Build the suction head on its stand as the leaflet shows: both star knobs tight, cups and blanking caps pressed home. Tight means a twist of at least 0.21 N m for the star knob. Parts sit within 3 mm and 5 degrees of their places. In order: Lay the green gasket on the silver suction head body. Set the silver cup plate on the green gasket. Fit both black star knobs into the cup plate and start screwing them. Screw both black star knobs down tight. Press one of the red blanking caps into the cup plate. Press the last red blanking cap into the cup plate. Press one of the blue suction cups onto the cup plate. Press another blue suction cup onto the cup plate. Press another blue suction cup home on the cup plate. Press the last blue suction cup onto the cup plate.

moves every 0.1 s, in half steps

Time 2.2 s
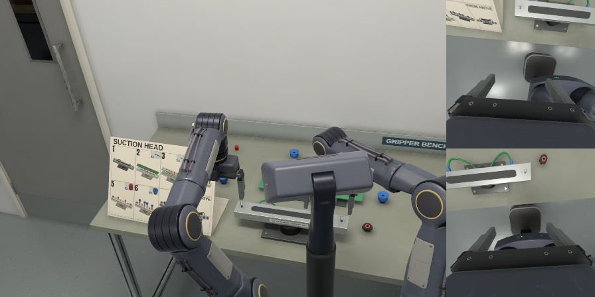C537 R548745489500600500595500469110e593681425 L475728495500600500595500469110e456680419

R500498498 L500498496
R500494498 L500494496
R502482496e500482500 L500482498e500482500
R502464496e500464498 L502464498e500464500
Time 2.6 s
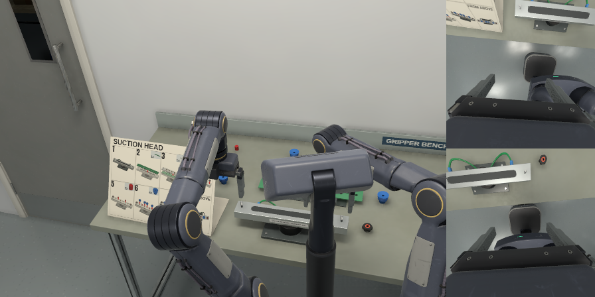C537 R548743489500600500595500469110e593680425 L474726495500600500595500469110e456679419

R500450496e500454498 L502450498e500454500
R500444498e500456500 L502444496e500456502
R500448498e500458500 L500448496e500458500
R502458498e500460500 L500456496e500460500
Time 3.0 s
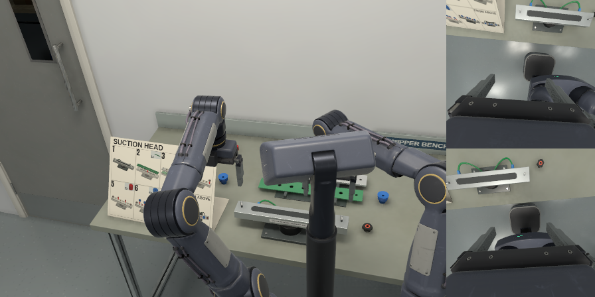C537 R548733489500600500595500469110e593670424 L475716495500600500595500469110e456669420

R500460496e500458500 L500458498e500458500
R500462496e500458500 L502460498e500458500
R500468496e500458500 L502470496e500458498
R502484498e500474500 L500486496e500474496
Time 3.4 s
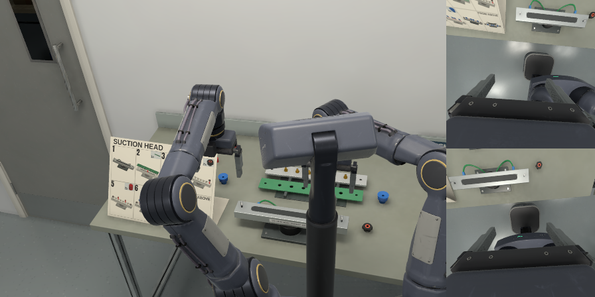C537 R548725489500600500595500469110e593661424 L475708495500600499595500469110e456660419

Re502492500
hold
hold
R500498496
R500498496
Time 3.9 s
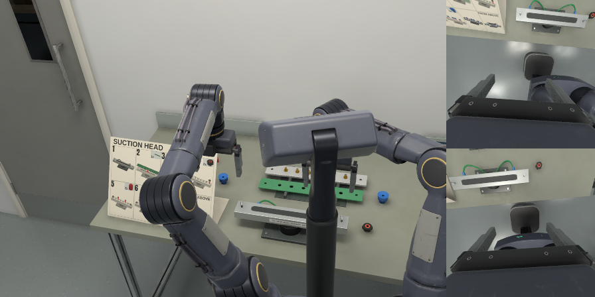C537 R548725489500600500595500469110e593660425 L474708495500600500595500469110e456659419

B503504500
B508510500
B514518500
B520526500
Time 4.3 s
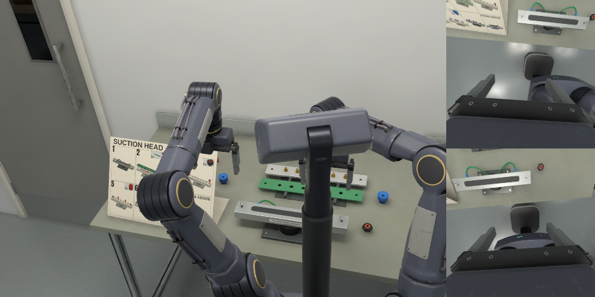C537 R546725492500600500595500469110e590660429 L472708498500600500595500469110e453659423

B526534500
B531539500
B535545500
B538548500
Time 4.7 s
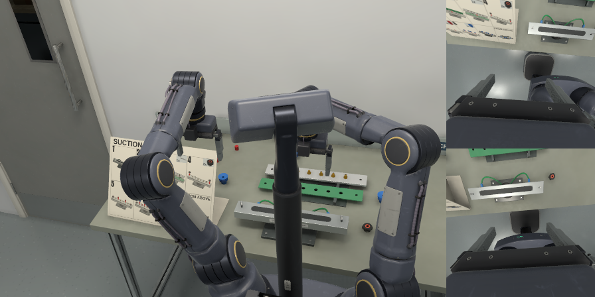C537 R534725510500600500595500469110e578660446 L460708516500600500595500469110e441659441

B540551500
B542553501
B543556501
B543555500
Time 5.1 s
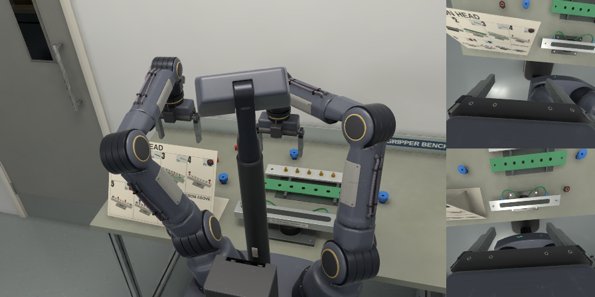C537 R518725534500600500595500469110e562660470 L444708540500600500595500469110e425659465

B541553500
L502498496 B538548500
B535545500
B531540500
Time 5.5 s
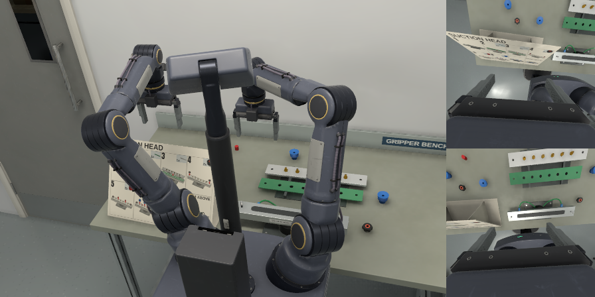C537 R502725557500600500595500469110e547660492 L429708562500600500595500469110e410659487

B527534500
B521526500
B514519500
B509512500
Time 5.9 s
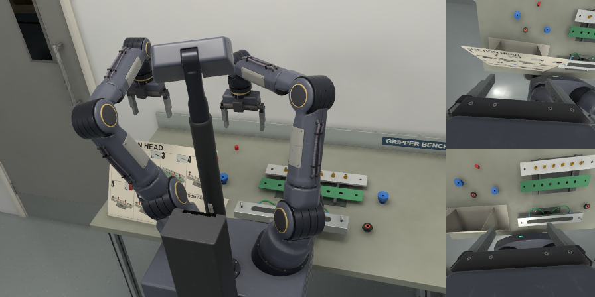C537 R494725569500600500595500469110e539660505 L421708575500600499595500469110e402659499

hold
hold
hold
hold
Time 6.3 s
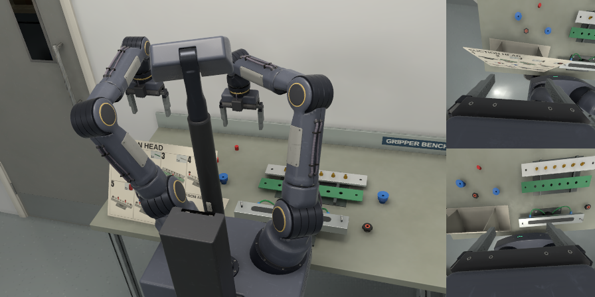C537 R493725570500600500595500469110e538660506 L420708576500600500595500469110e401659501

hold
E495502
R502498496 E475509
E450518
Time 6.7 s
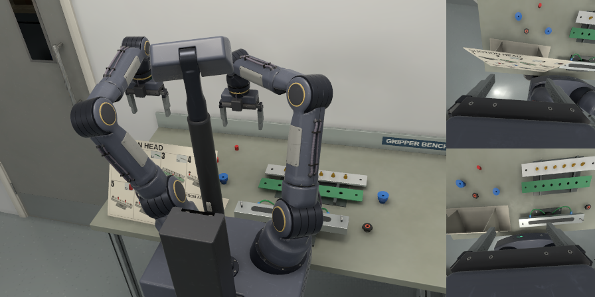C537 R493725570500600500595500469110e538660507 L420708576500600499595500469110e401659501

E432523
L502498496 E436522
E457515
hold
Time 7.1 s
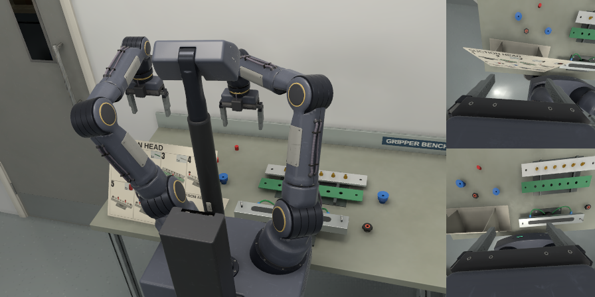C537 R493725570500600500595500469110e538660506 L420708576500600500595500469110e401659501

hold
hold
hold
hold
hold
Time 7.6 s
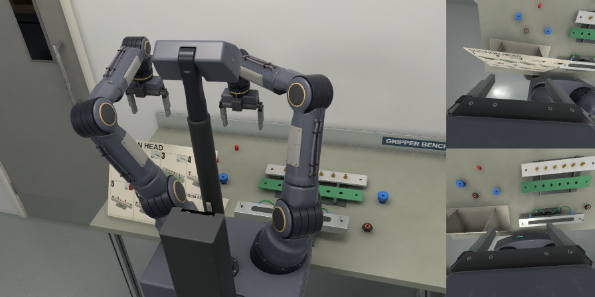C537 R493725570500600500595500469110e538660506 L420708576500600500595500469110e401659501

R516518498500488500460 L507516509500494500460
R531538500500474500500 L515538523500486500460
R542552503500466500500 L523558537500478500460
R544554502500464500500 L527570546500474500500
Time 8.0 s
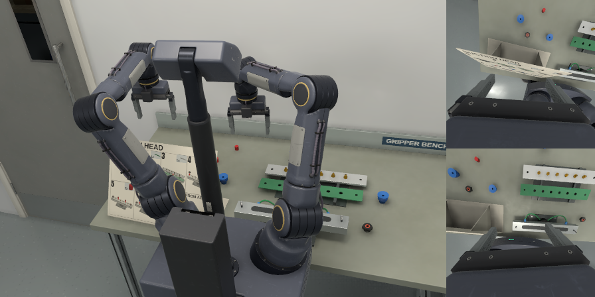C537 R499732571500600500599500484105e541661506 L422715581500600499598500478110e401659506

R544554502500462500500 L528580548502472499500
R546556502500462500500 L527588546502470499460
R546556502500462500500 L525588545502470499465
R546556502502462499500 L524588543502470499500
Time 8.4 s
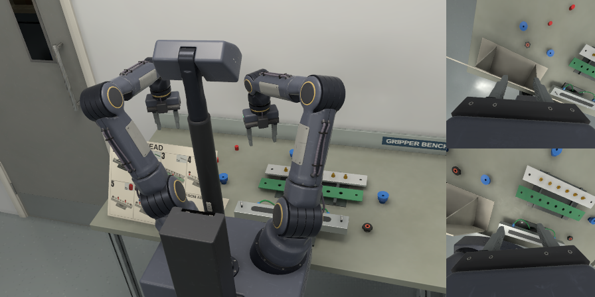C537 R508744572500600499599500513070e546662508 L428734592500600499600500500054e403659520

R546556502502462499500 L522592542502468499500
R546556502500462500500 L521594538502468499500
R546556502500462500500 L520598534502470499500
R546556502500462500500 L519598532502470499500
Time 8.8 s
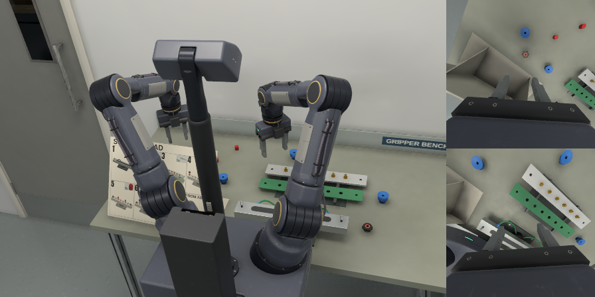C537 R518757573500600500592500540070e551665510 L433754600500600499597500522048e404662535

R546556502500462500500 L516600527501468502500
R544556502502462499500 L513598523501470502500
R544556502502462499500 L509600518502470499500
R544554502500464500500 L508598514502470499500
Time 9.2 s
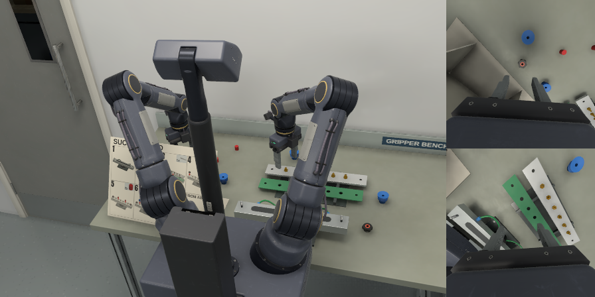C537 R529771574500600500574500567070e556669514 L436779606500600499588500547048e408669551

R544554502500464500500 L507592509502472499500
R544556502500462500500 L506582507502476499500
R546556502502462499500 L501564502502484499500
R544556502502462499500 L500542500
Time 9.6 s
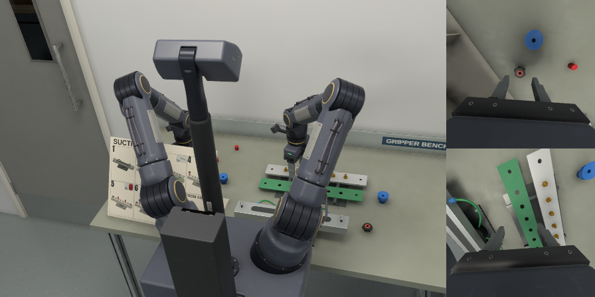C537 R539783575500600500552500585070e562674518 L436796608500600500580500560048e413676563

R544556500500462500500 L499520498500498500500
R544554502500466500500
R538546502502476499500 L499498498
R529534500502488499500
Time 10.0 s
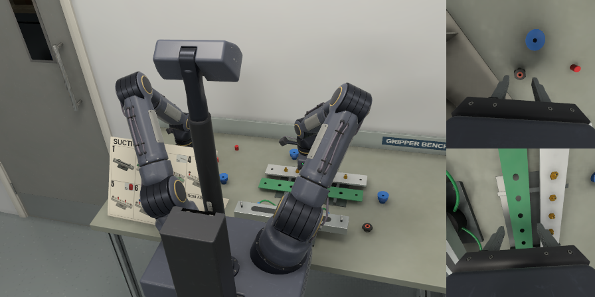C537 R547794576500600500533500595070e568681522 L437797608500600500580500560048e413677564

R515516500500494500500
R506504498500498500500
R499498498
hold
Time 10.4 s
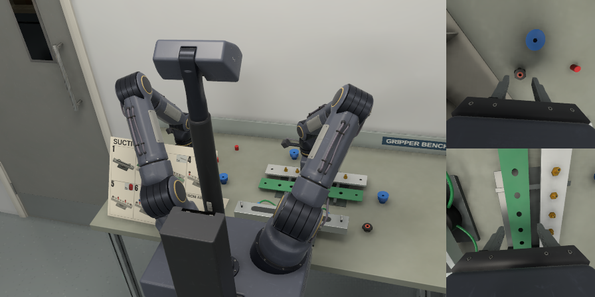C537 R549796576500600500531500595070e569682523 L436797608500600500580500560048e413677564

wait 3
L501498496
hold
hold
R499498498
hold
R499504496
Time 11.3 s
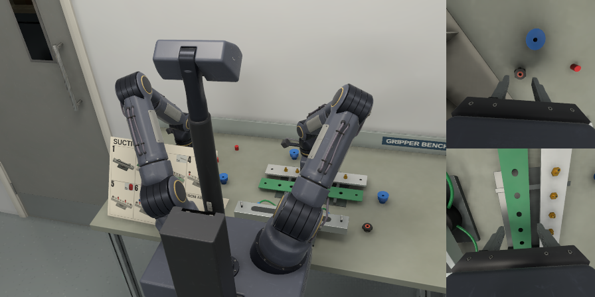C537 R548795576500600500531500595070e569682523 L437797608500600500580500560048e413677564

R500516494
R501528496
R501534496
R499534498
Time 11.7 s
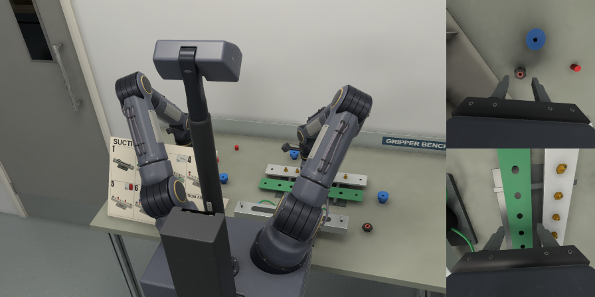C537 R549801575500600500531500595070e569685526 L437797608500600500580500560048e413677564

R499528498
R499520498500500500473
R501512498 L499498498
R499506498
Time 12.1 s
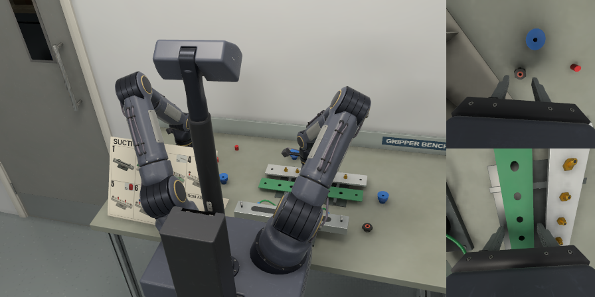C537 R549806575500600500531500595070e569687528 L437797608500600500580500560048e413677564

R499502498
hold
hold
hold
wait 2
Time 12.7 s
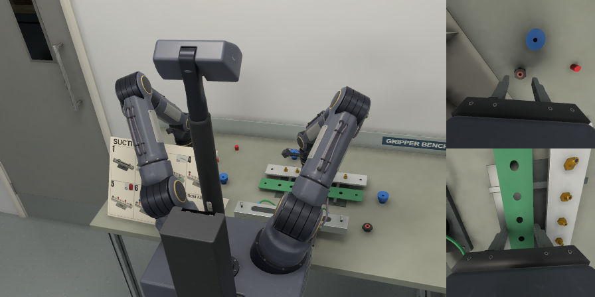C537 R549806575500600500531500595055e569688529 L437797608500600500580500560048e413677564

R499478496
R500456492
R498436478
R496428462
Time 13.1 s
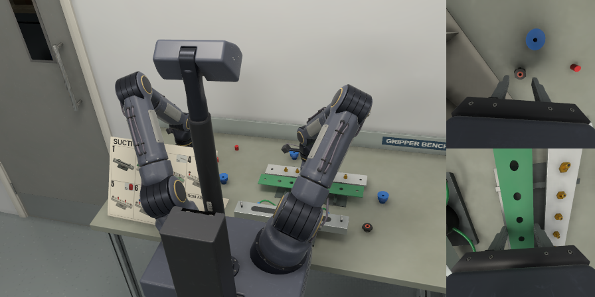C537 R548798574500600500531500595055e569682523 L437797608500600500580500560048e413677564

R494430441
R493440423
R490454411
R491464407
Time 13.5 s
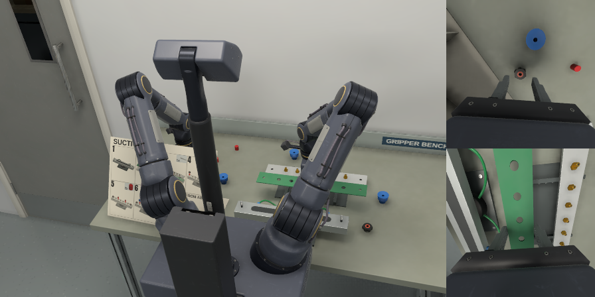C537 R547785559500600500531500595055e567671507 L437797608500600500580500560048e413677564

R491474413
R491480424
R494488441
R495492460
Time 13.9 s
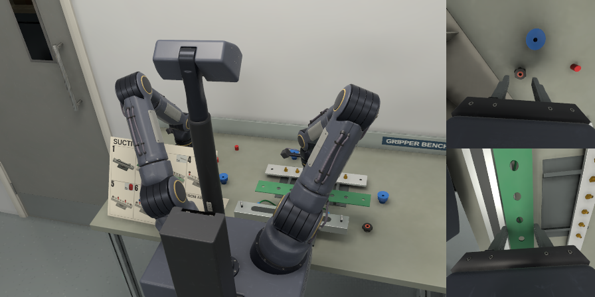C537 R545781544500600500531500595055e564665493 L437797608500600500580500560048e413677564

R497496480
R500498492
hold
hold
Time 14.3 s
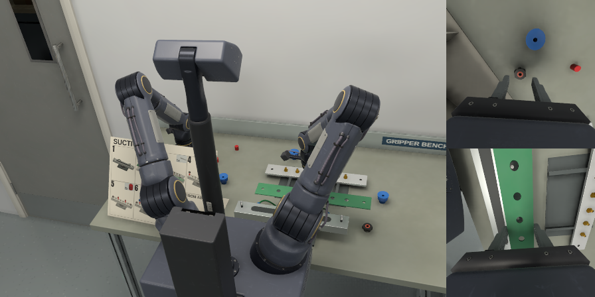C537 R545781540500600500531500595055e563664491 L437797608500600500580500560048e413677564

R473498487
R445498474
R429500468
R425504467
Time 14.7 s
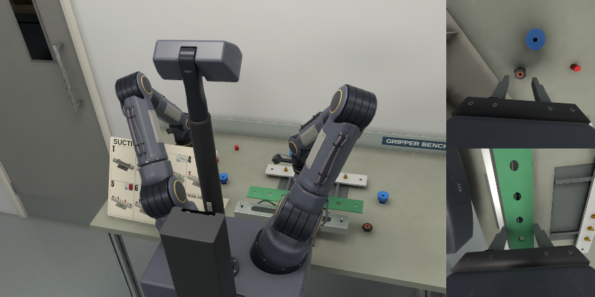C537 R536781536500600500531500595055e561663491 L437797608500600500580500560048e413677564

R438508471
R459510480
R478508489
hold
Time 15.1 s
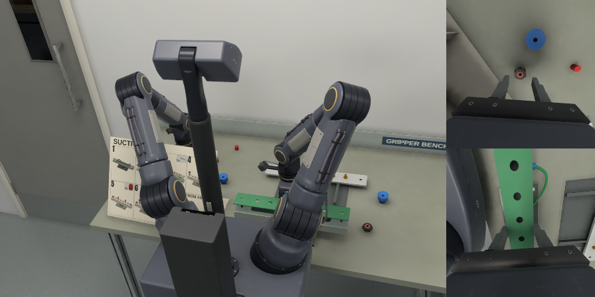C537 R526783532500600500531500595055e559663496 L436797608500600500580500560048e413677564

R499498498
hold
hold
R499504498
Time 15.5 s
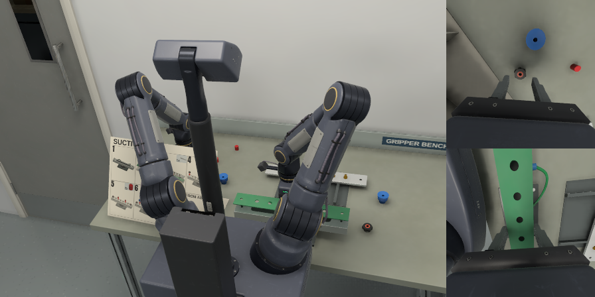C537 R526783532500600500531500595055e559663496 L437797608500600500580500560048e413677564

R499508498
R499510498
R501510498
R501510496e509508516
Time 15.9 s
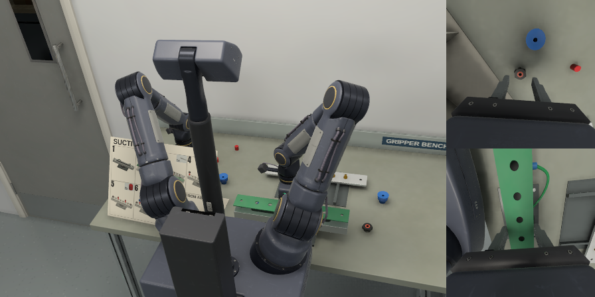C537 R526785532500600500531500595055e559664498 L437797608500600500580500560048e413677564

R499510496e508508514 Le494502502
R499510498
R499510498
R499510498
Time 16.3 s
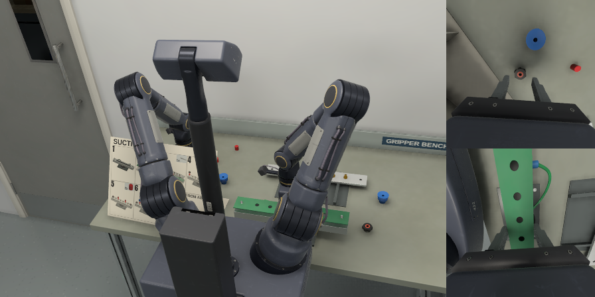C537 R526787532500600500531500595055e560665501 L436797608500600500580500560048e412678564

R499510498
R499510498
R501510498
R501510498
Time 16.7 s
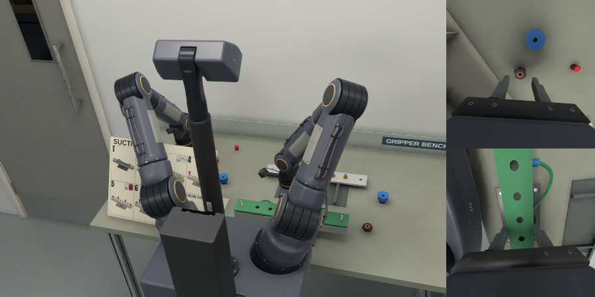C537 R526790532500600500531500595055e560666505 L437797608500600500580500560048e412678564

R499506498
hold
R499500498
hold
hold
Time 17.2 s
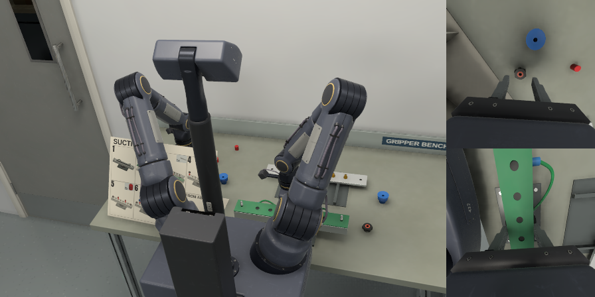C537 R526791532500600500531500595055e559666506 L437797608500600500580500560048e412678564

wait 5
R499500498500500500515
R499502498
hold
hold
hold
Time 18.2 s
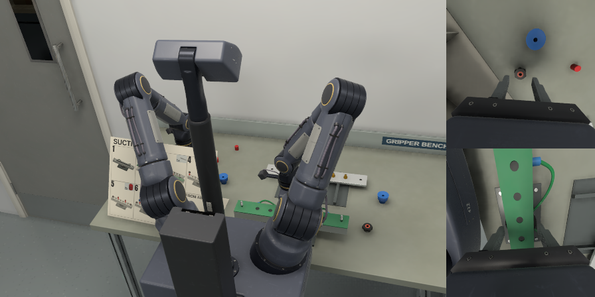C537 R526791532500600500531500595070e559667506 L436797608500600500580500560048e412678564

R502496499
R503480503
R508464512
R518466536
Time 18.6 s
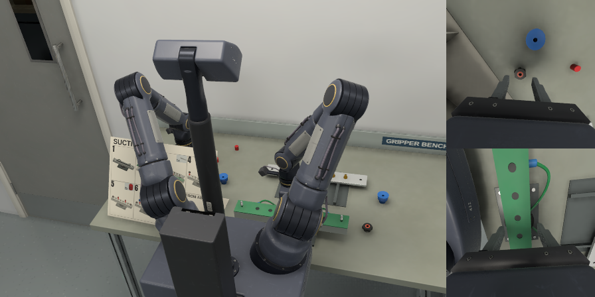C537 R526789533500600500531500595070e560665502 L437797608500600500580500560048e412678564

R531478562
R541492582
R545504589
R546510593
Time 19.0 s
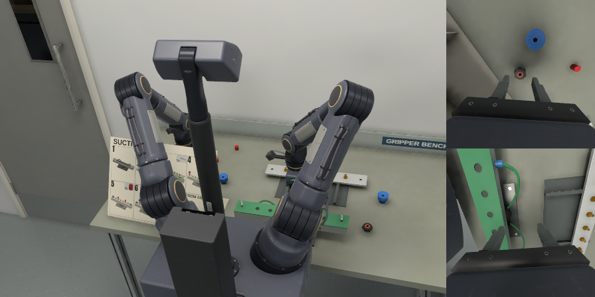C537 R534785550500600499531501595070e564669506 L437797608500600500580500560048e412678564

R546514593
R547518595
R549520594
R548520593
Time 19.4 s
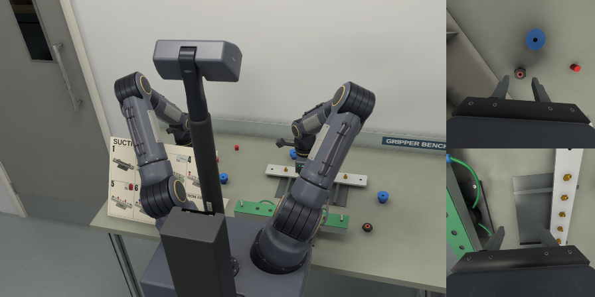C537 R545789570500600499531501595070e568678517 L437797608500600500580500560048e412677564

R546522591
R543522588
R538518577
R528514559
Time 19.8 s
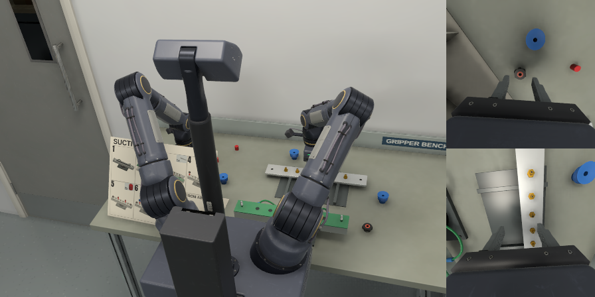C537 R554794589499600499531501595070e571689528 L437797608500600500580500560048e412677564

R519510538
R509504518
R503500503
hold
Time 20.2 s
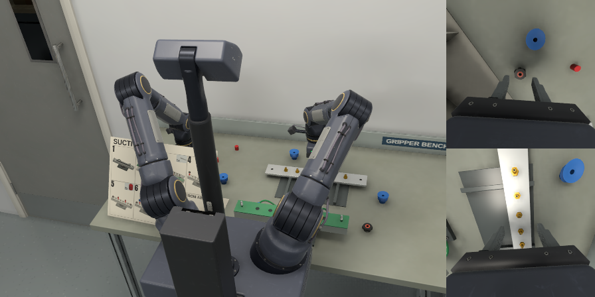C537 R557795595500600499531501595070e571692531 L437797608500600500580500560048e412677564

hold
R499510496
R501524496
R501532496
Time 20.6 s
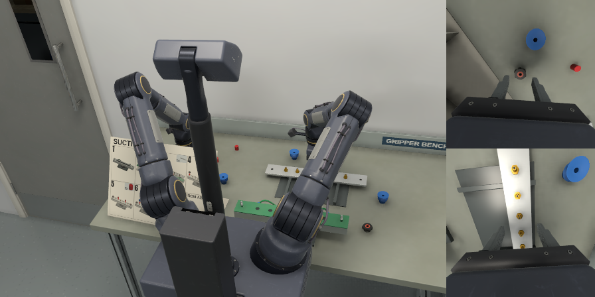C537 R557799594500600500531500595070e571693532 L437797608500600500580500560048e412677564

R499534498
R499532498
R499524498500500500473
R501518498
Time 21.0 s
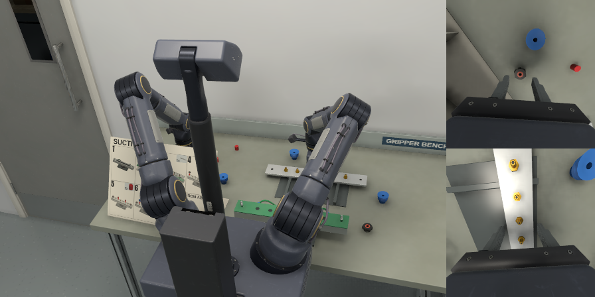C537 R557805594500600499531501595070e571697535 L437797608500600500580500560048e412677564

R501510498
hold
hold
hold
hold
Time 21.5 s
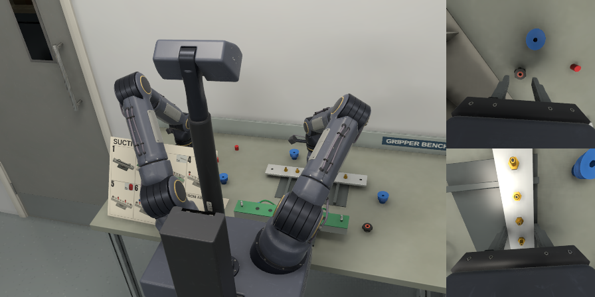C537 R557806594500600499531501595056e572698535 L437797608500600500580500560048e412677564

R495480489
R487460477e502470477
R474446451e500450461
R465446427e495442452
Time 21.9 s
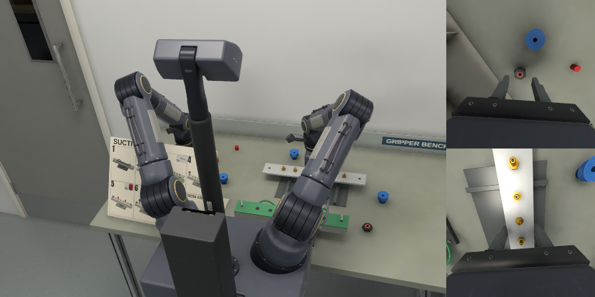C537 R554800589500600500531500595056e572692530 L437797608500600500580500560048e412677564

R455448413
R453454405
R453460403
R450460402
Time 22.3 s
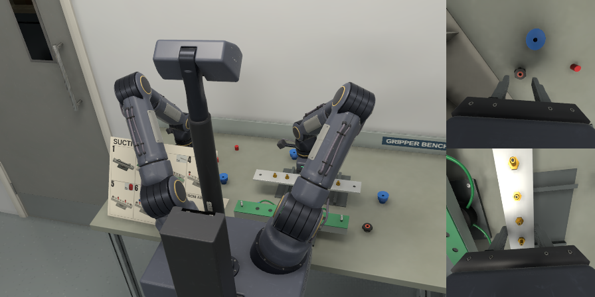C537 R543790567500600500531500595056e568678518 L437797608500600500580500560048e412677564

R451462404
R450464400
R452466401
R453470405
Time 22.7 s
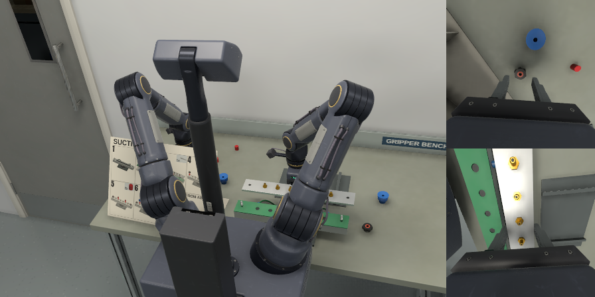C537 R533783546500600500531500595056e563668504 L437797608500600500580500560048e412678564

R457476410
R462484423
R474498449
R486510471
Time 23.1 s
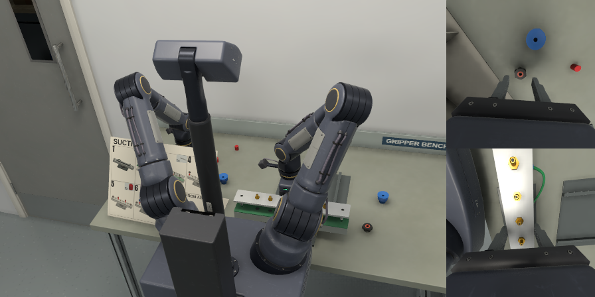C537 R527781533500600500531500595056e559663494 L436797608500600500580500560048e412678564

R493510489
hold
R499496498
hold
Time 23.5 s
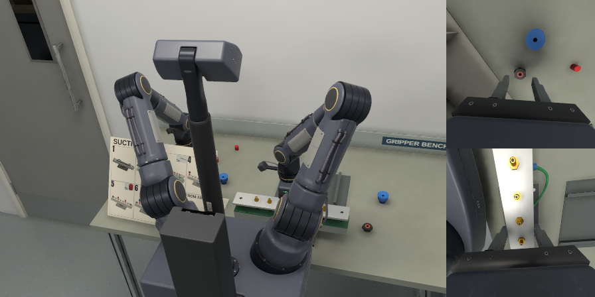C537 R526783532500600499531501595056e559663496 L437797608500600500580500560048e412678564

hold
R501500498
R501506498
R501508498
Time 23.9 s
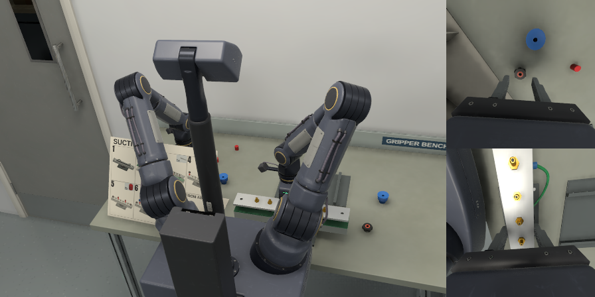C537 R526784532500600499531501595056e559663497 L437797608500600500580500560048e412678564

R499508498
R499508498
R499508498
R499508498
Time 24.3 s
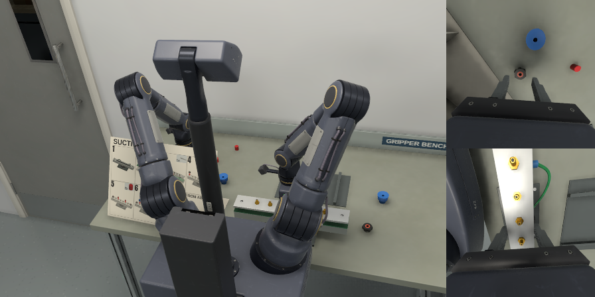C537 R526786532500600500531501595056e559664500 L437797608500600500580500560048e412678564

R499508496
R499508496
R499508498
R501508498
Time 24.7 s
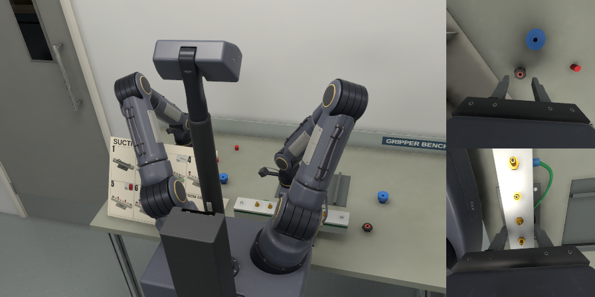C537 R526789532500600500531500595056e559665503 L437797608500600500580500560048e412678564

R501508498
R499504498
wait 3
R501498498
R501500498
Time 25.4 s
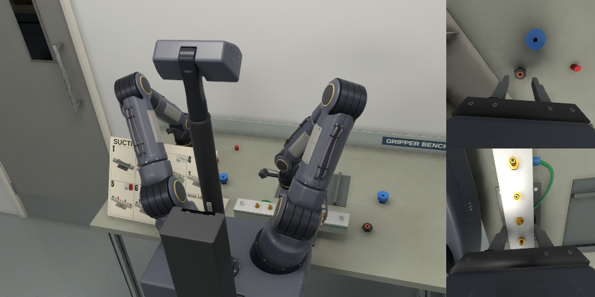C537 R526790532500600500531500595056e559666505 L437797608500600500580500560048e412678564

hold
R501496498
hold
hold
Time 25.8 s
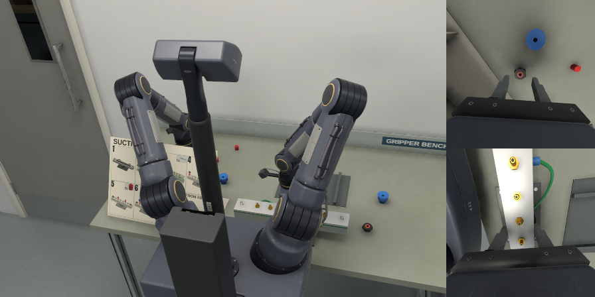C537 R526790532500600500531501595056e559666505 L436797608500600500580500560048e412678564

hold
hold
hold
R501500498500502500515
R501502498
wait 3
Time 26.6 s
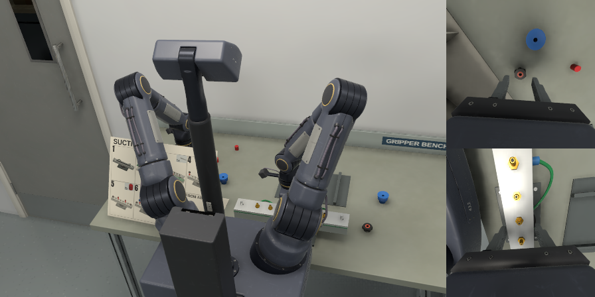C537 R526790532500600499532501595068e559666505 L436797608500600500580500560048e412678564

R501496498
R503478497500498500500
R510462497500498500478
R533456493502496499500
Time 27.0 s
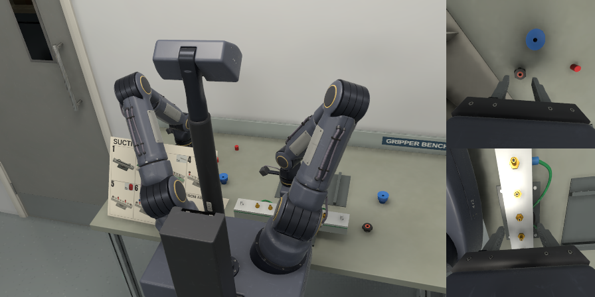C537 R527786532500600499531501595071e560664499 L437797608500600500580500560048e412678564

R561460489500492500500
R584466487500490500500
R596470488500490500500
R600474485499490498500
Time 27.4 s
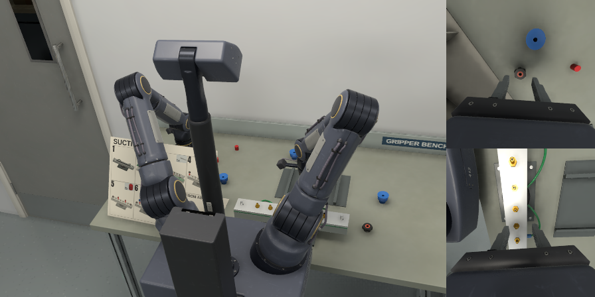C537 R544779529499600500525500597049e560661481 L437797608500600500580500560048e412678564

R602476485499490498500
R602482485499490498500
R604488486499488498500
R604500486500488500500
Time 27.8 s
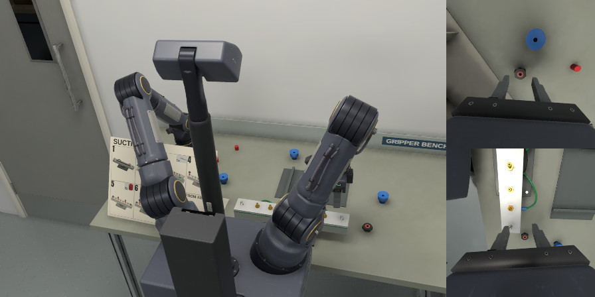C537 R566775527500600499518501598049e558660473 L437797608500600500580500560048e412678564

R600514485500490500500
R589540486501490498500
R573560488501490498500
R554574492499490498500
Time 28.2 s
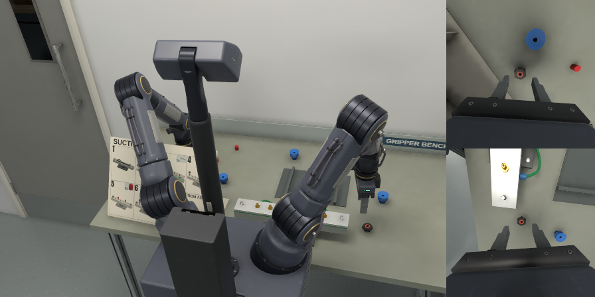C537 R585783524500600500511500599049e565664478 L437797608500600500580500560048e412678564

R532578495499490498500
R512564499
R502544499
R498520499
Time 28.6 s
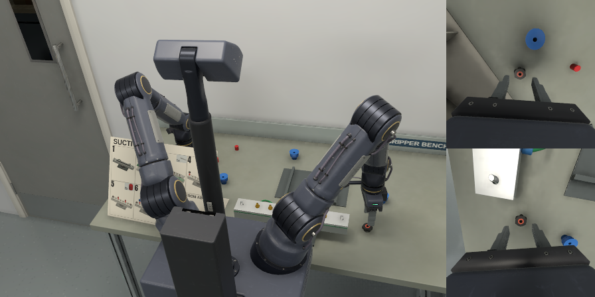C537 R589796524500600499506501600049e575670486 L437797608500600500580500560048e412678564

hold
hold
hold
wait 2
R499496498
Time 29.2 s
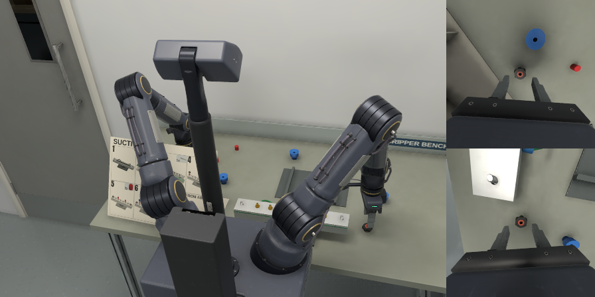C537 R589797524501600499506501600049e575671487 L437797608500600500580500560048e412678564

hold
hold
hold
R498512501 L498512499
R496526501 L496526499
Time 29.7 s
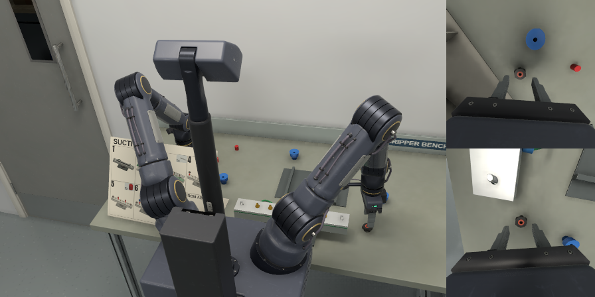C537 R589797524501600500506500600049e576671487 L437797608500600500580500560048e413678565

R496536501 L496534499
R498536499 L499536498
R499532498 L499532498
R500526500502500499471 L499526498500500500472
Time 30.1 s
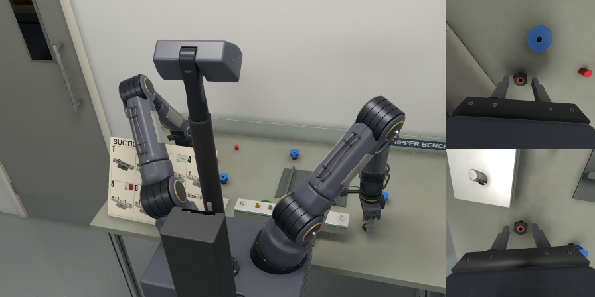C537 R589806524500600499506501600049e580675493 L436806608500600499580500560048e414682569

R499518498 L498518499
R498510499 L498510499
hold
R499500498 L499500498
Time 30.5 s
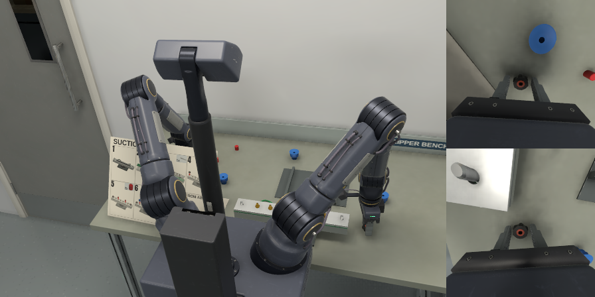C537 R589808524501600500506500600041e581677495 L436808608500600499580500560046e414684571

hold
hold
hold
hold
R499478498500498500500 L509482495500496500500
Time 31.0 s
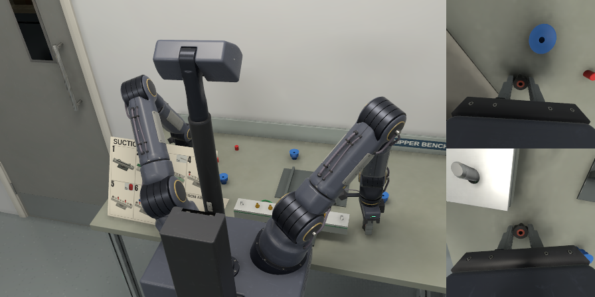C537 R589808524501600500506500600031e581677495 L436808608500600499580500560031e415684571

R498454499500494500500 L525462491500490500500
R491430496500492500500 L551454482502484499500
R481416493501490502500 L574458476500480500500
R466414491501488502500 L590462471500476500500
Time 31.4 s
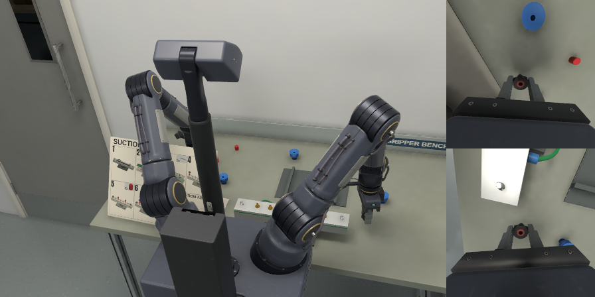C537 R587795523500600500501500600031e573669485 L446800605500600500573500568031e420678567

R449418489501486502500 L597466469500474500500
R431432484500486500500 L601470468500474500500e555486487
R424448481500488500500 L599472467499476498500
R431466484501490502500 L598472463499476498500
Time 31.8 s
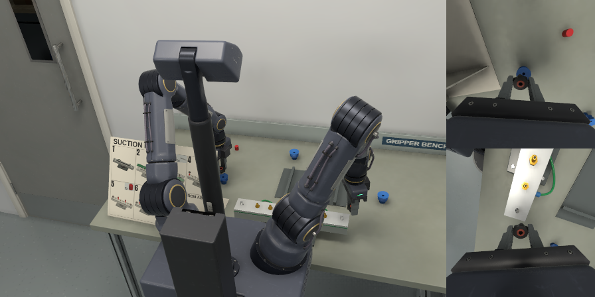C537 R574780521501600501491499600031e559661473 L467794598500600500559500581031e432674563

R444482486499494502500 L597472459500474500500
R464504491 L592470450500474500500
R482516495500498500500 L585468439499474498500
R493512498 L567468426499474498500
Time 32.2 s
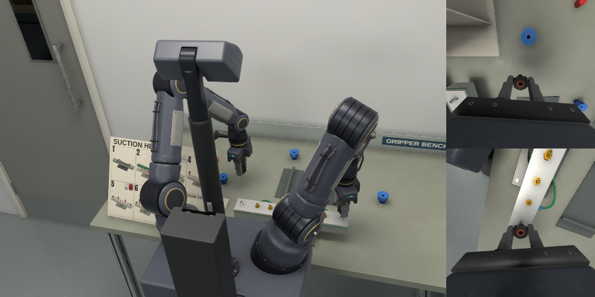C537 R566781519500600500487500599031e556660471 L489787586500600500540500592031e444671557

L547468413500474500500
L519468403500474500500
L495470398500474500500
L477476394500474500500
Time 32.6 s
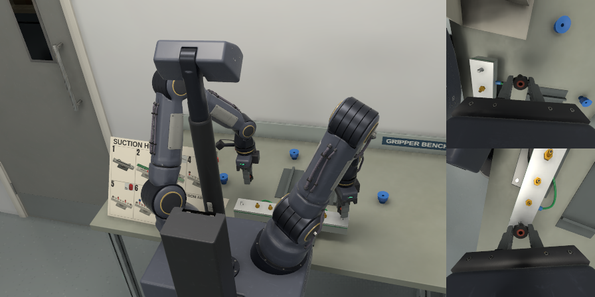C537 R566781519500600500488500599031e557660471 L493780565500600500522500598031e447664544

L468480397500476500500e468470444
L469486409498478501500
L473494423498480501500
L481508447
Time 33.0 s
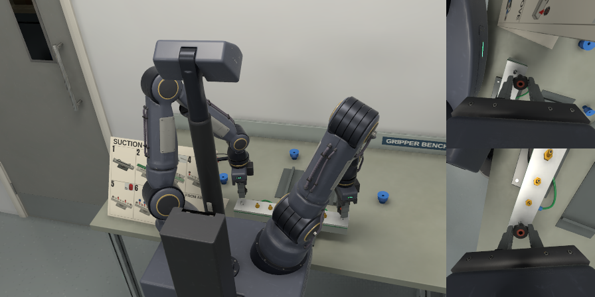C537 R566781519500600500488500599031e557660472 L487778549500600500508500600031e441658533

L490518470500496500500e516498481
L494514487e518500489
Le507500494
hold
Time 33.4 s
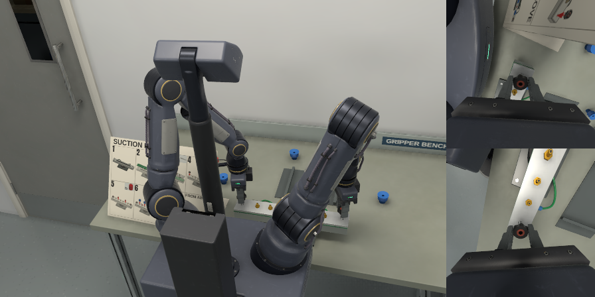C537 R566781519500600500488500599031e557660471 L486781545500600500506500600031e443658530

R498500499
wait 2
L498500501
L496500501
hold
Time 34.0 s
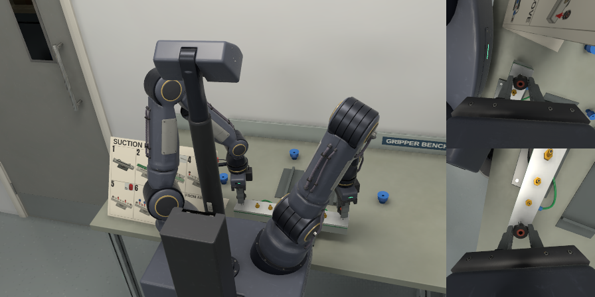C537 R566781519500600500488500599031e557660472 L486781545500600500506500600031e443658531

hold
hold
R498500499 L499502496
R497504497 L498506499
R497508497 L498508499e514500496
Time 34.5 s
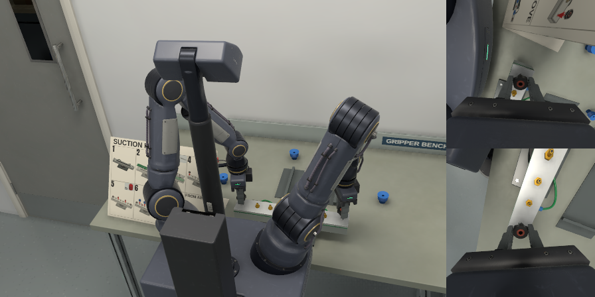C537 R566781519500600500487500599031e557660472 L486782545500600500506500600031e444658531

R498510499 L498510499e517502493
R498510499 L499510498e515502496
R498510499 L499510498e514502498
R498496499 L498498499e498500501
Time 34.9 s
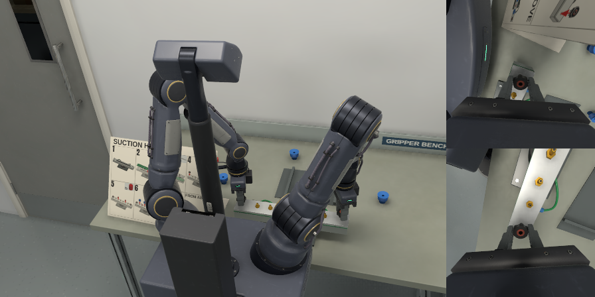C537 R565784519500600500488500599031e559661474 L486784545499600500506500600031e447658530

hold
hold
hold
hold
hold
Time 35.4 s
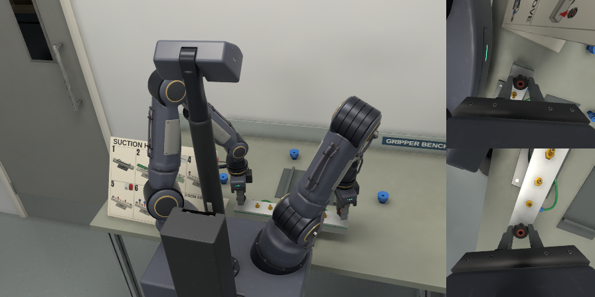C537 R566783519500600500488500599031e559661473 L486783545500600500506500600031e446658530

L500482500
L500470500499498498500
L499484498
L498506499
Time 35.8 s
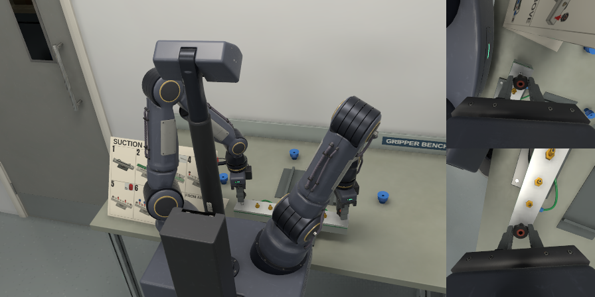C537 R565783519500600500488500599031e559661473 L486780545501600500505500600031e443657529

L498510499
hold
L498500499
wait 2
R499504498 L498504499
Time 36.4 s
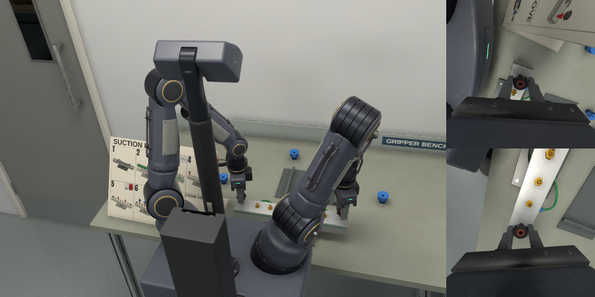C537 R566783519500600500488500599031e559661473 L486781545500600500505500600031e444658529

R498508499 L498508499
R498498499 L498498499
hold
hold
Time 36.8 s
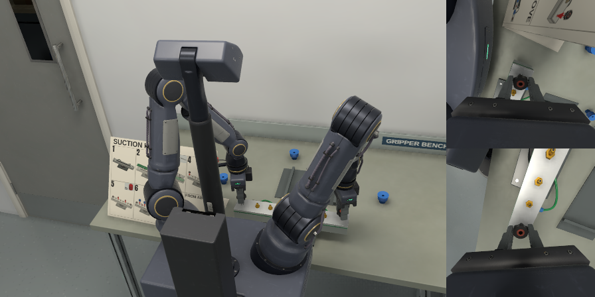C537 R566783519500600500487500599031e559661473 L486781545500600500505500600031e444658529

hold
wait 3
R498500499
R499502498
R499504498
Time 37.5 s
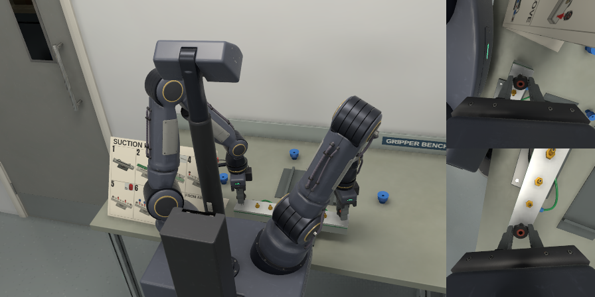C537 R566783519500600500487500599031e559661474 L486781545500600500505500600031e444658529

R499504498
R499504498
R499504498
R499504498500500500500
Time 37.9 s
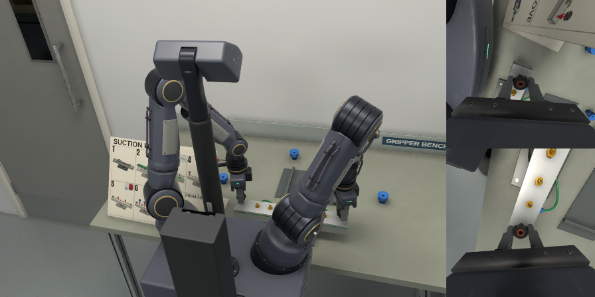C537 R566784519500600500488500599031e560661474 L486781545500600500505500600031e444658529

R499504498
R499504498
R499504498
L499500498
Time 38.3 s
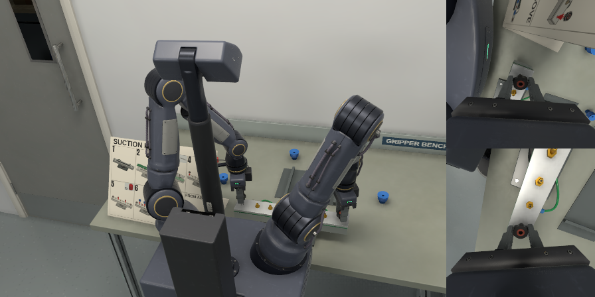C537 R565785519500600500488500599031e561661475 L486781545500600500505500600031e444658529

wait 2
R499502498
hold
R501502498
R501502496
R499504496
hold
R497502497
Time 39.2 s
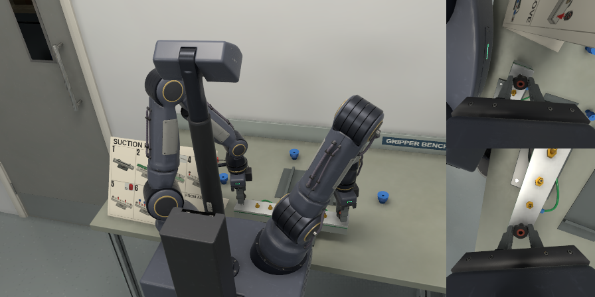C537 R565785519500600500488500599031e561661475 L486781545500600500505500600031e444658529

hold
R498504499
hold
R496502501
R498502501
R501502502
hold
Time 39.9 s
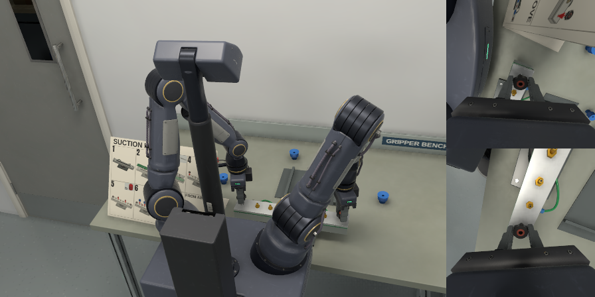C537 R565785519500600500488500599031e561662475 L486781545500600500505500600031e444658529

R502504499
hold
R504502501
R504502499
R503502495
R505504495
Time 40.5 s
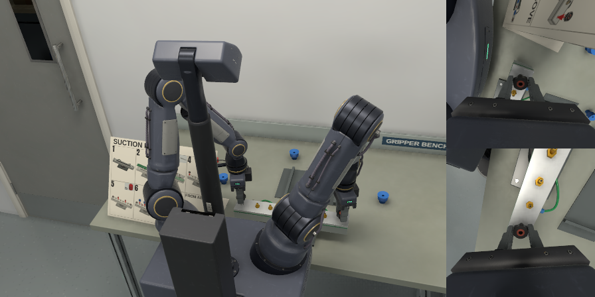C537 R565785519499600500488499599031e561662475 L486781545500600500505500600031e444658529

R503504495
hold
R500502494
R500504492
hold
R496504493
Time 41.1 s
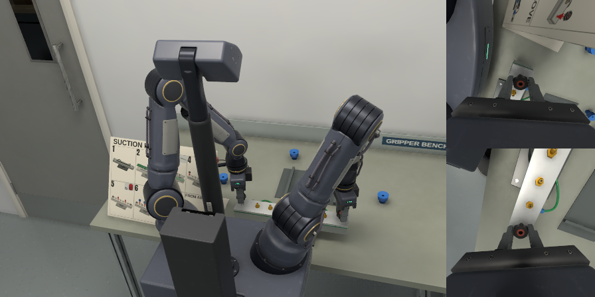C537 R565785519500600501487499599031e561661475 L486781545500600500505500600031e444658529

hold
R494502493
R494504493
R493504496
R491504498
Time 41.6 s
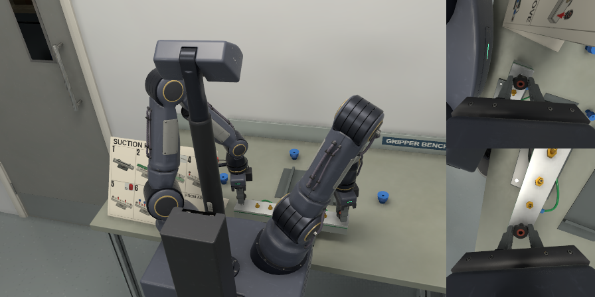C537 R565785519500600501488499599031e561661475 L486781545500600500505500600031e444658529

hold
R492502500
hold
R493502504
R493504504
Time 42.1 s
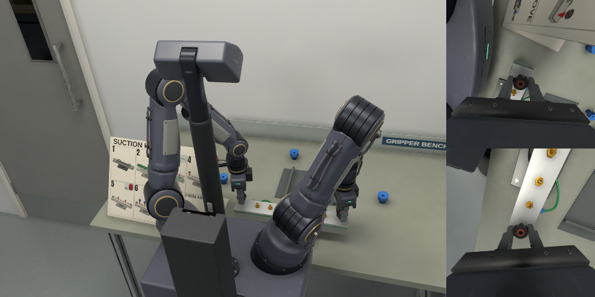C537 R565785519500600500488500599031e561661475 L486781545500600500505500600031e445658529

R495504505
R497502505
R499502502
R502502499
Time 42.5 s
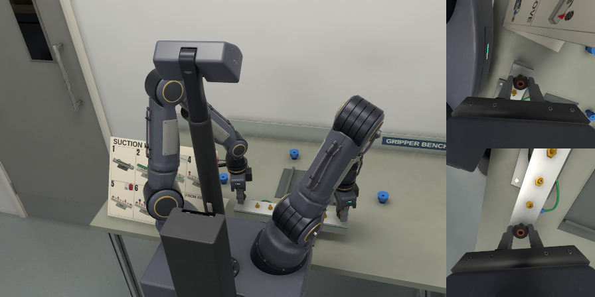C537 R565785519500600500488500599031e561662475 L486781545500600500505500600031e444658529

R501502498
R501504498
R501504496500502500500
hold
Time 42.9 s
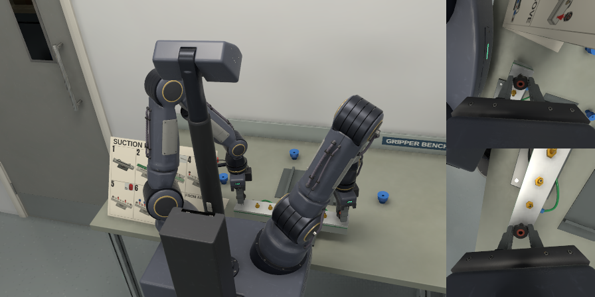C537 R565785519500600500488500599031e561661475 L486781545500600500505500600031e444658529

R499502496
R501502496
R505504495
R504504493
hold
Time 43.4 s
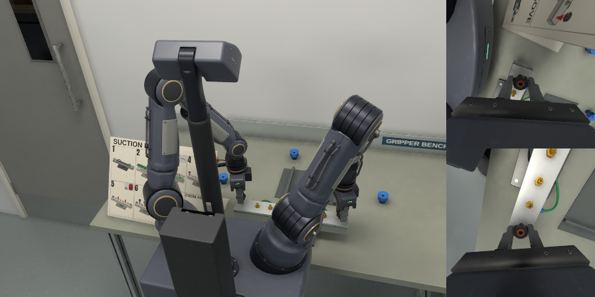C537 R565785519500600500488500599031e561661475 L485781545500600500505500600031e444658529

R499500498
hold
hold
hold
hold
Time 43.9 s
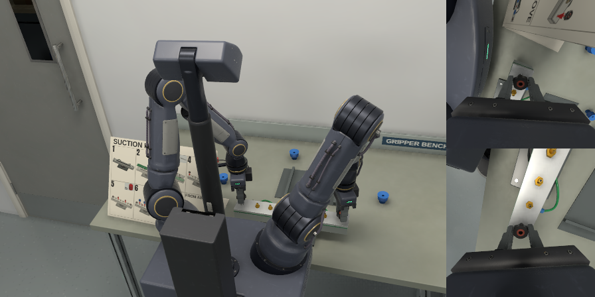C537 R565785519500600500488500599031e561661475 L486781545500600500505500600031e444658529

hold
L498504499
L498506499
L498508499
L498510499
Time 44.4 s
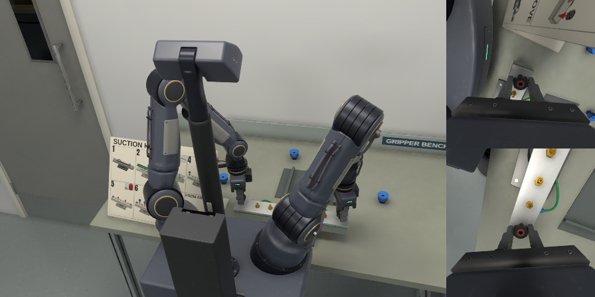C537 R565785519500600500488500599031e561661475 L486783545500600500505500600031e446658530

L498512499
L499512498
L499510498
hold
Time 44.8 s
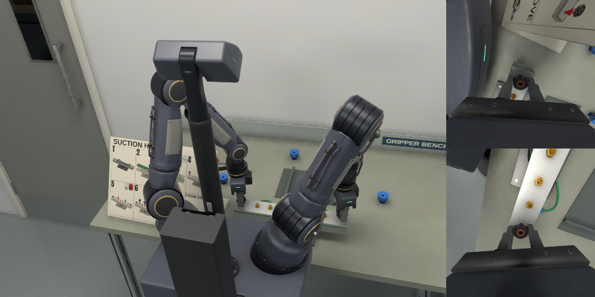C537 R565785519500600500488500599031e561661475 L485785545500600500505500600031e448659531

hold
R501500498500546500500 L499502498500542500500
R501500498500590500500 L499502498500586500500
R501500498500608500500 L499502498500602500500
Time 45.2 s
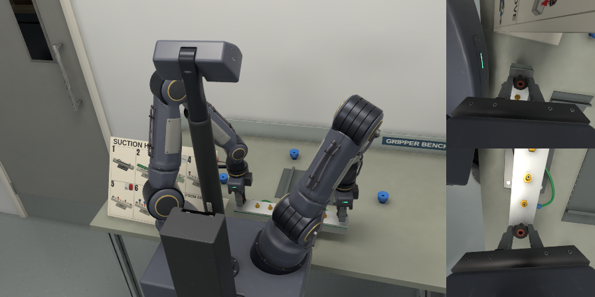C537 R565785519500600500519500598031e560661475 L485785545500600500534500594031e447659533

R501500496500614500500 L499502498502606499500
R501500496500614500500 L499502498502606499500
R501498496501614502500 L498502499500606500500
R499498496501614502500 L498502499500606500500
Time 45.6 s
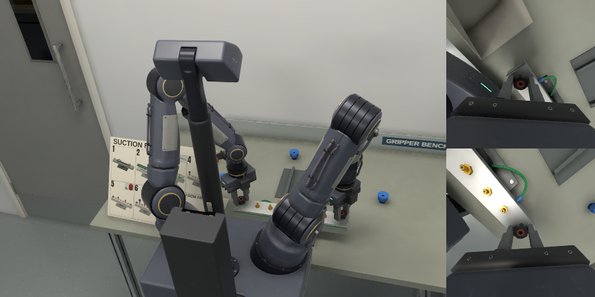C537 R566785519500600501585500552031e560661476 L486785545500600500590500544031e443661539

R499498496498612501500 L498502499500604500500
R498498494499612502500 L497502497500606500500
R498498494499612502500 L497502497502606499500
R498498494499612502500 L497500497500604500500
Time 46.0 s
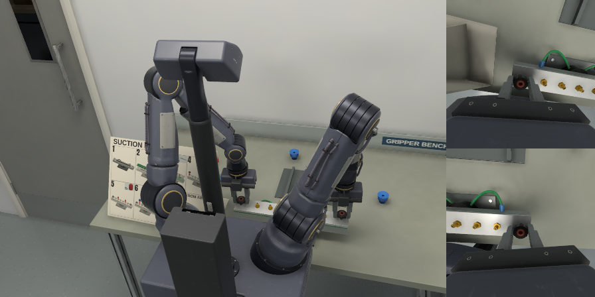C537 R566785519500600501596500474031e559661476 L486785545500600500595500469031e440663545

R498498494499614502500 L497500497500606500500
R496498495499612502500 L495500497500606500500
R496498495501610502500 L495500497500604500500
R496498495501614502500 L495500497500606500500e483520536
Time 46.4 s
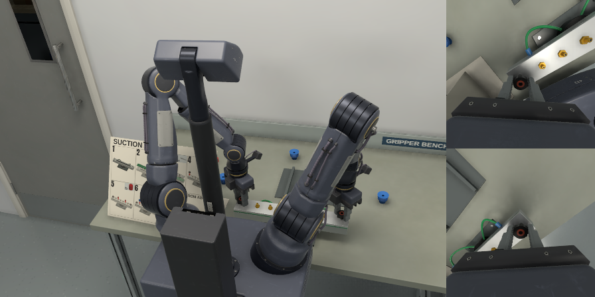C537 R566785519501600500546500411031e558660477 L486785545500600500546500411031e437666551

R497498497501612504500 L496500499500604500500
R497498497501614504500 L496500499500606500500
R497498497501606502512 L496500499502598499511
R497498497501574502500 L496502499502568499500
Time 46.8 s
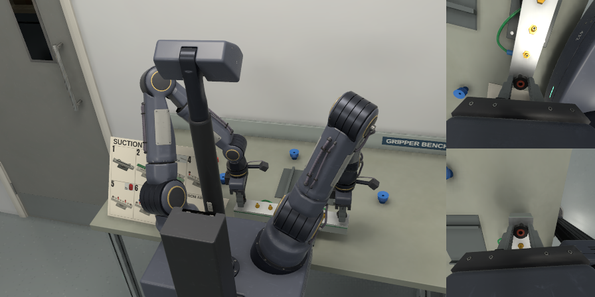C537 R566785519500600500477500403031e558660478 L486785545501600500482500402031e434669557

R498500499 L496502499500532500500
R498500499500470500500 L496502499500472500500
R498498499500416500500 L500500500500420500500
R498498499502392499500 L499498498500396500500
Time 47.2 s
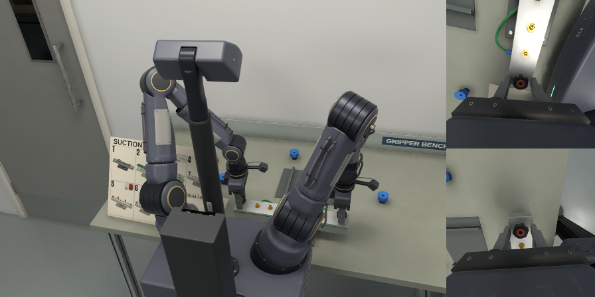C537 R566785519500600500483500401043e558660478 L486786545500600500489500401042e434669556

R499498498502390499500 L499498498500392500500
R499500498500388500500 L498498499500390500500
R498500501500388500500 L498498499500394500500e512488476
R498498499500388500500 L499500498500394500500
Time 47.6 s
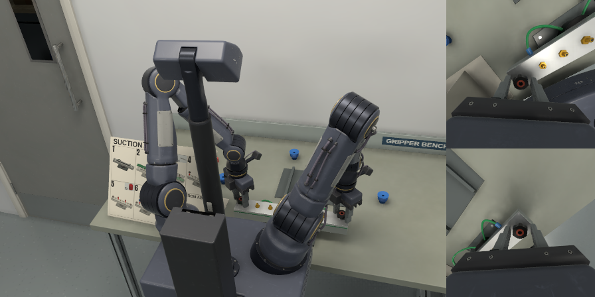C537 R566786519499600500561501420043e559661477 L486786545500600500563500422042e437665550

R498498499501386498500 L499500498500390500500
R499498498502390499500 L499498498500392500500
R499498498500388500500 L498498499500392500500
R498498499499386498500 L498498499499392498500
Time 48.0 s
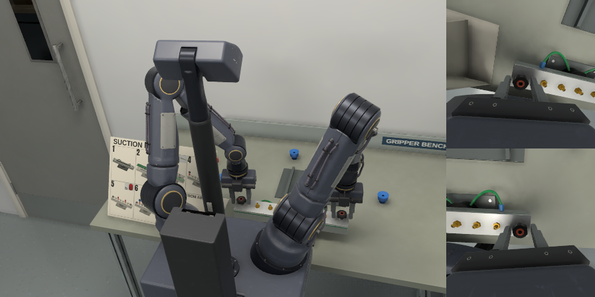C537 R566785519499600501598501482043e559661477 L486786545500600500599500483042e442662543

R498500499501388498500 L498500499499394498500
R498500499502388499500 L498500499500392500500
R498498499500390500500 L499498498500392500500
R499498498499388498500 L499498498500392500500e515494473
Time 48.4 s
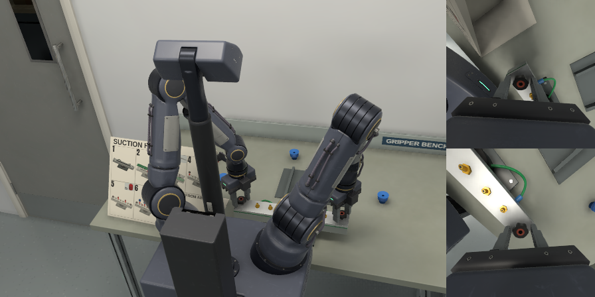C537 R566785519499600500574500568043e560661476 L486786545500600500575500566042e445660536

R499498498502386499500 L498500499500390500500
R498498499502386499500 L498500499500392500500
R498498499501394498477 L498498499500400500477e526494458
R498498499499422498500 L498498499500428500500
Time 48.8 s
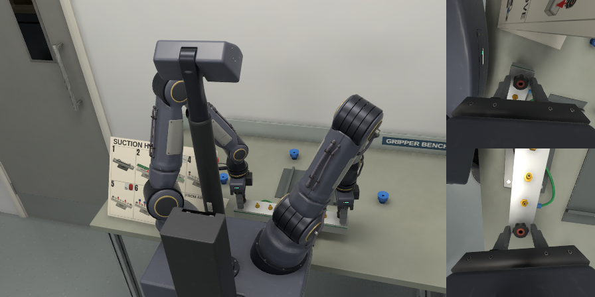C537 R566785519499600501509499600043e560661475 L486786545500600500514500599042e450659529

R499498498500464500500 Le514498475
R498498499500526500500 L498500499499532498500
R498498499500582500500 L498500499499582498500
R497500497500610500500 L498500499502606499500
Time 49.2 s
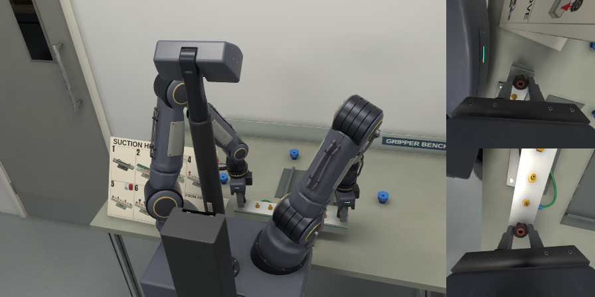C537 R566785519500600501511499599031e560661476 L486786545500600500519500598032e450659529

R498498499498614501500 L498500499502610499500
R498498499499614502500 L498500499500610500500
R498498499500616500500 L498500499500610500500
R498498499500612500500 L498500499500606500500
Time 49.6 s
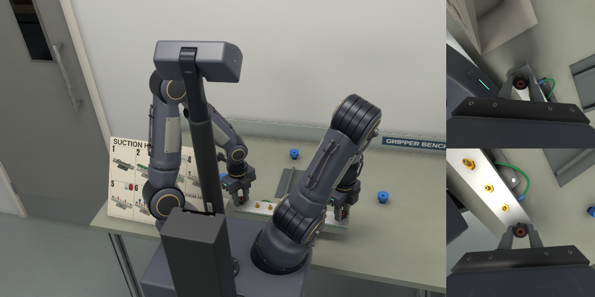C537 R566785519500600501582500557031e559661476 L486786545500600500585500553032e446660536

R498498499501612502500 L498500499500608500500
R498498499501612502500 L498500499500610500500
R499498498501614502500 L498498499502610499500
R500498500501614502500 L498498499502608499500
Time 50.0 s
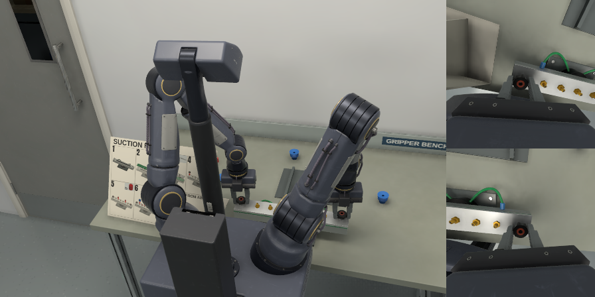C537 R566785519500600500597500478031e559661477 L486786545500600500597500475032e442662542

R500498500501610502500 L498498499500606500500
R500498500501610502500 L498498499500606500500
R500498500501612502500 L498498499502606499500
R501498498501612502500 L498498499500608500500
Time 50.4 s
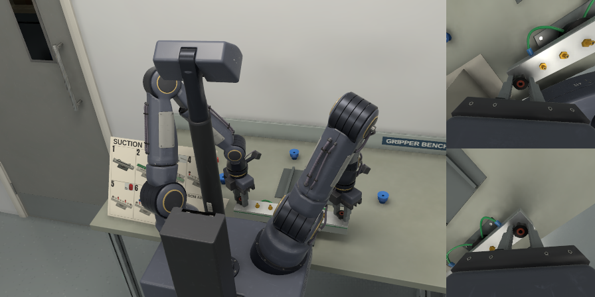C537 R565785519500600500558500419031e558660477 L486786545500600500558500419032e439664548

R501498498501612502500 L498498499500608500500
R501498498501612502500 L498498499502608499500
R501498498501610502512 L498498499502604499511e482518534
R501498498500578500500e503500497 L498498499500572500500
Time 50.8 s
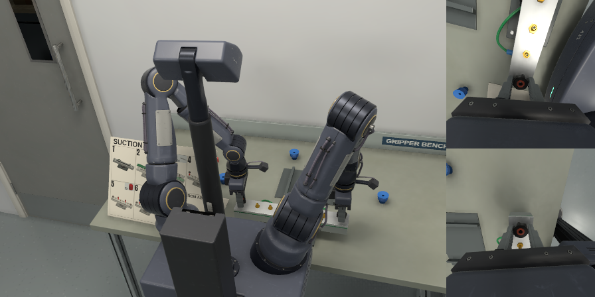C537 R565786519499600500480500402031e558660478 L486786545500600500482500402032e435668555

R501500498500546500500 L498500499500536500500
R501500496500520500500 L499500498502514499500
hold
hold
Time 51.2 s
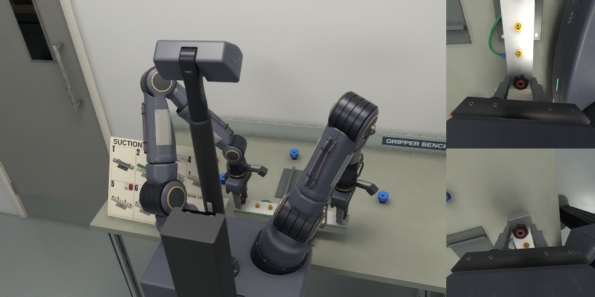C537 R566786518500600500451500413043e558660478 L486786545500600500457500410043e434669556

hold
hold
hold
R498498501502454499500 L498500499500456500500
R498498501502408499500 L498500499498410501500
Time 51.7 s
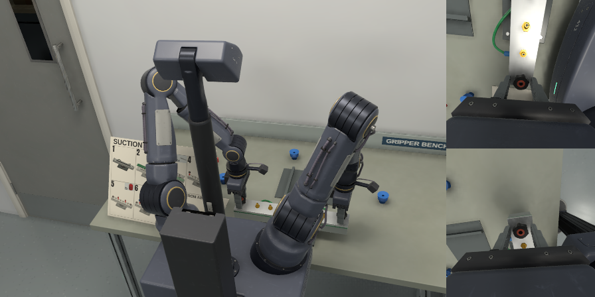C537 R566786519500600501473501404043e558660478 L486786545500600500478500402043e435668555

R499498498500390500500 L499498496498394501500
R499498498500388500500 L499498498500392500500
R499498498500386500500 L499498498500390500500
R498500499502388499500 L498498499500392500500
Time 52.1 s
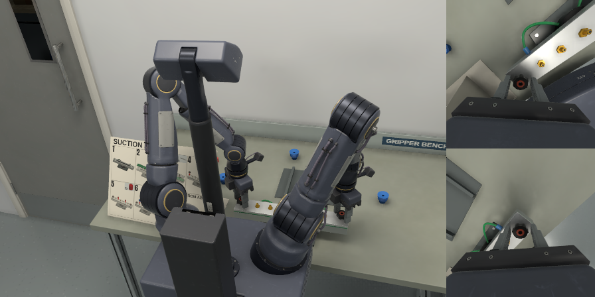C537 R566786519499600500553501415043e559661477 L486786545500600500555500417043e438665549

R498500499501388498500 L498498499500392500500
R497498497499388498500 L499500498500392500500
R498498499500388500500 L499500498500392500500
R499498498500388500500 L498498499500392500500
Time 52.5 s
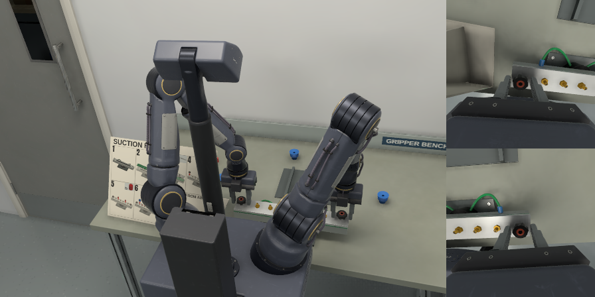C537 R566786519499600500596501472043e560661477 L486786545500600500596500473043e442662542

R499498498502388499500 L498498499499392498500
R498498499502390499500 L498498499499392498500
R498498499501390498500 L498500499500394500500
R498498499499388498500 L499500498500394500500
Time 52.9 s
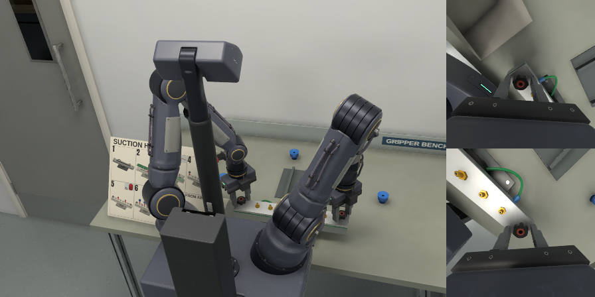C537 R566786519500600501580500560043e560661476 L486786545500600500581500559043e446660535

R499498498500390500500 L499498498500394500500e517494472
R499500498500386500500 L498498499500392500500
R498500499502388499500 L498500499500392500500
R498498499502392499477 L498500499500396500477
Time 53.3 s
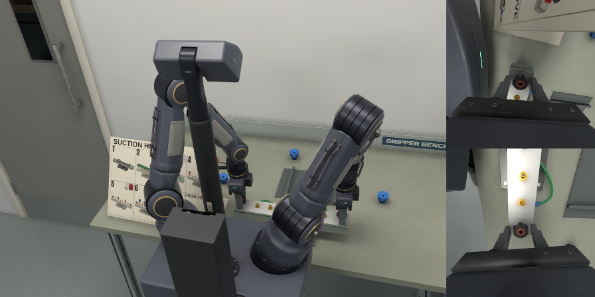C537 R566786519499600500509500600043e561661476 L486786545500600500513500599043e451659529

R498498499502424499500 L498498499500430500500
R498498499499464498500
R498498499500526500500 L498500499500532500500e500500500
R497498497500582500500 L498500499500582500500
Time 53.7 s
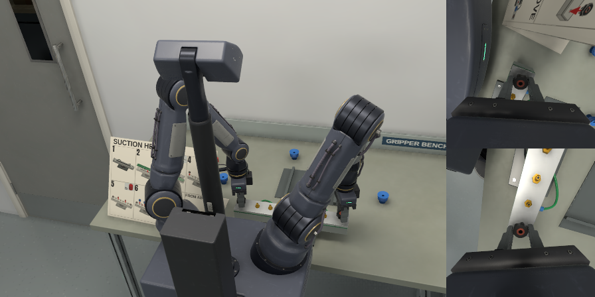C537 R566786519499600501502499600031e561662476 L486786545500600500511500599031e452659526

R497498497498608501500 L498500499500604500500
R498498499498612501500 L498500499500608500500
R498498499500612500500 L498500499502608499500
R498498499500612500500 L498500499502608499500
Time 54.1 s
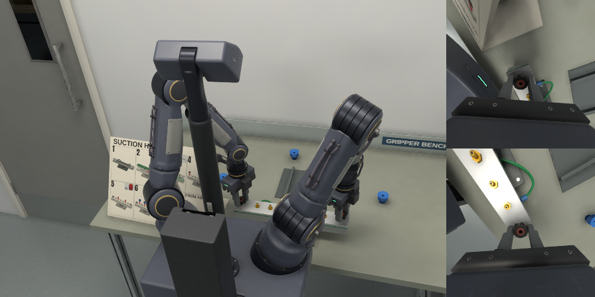C537 R566786519500600501575500567031e560661476 L486786545500600500578500562031e448659532

R498498499500614500500 L498500499502610499500
R498498499501614502500 L498500499502610499500
R498498501501612502500 L498500499502606499500
R500498500499612502500 L498500499502608499500
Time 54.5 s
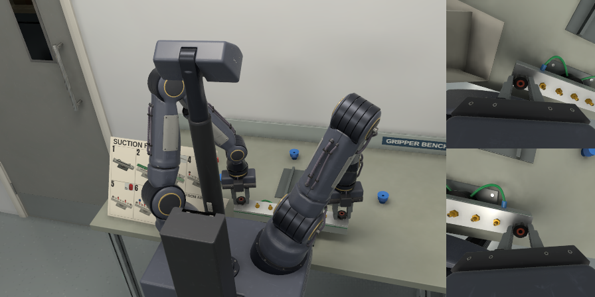C537 R566786518500600500599500488031e559661477 L486786545500600500599500485031e444661539

R500498500501612502500 L498500499499608498500
R500498500500612500500 L498500499499606498500e477512537
R500498500500612500500 L498500499502606499500
R500498500500614500500 L498500499500610500500
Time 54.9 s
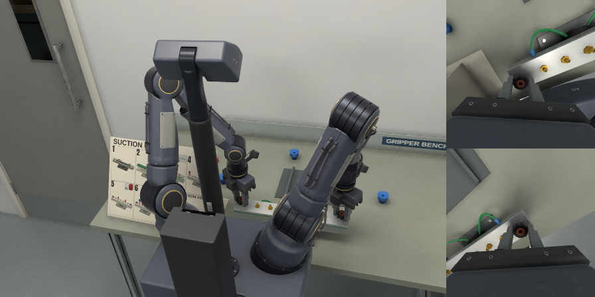C537 R565786519500600500559500419031e559661478 L486786545500600500559500419031e440663546

R502498499500612500500 L498500499500610500500
R502498499500614500500 L498500499500610500500
R501498498500616500500 L498498499500610500500
R501498498500606500512 L498498499500602500512
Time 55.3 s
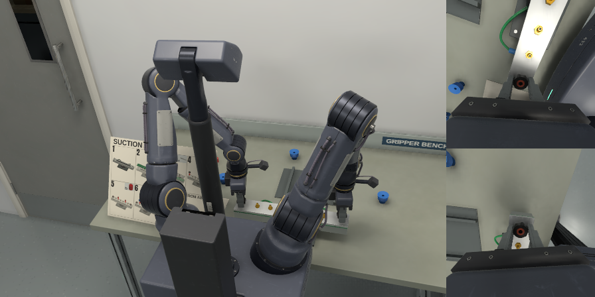C537 R565786519500600501479500402031e558660478 L486786545500600500481500402031e437666552

R501498498500578500500 L498500499500572500500
R501498498500536500500
R501498498500474500500 L498500499500468500500
R501498496500418500500 L499500498499418498500
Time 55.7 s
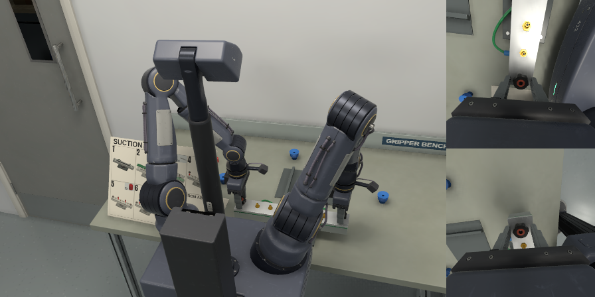C537 R566786519500600501464500407043e558660479 L485786545500600500470500404043e436667554

R499500496500394500500 L501498498500396500500
R498500499500386500500 L499498498500390500500
R498500501500386500500 L499500498500390500500
R499498498502388499500 L498500499500392500500e512490476
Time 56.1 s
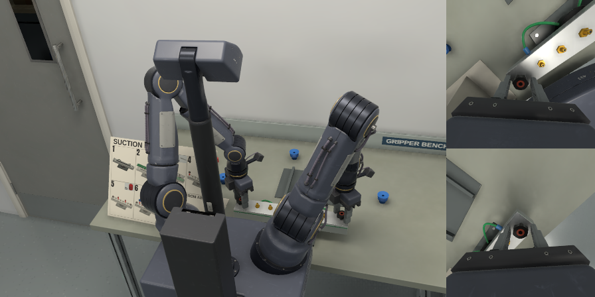C537 R566786519499600500543500410043e559660478 L486786545500600500546500411043e440664547

R499498498502386499500 L498498499500390500500
R498498499499390498500 L499498498499394498500
R498498499499388498500 L499498498499392498500
R498498499500388500500 L498500499500392500500
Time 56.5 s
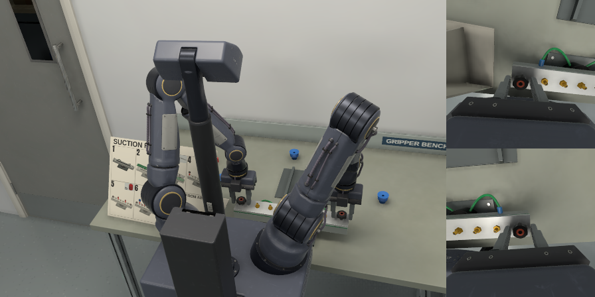C537 R566786519500600500596500471043e559661477 L486786545501600500596499472043e443662541

R498498499502386499500 L498500499500392500500
R499500498502388499500 L498498499500392500500
R499500496499388498500 L499498498500392500500
R498498499499386498500 L499498498500390500500
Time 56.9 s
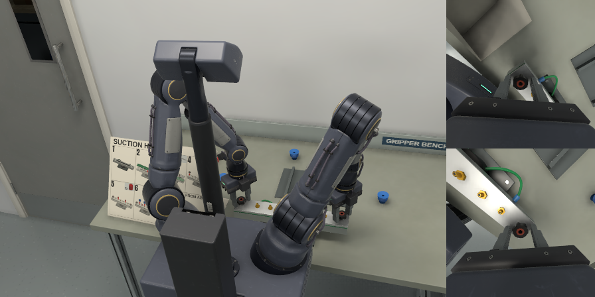C537 R566786519500600500580500560043e560661477 L486786545500600500581500559043e447660534

R498498499500386500500e509504493 L498500499500392500500
R499498498502386499500 L498500499499392498500
R499498498502388499500 L498500499499392498500
R498498499502396499477 L498498499500400500477
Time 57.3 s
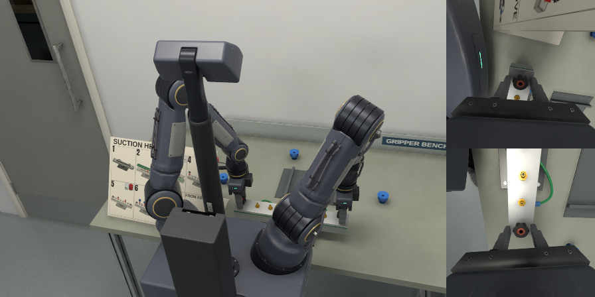C537 R566786519499600501509500600043e561662475 L486786545501600500514500599043e452659527

R498498499500422500500 L498498499500428500500e514498482
R498498499500456500500 L498500499500464500500
R498498501499482498500 L498500499500488500500
L498500499500496500500
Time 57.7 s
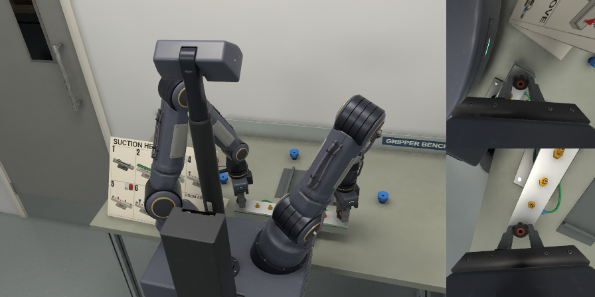C537 R566786519500600500480500598031e562662476 L486786545500600500488500599031e454659524

R497500497500498500500
hold
hold
hold
R497500497500548500500 L498498499500546500500
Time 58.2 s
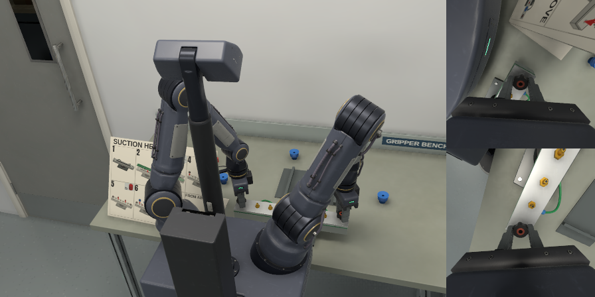C537 R566786519500600500479499598031e562662476 L486786545500600500488500599031e454659524

R497500497500594500500 L498498499500590500500
R497500497500612500500 L498498499500608500500
R497500497500614500500 L498498499500608500500
R498500499501612502500 L498498499500606500500
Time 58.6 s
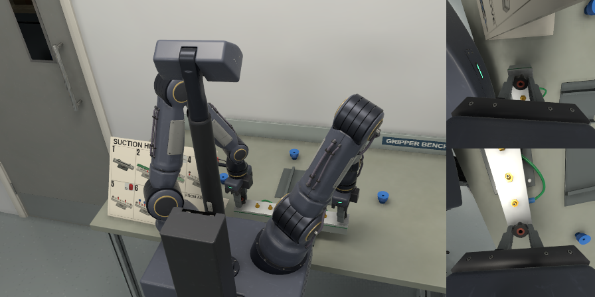C537 R566786519500600501552499586031e561661476 L486786545500600500557500582031e450659531

R498500499501612502500 L498498499502608499500
R498500499501614502500 L498498499502610499500
R498500499499614502500 L498498499500608500500
R498500501499612502500 L498498499500608500500
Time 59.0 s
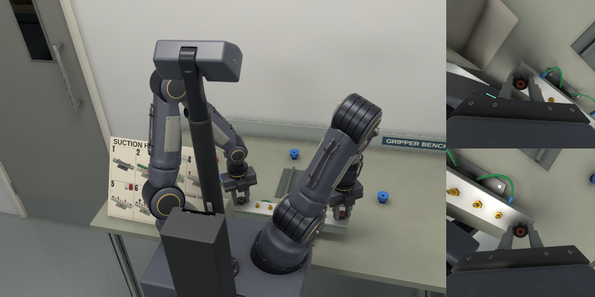C537 R566786518500600500598500520031e560661477 L486786545500600500599500516031e446660537

R500498500501612502500 L498498499500610500500e473512537
R500498500501614502500 L498498499500610500500
R500498500501616502500 L498498499500610500500
R500498500501614502500 L498498499500608500500
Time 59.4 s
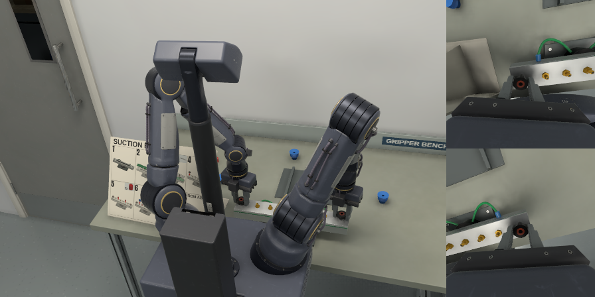C537 R565786519500600500581500441031e559661477 L486786545500600500580500439031e441663545

R500498500501614502500 L498498499500608500500
R502498499501614502500 L498498499500608500500
R502498499501614502500 L498498499502608499500
R501498498500610500500 L498498499502606499500
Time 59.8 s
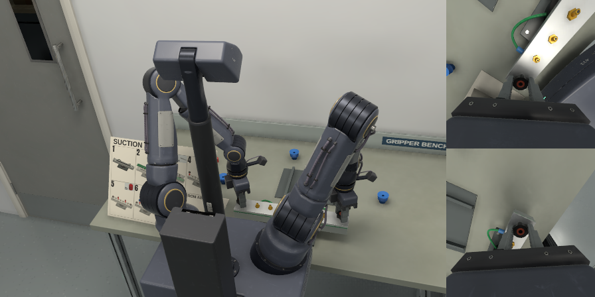C537 R565786519500600500510500401031e558661478 L486786545500600500512500401031e438666551

R501498498500608500512 L498498499500604500512
R501500498500578500500 L498498499500572500500
R501500498500538500500
R499500498502474499500 L498498499500468500500
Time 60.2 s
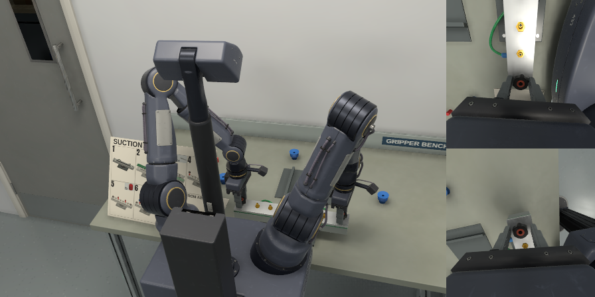C537 R566786519499600500456500410043e558660479 L486786545500600500461500408042e435668555

R499498498502418499500 L498500499500418500500
R499498498500392500500 L498500499500396500500
R499498498500390500500 L499498498500394500500
R498500499500386500500 L499498498500390500500
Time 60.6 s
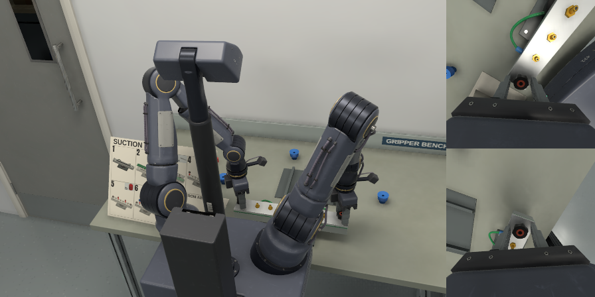C537 R566786519499600500523501403043e559661478 L486786545500600500527500404043e438665549

R498498499501386498500 L499500498500390500500e516488477
R498498499501388498500 L498500499498390501500
R498498499500386500500 L498498499498390501500
R498500499500386500500 L499498498500392500500
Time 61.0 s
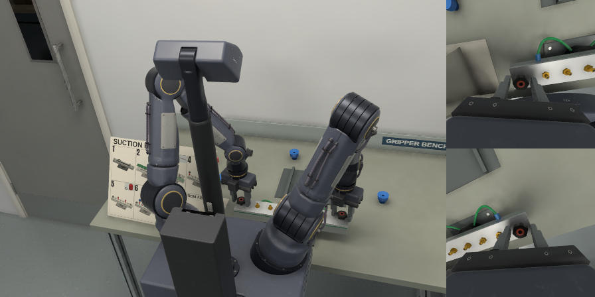C537 R566786519500600500588501452043e559661477 L486786545500600499589500454043e442663544

R499498498502386499500 L499498498500392500500
R499498498502388499500 L497500497500392500500
R498498499499390498500 L498500499500392500500
R498498499499388498500 L498498499500392500500
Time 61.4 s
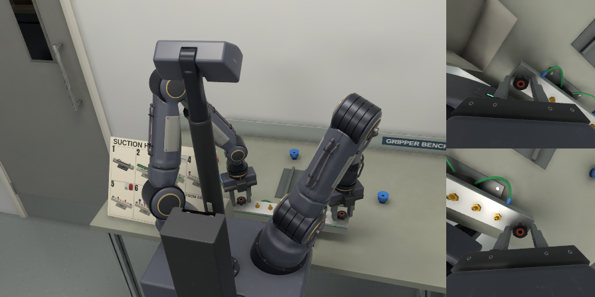C537 R566786519499600501597501523043e560661477 L486786545500600500597500523043e446660536

R498498499500388500500 L499498498500394500500
R499498498502386499500 L497500497500390500500
R498500499502386499500 L498500499500390500500
R498500499501388498500 L498498499500394500500
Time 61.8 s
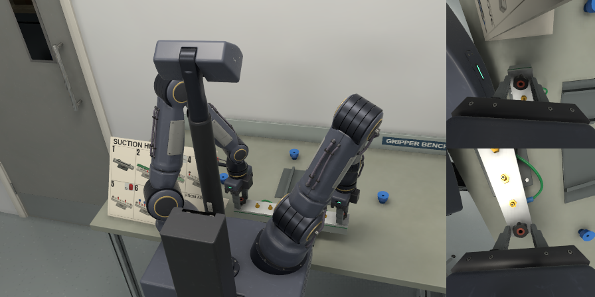C537 R566786519499600501540500592043e561661476 L486786545500600499542501591043e451659529

R498498499499392498477 L499498498500398500477e517498471
R498498499500424500500 L499500498502430499500
R498498499500464500500 L498500499
R498498499500528500500 L498498499500532500500
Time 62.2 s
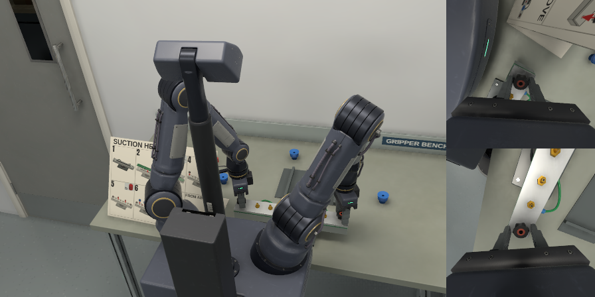C537 R566786519499600500484500599043e561662476 L486786545500600500492500600032e454659524

R498498499500582500500 L498498499500582500500
R498498501500606500500e504500499 L498498499500604500500
R498498499500612500500 L498498499500610500500
R499500498500614500500 L498498499500610500500
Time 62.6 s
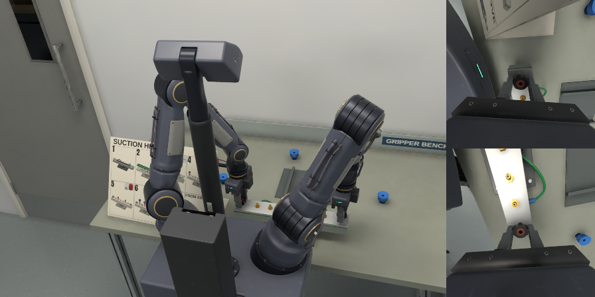C537 R566786519500600500542500591031e561662476 L486786545500600500548500588032e450659531

R498500499500614500500 L498498499500608500500
R499498498500612500500 L498498499500606500500
R499498498500612500500 L498498499500608500500
R499498498500614500500 L498498501500610500500
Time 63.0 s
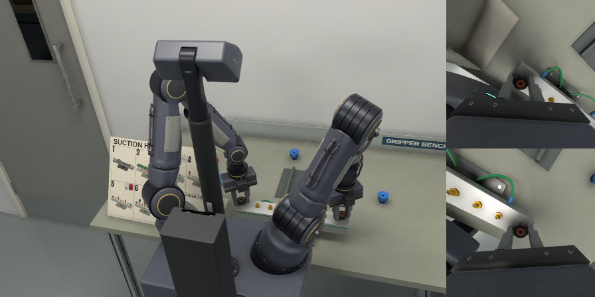C537 R566786519500600501598500520031e560661477 L486786545500600500599500516032e446661538

R499498498501614502500 L498498501502608499500e475510538
R499498498501612502500 L498498501502608499500
R499498498501612502500 L498498501500608500500
R499498498501612502500 L498498501500608500500
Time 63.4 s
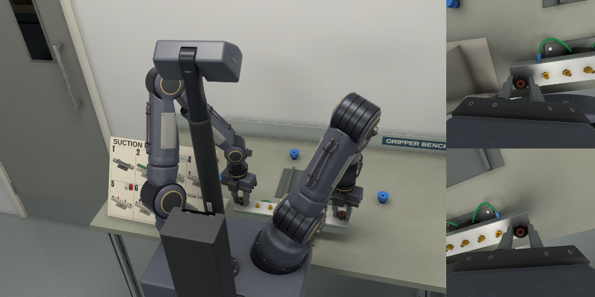C537 R566786519500600501580500440031e560661477 L486786545500600500579500439032e441663545

R499498498501612502500 L498498501500608500500
R499498498501614502500 L498498501502608499500
R499498498501614502500 L499498498502608499500
R499498498501614502500 L499498498502608499500
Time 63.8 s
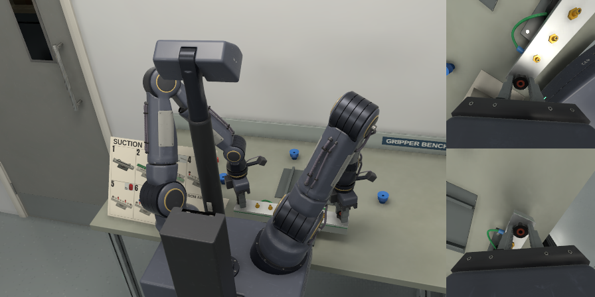C537 R566786519500600500510500401031e559661478 L486786545500600500512500401032e438666551

R501498498501608502512 L499498498502604499511
R501498498501576502500 L499498498500572500500
R501500498501544502500 L499498498500538500500
R501500498501520502500
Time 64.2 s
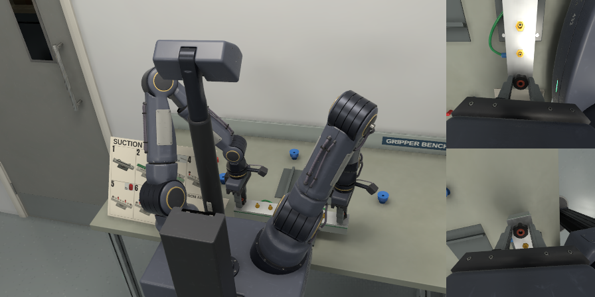C537 R566786519500600500454500411043e558660479 L486786545500600500458500409032e436668556

hold
R498498499
hold
hold
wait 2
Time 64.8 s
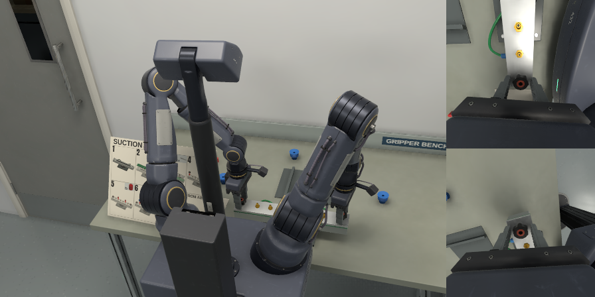C537 R566786519499600500451500413043e558660479 L486786545500600500458500409043e435668556

R498498499501454498500 L498500499500456500500
R498498499501408498500 L498500499500412500500
R499500498500388500500 L499498498500392500500
R499500498500386500500 L499498498500390500500
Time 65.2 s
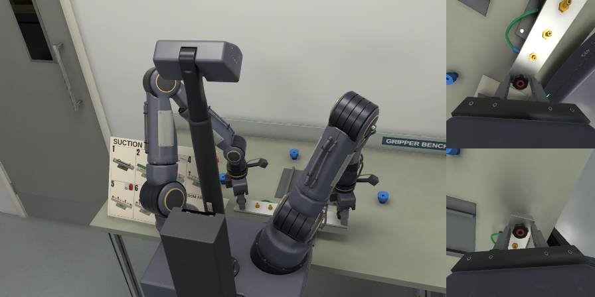C537 R566786519499600500513500401043e559661478 L486786545500600500518500402043e438666551

R498498499502388499500 L498498501500392500500
R498498499502386499500 L498500499500390500500
R498498499499388498500 L498500499500392500500
R499498498499388498500 L499498498500394500500e514490475
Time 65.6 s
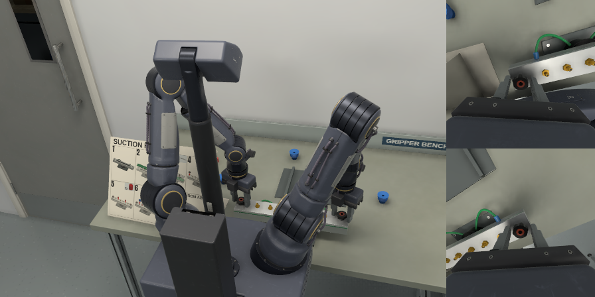C537 R566786519500600500582500443043e560661478 L486786545500600500583500445043e442663545

R499498498500388500500 L498498499500392500500
R498498499500386500500 L498498499500390500500
R498500499502386499500 L499498498500390500500
R498500499502390499500 L499500498499394498500
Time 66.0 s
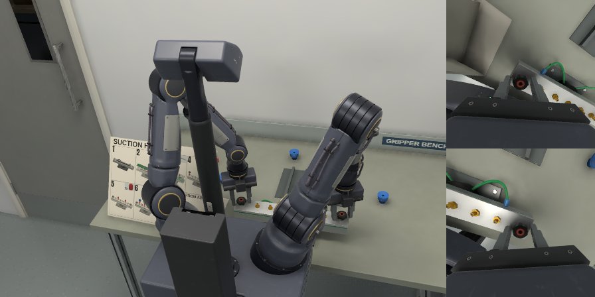C537 R566786519499600501599501512043e560661477 L486786545500600500599500512043e445661539

R499498498499386498500 L498500499499390498500
R499498498499388498500 L497500497500392500500
R498498499502386499500 L498498499500390500500
R498498499502388499500 L498498499500392500500
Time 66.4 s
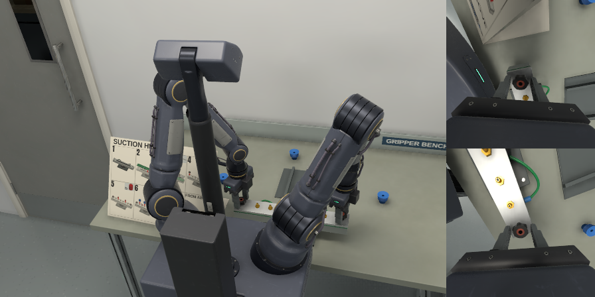C537 R566786519499600501548500587043e561661477 L486786545501600500551500586043e450659531

R498498499499390498500 L498500499500394500500e519498470
R498498499499392498477 L498500499500398500477
R498498499500422500500 L498498499500430500500
R499498498500462500500
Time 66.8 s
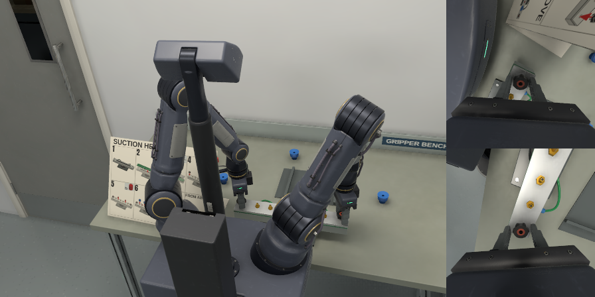C537 R566786519500600500485500599042e561662476 L486786545500600500492500600033e453659525

R499500498500528500500 L498500499500532500500
R498500499500582500500 L498500499500582500500
R497500497500608500500 L498500499500604500500
R498500499500612500500 L498500499500608500500
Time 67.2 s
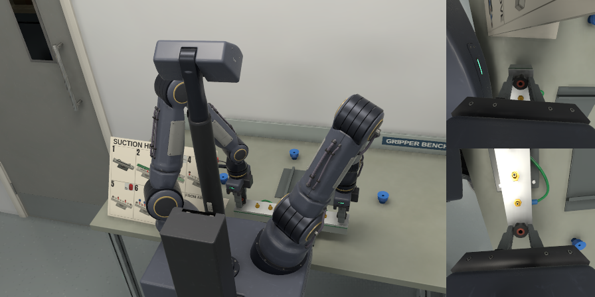C537 R566786519500600500541500591031e561662476 L486786545500600500548500588032e451659529

R498500499500614500500 L498500499500608500500
R498498499501614502500 L498500499502610499500
R498498499501612502500 L498500499502610499500
R498498499501614502500 L498500499502608499500e477508537
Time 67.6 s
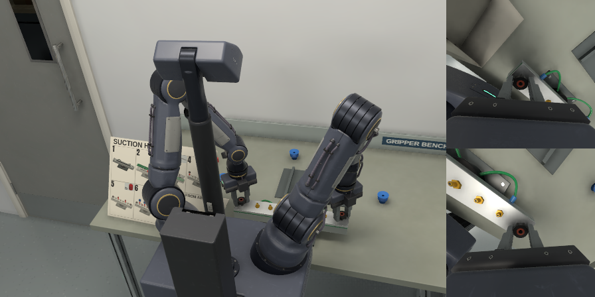C537 R566786519500600501595500530031e560661477 L486786545500600500597500525032e446660536

R498498499501614502500 L498500499500608500500
R500498500501612502500 L498500499500608500500
R500498500501610502500 L498500499500606500500
R500498500501612502500 L498500499500608500500
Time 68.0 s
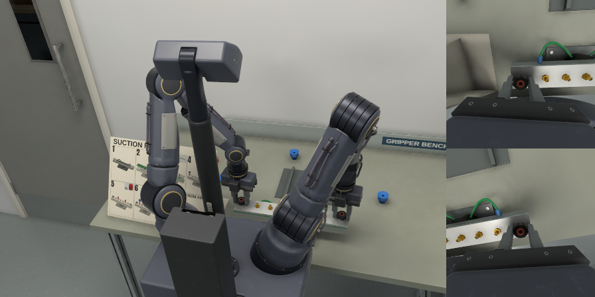C537 R566786519500600500586500449031e559661478 L486786545500600500585500448032e442663544

R500498500501614502500 L498500499500608500500
R500498500501612502500e504500499 L498500499500606500500
R502498499501614502500 L498498499500610500500
R501498498501612502500 L498498499500606500500
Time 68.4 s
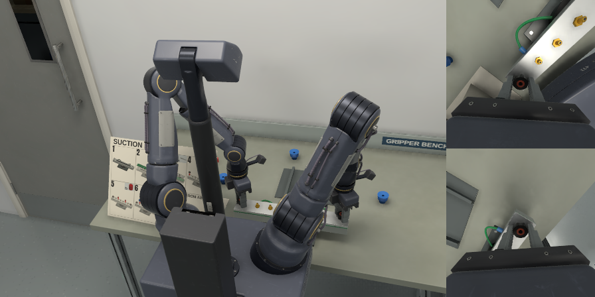C537 R565786519500600500531500405031e560661478 L486786545500600500532500405032e439665550

R501498498501614502500 L498498499502610499500
R501498498501608502512 L498498499502602499511
R501498498500578500500 L498500499500572500500
R501500498500536500500
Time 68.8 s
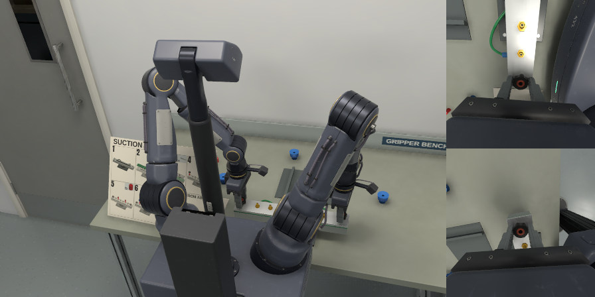C537 R565786519500600500459500409031e559660479 L486786545500600500463500407034e436668555

R501500498500474500500 L498500499500468500500
R499498498502418499500 L499500498500418500500
R498498499502392499500 L499498498500396500500
R498498499500388500500 L499498498500392500500
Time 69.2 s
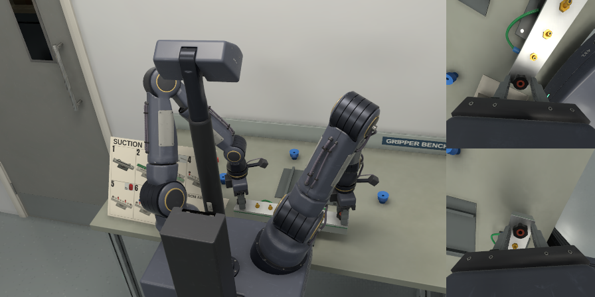C537 R566786519499600501513501401043e559661478 L486786545500600500518500402043e438666552

R499500498499390498500 L499498498500392500500e512488474
R499500498501388498500 L498500501500392500500
R498498499502388499500 L498500499500392500500
R498498499500386500500 L498498499500390500500
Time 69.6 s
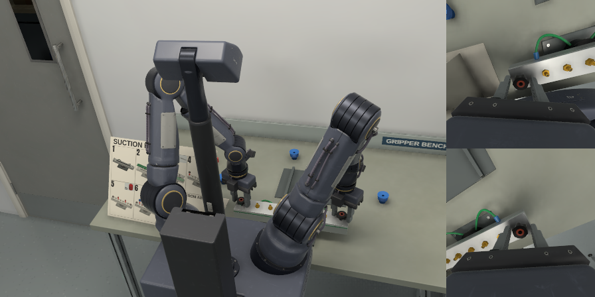C537 R566786519499600501582501443043e560661477 L486787545500600500584500445043e441663546

R498498499500388500500 L499498498500392500500
R498498499500388500500 L499500498500392500500
R499498498501388498500 L498500499500392500500
R499498498501388498500 L498498499500394500500
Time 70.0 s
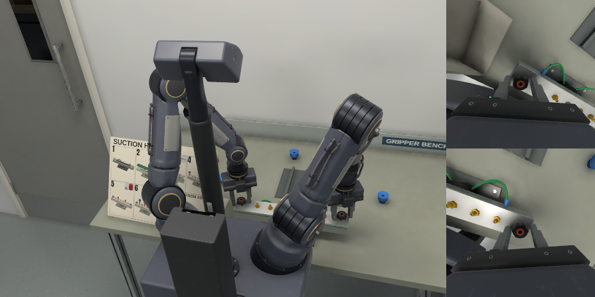C537 R566786519500600501597500523043e560661477 L486787545500600500597500523043e445661539

R498498499500388500500 L498498499500394500500
R498500499500388500500 L499500498500392500500
R498500499502388499500 L498500499500392500500
R498498499501386498500 L498498499500392500500e519494470
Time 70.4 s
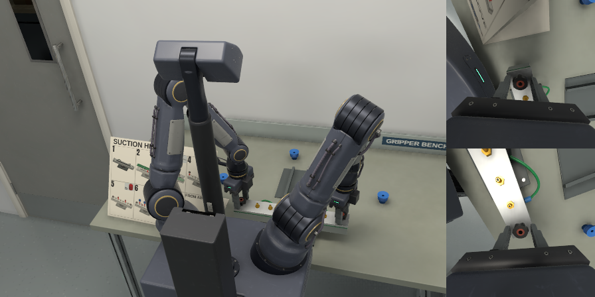C537 R566787519499600501549500587043e561662476 L486787545500600499551501586043e450660531

R498498499499390498500 L497498497500394500500
R498498499500392500477 L498500499500396500477
R499498498500422500500 L499500498502428499500
R499498498502456499500 L499498498502466499500
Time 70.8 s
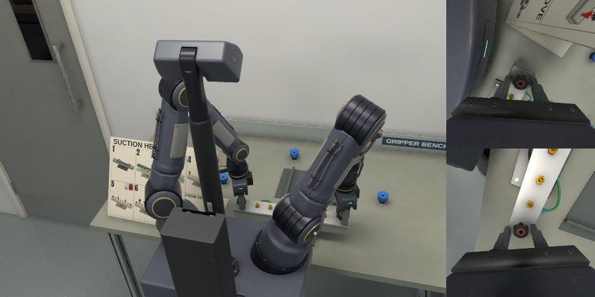C537 R566786519499600500488500599043e562662476 L486787545500600500494500600043e454659525

R498498499502480499500 L498498499500486500500
hold
hold
hold
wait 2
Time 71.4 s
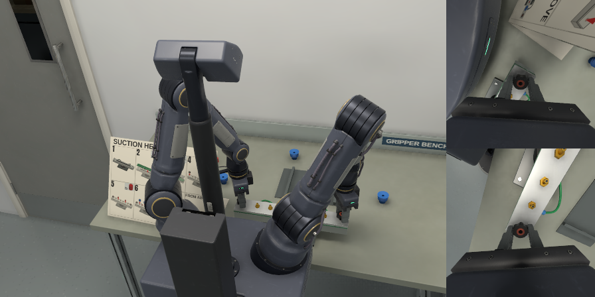C537 R566786519499600501479499598031e562662476 L486786545500600500488500599031e454659524

R497498497500546500500 L498500499500538500500
R497498497498594501500 L498500499500574500500
R497498497498612501500 L498500499500588500500e476502534
R497498497498614501500 L498500499500590500500
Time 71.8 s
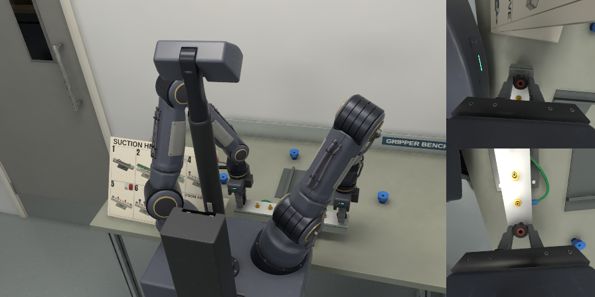C537 R566786519500600501532499595031e561662476 L486787545500600500530500595031e452659529

R498498499498614501500 L498500499500588500500
R498498499499612502500 L498500499499588498500
R498498499499612502500 L498500499499588498500
R498498499499614502500 L498500499502590499500
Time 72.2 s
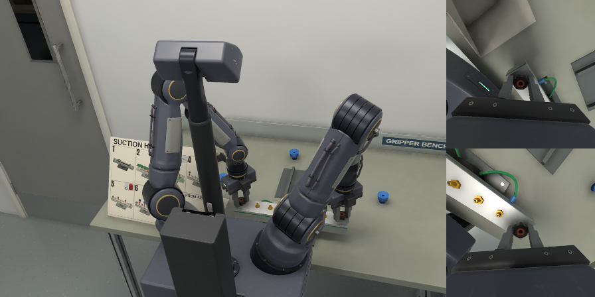C537 R566787518500600501596499530031e560661477 L486787545500600499587500549031e447660535

R498498499499614502500 L498498499502588499500
R498498501499612502500 L498498499502586499500
R500498500501612502500 L498498501500586500500
R500498500501612502500 L498498501500588500500
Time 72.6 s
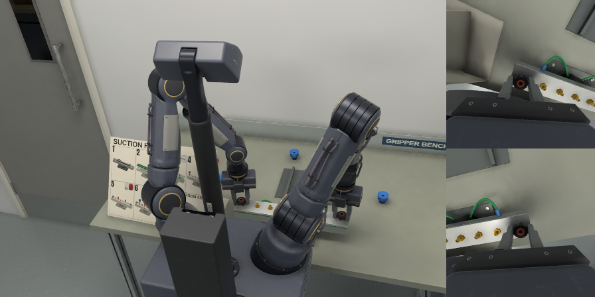C537 R566787518500600500586500449031e560661478 L486787545500600500599500486031e444662540

R500498500501614502500 L498498501500590500500
R500498500501614502500 L498498501502590499500e482510532
R502498499501612502500 L498498501502588499500
R502498499502612501500 L498498501500588500500
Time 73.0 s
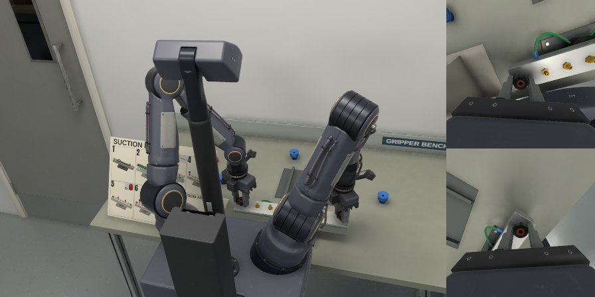C537 R565787519500600500521500402031e559661479 L486787545500600500570500428031e441664546

R501498498502614501500e500500494 L498498501500590500500
R501498498500614500500 L498498499500588500500
R501498498500614500500 L499498498500588500500
R501498498500610500500 L499498498500586500500
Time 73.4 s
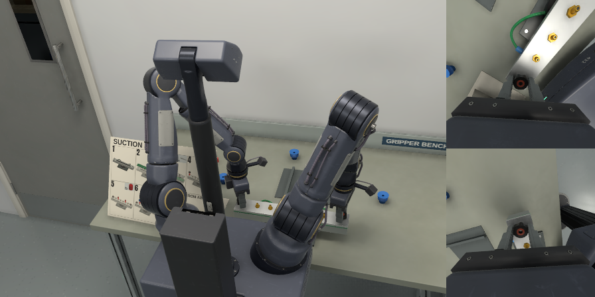C537 R565787519500600500444500417031e559661479 L486787545500600500511500401031e438666552

R499498498500468500500 L499498498500474500500
hold
hold
R498498499
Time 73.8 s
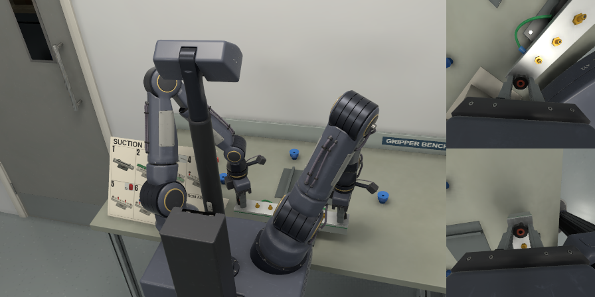C537 R565787519499600500463500407031e559661479 L486787545500600500530500405031e439666551

hold
R498498499500500500500 L499498498500508500500
R498498499500510500500 L499498498500528500500
R498498499500518500500 L499498498500540500500
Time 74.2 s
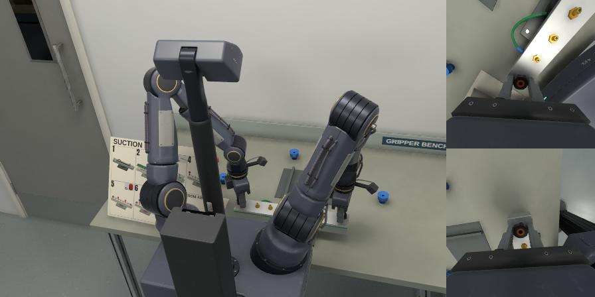C537 R565787519499600500460500408031e559661479 L486787545500600500518500402031e438666551

R498498499500520500500 L499498498500538500500
R498498499500516500500 L499498498500528500500
L499498498500516500500
hold
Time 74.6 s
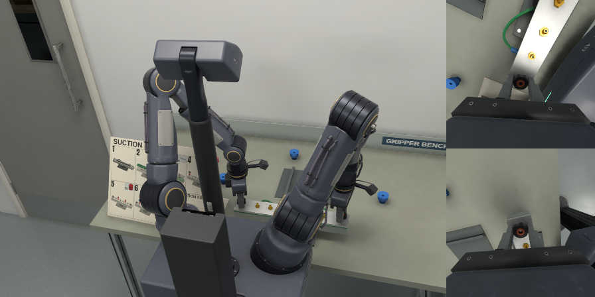C537 R565787519500600500454500411031e559661479 L486787545500600500500500400031e437667553

hold
L499498498500540500500
L499498498500576500512
L499498498500568500500
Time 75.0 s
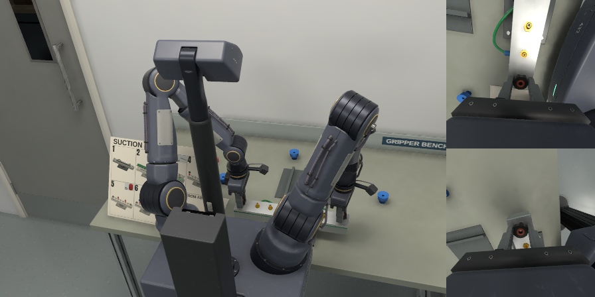C537 R565787519500600500454500411031e559661479 L486787545499600500467500405031e436668555

hold
L499498498499470498500
L498500499500418500500
L498500499500396500500
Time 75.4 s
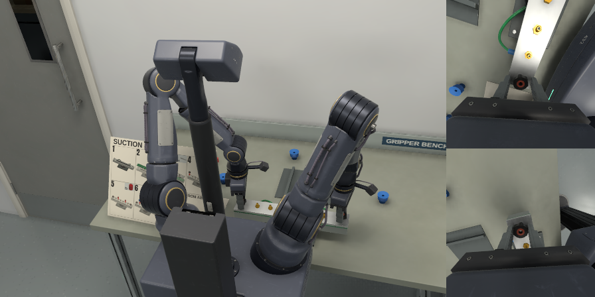C537 R565787519500600500454500411031e559661479 L486787545500600500499500400043e437667553

L498500499500392500500
L497498497500392500500
L498498499500392500500e514488475
L498500499500392500500
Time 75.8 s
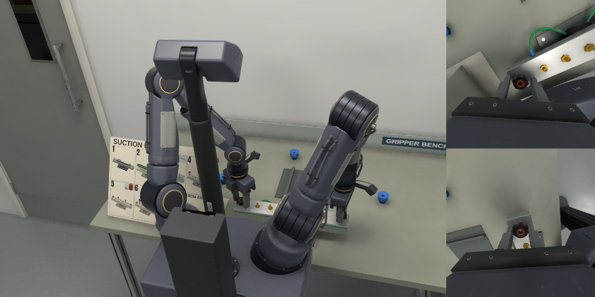C537 R565787519500600500453500412031e559661479 L486787545500600500564500423043e441664547

L498500499500392500500
L499498498500392500500
L499498498500392500500
L498500499500392500500
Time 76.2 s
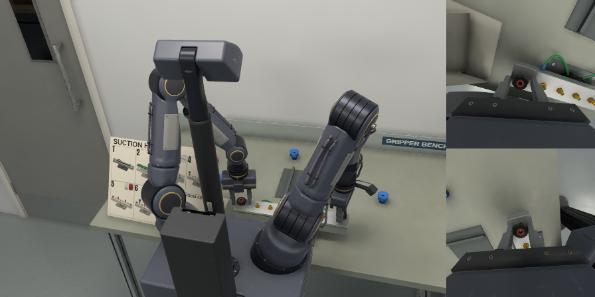C537 R565787519500600500453500412031e559660479 L486787545500600500600500502043e445662541

L498500499500390500500
L498498499500390500500
L498498499500390500500
L498500499502392499500e517496471
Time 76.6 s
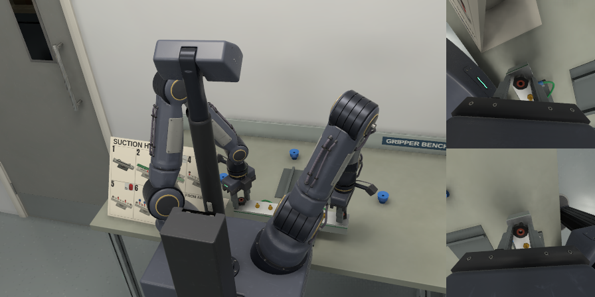C537 R565787519500600500453500412031e559660479 L486787545500600499567501574043e449660534

L498500499502392499500
L498498499500392500500
L499498498500398500476
L499500498500430500500
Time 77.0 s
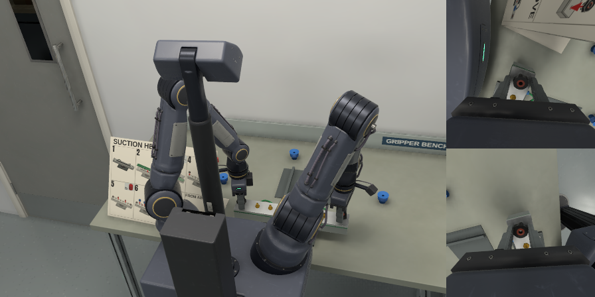C537 R565787519499600500453500412031e559661479 L486787545500600500498500600043e453659527

L498500499500472500500e512500482
L498498499500532500500
L498498499500582500500
L498498499500604500500
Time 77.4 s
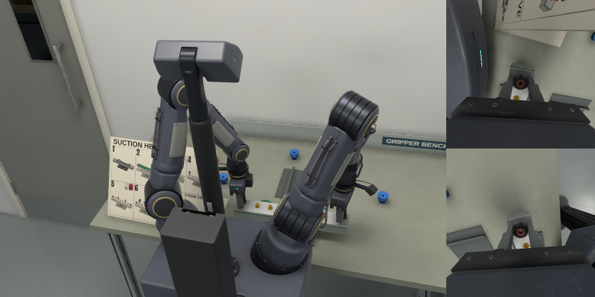C537 R565787519499600500453500412031e559661479 L486787545500600500529500596030e453659527

L498498499500604500500
L498498499500580500500
R498498499500500500500 L498500499500464500500
hold
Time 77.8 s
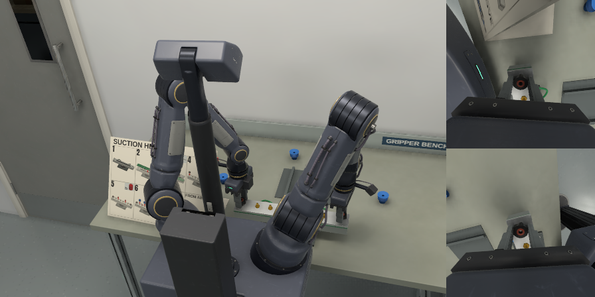C537 R565787519499600500453500412031e559661479 L486787545499600500543500590031e451659530

hold
hold
hold
L498500499500506500500
L498500499500514500500
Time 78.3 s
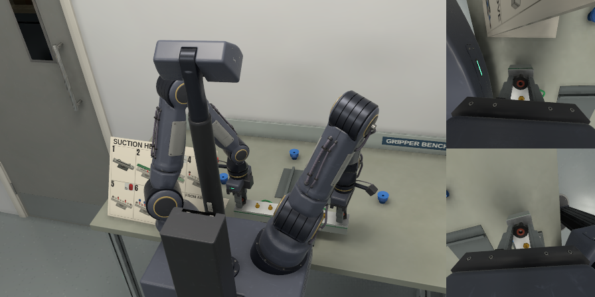C537 R565787519499600500453500412031e559661479 L486787545499600500542500591030e452659529

L498498499500520500500
L498498499500518500500
L498498499500512500500
hold
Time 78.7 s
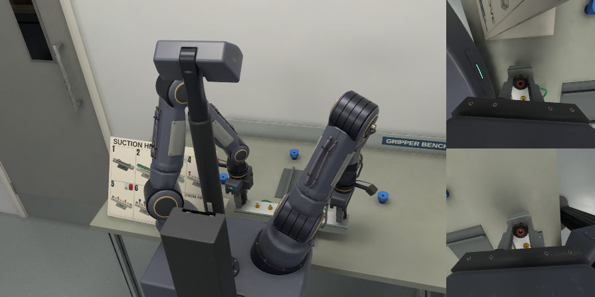C537 R565787519499600500453500412031e559661479 L486787545499600500549501587030e452659529

hold
R498500499500500500512 L499500498500504500512
L499502498
R498502499
hold
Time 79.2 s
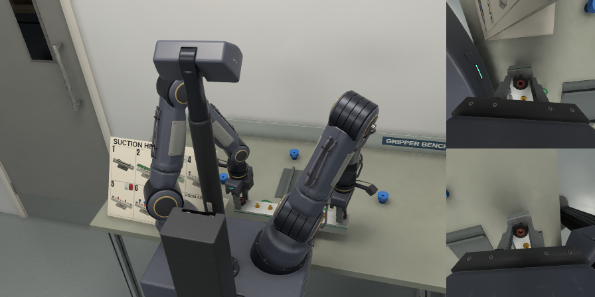C537 R565787519499600500453500412031e559661479 L486787545499600500550501586043e452660530

L498500499
R499496498 L498496499
R499476498 L498476501
R504458501500496500512 L501454510499502498494
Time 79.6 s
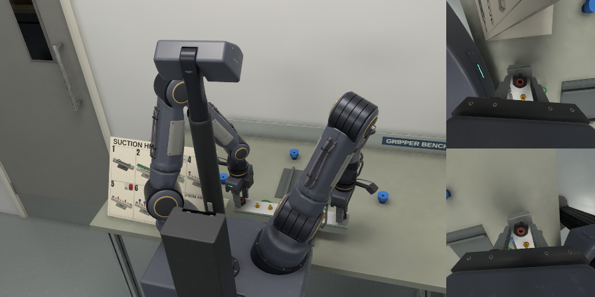C537 R566784519499600500453500412049e558660478 L486784545499600500551501586042e450659529

R524450506502490499500 L507448533
R549452513502484499500 L517454562500500500500
R574456521499478498500 L527462584
R588460526499476498500 L529470598
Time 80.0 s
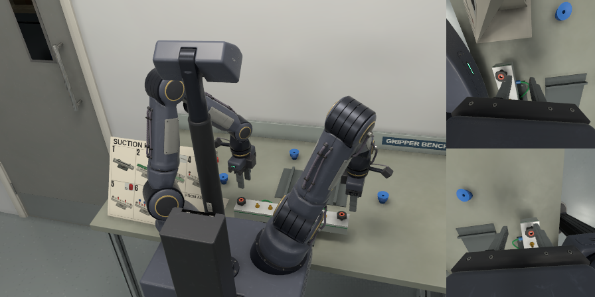C537 R578774522500600501466501406055e555659472 L491775560500600499552501586036e444658531

R586466526500476500500 L524480601
R579468522500478500500 L514488604502500499500
R561476517499486498500 L498500604
R540484510 L480514603
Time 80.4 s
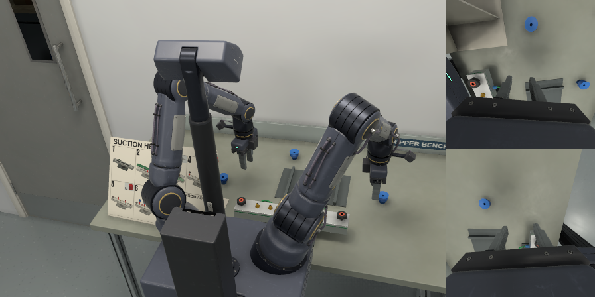C537 R594768527500600501478501402055e558660476 L493773582500600499552501586036e448663541

R519492503 L467524600
R504496501 L460530596
L451534592
L449538587
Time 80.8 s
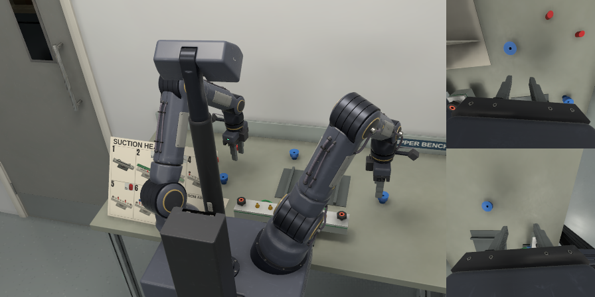C537 R595768528500600501478501403055e559661477 L484780603500600499552501586036e449670553

L444540584e483540561
L442544582
L441544580
L441544578
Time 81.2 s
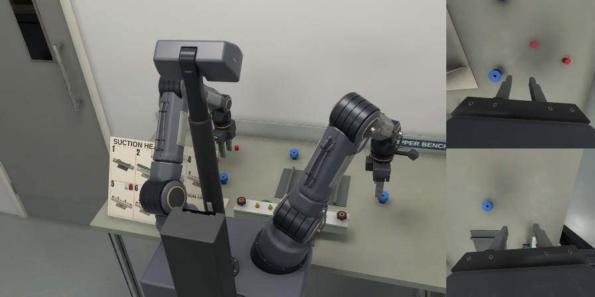C537 R595768528500600501478501403055e559661477 L472790621500600499552501586036e446679566

L441542572
L445540563
L457530547
L472520533
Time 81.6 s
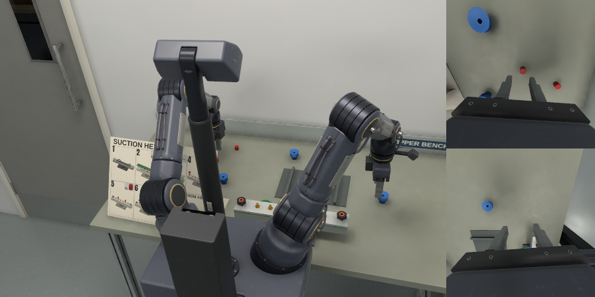C537 R595768528500600501478501403055e559661477 L462797633500600499552501586036e442689575

L487508514
L495500504
hold
hold
L501512498
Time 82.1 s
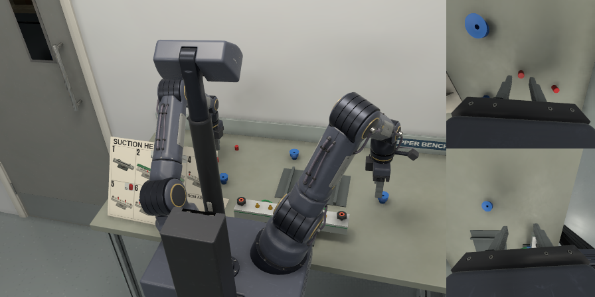C537 R595768528500600501478501403055e559661477 L460798635500600500552500586036e441690577

L504526499
L502536499
L500536500
L499532498
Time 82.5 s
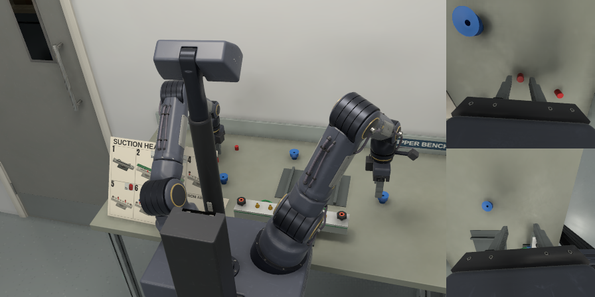C537 R595768528500600501478501403055e559661477 L461805635500600500552500586036e443694579

L499524498501500498463
L499516498
L499510498
L499504498
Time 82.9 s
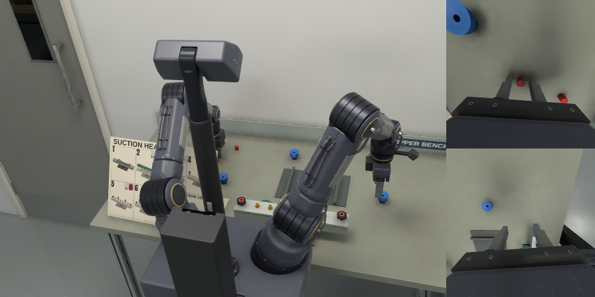C537 R595768528500600501478501403055e559661477 L461810635501600500552500586036e443697581

hold
hold
hold
hold
hold
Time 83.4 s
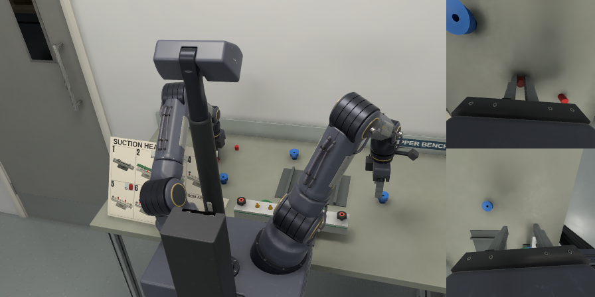C537 R595768528500600501478501403055e559661477 L461810635501600500552499586016e443697581

L507482488
L519464472
L537458446
L553464427
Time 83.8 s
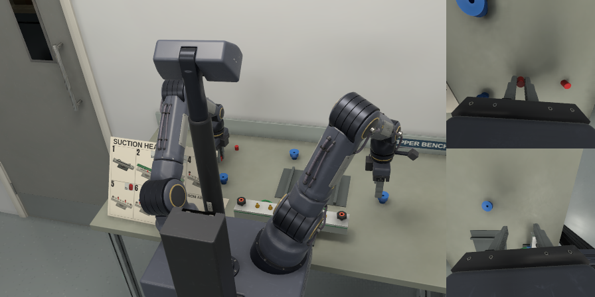C537 R595768528500600501478501403055e559661477 L467803627501600501552499586016e444690576

L560468417
L561470413
L562472410
L566474409
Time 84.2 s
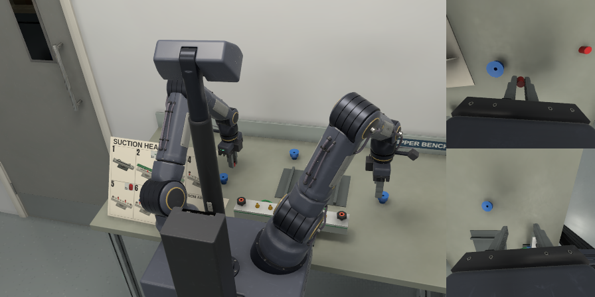C537 R595768528500600501478501403055e559661477 L481797608501600501552499586016e452680566

L566476409
L565476412
L566476407e530476450
L564476408e528478451
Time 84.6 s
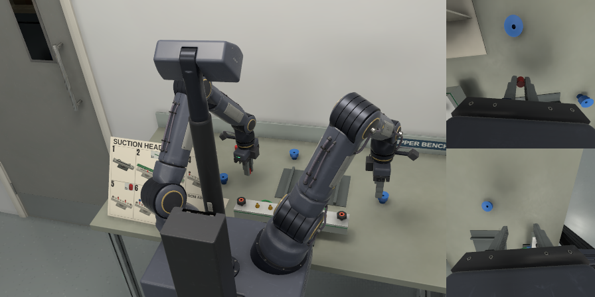C537 R595768528500600501478501403055e559661477 L495792589501600501552499586016e459674554

L563478410
L566478409
L565480412
L564480410
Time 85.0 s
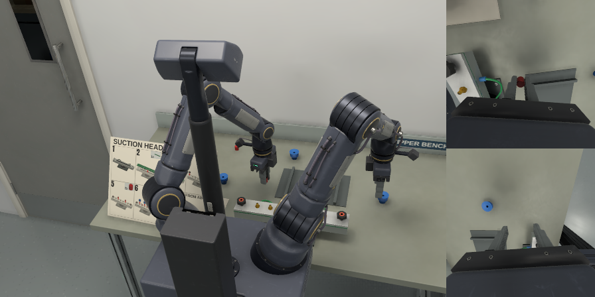C537 R595768528500600501478501403055e559661477 L510788570500600501551499586016e466670542

L564478410
L564478410
L566480407
L566482407
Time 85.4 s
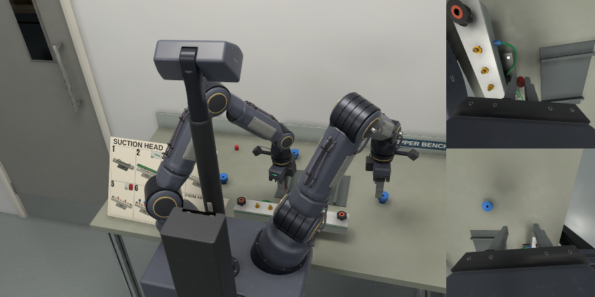C537 R595768528500600501478501403055e559661477 L522784553500600501552499586016e473669530

L564482410
L563484412
L562486415
L554492423
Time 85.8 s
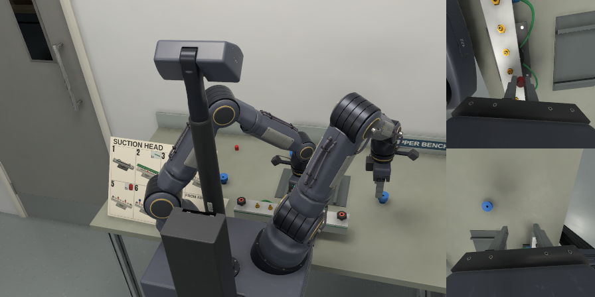C537 R595768528500600501478501403055e559661477 L538781533500600501552499586016e479670518

L539502444e525516477
L520512468e518514491
L507510488
hold
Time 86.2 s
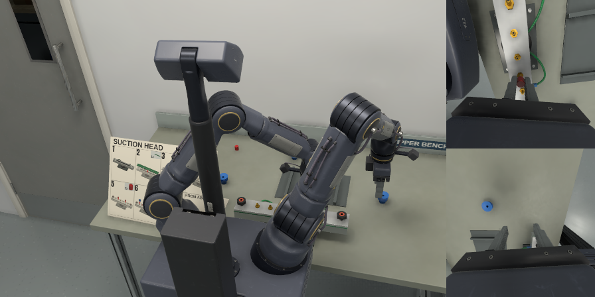C537 R595768528500600501478501403055e559661477 L543783527501600500552499586016e483673515

hold
hold
L494504500
L492508500
L494512500
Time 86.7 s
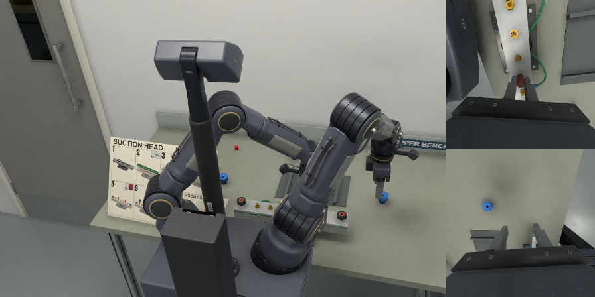C537 R595768528500600501478501403055e559661477 L542784527501600500552499586016e483673515

L498512499
L498512499
L498512501
L498512501
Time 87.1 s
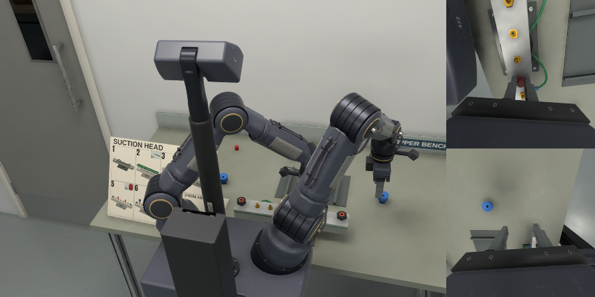C537 R595768528500600501478501403055e559661477 L542786527501600500552499586016e485674515

L498512499
hold
hold
L498504501
L498496501
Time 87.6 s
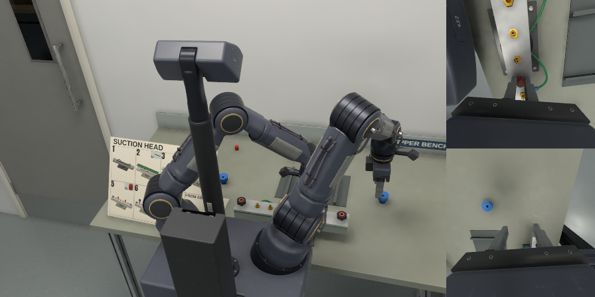C537 R595768528500600501478501403055e559661477 L542787527501600500552499586016e485675515

hold
L498494501
hold
hold
R504514515 L498496501500500500513
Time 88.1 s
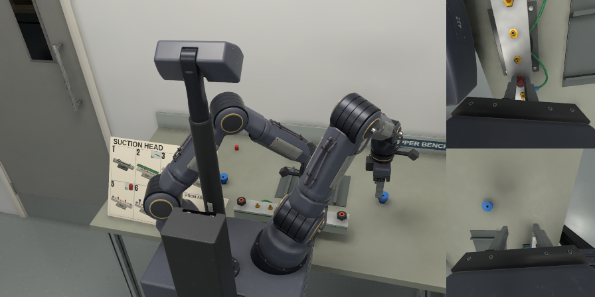C537 R595768528500600501478501403055e559661477 L542787527501600500552500586016e485675515

R514532536
R525552553 L498498501
R530562564
R532568572
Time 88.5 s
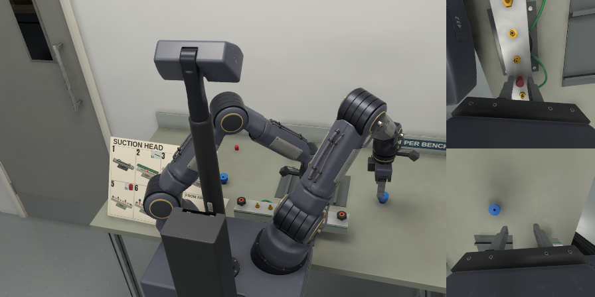C537 R600778538500600500478500403055e567666491 L542786527501600500552500586029e485675515

R533570574502498499500 L495496497
R532566570 L494478502
R530560564 L492460508502502501508
R522544550 L480464532502504501500
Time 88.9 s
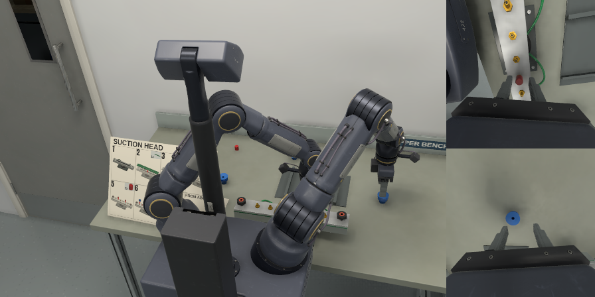C537 R608793553500600500479500402055e576678508 L541782528500600501552499585037e483673515

R515530533 L466478559501506502500
R507514517 L456490583501508502500
L453498592501508504500
L449502595503508503500
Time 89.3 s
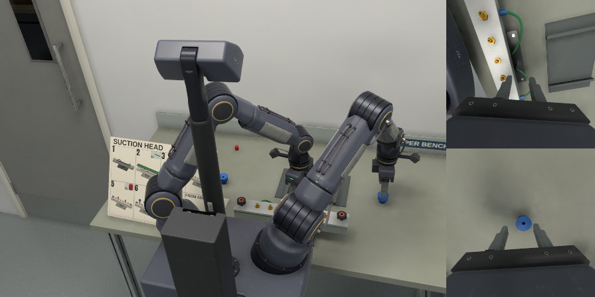C537 R610797558500600501479501402055e578682512 L534780544499600501556500583037e477670524

L450504597503508503500
L450506599503508503500
L450508599503508503500
L450510597502510501500
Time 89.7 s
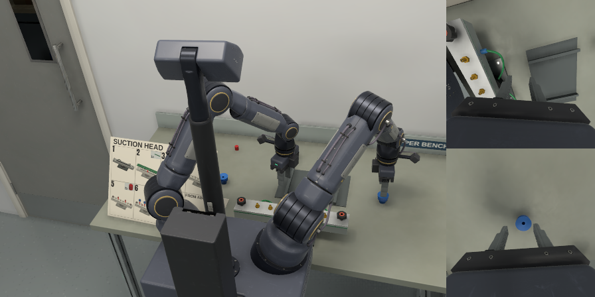C537 R610797558500600501479501402055e578682512 L523781565496600503561500579037e473671534

L450510597502510501500
L451512594503508503500
L452514596503508503500
L452514596503508503500
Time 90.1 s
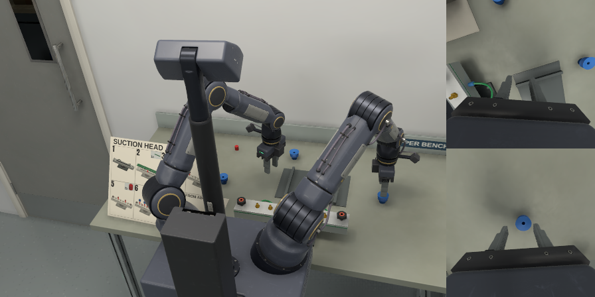C537 R610797558500600501479501402055e578682512 L513784586495600505567500574037e470674546

L452514598503508503500
L454514596502508501500
L453516594502510501500e479532558
L453516594504510501500e478534556
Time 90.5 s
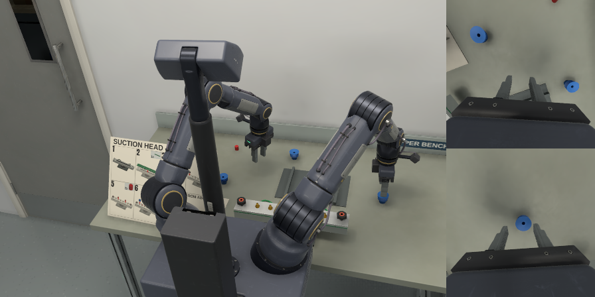C537 R610797558500600501479501402055e578682512 L503787607493600506572500570037e466680558

L454518596505508503500
L454518596503508503500
L453520594503508503500
L453520594504508501500
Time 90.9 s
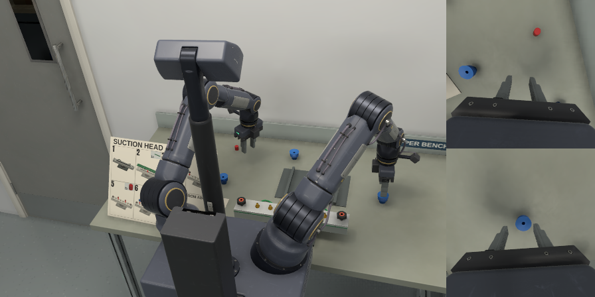C537 R610797558500600501479501402055e578682512 L494792628491599509576501565037e462689569

L455520593504508501500
L458520590502508501500
L462520579502508501500
L471514560
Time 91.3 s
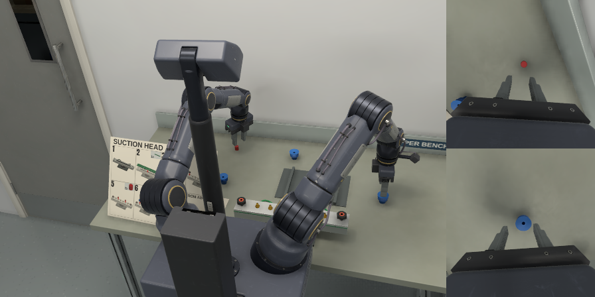C537 R610797558500600501479501402055e578682512 L485797647491599511580501561037e459702579

L480508541
L490502517
L493500504
L498498499
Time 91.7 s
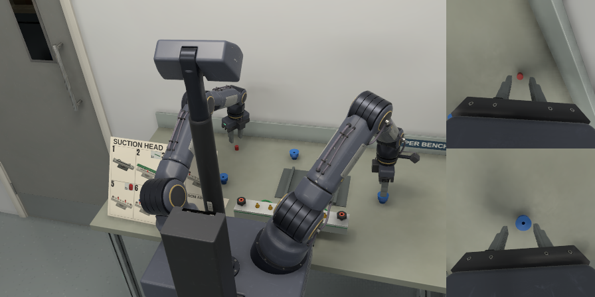C537 R610797558500600501479501402055e578682512 L483798653491599511580500560037e457706581

hold
L499502498
L499512496
L499524496
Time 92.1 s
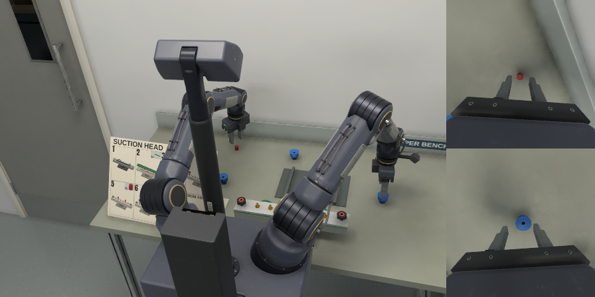C537 R610797558500600501479501402055e578682512 L483800653491599512580500560037e458707581

L497534497
L498536499
L498534499
L498526499502500499463
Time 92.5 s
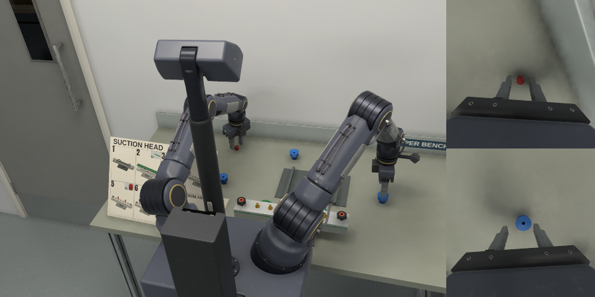C537 R610797558500600501479501402055e578682512 L483806653491599512580500560037e459711583

L497518497
L498508499
L498504499
hold
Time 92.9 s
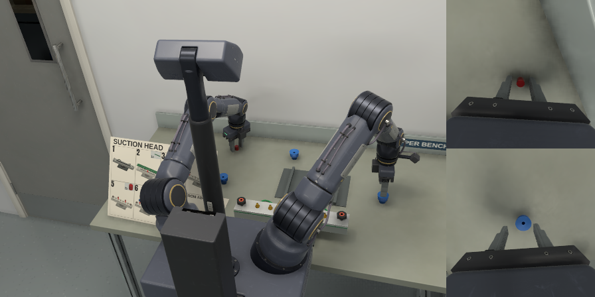C537 R610797558500600501479501402055e578682512 L482810653491599512580500560037e459712583

hold
hold
hold
hold
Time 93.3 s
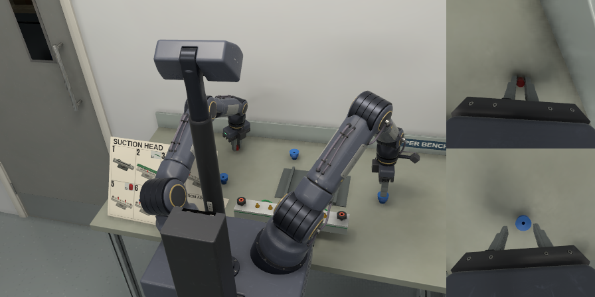C537 R610797558500600501479501402055e578682512 L482810653491599512580500560016e459712583

hold
L503480487
L506464469500498500500
L511456441500494500500
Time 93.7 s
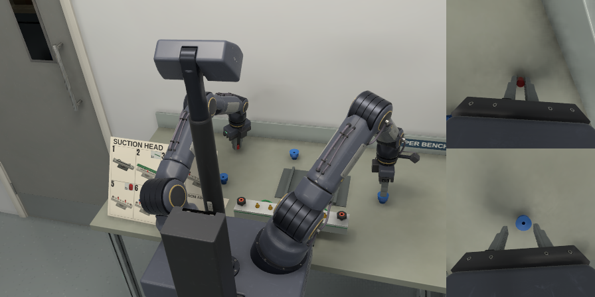C537 R610797558500600501479501402055e578682512 L483806650491599512580500560016e459707581

L517462417500490500500
L522464401500490500500
L521468397498490501500
L521472395498490501500
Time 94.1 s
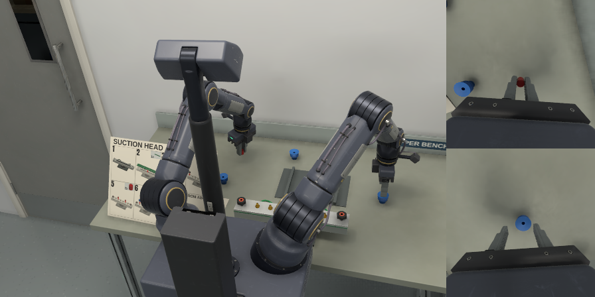C537 R610797558500600501479501402055e578682512 L488798627490599512574499567016e462691570

L521474395498490501500
L521474397500490500500
L523474394500490500500e511454443
L522474392498490501500
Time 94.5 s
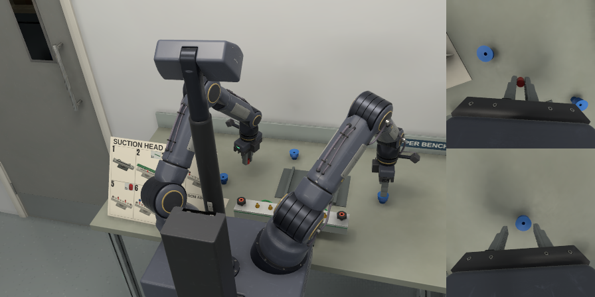C537 R610797558500600501479501402055e578682512 L494792605489599511569499572016e465679557

L523476394498490501500
L522476392500490500500
L521476395500490500500
L521478395498490501500
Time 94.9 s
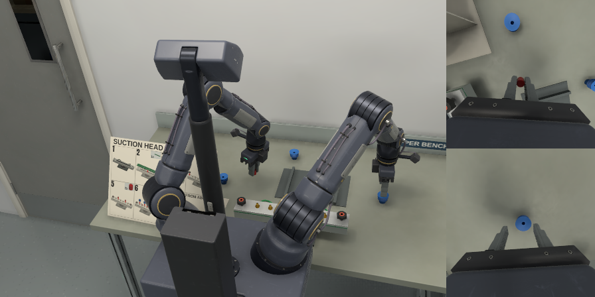C537 R610797558500600501479501402055e578682512 L498788585488599511564499576016e467671543

L521478395498490501500
L522478392500490500500
L523480394500490500500
L523482394498490501500
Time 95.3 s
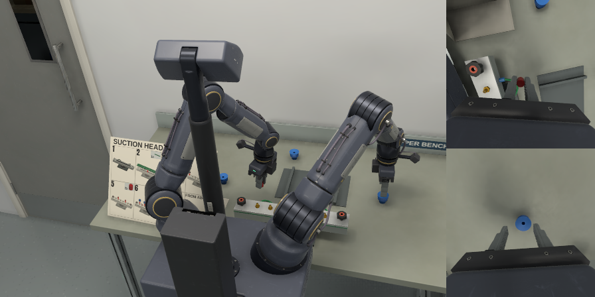C537 R610797558500600501479501402055e578682512 L504783560487599510558499582016e468666528

L522482392498490501500
L521484401500490500500
L515490413500492500500
L511504441
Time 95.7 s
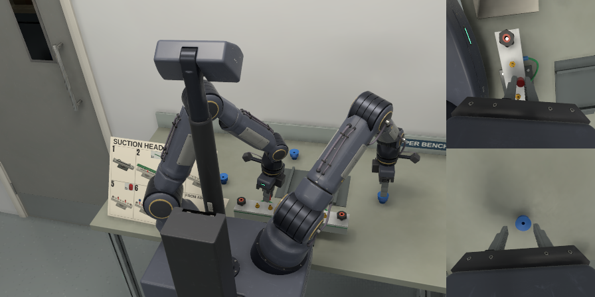C537 R610797558500600501479501402055e578682512 L509781540487599509552499585016e469663515

L505514465
L500512485
L498504494499498498500
hold
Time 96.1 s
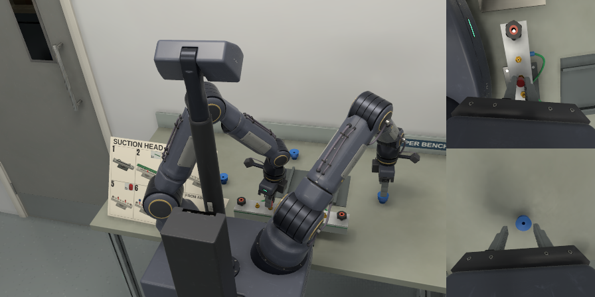C537 R610797558500600501479501402055e578682512 L509783537487599508552500586016e470664513

hold
R500508492500502500500 L499500502
R500520485 L499502504
R499536488498502501500 L499508502
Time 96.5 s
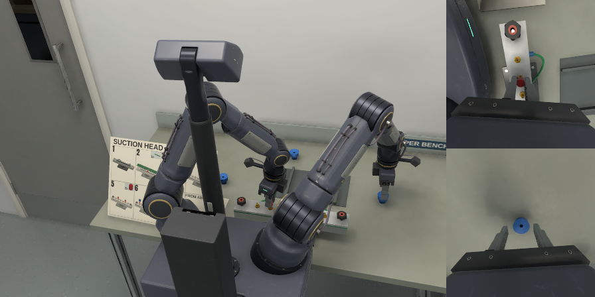C537 R610800556500600501478501403055e579683512 L509783538487599508551500586016e471664513

R498544494498502501460 L498512501
R499540498499502498460 L496512499
R498528499499500498460 L498514501
R496514499 L498514501
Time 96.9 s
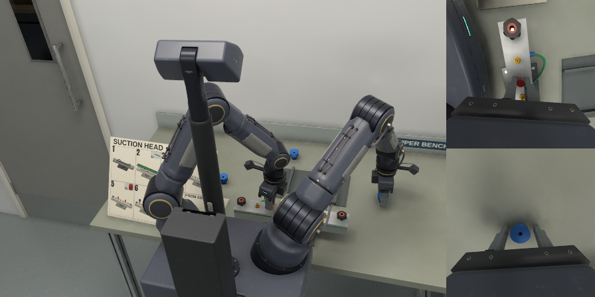C537 R610808556500600500477500403051e581688516 L509786538487599508552500586016e473666514

L498512501
R499498498500500500460 L498510501
R500500500500500500490 L498508501
R498500501500500500490 L498502501e500502508
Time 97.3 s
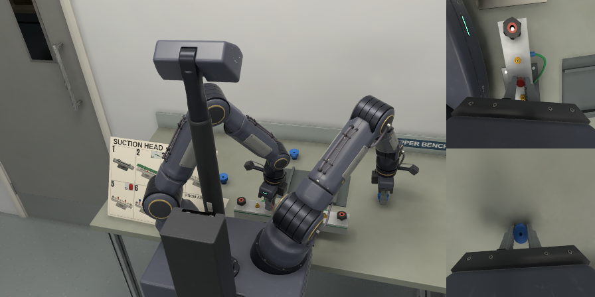C537 R610808556500600500477500403025e581688516 L509786538487599508552500586016e473666514

R498500501500500500490 L498494501
R498500501500500500490
R498500501502500499490
R498500499502500499490
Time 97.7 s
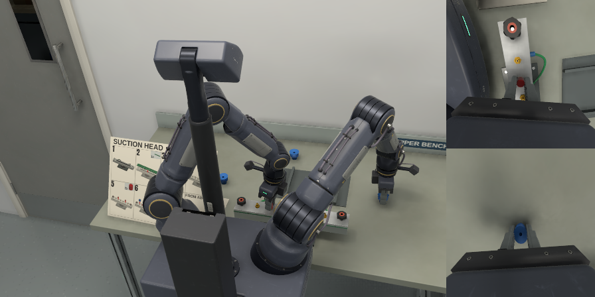C537 R610808556500600500477500403023e581688516 L509786538487599508552500586016e473666515

hold
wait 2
L498494501500500500513
L498496501
hold
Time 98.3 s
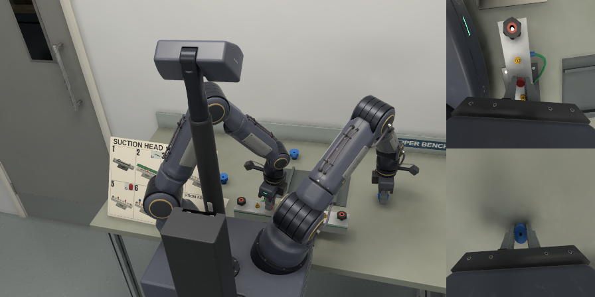C537 R610808556500600500477500403023e581688516 L509786538487599508552500586016e473666515

R496498499
R489482497
R477464492 L498496499
R454450484 L496478501
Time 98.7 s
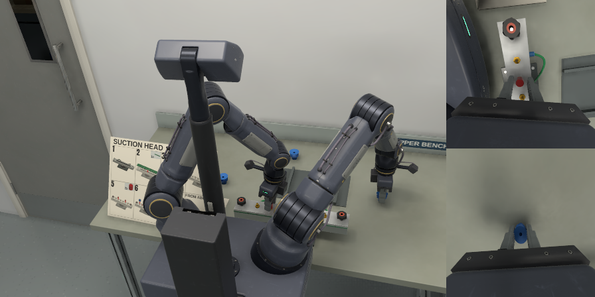C537 R609806556500600500477500403023e579685514 L509786538487599508552500586029e472665515

R430450478 L492462508500500500526
R414450474e458446466 L482464532499500498500
R407452470e456448462 L470478558
R407456470e455452463 L462494579499500498500
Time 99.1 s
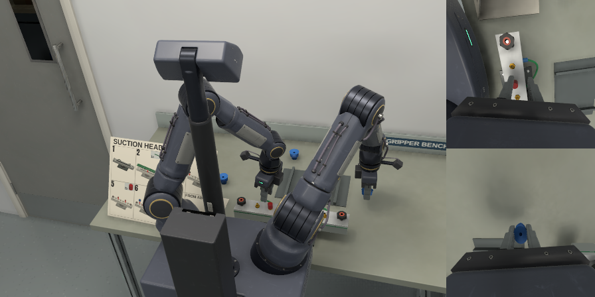C537 R594796551500600501477501403023e570673507 L507779543488599508552500586029e466663518

R404458468e454456461 L456502591499500496500
R407462470 L453508594499500496500
R406460468 L452510596499500496500
R406462468 L451512592499502496500
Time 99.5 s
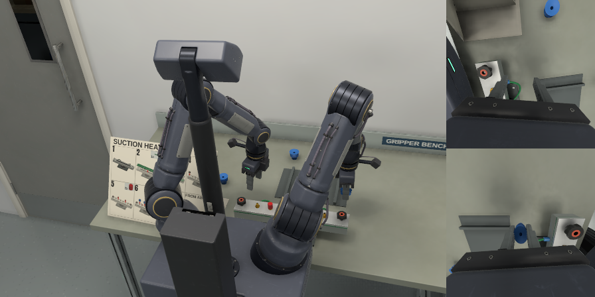C537 R572786544500600501477501403023e561664498 L497781565490599506552500586055e461663530

R402464467 L446514591499500496500
R402466469 L441514587499500496500
R404468468 L435514582499500496500
R402472467 L429516580
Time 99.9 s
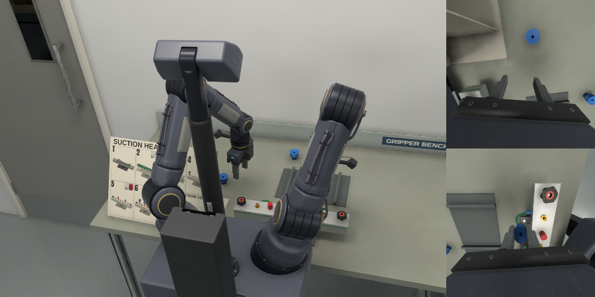C537 R554780538500600500477501403023e554659487 L486784582492600505552500585055e455666543

R404478468 L427518576499500498500
R415490471 L426518570499500496500
R430502478 L422518569499500496500
R456516485 L419516566499500496500
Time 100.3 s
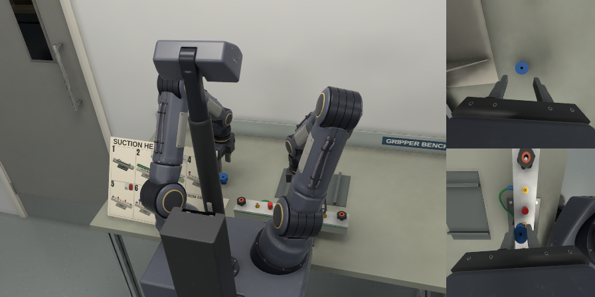C537 R534777531501600500477500403023e551658484 L469788600495600503552500585055e447669554

R479526493 L417516566497500497500
R493518496 L416518564
R498506499 L415518561499500498500
L414516559499500496500
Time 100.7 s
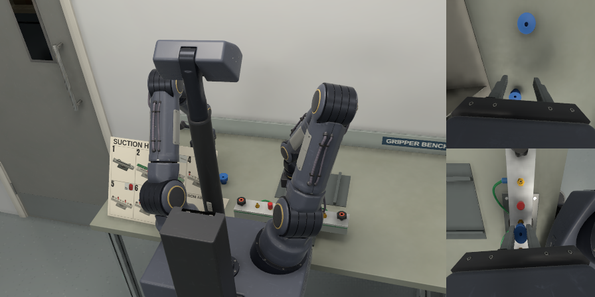C537 R531780530500600500477500403023e550658488 L450792614497600501552500585055e437675563

L416516556
L419518551499500498500
L425516545499500498500
L447510533
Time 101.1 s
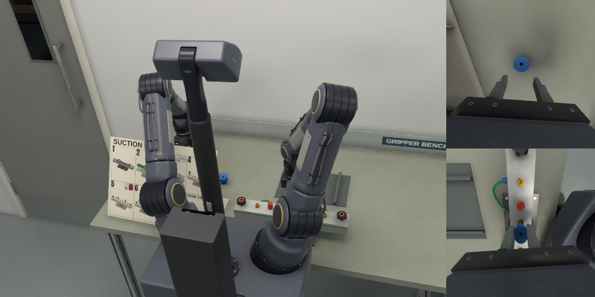C537 R531780530500600500477500403023e550658488 L435796624499600500552501585055e428681570

L463506523
L482502509500500500500
L492498502
hold
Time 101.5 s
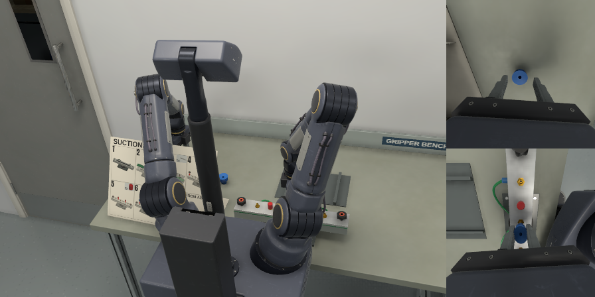C537 R531780530500600500477500403023e550658488 L428797629500600500552500585055e425684572

hold
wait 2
L501498498
L503498497
hold
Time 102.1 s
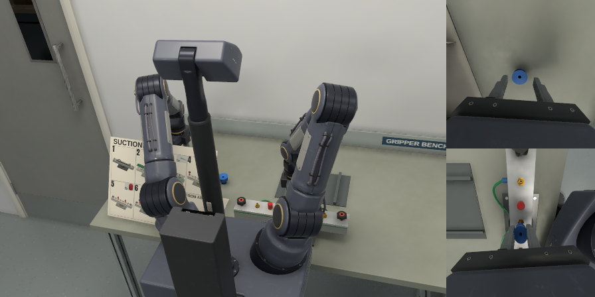C537 R531780530500600500477500403023e550658488 L428797629500600500552500585055e425683572

hold
hold
R501502498
R501506498
R503508497
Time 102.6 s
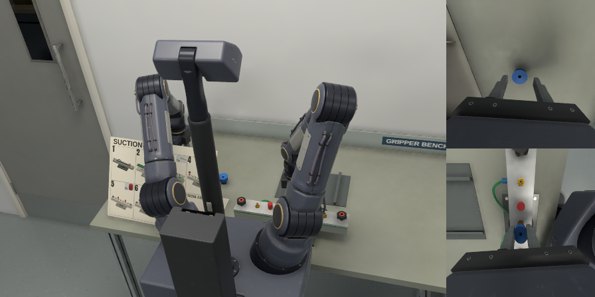C537 R531781530500600500477500403023e550658489 L428797629500600500552500585055e425683572

hold
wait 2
R499500496500500500508
R499502498
hold
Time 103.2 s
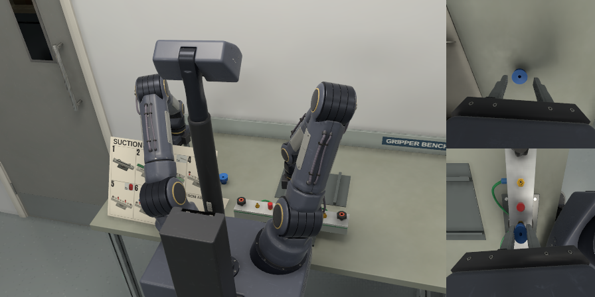C537 R531782530500600500477500403023e549658490 L428797629500600500552500585055e425683572

R501502498
R501506498500500500508
R499508498
R499498498500500500508
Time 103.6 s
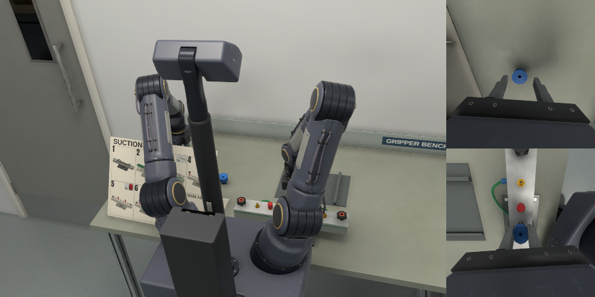C537 R531783530500600500477500403027e549658491 L428797629500600500552500585055e425683572

R499498498500500500508
R499498498500500500508
R499500498500500500508
R499498498500500500508
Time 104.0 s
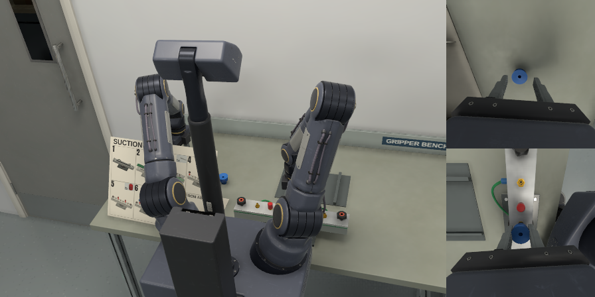C537 R531783530500600500477500403033e549658491 L428797629500600500552500585055e425683572

hold
R501498498502500499490
R499502498
R499504498
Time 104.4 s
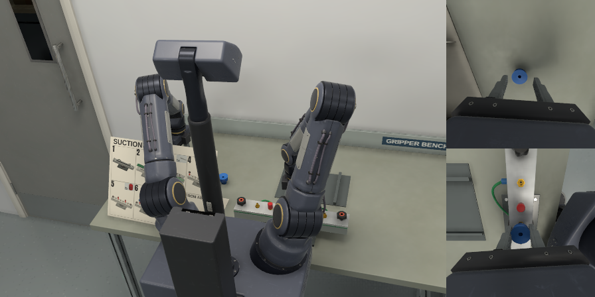C537 R531783530500600500477500403034e549658491 L428797629500600500552500585055e425683572

R499504498
R499504498
R499504498
R499502498
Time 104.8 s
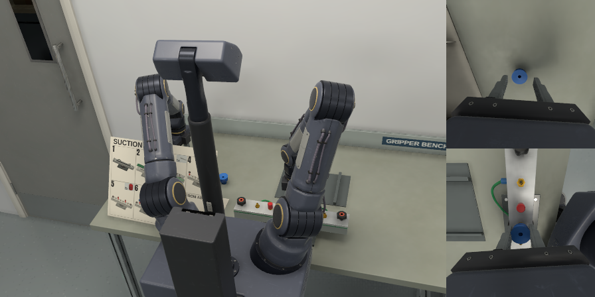C537 R531783530501600500477500403034e549659492 L428797629500600500552500585055e425683572

R499502498
R499502498
R499502498
R499502498
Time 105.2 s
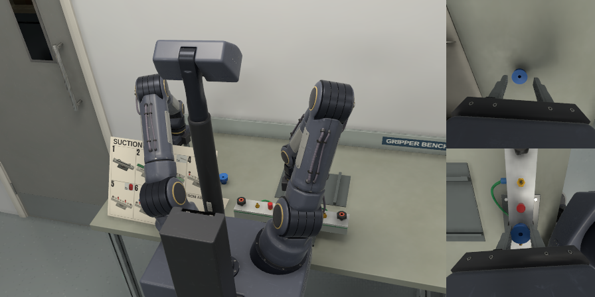C537 R531784530501600500477500403035e549659493 L428797629500600500552500585055e425683572

R499504498
R499504498
R499504498
R499504498
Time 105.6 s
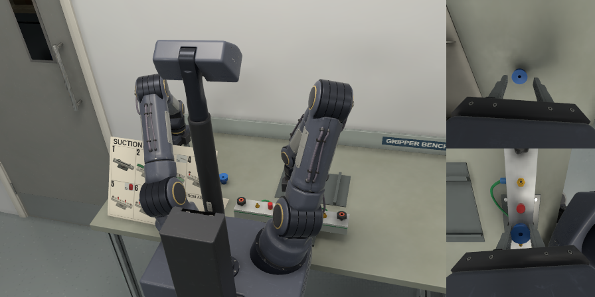C537 R531785530500600500477500403035e549659494 L428797629500600500552500585055e425683572

R499504498
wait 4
R501504498
hold
R499504496
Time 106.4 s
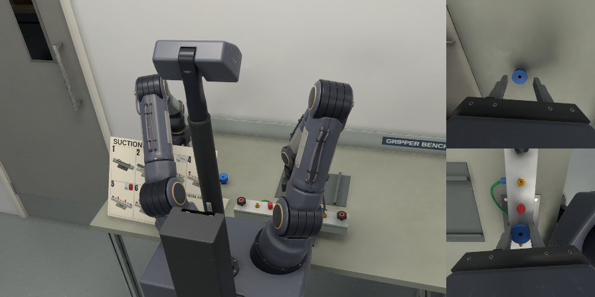C537 R531785530500600500477501403035e549659494 L428797629500600500552500585055e425684572

R498502494
R497502497
R498504499498500501500
hold
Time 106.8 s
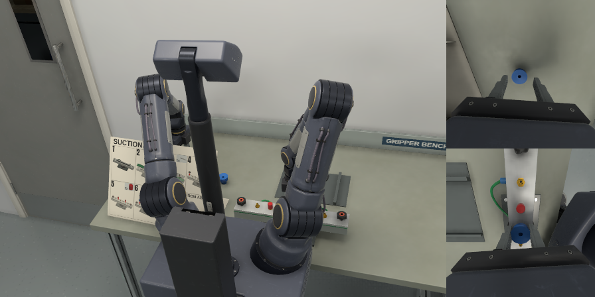C537 R531785530501600500477500403035e548659494 L428797629500600500552500585055e425683572

hold
R498504501
R499502502
R501504502
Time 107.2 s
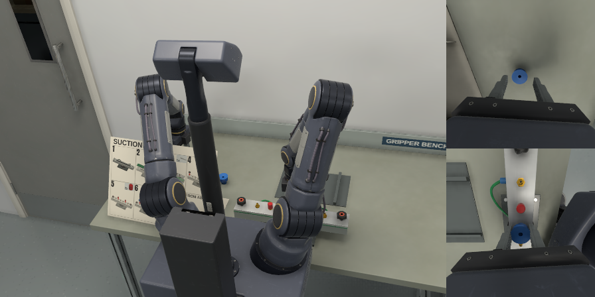C537 R531785530500600499477500403035e548659494 L428797628500600500552500585055e425683572

hold
R502502499
R504502499
R504504499
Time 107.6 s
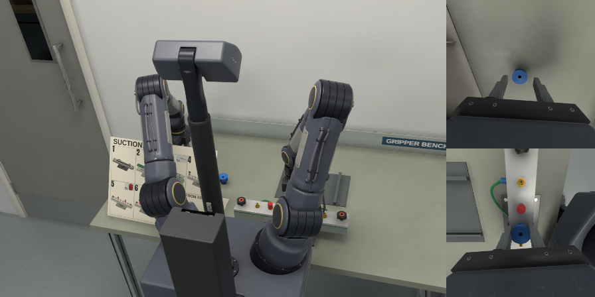C537 R531785530500600500477500403035e549659494 L428797629500600500552500585055e425684572

R503504497
R503504495
R502504493
R502504491
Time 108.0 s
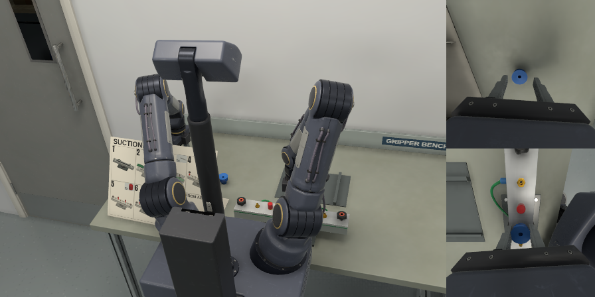C537 R532785530500600501477501403035e549659493 L428797629500600500552500585055e425684572

R500504492
R498504492
R497504490
R495504491
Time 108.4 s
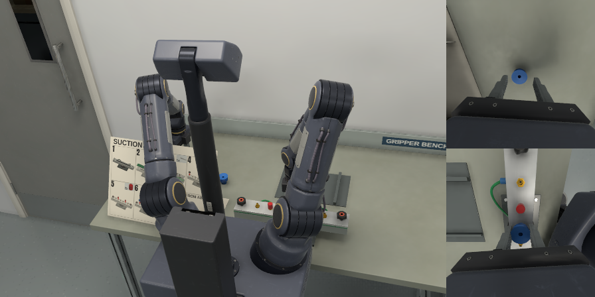C537 R531785530501600501477501403035e548659493 L428797629500600500552500585055e425683572

R494504493
R492504494
hold
R492504494
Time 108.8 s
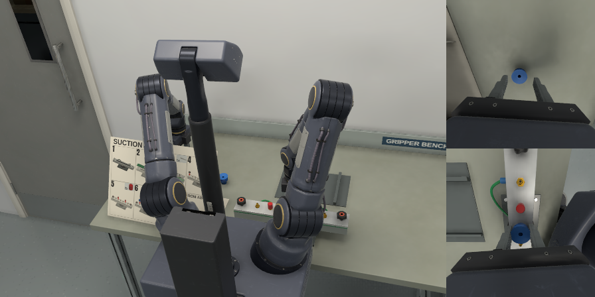C537 R531785530501600501477501403035e548659494 L429797629500600500552500585055e425683572

R495504495
R497504497
R501504498
R504504499
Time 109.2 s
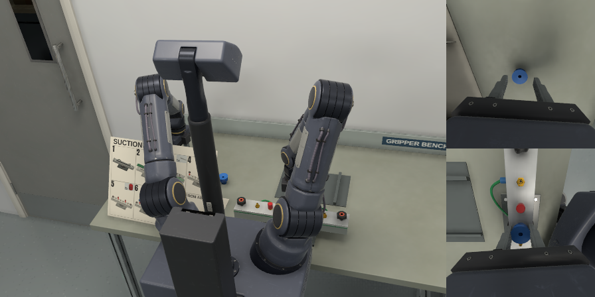C537 R531785530500600500477500403035e548659494 L428797628500600500552500585055e425683572

hold
R506504498
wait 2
R502504499
hold
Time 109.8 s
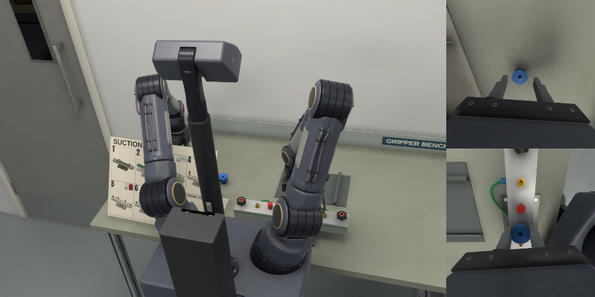C537 R531785530500600500477500403035e549659494 L428797629500600500552500585055e425684572

R504504501
R507504502
hold
R507502504
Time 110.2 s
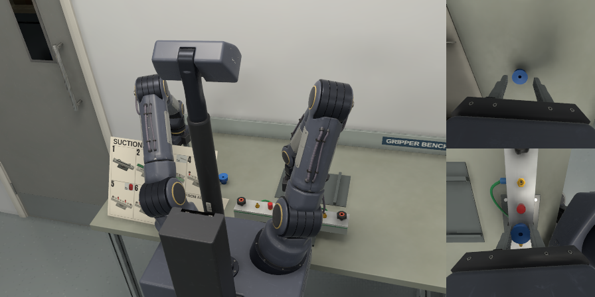C537 R532785530500600499477499403035e549659494 L428797629500600500552500585055e425684572

R508502506
R512504505
R507504502502500499500
R502506499
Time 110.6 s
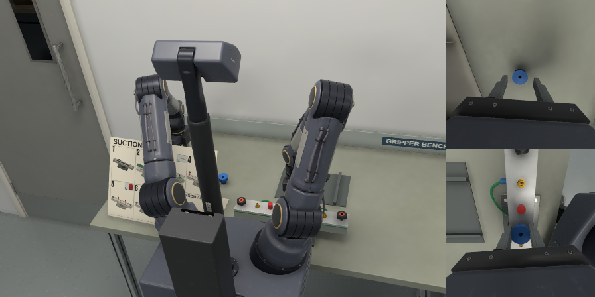C537 R532785530499600499477499403035e549659494 L428797629500600500552500585055e425684572

R502506499501500502500
R499508498499500502500
hold
R499510498
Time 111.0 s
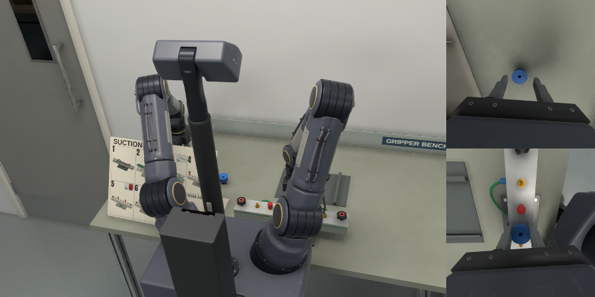C537 R532785530499600498477498403035e549659494 L428797629500600500552500585055e425684572

hold
R501510496
R501512496
R501514496
R501500498500500500500
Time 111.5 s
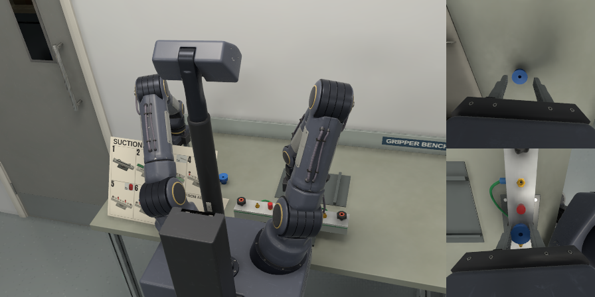C537 R532785530499600499477499403035e549659494 L428797629500600500552500585055e425684572

hold
hold
hold
hold
R502496499500500500500
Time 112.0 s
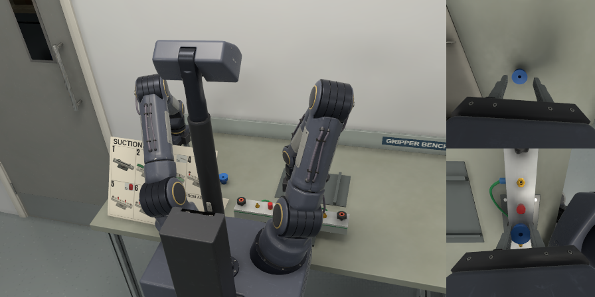C537 R532785530499600499477499403035e549659494 L428797629500600500552500585055e425683572

R502494499501500498500
hold
hold
R502496499500500500513 L500512494
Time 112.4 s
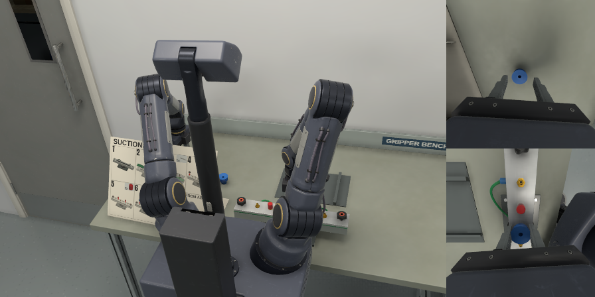C537 R532785530500600500477500403035e549659494 L428797629500600500552500585055e425683572

L502526491
L502536493
L501538498
L499534498
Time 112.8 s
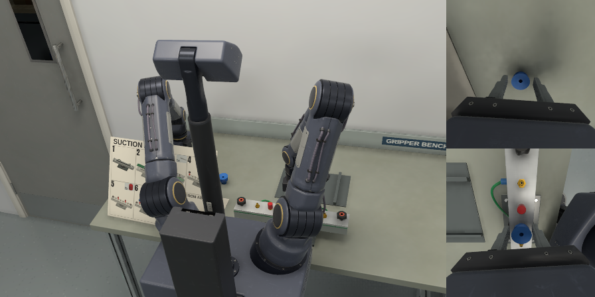C537 R532785530500600500477500403048e549659494 L429804628500600500552501585055e426687575

R499496498 L499526498500500500460
R499478496 L501516498500500500460
R501458498 L501510498500500500460
R514456505
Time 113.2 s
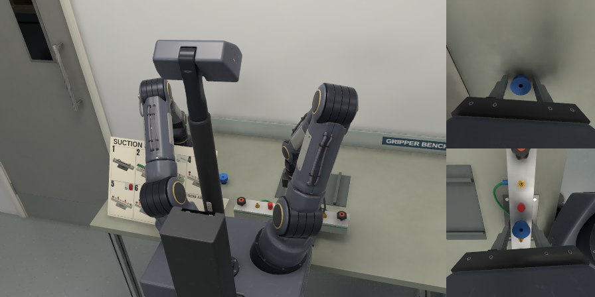C537 R532779530500600500477500403048e550658488 L429809628500600499552501585047e426690577

R529462515500500500508
R550470530 L500498500502500499461
R569474541
R582478548
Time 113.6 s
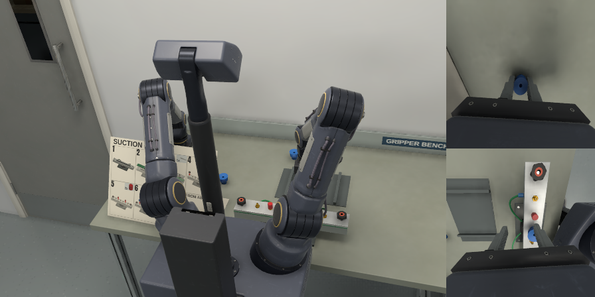C537 R544773538500600500477500403056e552658483 L429808628500600500552500586024e426690577

R584482550
R589484552
R585486551
R582488548
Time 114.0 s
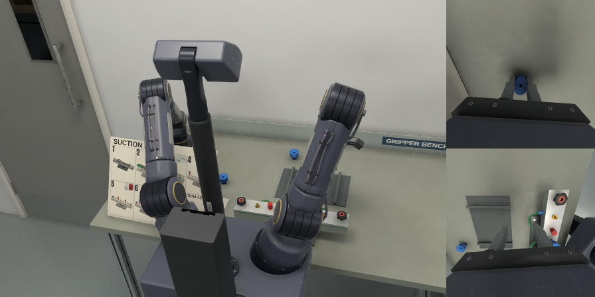C537 R561770548500600500477499403056e555660489 L429808628500600500552500586023e426689577

R571490541
R557492532
R535494522
R517498510
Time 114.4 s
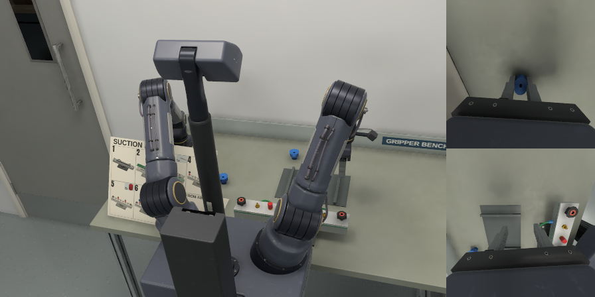C537 R573768555500600500477499403056e557662495 L429808628500600500552500585023e426689577

hold
R500498500
hold
R499498498 L501498498
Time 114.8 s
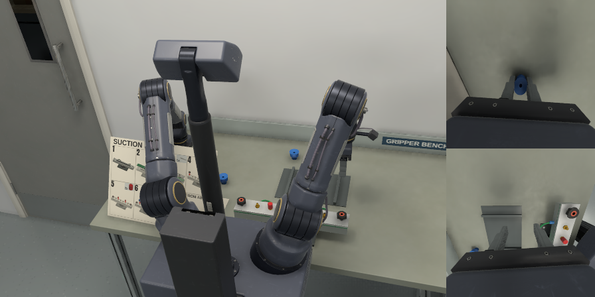C537 R573768556500600500477500403056e557662495 L429808628500600500552500585023e426689577

L510480491
L524462483
L549452468
L572456453
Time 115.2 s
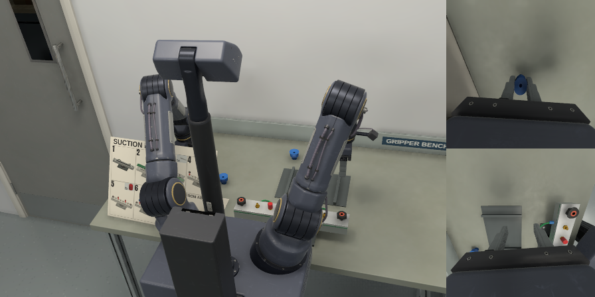C537 R573768556500600500477500403056e557662495 L434802624500600500552500585023e429684573

L587458445
L592464442
L590468442
L592470442
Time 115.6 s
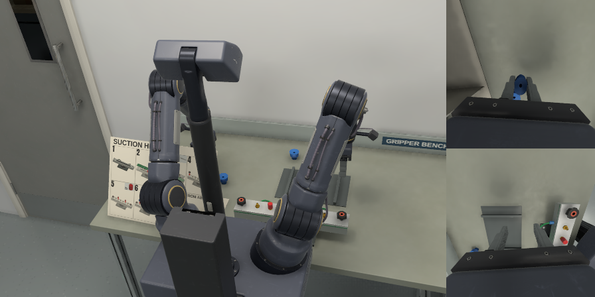C537 R573768556500600500477500403056e557662495 L456793611500600501552500586023e439675564

L590472436
L587474433
L586474429
L583476425
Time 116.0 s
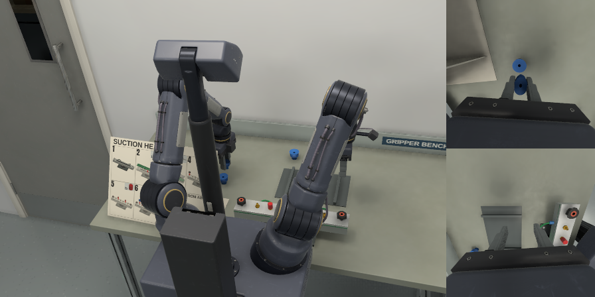C537 R574768556500600500477500403056e557662495 L475788597499600501552500586023e448670554

L580476422
L577478419
L570478416
L567480411e523486454
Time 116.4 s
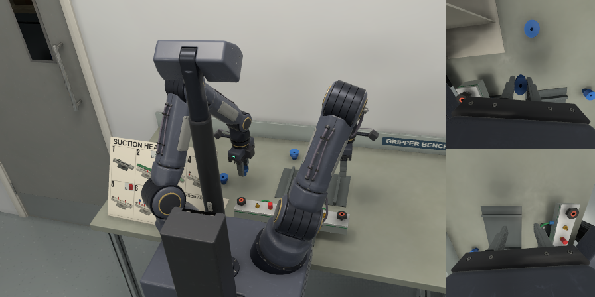C537 R574768556500600500477500403056e557662495 L491783579499600501552500586023e455666543

L566480407
L563482406
L559484405
L558484401
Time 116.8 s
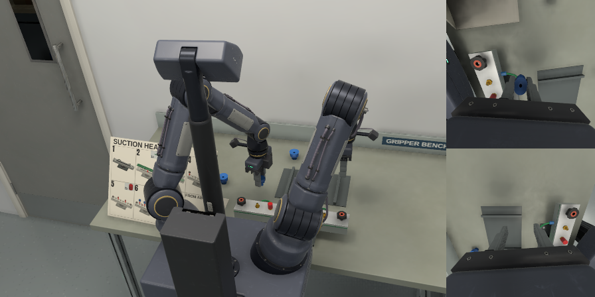C537 R574768556500600500477500403056e557662495 L505780559499600501552500586023e460663532

L555486404
L557488404
L554492409
L548498416
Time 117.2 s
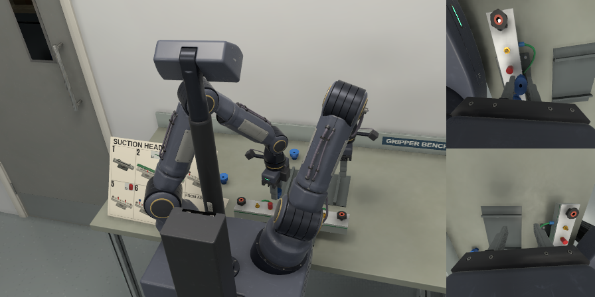C537 R574768556500600500477500403056e557662495 L516778542499600501552500586023e466663520

L530510444
L516518469
L505514488
hold
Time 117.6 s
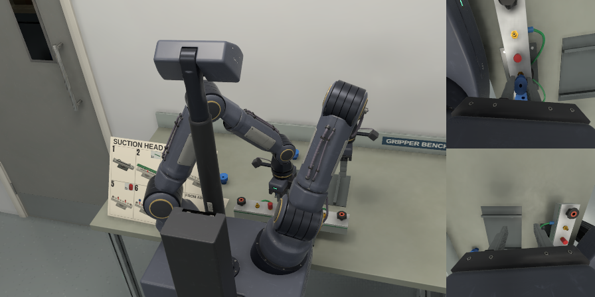C537 R574768556500600500477500403056e557662496 L521781534499600500552500586023e470665516

hold
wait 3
L496498499
L494500500
hold
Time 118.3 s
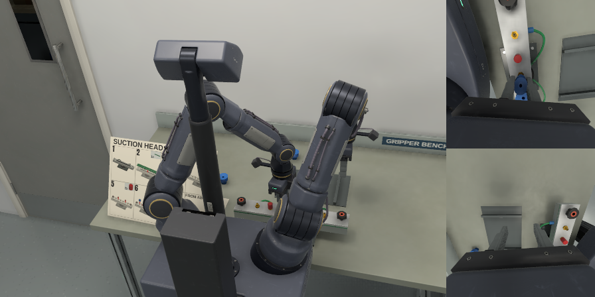C537 R574768556500600500477500403056e557662495 L520781534500600500552500586023e470664516

hold
hold
L498500501
L500504500
hold
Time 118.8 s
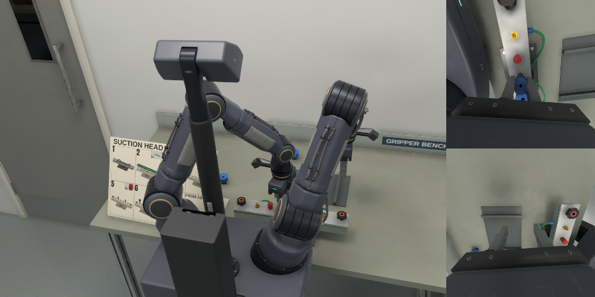C537 R574768556500600500477500403056e557662495 L520782534499600500552500586023e471665516

L498502499
hold
L498500499
hold
L498500499500500500508
hold
L498502499
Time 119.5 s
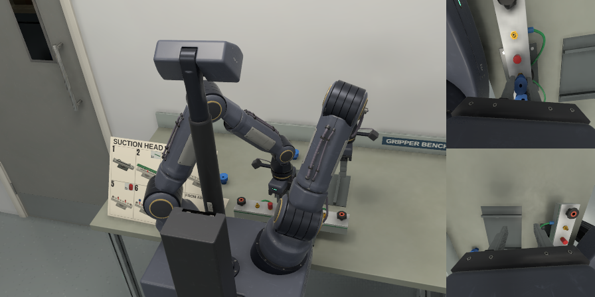C537 R574768556500600500477500403056e557662495 L520782534499600500552500586023e471665517

L498502499
L498504499
L498508499499500498508
L498498499500500500500
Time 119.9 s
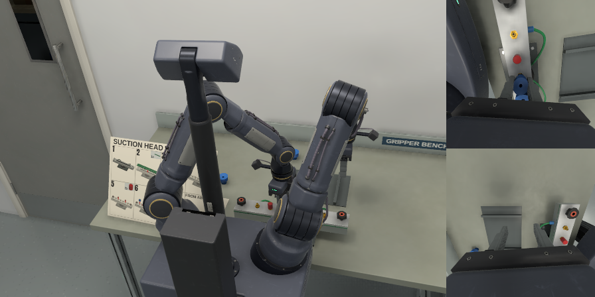C537 R574768556500600500477500403056e557662495 L521783534500600500552500586026e471665517

L498498499500500500508
L498498499
L496498499500500500508
L496498499500500500508
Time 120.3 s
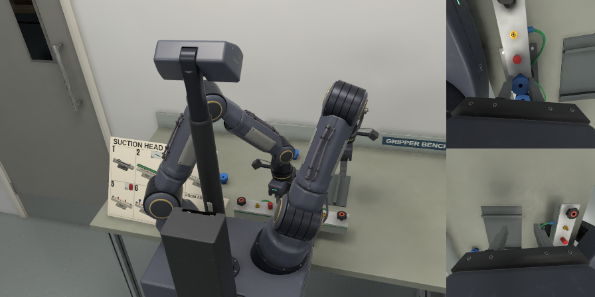C537 R574768556500600500477500403056e557662495 L520783534500600500552500585032e471665517

L498500499500500500508
L498500499500500500490
L498500499500500500490
L498502499
L498504499
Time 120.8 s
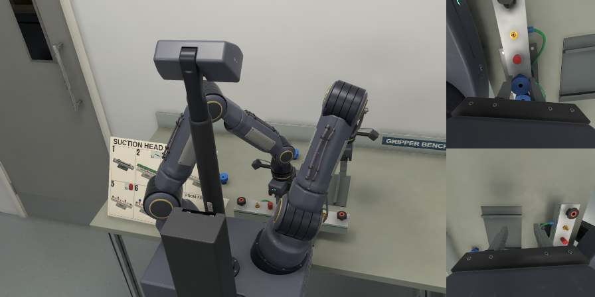C537 R574768556500600500477500403056e557662495 L521783534500600500552500585034e471665517

hold
hold
L498502499
L498502499
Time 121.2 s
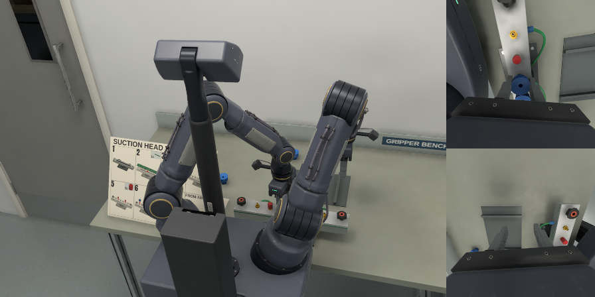C537 R574768556500600500477500403056e557662495 L521783534500600500552500585034e472665517

L498502499
L498504499
L498504499
L498504499
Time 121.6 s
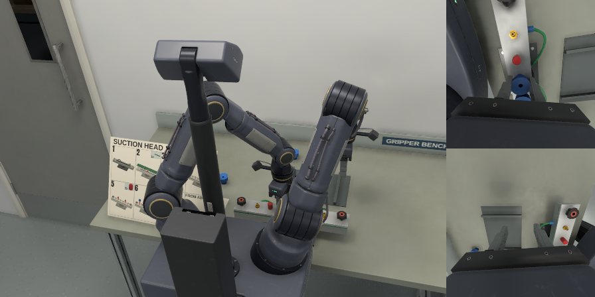C537 R574768556500600500477500403056e557662495 L521784534500600500552500585034e472666517

L498504499
L498506499
hold
hold
hold
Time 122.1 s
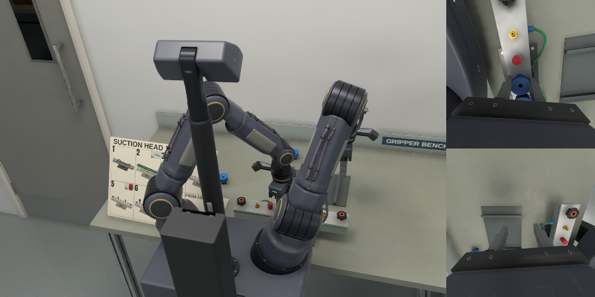C537 R574768556500600500477500403056e557662496 L521785534500600500552500585034e473666517

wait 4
L497504497
hold
L495504497
L493504498
L494504500
hold
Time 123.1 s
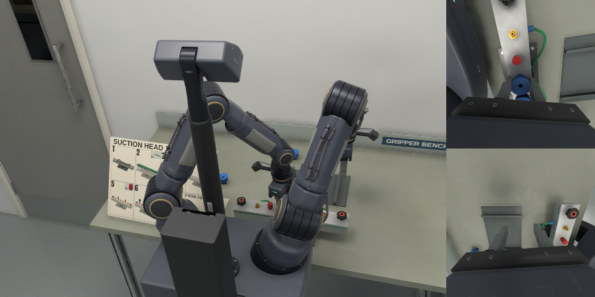C537 R574768556500600500477500403056e557662495 L521785534500600500552499585034e473666517

L494504502
hold
L497506503
L499504502
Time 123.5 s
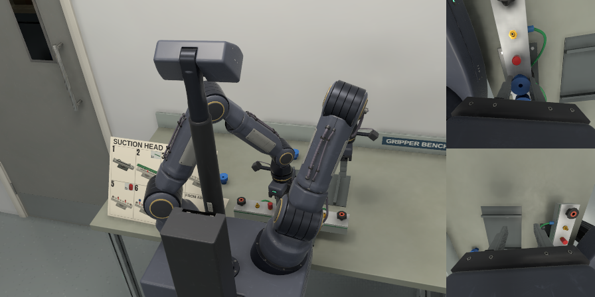C537 R574768556500600500477500403056e557662495 L521785534500600500552500585034e473666517

L500504500
hold
hold
L501504498
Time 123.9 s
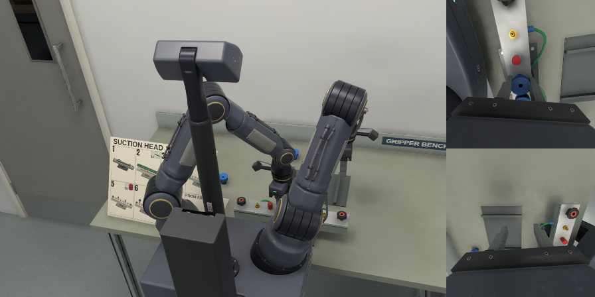C537 R574768556500600500477500403056e557662496 L521785534500600500552500585034e473666517

L503504495
L501504496
L498504494
L498504492
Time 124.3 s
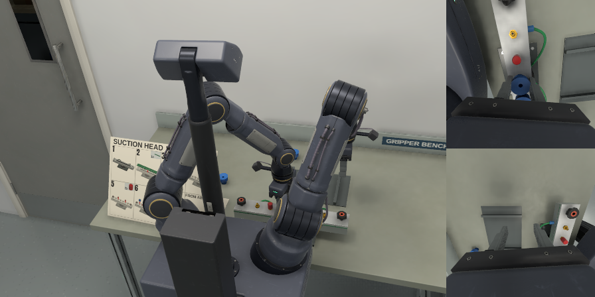C537 R574768556500600500477500403056e557662496 L521785534500600501552500586034e473666517

hold
L496504493
L493504491
L492504492
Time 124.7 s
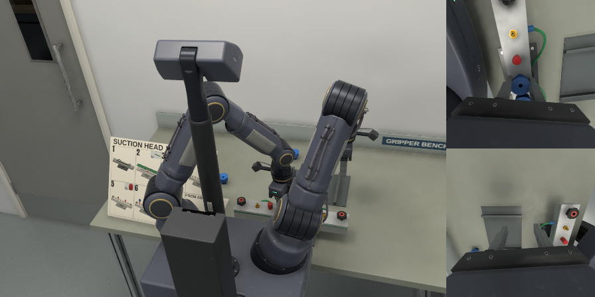C537 R574768556500600500477500403056e557662495 L521785534500600501552499586034e473666516

hold
L490506494
L488506495
L489504497
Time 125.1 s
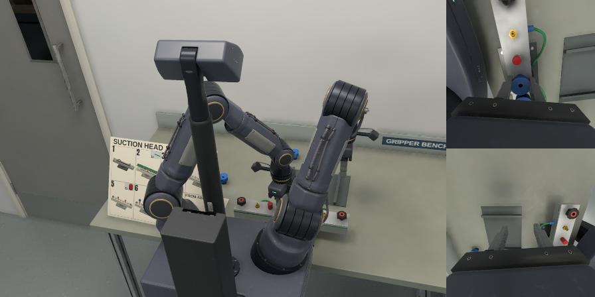C537 R574768556500600500477500403056e557662495 L521785534501600501552498585034e472666516

L487504497
L487506499
L488506501
L490506503
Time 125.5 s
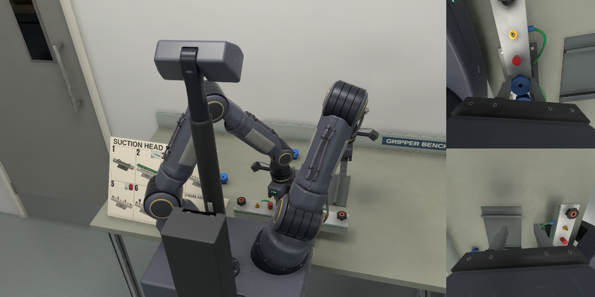C537 R574768555500600500477500403056e557662495 L520785534501600500552499585034e472666517

L491506505
hold
L493506506
L496506507
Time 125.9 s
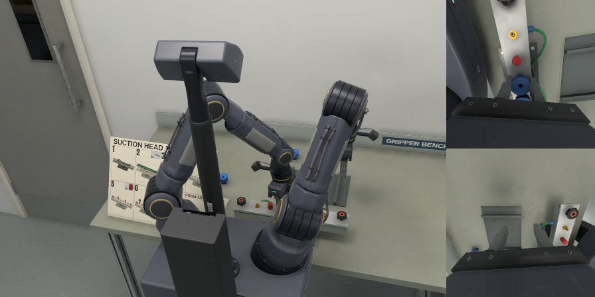C537 R574768555500600500477500403056e557662496 L520785534501600499552500585034e472666518

L498506507
L500504506
L502504506
L504506505
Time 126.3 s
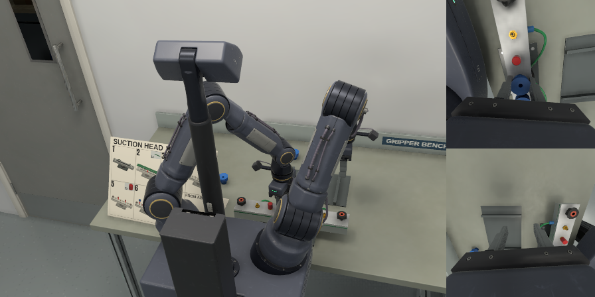C537 R573768555500600500477500403056e557662496 L521785534500600499552501585034e473666518

L505504505
L507504504
L507504502
L508504500
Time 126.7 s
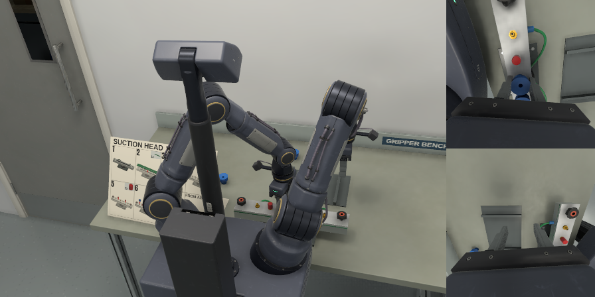C537 R573768556500600500477500403056e557662496 L521785534499600500552501585034e474667517

L506504498
L503502497
L501502496
L497502497
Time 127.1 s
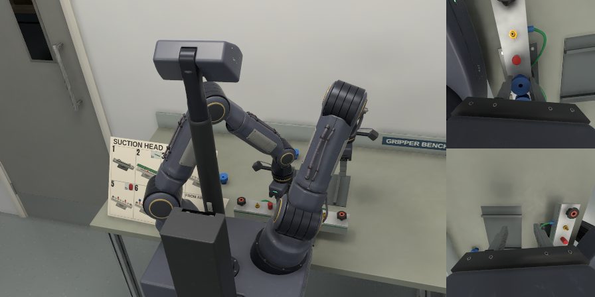C537 R574768556500600500477500403056e557662496 L521785534499600501552500586034e473666517

L497504497
L495504497
hold
L493504498
L495504497
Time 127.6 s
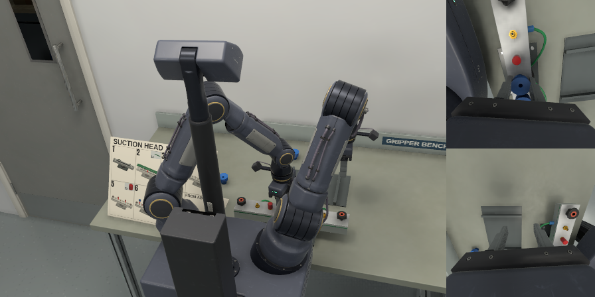C537 R574768556500600500477500403056e557662495 L521785534500600501552499585034e473666517

L495504495
L494504493
L492506494
L490504492
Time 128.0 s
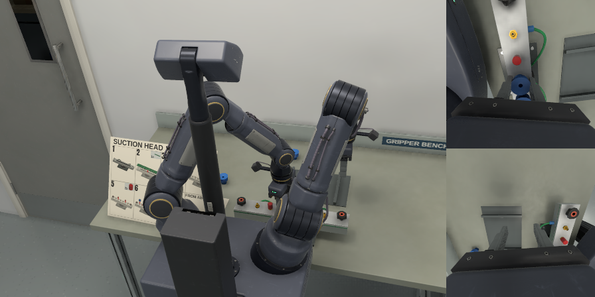C537 R574768556500600500477500403056e557662495 L521785534501600501552499586034e473666516

hold
L487506491
L485506490
L483506490
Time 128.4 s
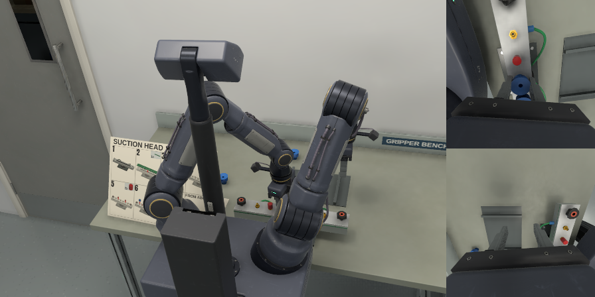C537 R574768556500600500477500403056e557662495 L520785534502600502552498585034e472665516

L486506494
L489506497499500502500
L492508500502500501500
L494510500502500499500
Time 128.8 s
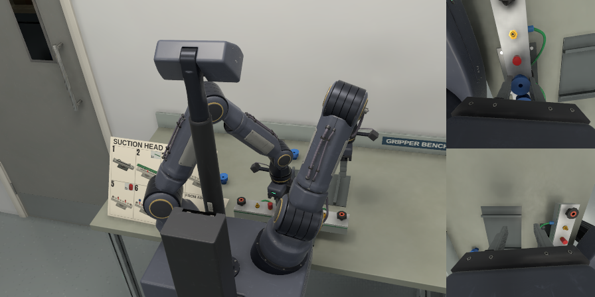C537 R574768555500600500477500403056e557662495 L520785534503600503552496585034e472665516

L494512502502500499500
L496512501502500499500
hold
L496514501
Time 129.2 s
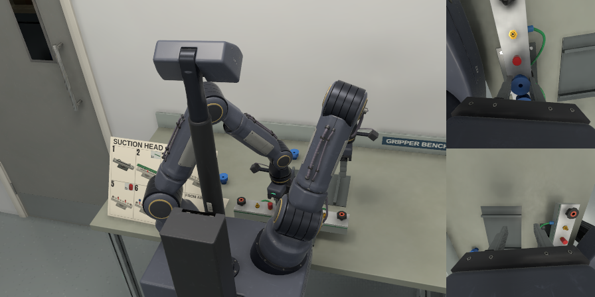C537 R574768555500600500477500403056e557662496 L520785534503600504552495585034e472665515

L496516501
L496516501
L496516501
L496518501
L498500501
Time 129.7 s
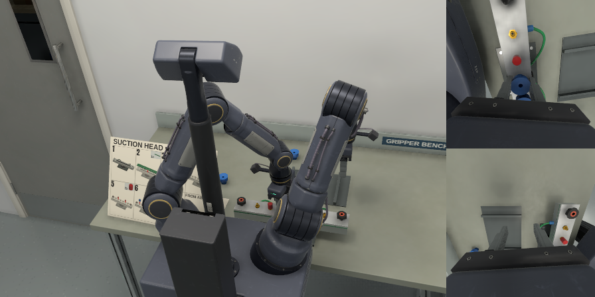C537 R574768555500600500477500403056e557662496 L521785534503600504552495585034e472666515

hold
hold
hold
hold
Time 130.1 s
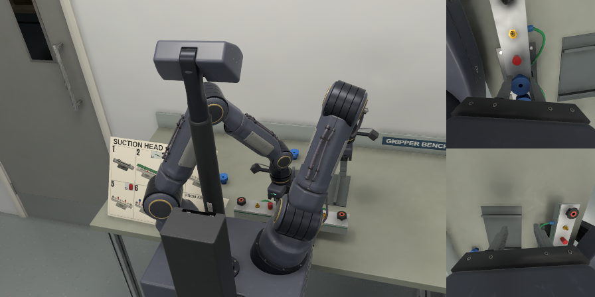C537 R574768556500600500477500403056e557662495 L521785534503600504552495585034e472665515

L498498499495500504500
L498496499491500507500
hold
L498496499
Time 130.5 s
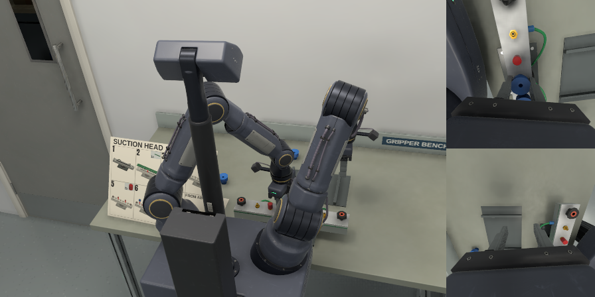C537 R574768556500600500477500403056e557662495 L521785534501600502552498585034e473666516

L498496499497500503500
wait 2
R488506518 L498498499497500503513
R480516539 L498500499
R469524562
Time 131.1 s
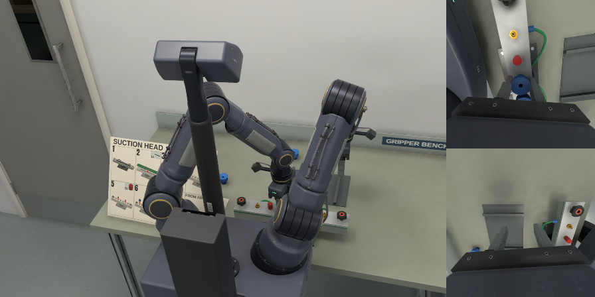C537 R572770560500600500477500403056e557663500 L520785534501600502552498585043e473666516

R465530576
R459532586
R458534588 L495494497
R457534586 L496474499
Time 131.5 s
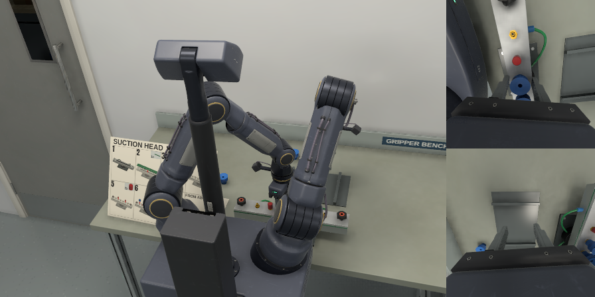C537 R564777577500600499477499403056e555670517 L520785534500600500552500585047e473666516

R457534586 L496452501500500500508
R459532586 L487446512
R458534588 L473454528
R458536590 L454472552
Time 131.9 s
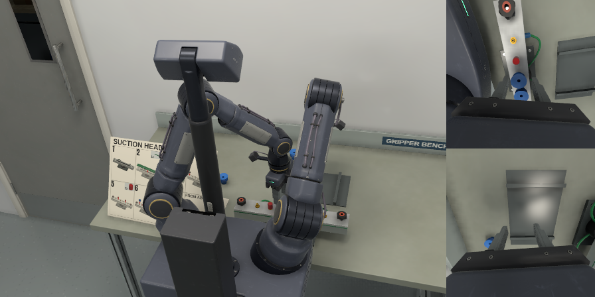C537 R556785596500600499477499403056e550680533 L518775537500600500552500585047e465662517

R458536590 L441490572
R458534588 L433506581
R459532586 L429516582
R464530580 L431520581
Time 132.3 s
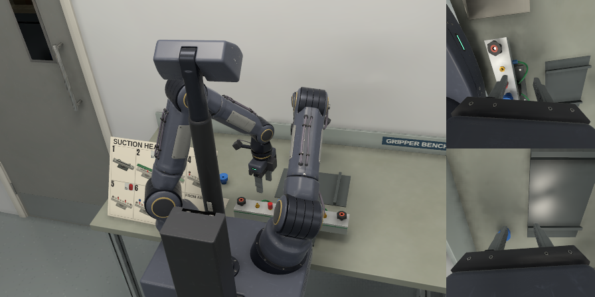C537 R548791613500600499477499403056e544696548 L506775551500600500552500585055e457660525

R468528571 L433524581
R476522554 L432528579
R483514536 L433528581
R492506517 L434528578
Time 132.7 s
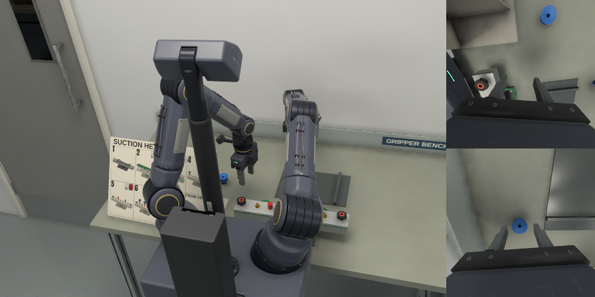C537 R542797628500600499477499403056e539710555 L490781571500600500552500585055e453662536

L436532578
R499498498 L436534578
L438536577
L439540573
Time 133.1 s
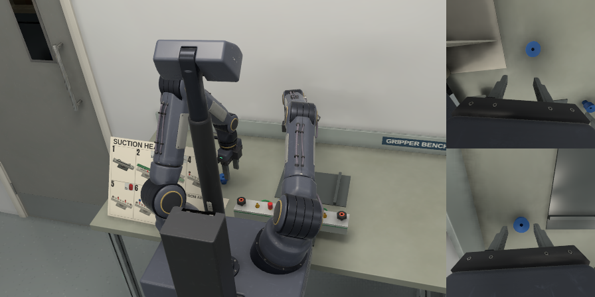C537 R541798629500600500477500403056e538711556 L476789588500600500552500585055e450667549

L449540562
L464536543
L480530524
L492516508
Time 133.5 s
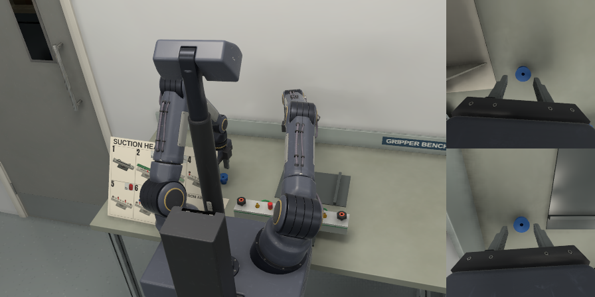C537 R541798629500600500477500403056e538711556 L468797599500600500552500585055e449673559

hold
hold
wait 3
L501498498
hold
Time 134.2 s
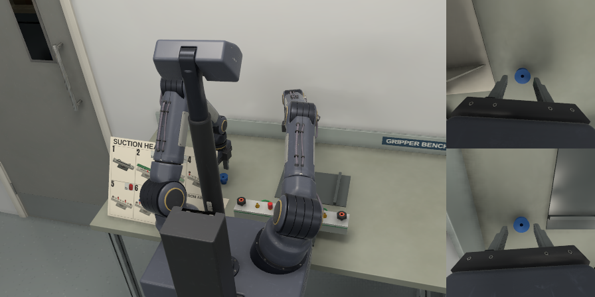C537 R541798629500600500477500403056e538711556 L468798599500600500552500585055e449674559

L501498496
hold
hold
hold
R499510496
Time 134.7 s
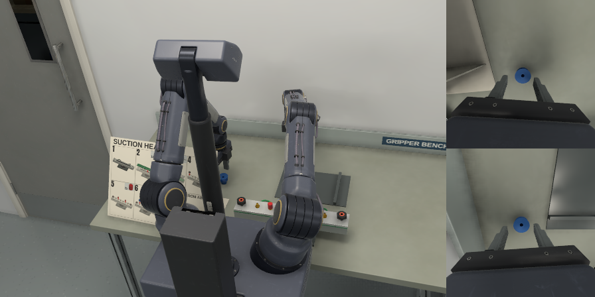C537 R541798629500600500477500403056e538711556 L468797599500600500552500585055e449673559

R500524494
R500534494
R501534496
R499530496
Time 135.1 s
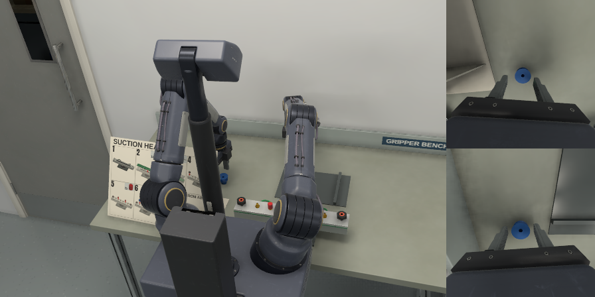C537 R541805628500600500477500403056e539714557 L468797599500600500552500585055e449673559

R499524496500500500460
R499516498500500500460
R499510498500500500460
hold
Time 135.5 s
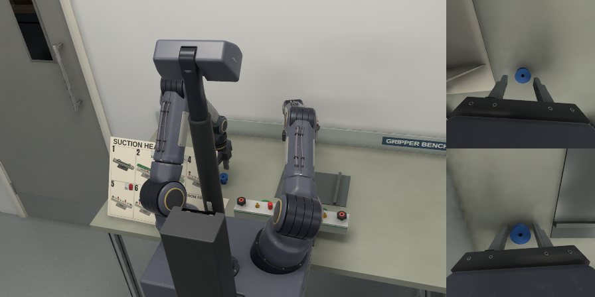C537 R541809628500600499477499403047e538716557 L468797599500600500552500585055e449673559

hold
R499498498502500499460
R499498498
R499498498500500500500
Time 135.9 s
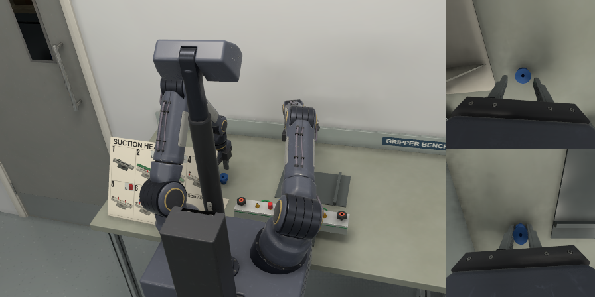C537 R541809628500600500477500403025e538716557 L468797599500600500552500585055e449673559

hold
hold
hold
R502480485
R504462468
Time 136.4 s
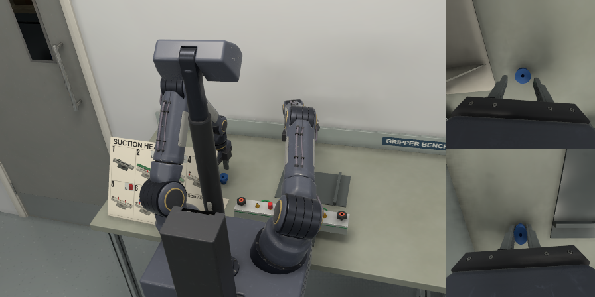C537 R541808628500600500477500403023e539714557 L468797599500600500552500585055e449673559

R506454440
R508458417e525408454
R510460400
R511464395
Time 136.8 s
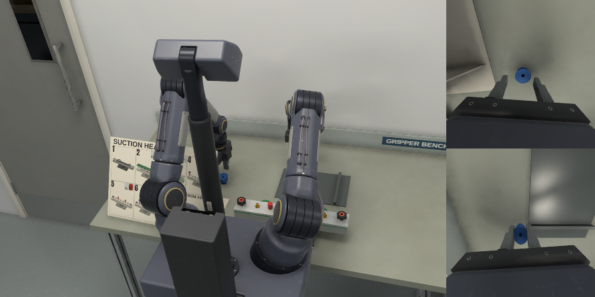C537 R543799612500600500477500403023e543694547 L468797598500600500552500585055e449673559

R512468391
R511468389
R510470394
R512470391
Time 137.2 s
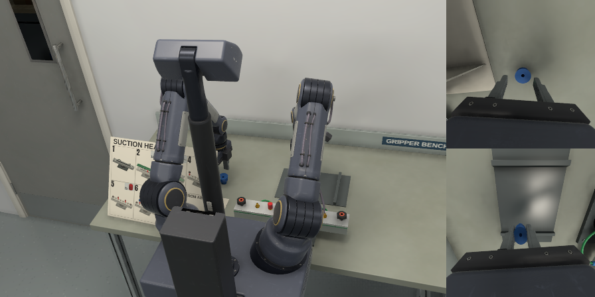C537 R545792589500600500477500403023e546678533 L468797599500600500552500585055e449673559

R512472391
R512474391
R512474391
R512474391
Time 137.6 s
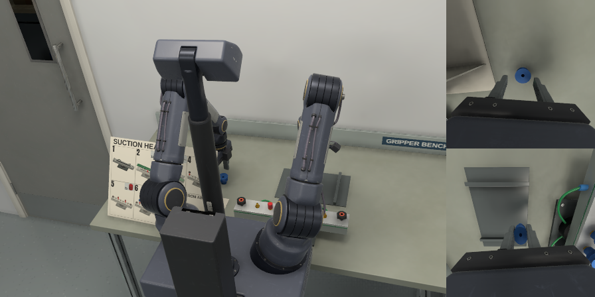C537 R548786566500600500477500403023e548667516 L468797599500600500552500585055e449673559

R512474391
R511474389
R511476389
R512478391
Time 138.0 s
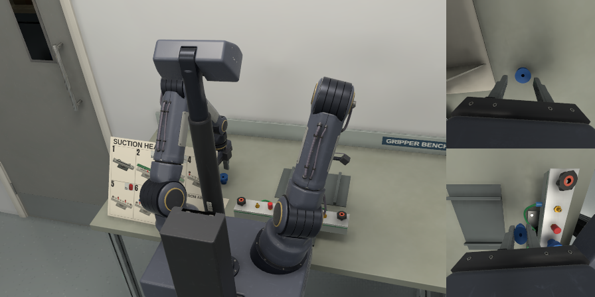C537 R551781543500600500477500403023e551660496 L468797598500600500552500585055e449673559

R509482398
R509490411
R506502440
R503512466
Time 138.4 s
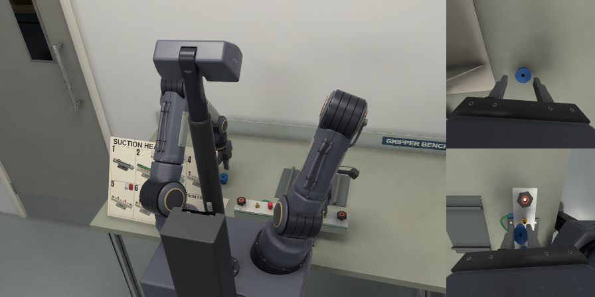C537 R552779526500600500477500403023e553658478 L468797598500600500552500585055e449674559

R500510485
hold
hold
R499500498 L499498498
R499504498 L499498498499500498500
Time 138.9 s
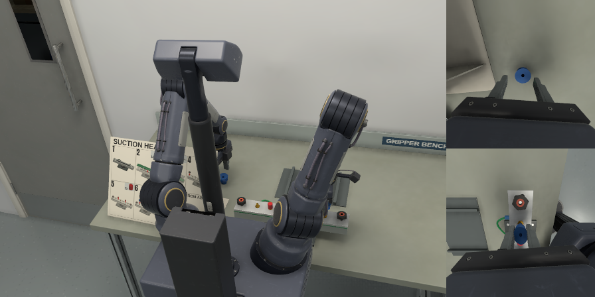C537 R553781523500600500477500403023e553658478 L468797598500600500552500585055e449673559

R499508498
R498506501
R498502499
hold
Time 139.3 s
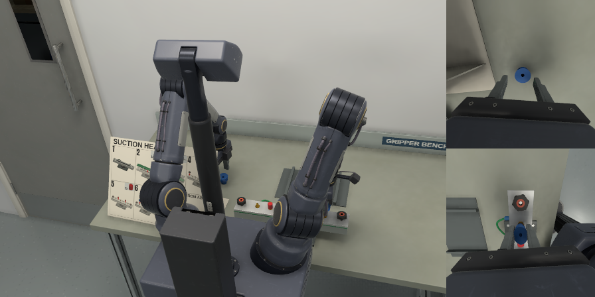C537 R553782523500600500477500403023e553658480 L468797599500600500552500585055e448673559

hold
R499498498500500500508
R499500498
hold
R498502499
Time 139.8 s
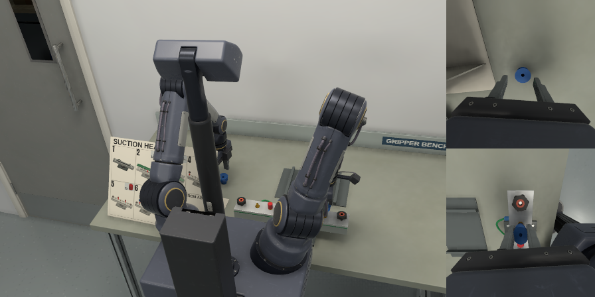C537 R553782523500600500477500403025e553658480 L468797598500600500552500585055e448673559

R498504499502500499508
R499506498
R499508498500500500508
R499512498
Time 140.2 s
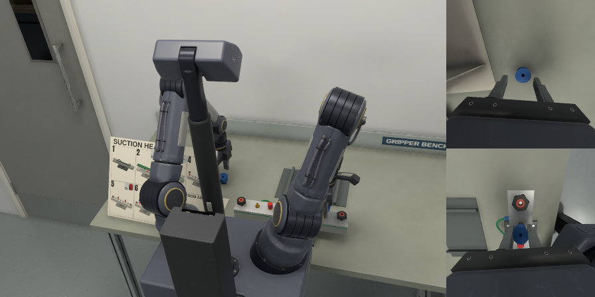C537 R553783523500600500477500403027e553658481 L468797598500600500552500585055e448673559

R499498498500500500508
hold
R499498496500500500508
R499500498500500500508
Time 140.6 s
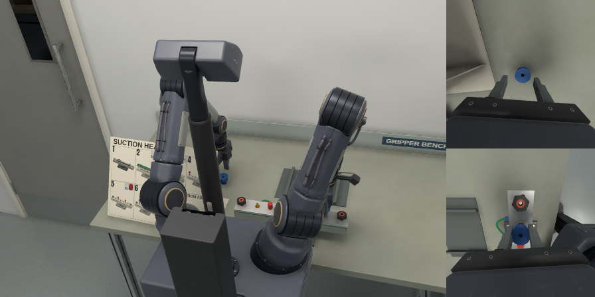C537 R553783523500600500477500403032e553658481 L468797598500600500552500585055e448674559

R500498500500500500508
R499498498500500500508
R498498499500500500490
R498500499500500500490
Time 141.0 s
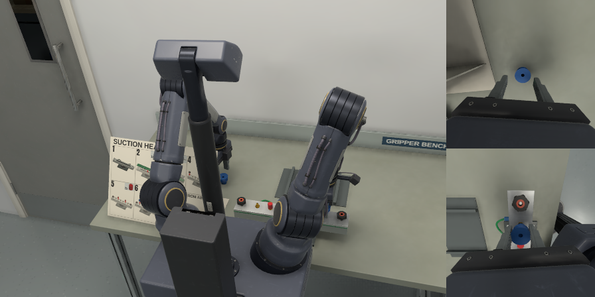C537 R553783523500600500477500403034e553658481 L468797598500600500552500585055e448673559

R498502499
R499504498
R499504498
R499506498
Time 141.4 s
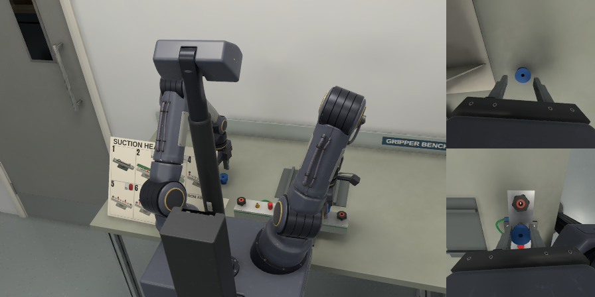C537 R553784523500600500477500403035e553658482 L468797598500600500552500585055e448673559

hold
R499502498
R499502498
R498504499
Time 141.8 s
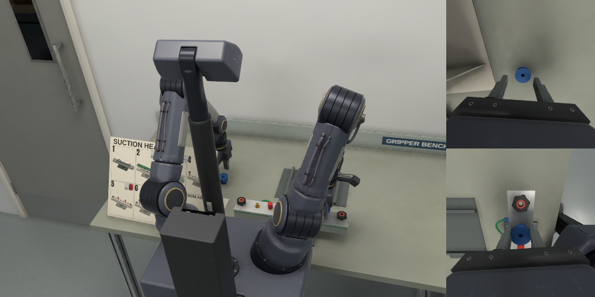C537 R553785523500600500477500403035e553658484 L468797598500600500552500585055e448673559

R498504499
R499504498
R499504498
hold
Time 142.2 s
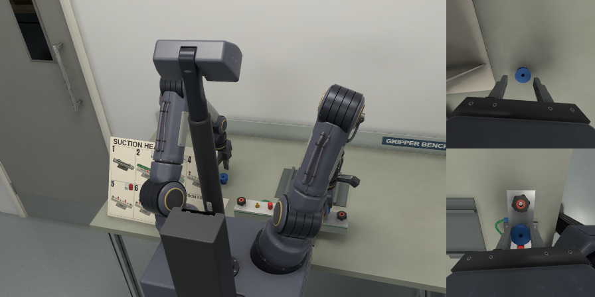C537 R553786523500600500477500403035e553658485 L468797598500600500552500585055e448673559

hold
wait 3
R501504498
R501504496
R497502497
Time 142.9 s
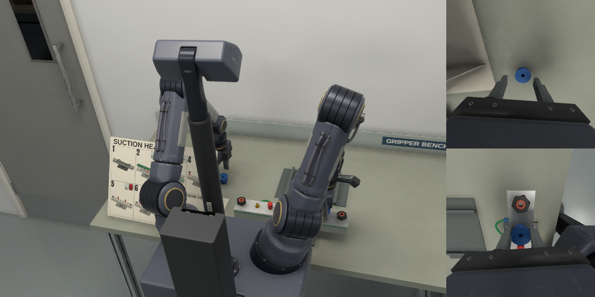C537 R553786523500600501477500403035e553659485 L468797598500600500552500585055e448674559

hold
R497504497
R495504497
R496504499
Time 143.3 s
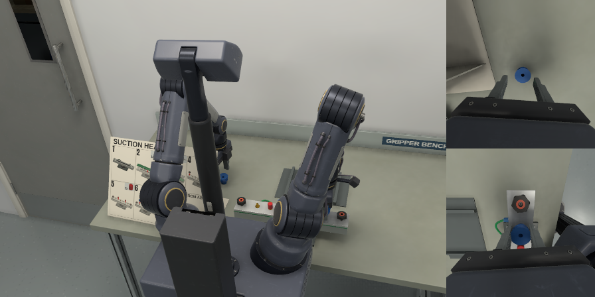C537 R553786523500600500477500403035e553658485 L468797598500600500552500585055e448673559

R496504501
hold
R498502501
R499502502
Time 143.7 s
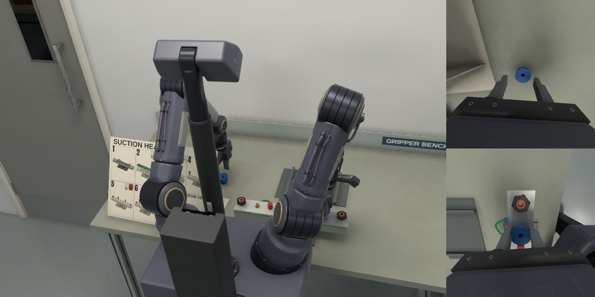C537 R553786523500600500477500403035e553659485 L468797598500600500552500585055e448674559

R501504502
hold
R502502499
R501502498
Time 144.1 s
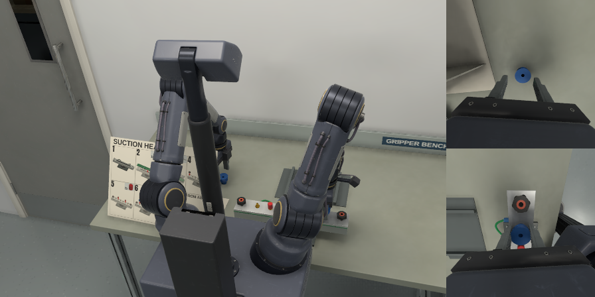C537 R553786523500600500477500403035e553659485 L468797598500600500552500585055e448674559

R501504498
R501504496
R500504494
R500502492
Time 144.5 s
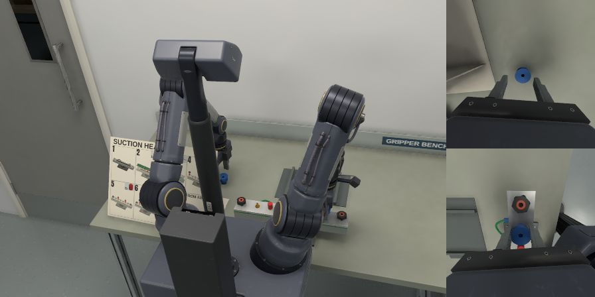C537 R553786523500600501477501403035e553659484 L468797599500600500552500585055e448674559

R498504492
R496504493
R493504491
R492504492
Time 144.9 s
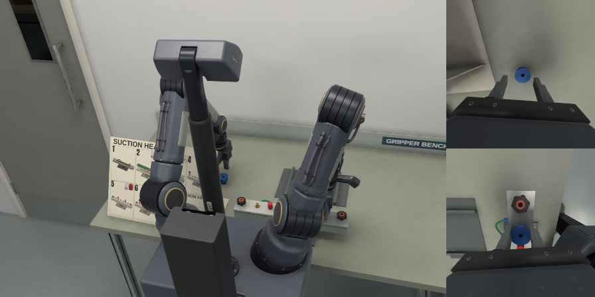C537 R553786523500600501477501403035e553658484 L468797599500600500552500585055e448673559

R492504494
R490504494
R488504495
R488504495
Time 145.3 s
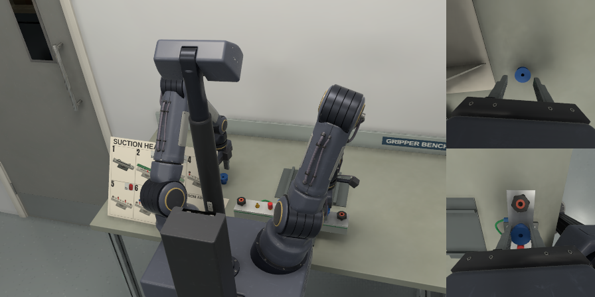C537 R553786523501600501477501403035e553658484 L469797598500600500552500585055e448673559

R489504497
R493504498
R496502499
R499504498
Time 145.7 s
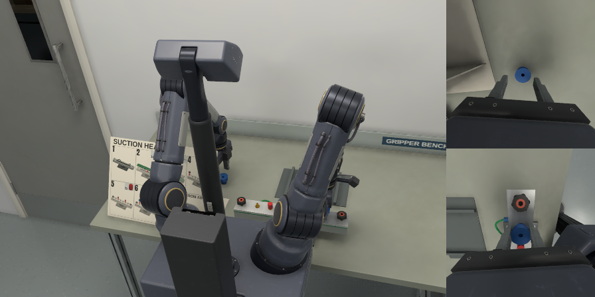C537 R552786523500600500477500403035e553658485 L468797598500600500552500585055e448673559

R502504499
R504504499
hold
hold
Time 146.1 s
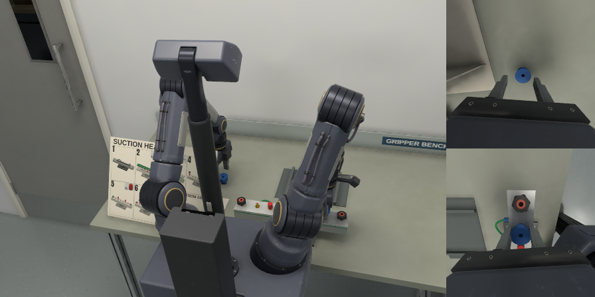C537 R553786523499600500477500403035e553659485 L468797598500600500552500585055e448674559

R501502498
R502502499
R502504501
hold
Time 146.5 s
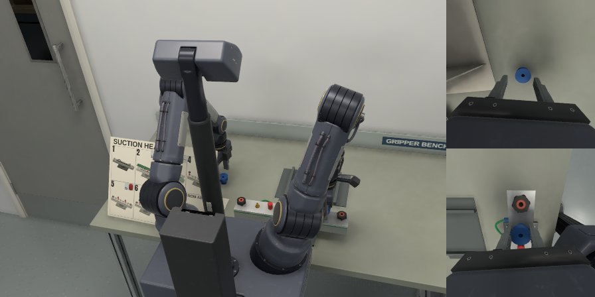C537 R553786523499600500477500403035e553659485 L468797598500600500552500585055e448674559

R505504503
R505504505
R507502504501498498500
hold
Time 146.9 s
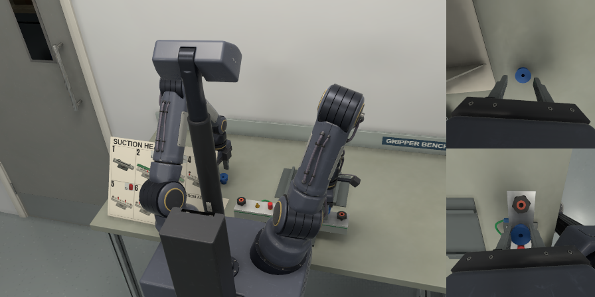C537 R553786523500600499478499402035e553659485 L468797598500600500552500585055e448674559

R510502506
R508504506502500499500
R503504503
R500504500502500499500
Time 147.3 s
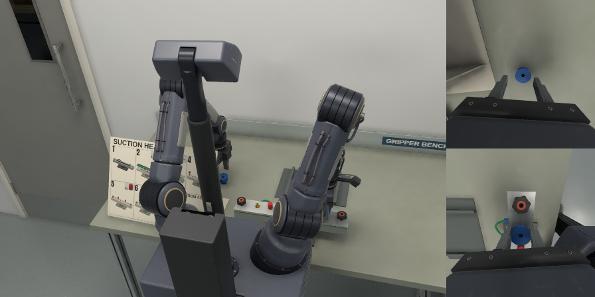C537 R553786523499600499478499402035e553659485 L468797598500600500552500585055e448674559

R498502499
R495498497
R495498495
R496502495
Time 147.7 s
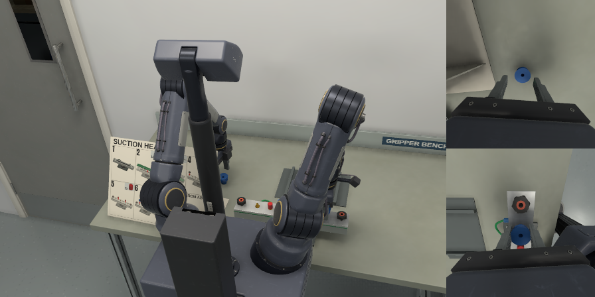C537 R553785523500600500478500402035e553659484 L468797599500600500552500585055e448674559

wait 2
R497504497
hold
R498504494
hold
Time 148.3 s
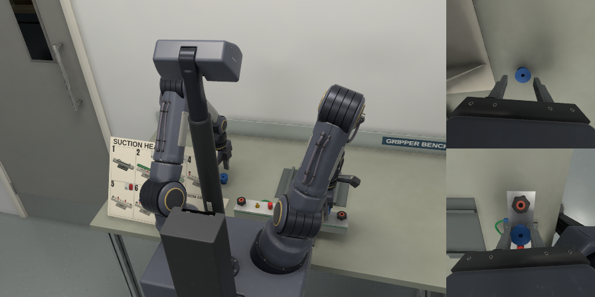C537 R553786523500600501478501402035e553658484 L468797598500600500552500585055e448673559

R500504492
R499504490
R501504489
R501504487
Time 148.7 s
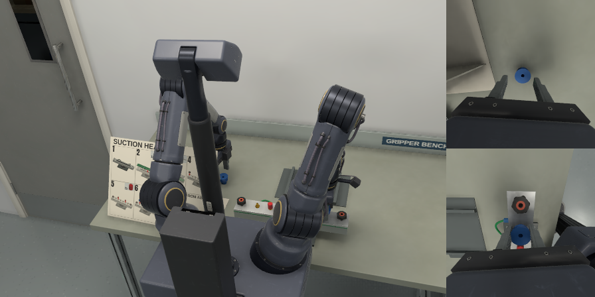C537 R553786523500600501478501402035e553658484 L468797599500600500552500585055e448673559

R500504484
R499504482
R498504484
R497506490496500501500
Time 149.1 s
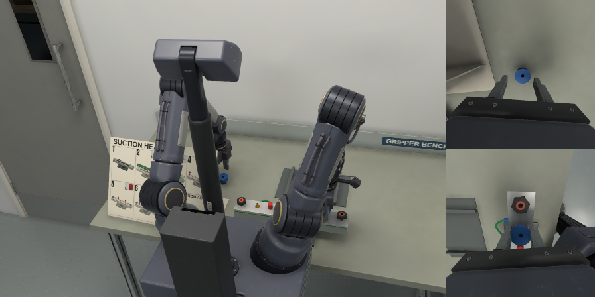C537 R553786523500600502478502402035e553658483 L468797599500600500552500585055e448673559

R496506493498500501500
R497504497
R498502499
R498500501
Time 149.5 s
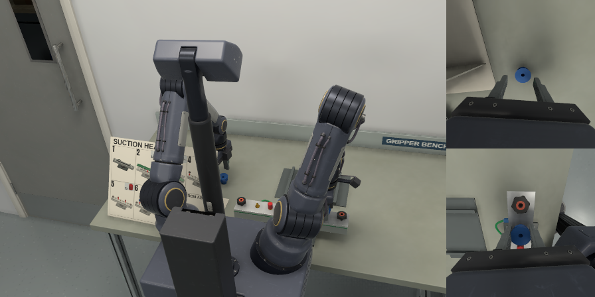C537 R553786523500600501478501403035e553658484 L468797598500600500552500585055e448673559

R499500502
R499502502
hold
R490504503
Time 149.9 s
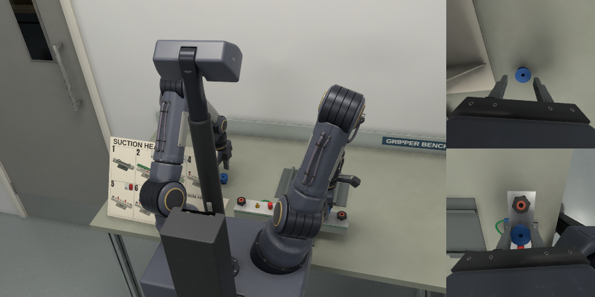C537 R553786523500600501478501402035e553659484 L468797598500600500552500585055e448673559

R488504503
R490502503
R498502501
R500502500
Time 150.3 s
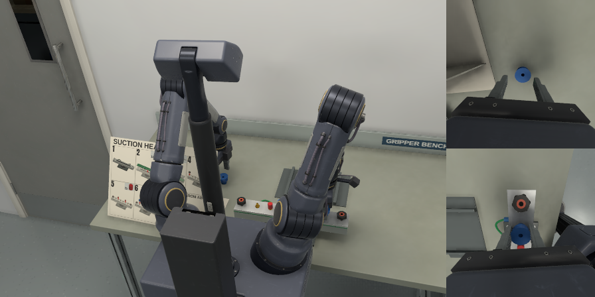C537 R553786523500600501478501402035e553658485 L468797598500600500552500585055e449674559

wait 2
R500504500
R498504501
R497502503
R493502504
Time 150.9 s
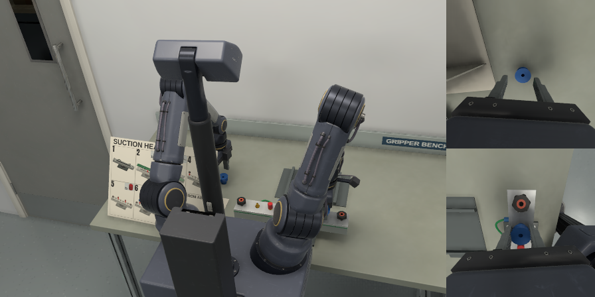C537 R553786523499600501478501402035e553658485 L468797598500600500552500585055e448674559

R493502506
R494504508
R492502510
hold
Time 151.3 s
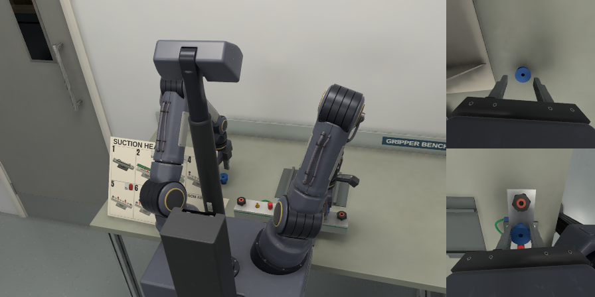C537 R552786523500600500478500402035e553659486 L468797598500600500552500585055e449674559

R498498507504500501500
R499496504
R502496499
R501500498
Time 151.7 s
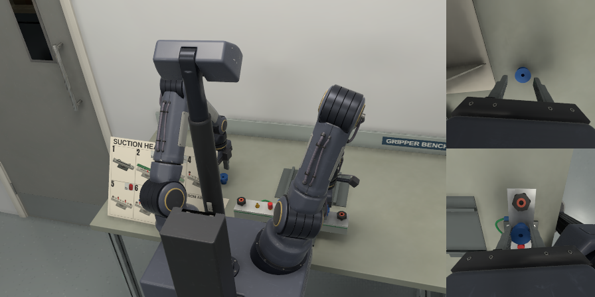C537 R552785523499600501478501402035e553659484 L468797598500600500552500585055e448674559

R501502498
R502504499
hold
hold
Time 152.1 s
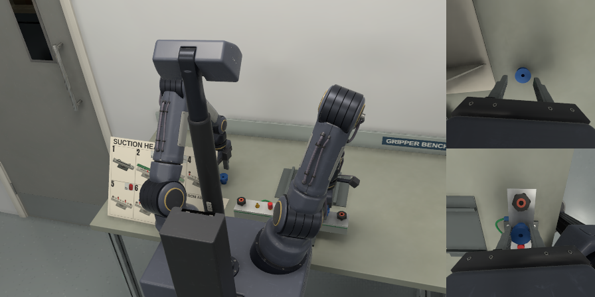C537 R552785523499600502478501403035e553658484 L468797598500600500552500585055e448673559

R499502498
hold
R499504498
hold
R502504499
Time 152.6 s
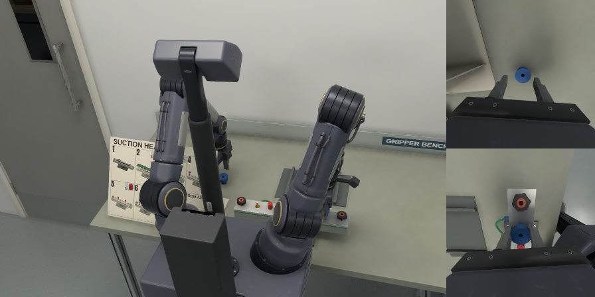C537 R552785523499600502478502402035e553658484 L468797598500600500552500585055e448673559

R504502501
R506502500
hold
R506504500
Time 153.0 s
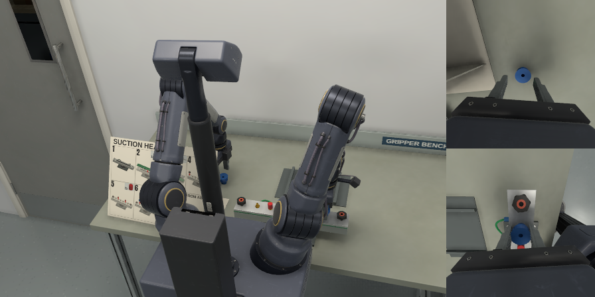C537 R553786523499600501478501403035e553659484 L468797598500600500552500585055e448674559

R507504502
R507502502
R502502499
hold
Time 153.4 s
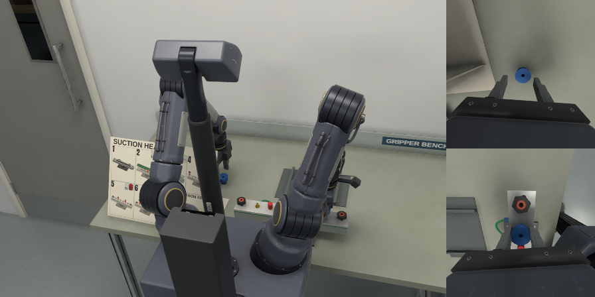C537 R553786523499600502478501403035e553659484 L468797598500600500552500585055e448674559

R499504498
hold
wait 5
R502502499
R504502499
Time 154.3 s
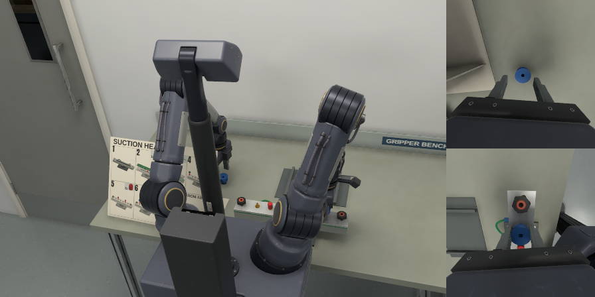C537 R553786523499600502478502402035e553659484 L468797598500600500552500585055e448674559

R505504496
hold
R505504495
R507502494
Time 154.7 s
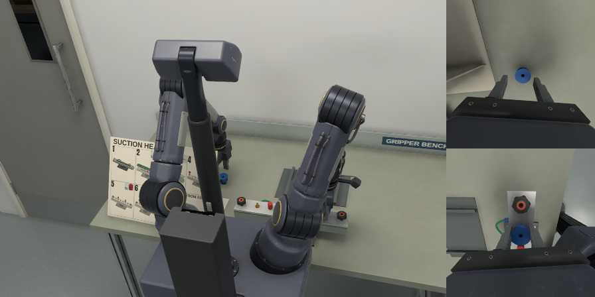C537 R553786523499600502478502402035e553659484 L468797599500600500552500585055e448673559

R506504492
R504504491
R503504489
hold
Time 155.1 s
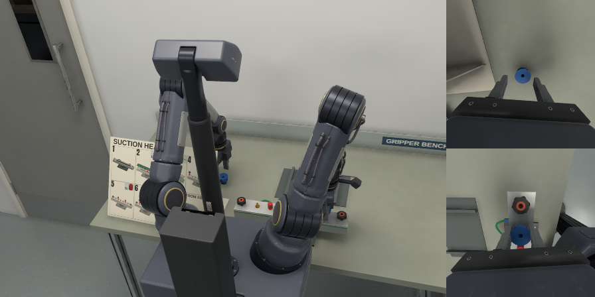C537 R553786523499600503478502402035e553658483 L468797599500600500552500585055e448673559

R500504485
R497504488
R495506491
R494506493498500501500
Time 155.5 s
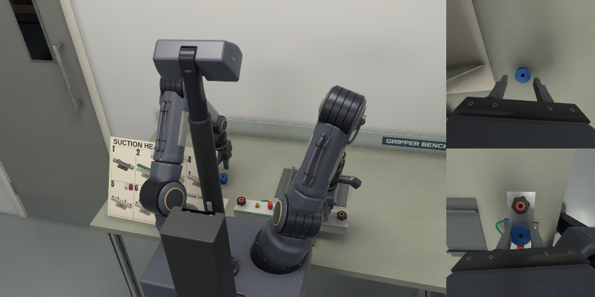C537 R553786523500600503478503403035e553658483 L468797599500600500552500585055e448673559

R495508495500500500500
hold
R497510497500500500500
R499510496
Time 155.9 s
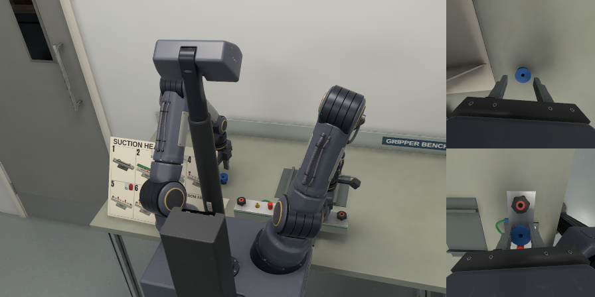C537 R553786523500600504478504403035e553658483 L468797598500600500552500585055e449673559

R499512496500500500500
hold
R499512496
R499514496
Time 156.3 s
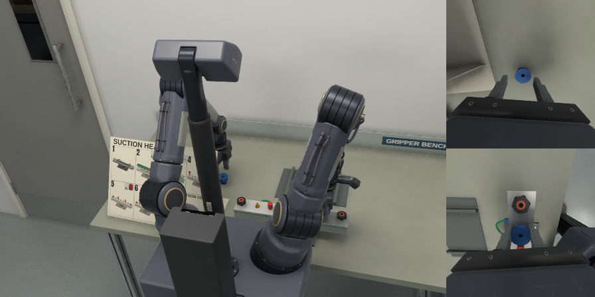C537 R553786523500600503478503403035e553658484 L468797598500600500552500585055e448674559

hold
R499500498
hold
hold
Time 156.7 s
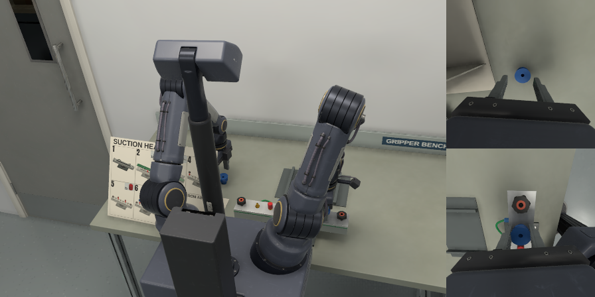C537 R553786523500600503478503402035e553659484 L468797599500600500552500585055e448674559

hold
hold
R501496498498500501500
R501492496494502500500
hold
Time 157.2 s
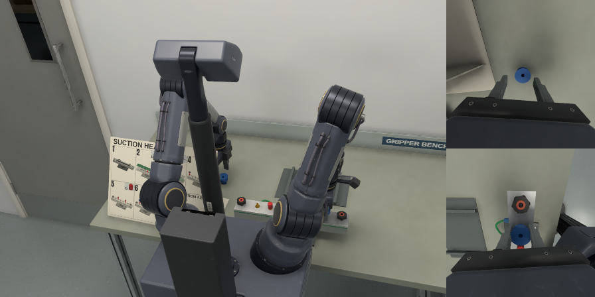C537 R553786523501600502478502403035e553659484 L468797599500600500552500585055e448674559

hold
hold
R499494498496500501513 L499512502
L500526508
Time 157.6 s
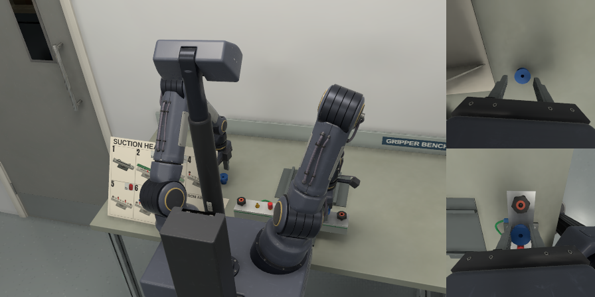C537 R553786523501600501478501403035e553658485 L468798599500600500552500585055e449674560

L500536508
L501536502
R499496498 L499534498
R499496498 L499528498500500500460
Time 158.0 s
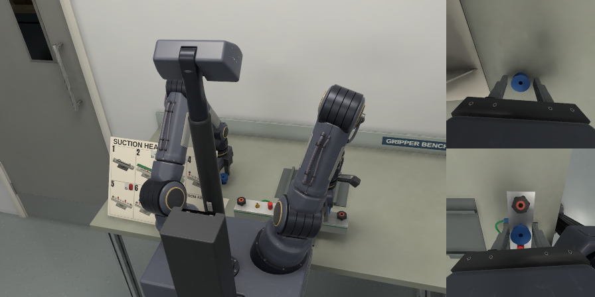C537 R553785523500600500478500403048e553658484 L468807600500600500552500585055e451679565

R499480498 L499518498500500500460
R499460496 L499508498502500499460
R502440493
R509426489500500500518 L498500499500500500500
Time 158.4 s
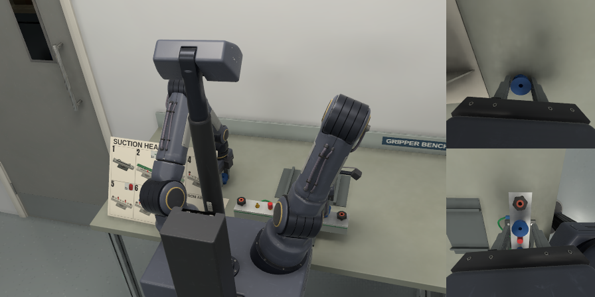C537 R554776522500600500478500403048e553658473 L469809600500600500552500585035e452681566

R517418487 L498500499500500500460
R522416483
R524424483500500500500
R521438484
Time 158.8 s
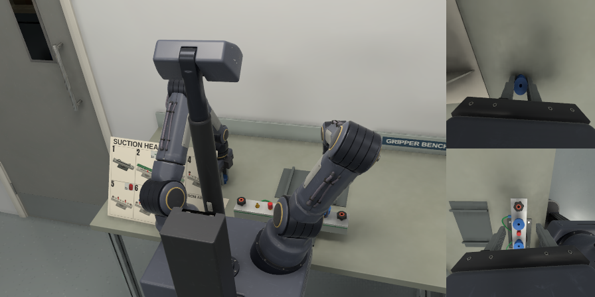C537 R559759519500600501478501403066e553662451 L468808600500600500552500585023e452681566

R517452487
R512466491
R505482495
hold
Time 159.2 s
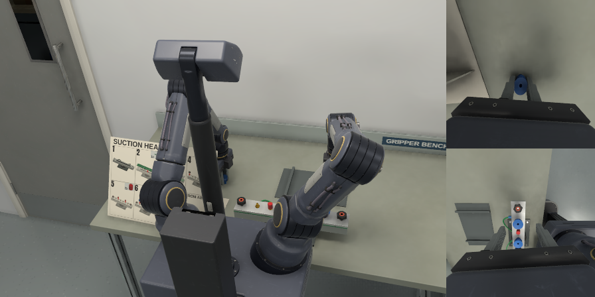C537 R561753518500600500478500403066e553665445 L468808600500600500552500585023e452681566

hold
hold
hold
L501478498
L509454493
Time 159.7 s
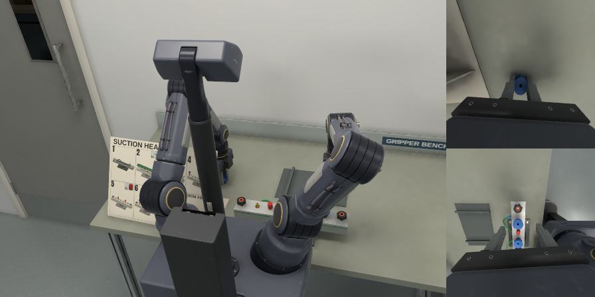C537 R561753518500600500478500403066e553665445 L468808600500600500552500585023e452680565

L528434488
L546428477
L555430464
L557436449
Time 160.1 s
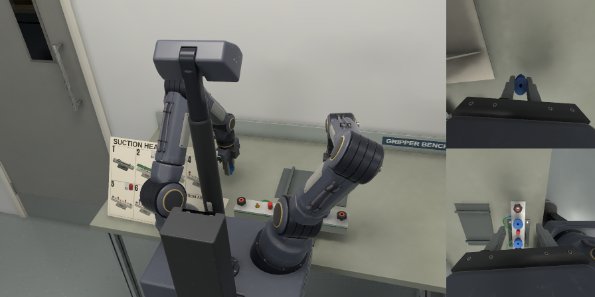C537 R561753518500600500478500403066e553665445 L477792595500600500552500585023e453671554

L552450432
L546460417
L537468407
L533472402
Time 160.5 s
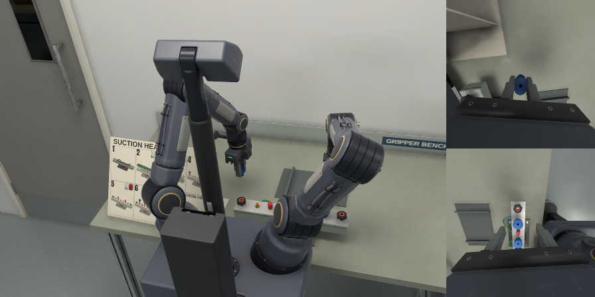C537 R561753518500600500478500403066e553665445 L488783578500600501552499585023e455664541

L529478403
L527482401
L528484399
L528486399
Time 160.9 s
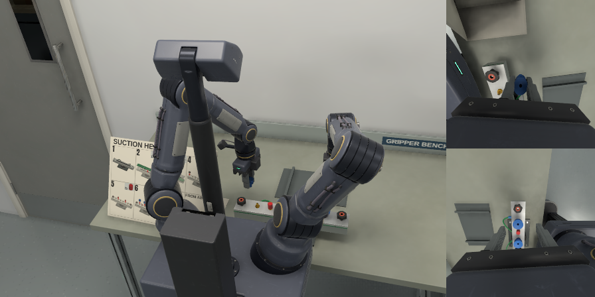C537 R561753518500600500478500403066e553665445 L494779557500600501552499585023e455660527

L523492411
L519498424
R498498499 L512510451
L506518476
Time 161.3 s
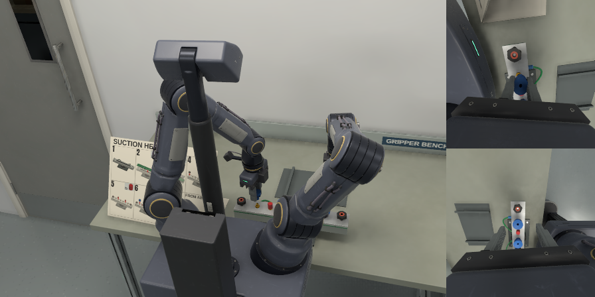C537 R561753517500600500478500403066e553665445 L499779542500600501552499585024e456659519

L500514492
hold
hold
hold
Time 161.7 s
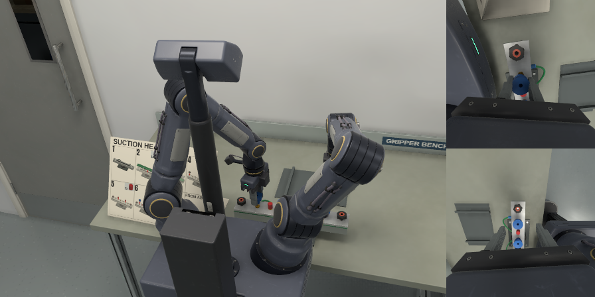C537 R561753517500600500478500403066e553665445 L499781541500600500552500585030e458659519

hold
hold
hold
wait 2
L496506501
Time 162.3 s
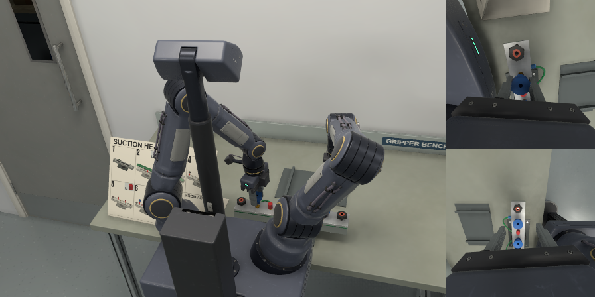C537 R561753517500600500478500403066e553665445 L499781541500600500552500585034e458659519

L496510501
L496514501
L498512501500500500500
L498514499
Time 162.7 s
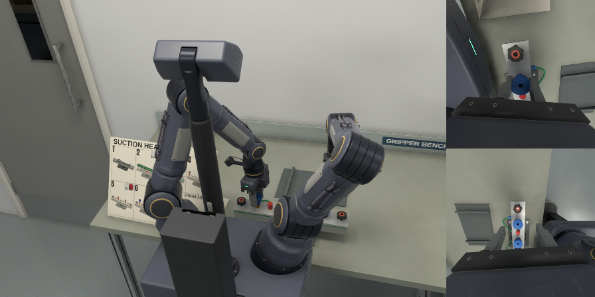C537 R561753517500600500478500403066e553665445 L499783541500600500552500585034e459660520

L495518497
L496516499
L496514499
L496518499
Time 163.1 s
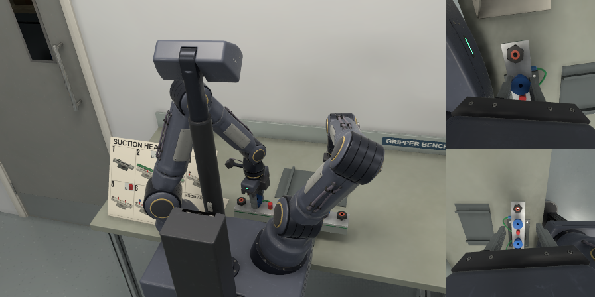C537 R561753517500600500478500403066e553665445 L499785541501600501552499585034e462661520

L495520497
hold
hold
L496510499e505506519
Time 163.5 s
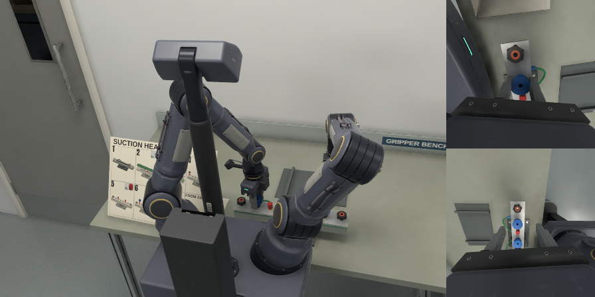C537 R561753517500600500478500403066e553665445 L499785541502600503552497585034e461660519

L493500498
L494498500
hold
L496498499
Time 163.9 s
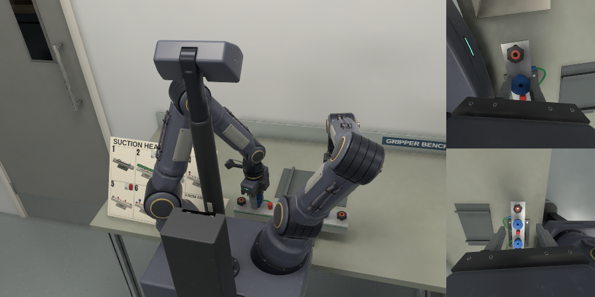C537 R561753517500600500478500403066e553665445 L499785541501600502552498585034e461660520

hold
L496498499497500503513
hold
L496500499
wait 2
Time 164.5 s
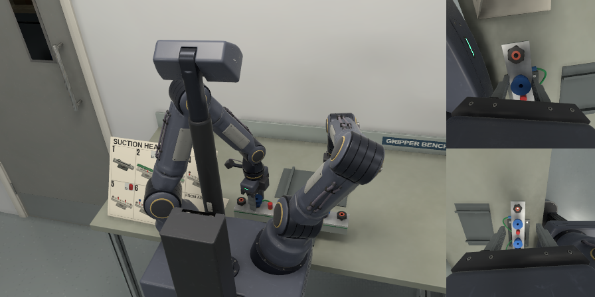C537 R561753517500600500478500403066e553665445 L499785541500600501552499585047e461660521

hold
L498496499
L498480499
L498460499
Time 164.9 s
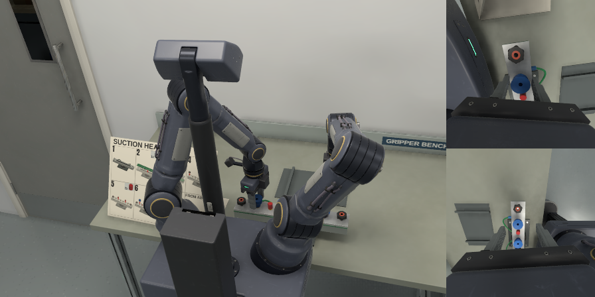C537 R561753517500600500478500403066e553665445 L499782541500600500552500585047e460660521

L492438500
L483426498500500500519
L475420499
L469418500
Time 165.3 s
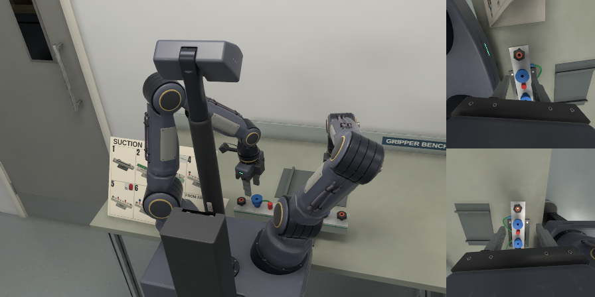C537 R561753517500600500478500403066e553665445 L496769541500600500552499585047e445655517

L467426501
L469438500
L477454500499500502500
L484468500
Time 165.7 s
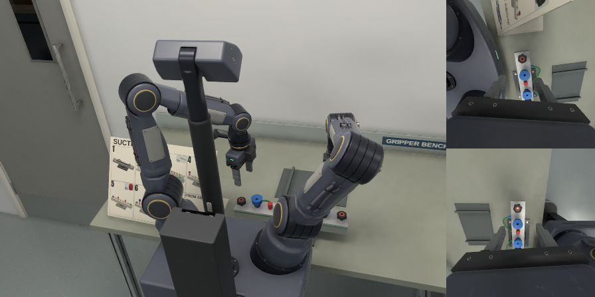C537 R561753517500600500478500403066e553665445 L490754541500600500552500585066e429654516

hold
L496494499
hold
hold
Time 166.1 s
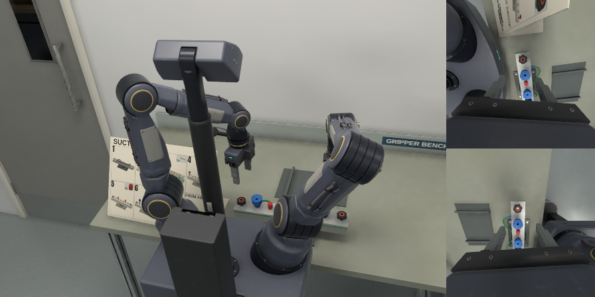C537 R561753517500600500478500403066e553665445 L489753541499600500552501585066e427654516

hold
hold
hold
hold
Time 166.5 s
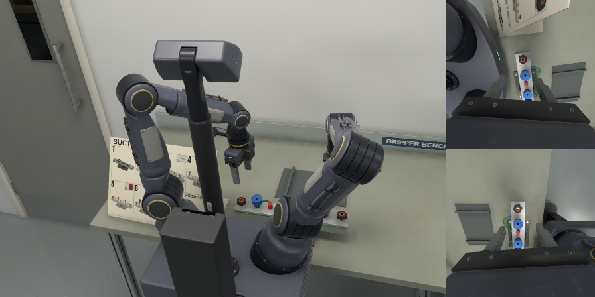C537 R561753517500600500478500403066e553665445 L489753541499600500552501585066e427654516

done
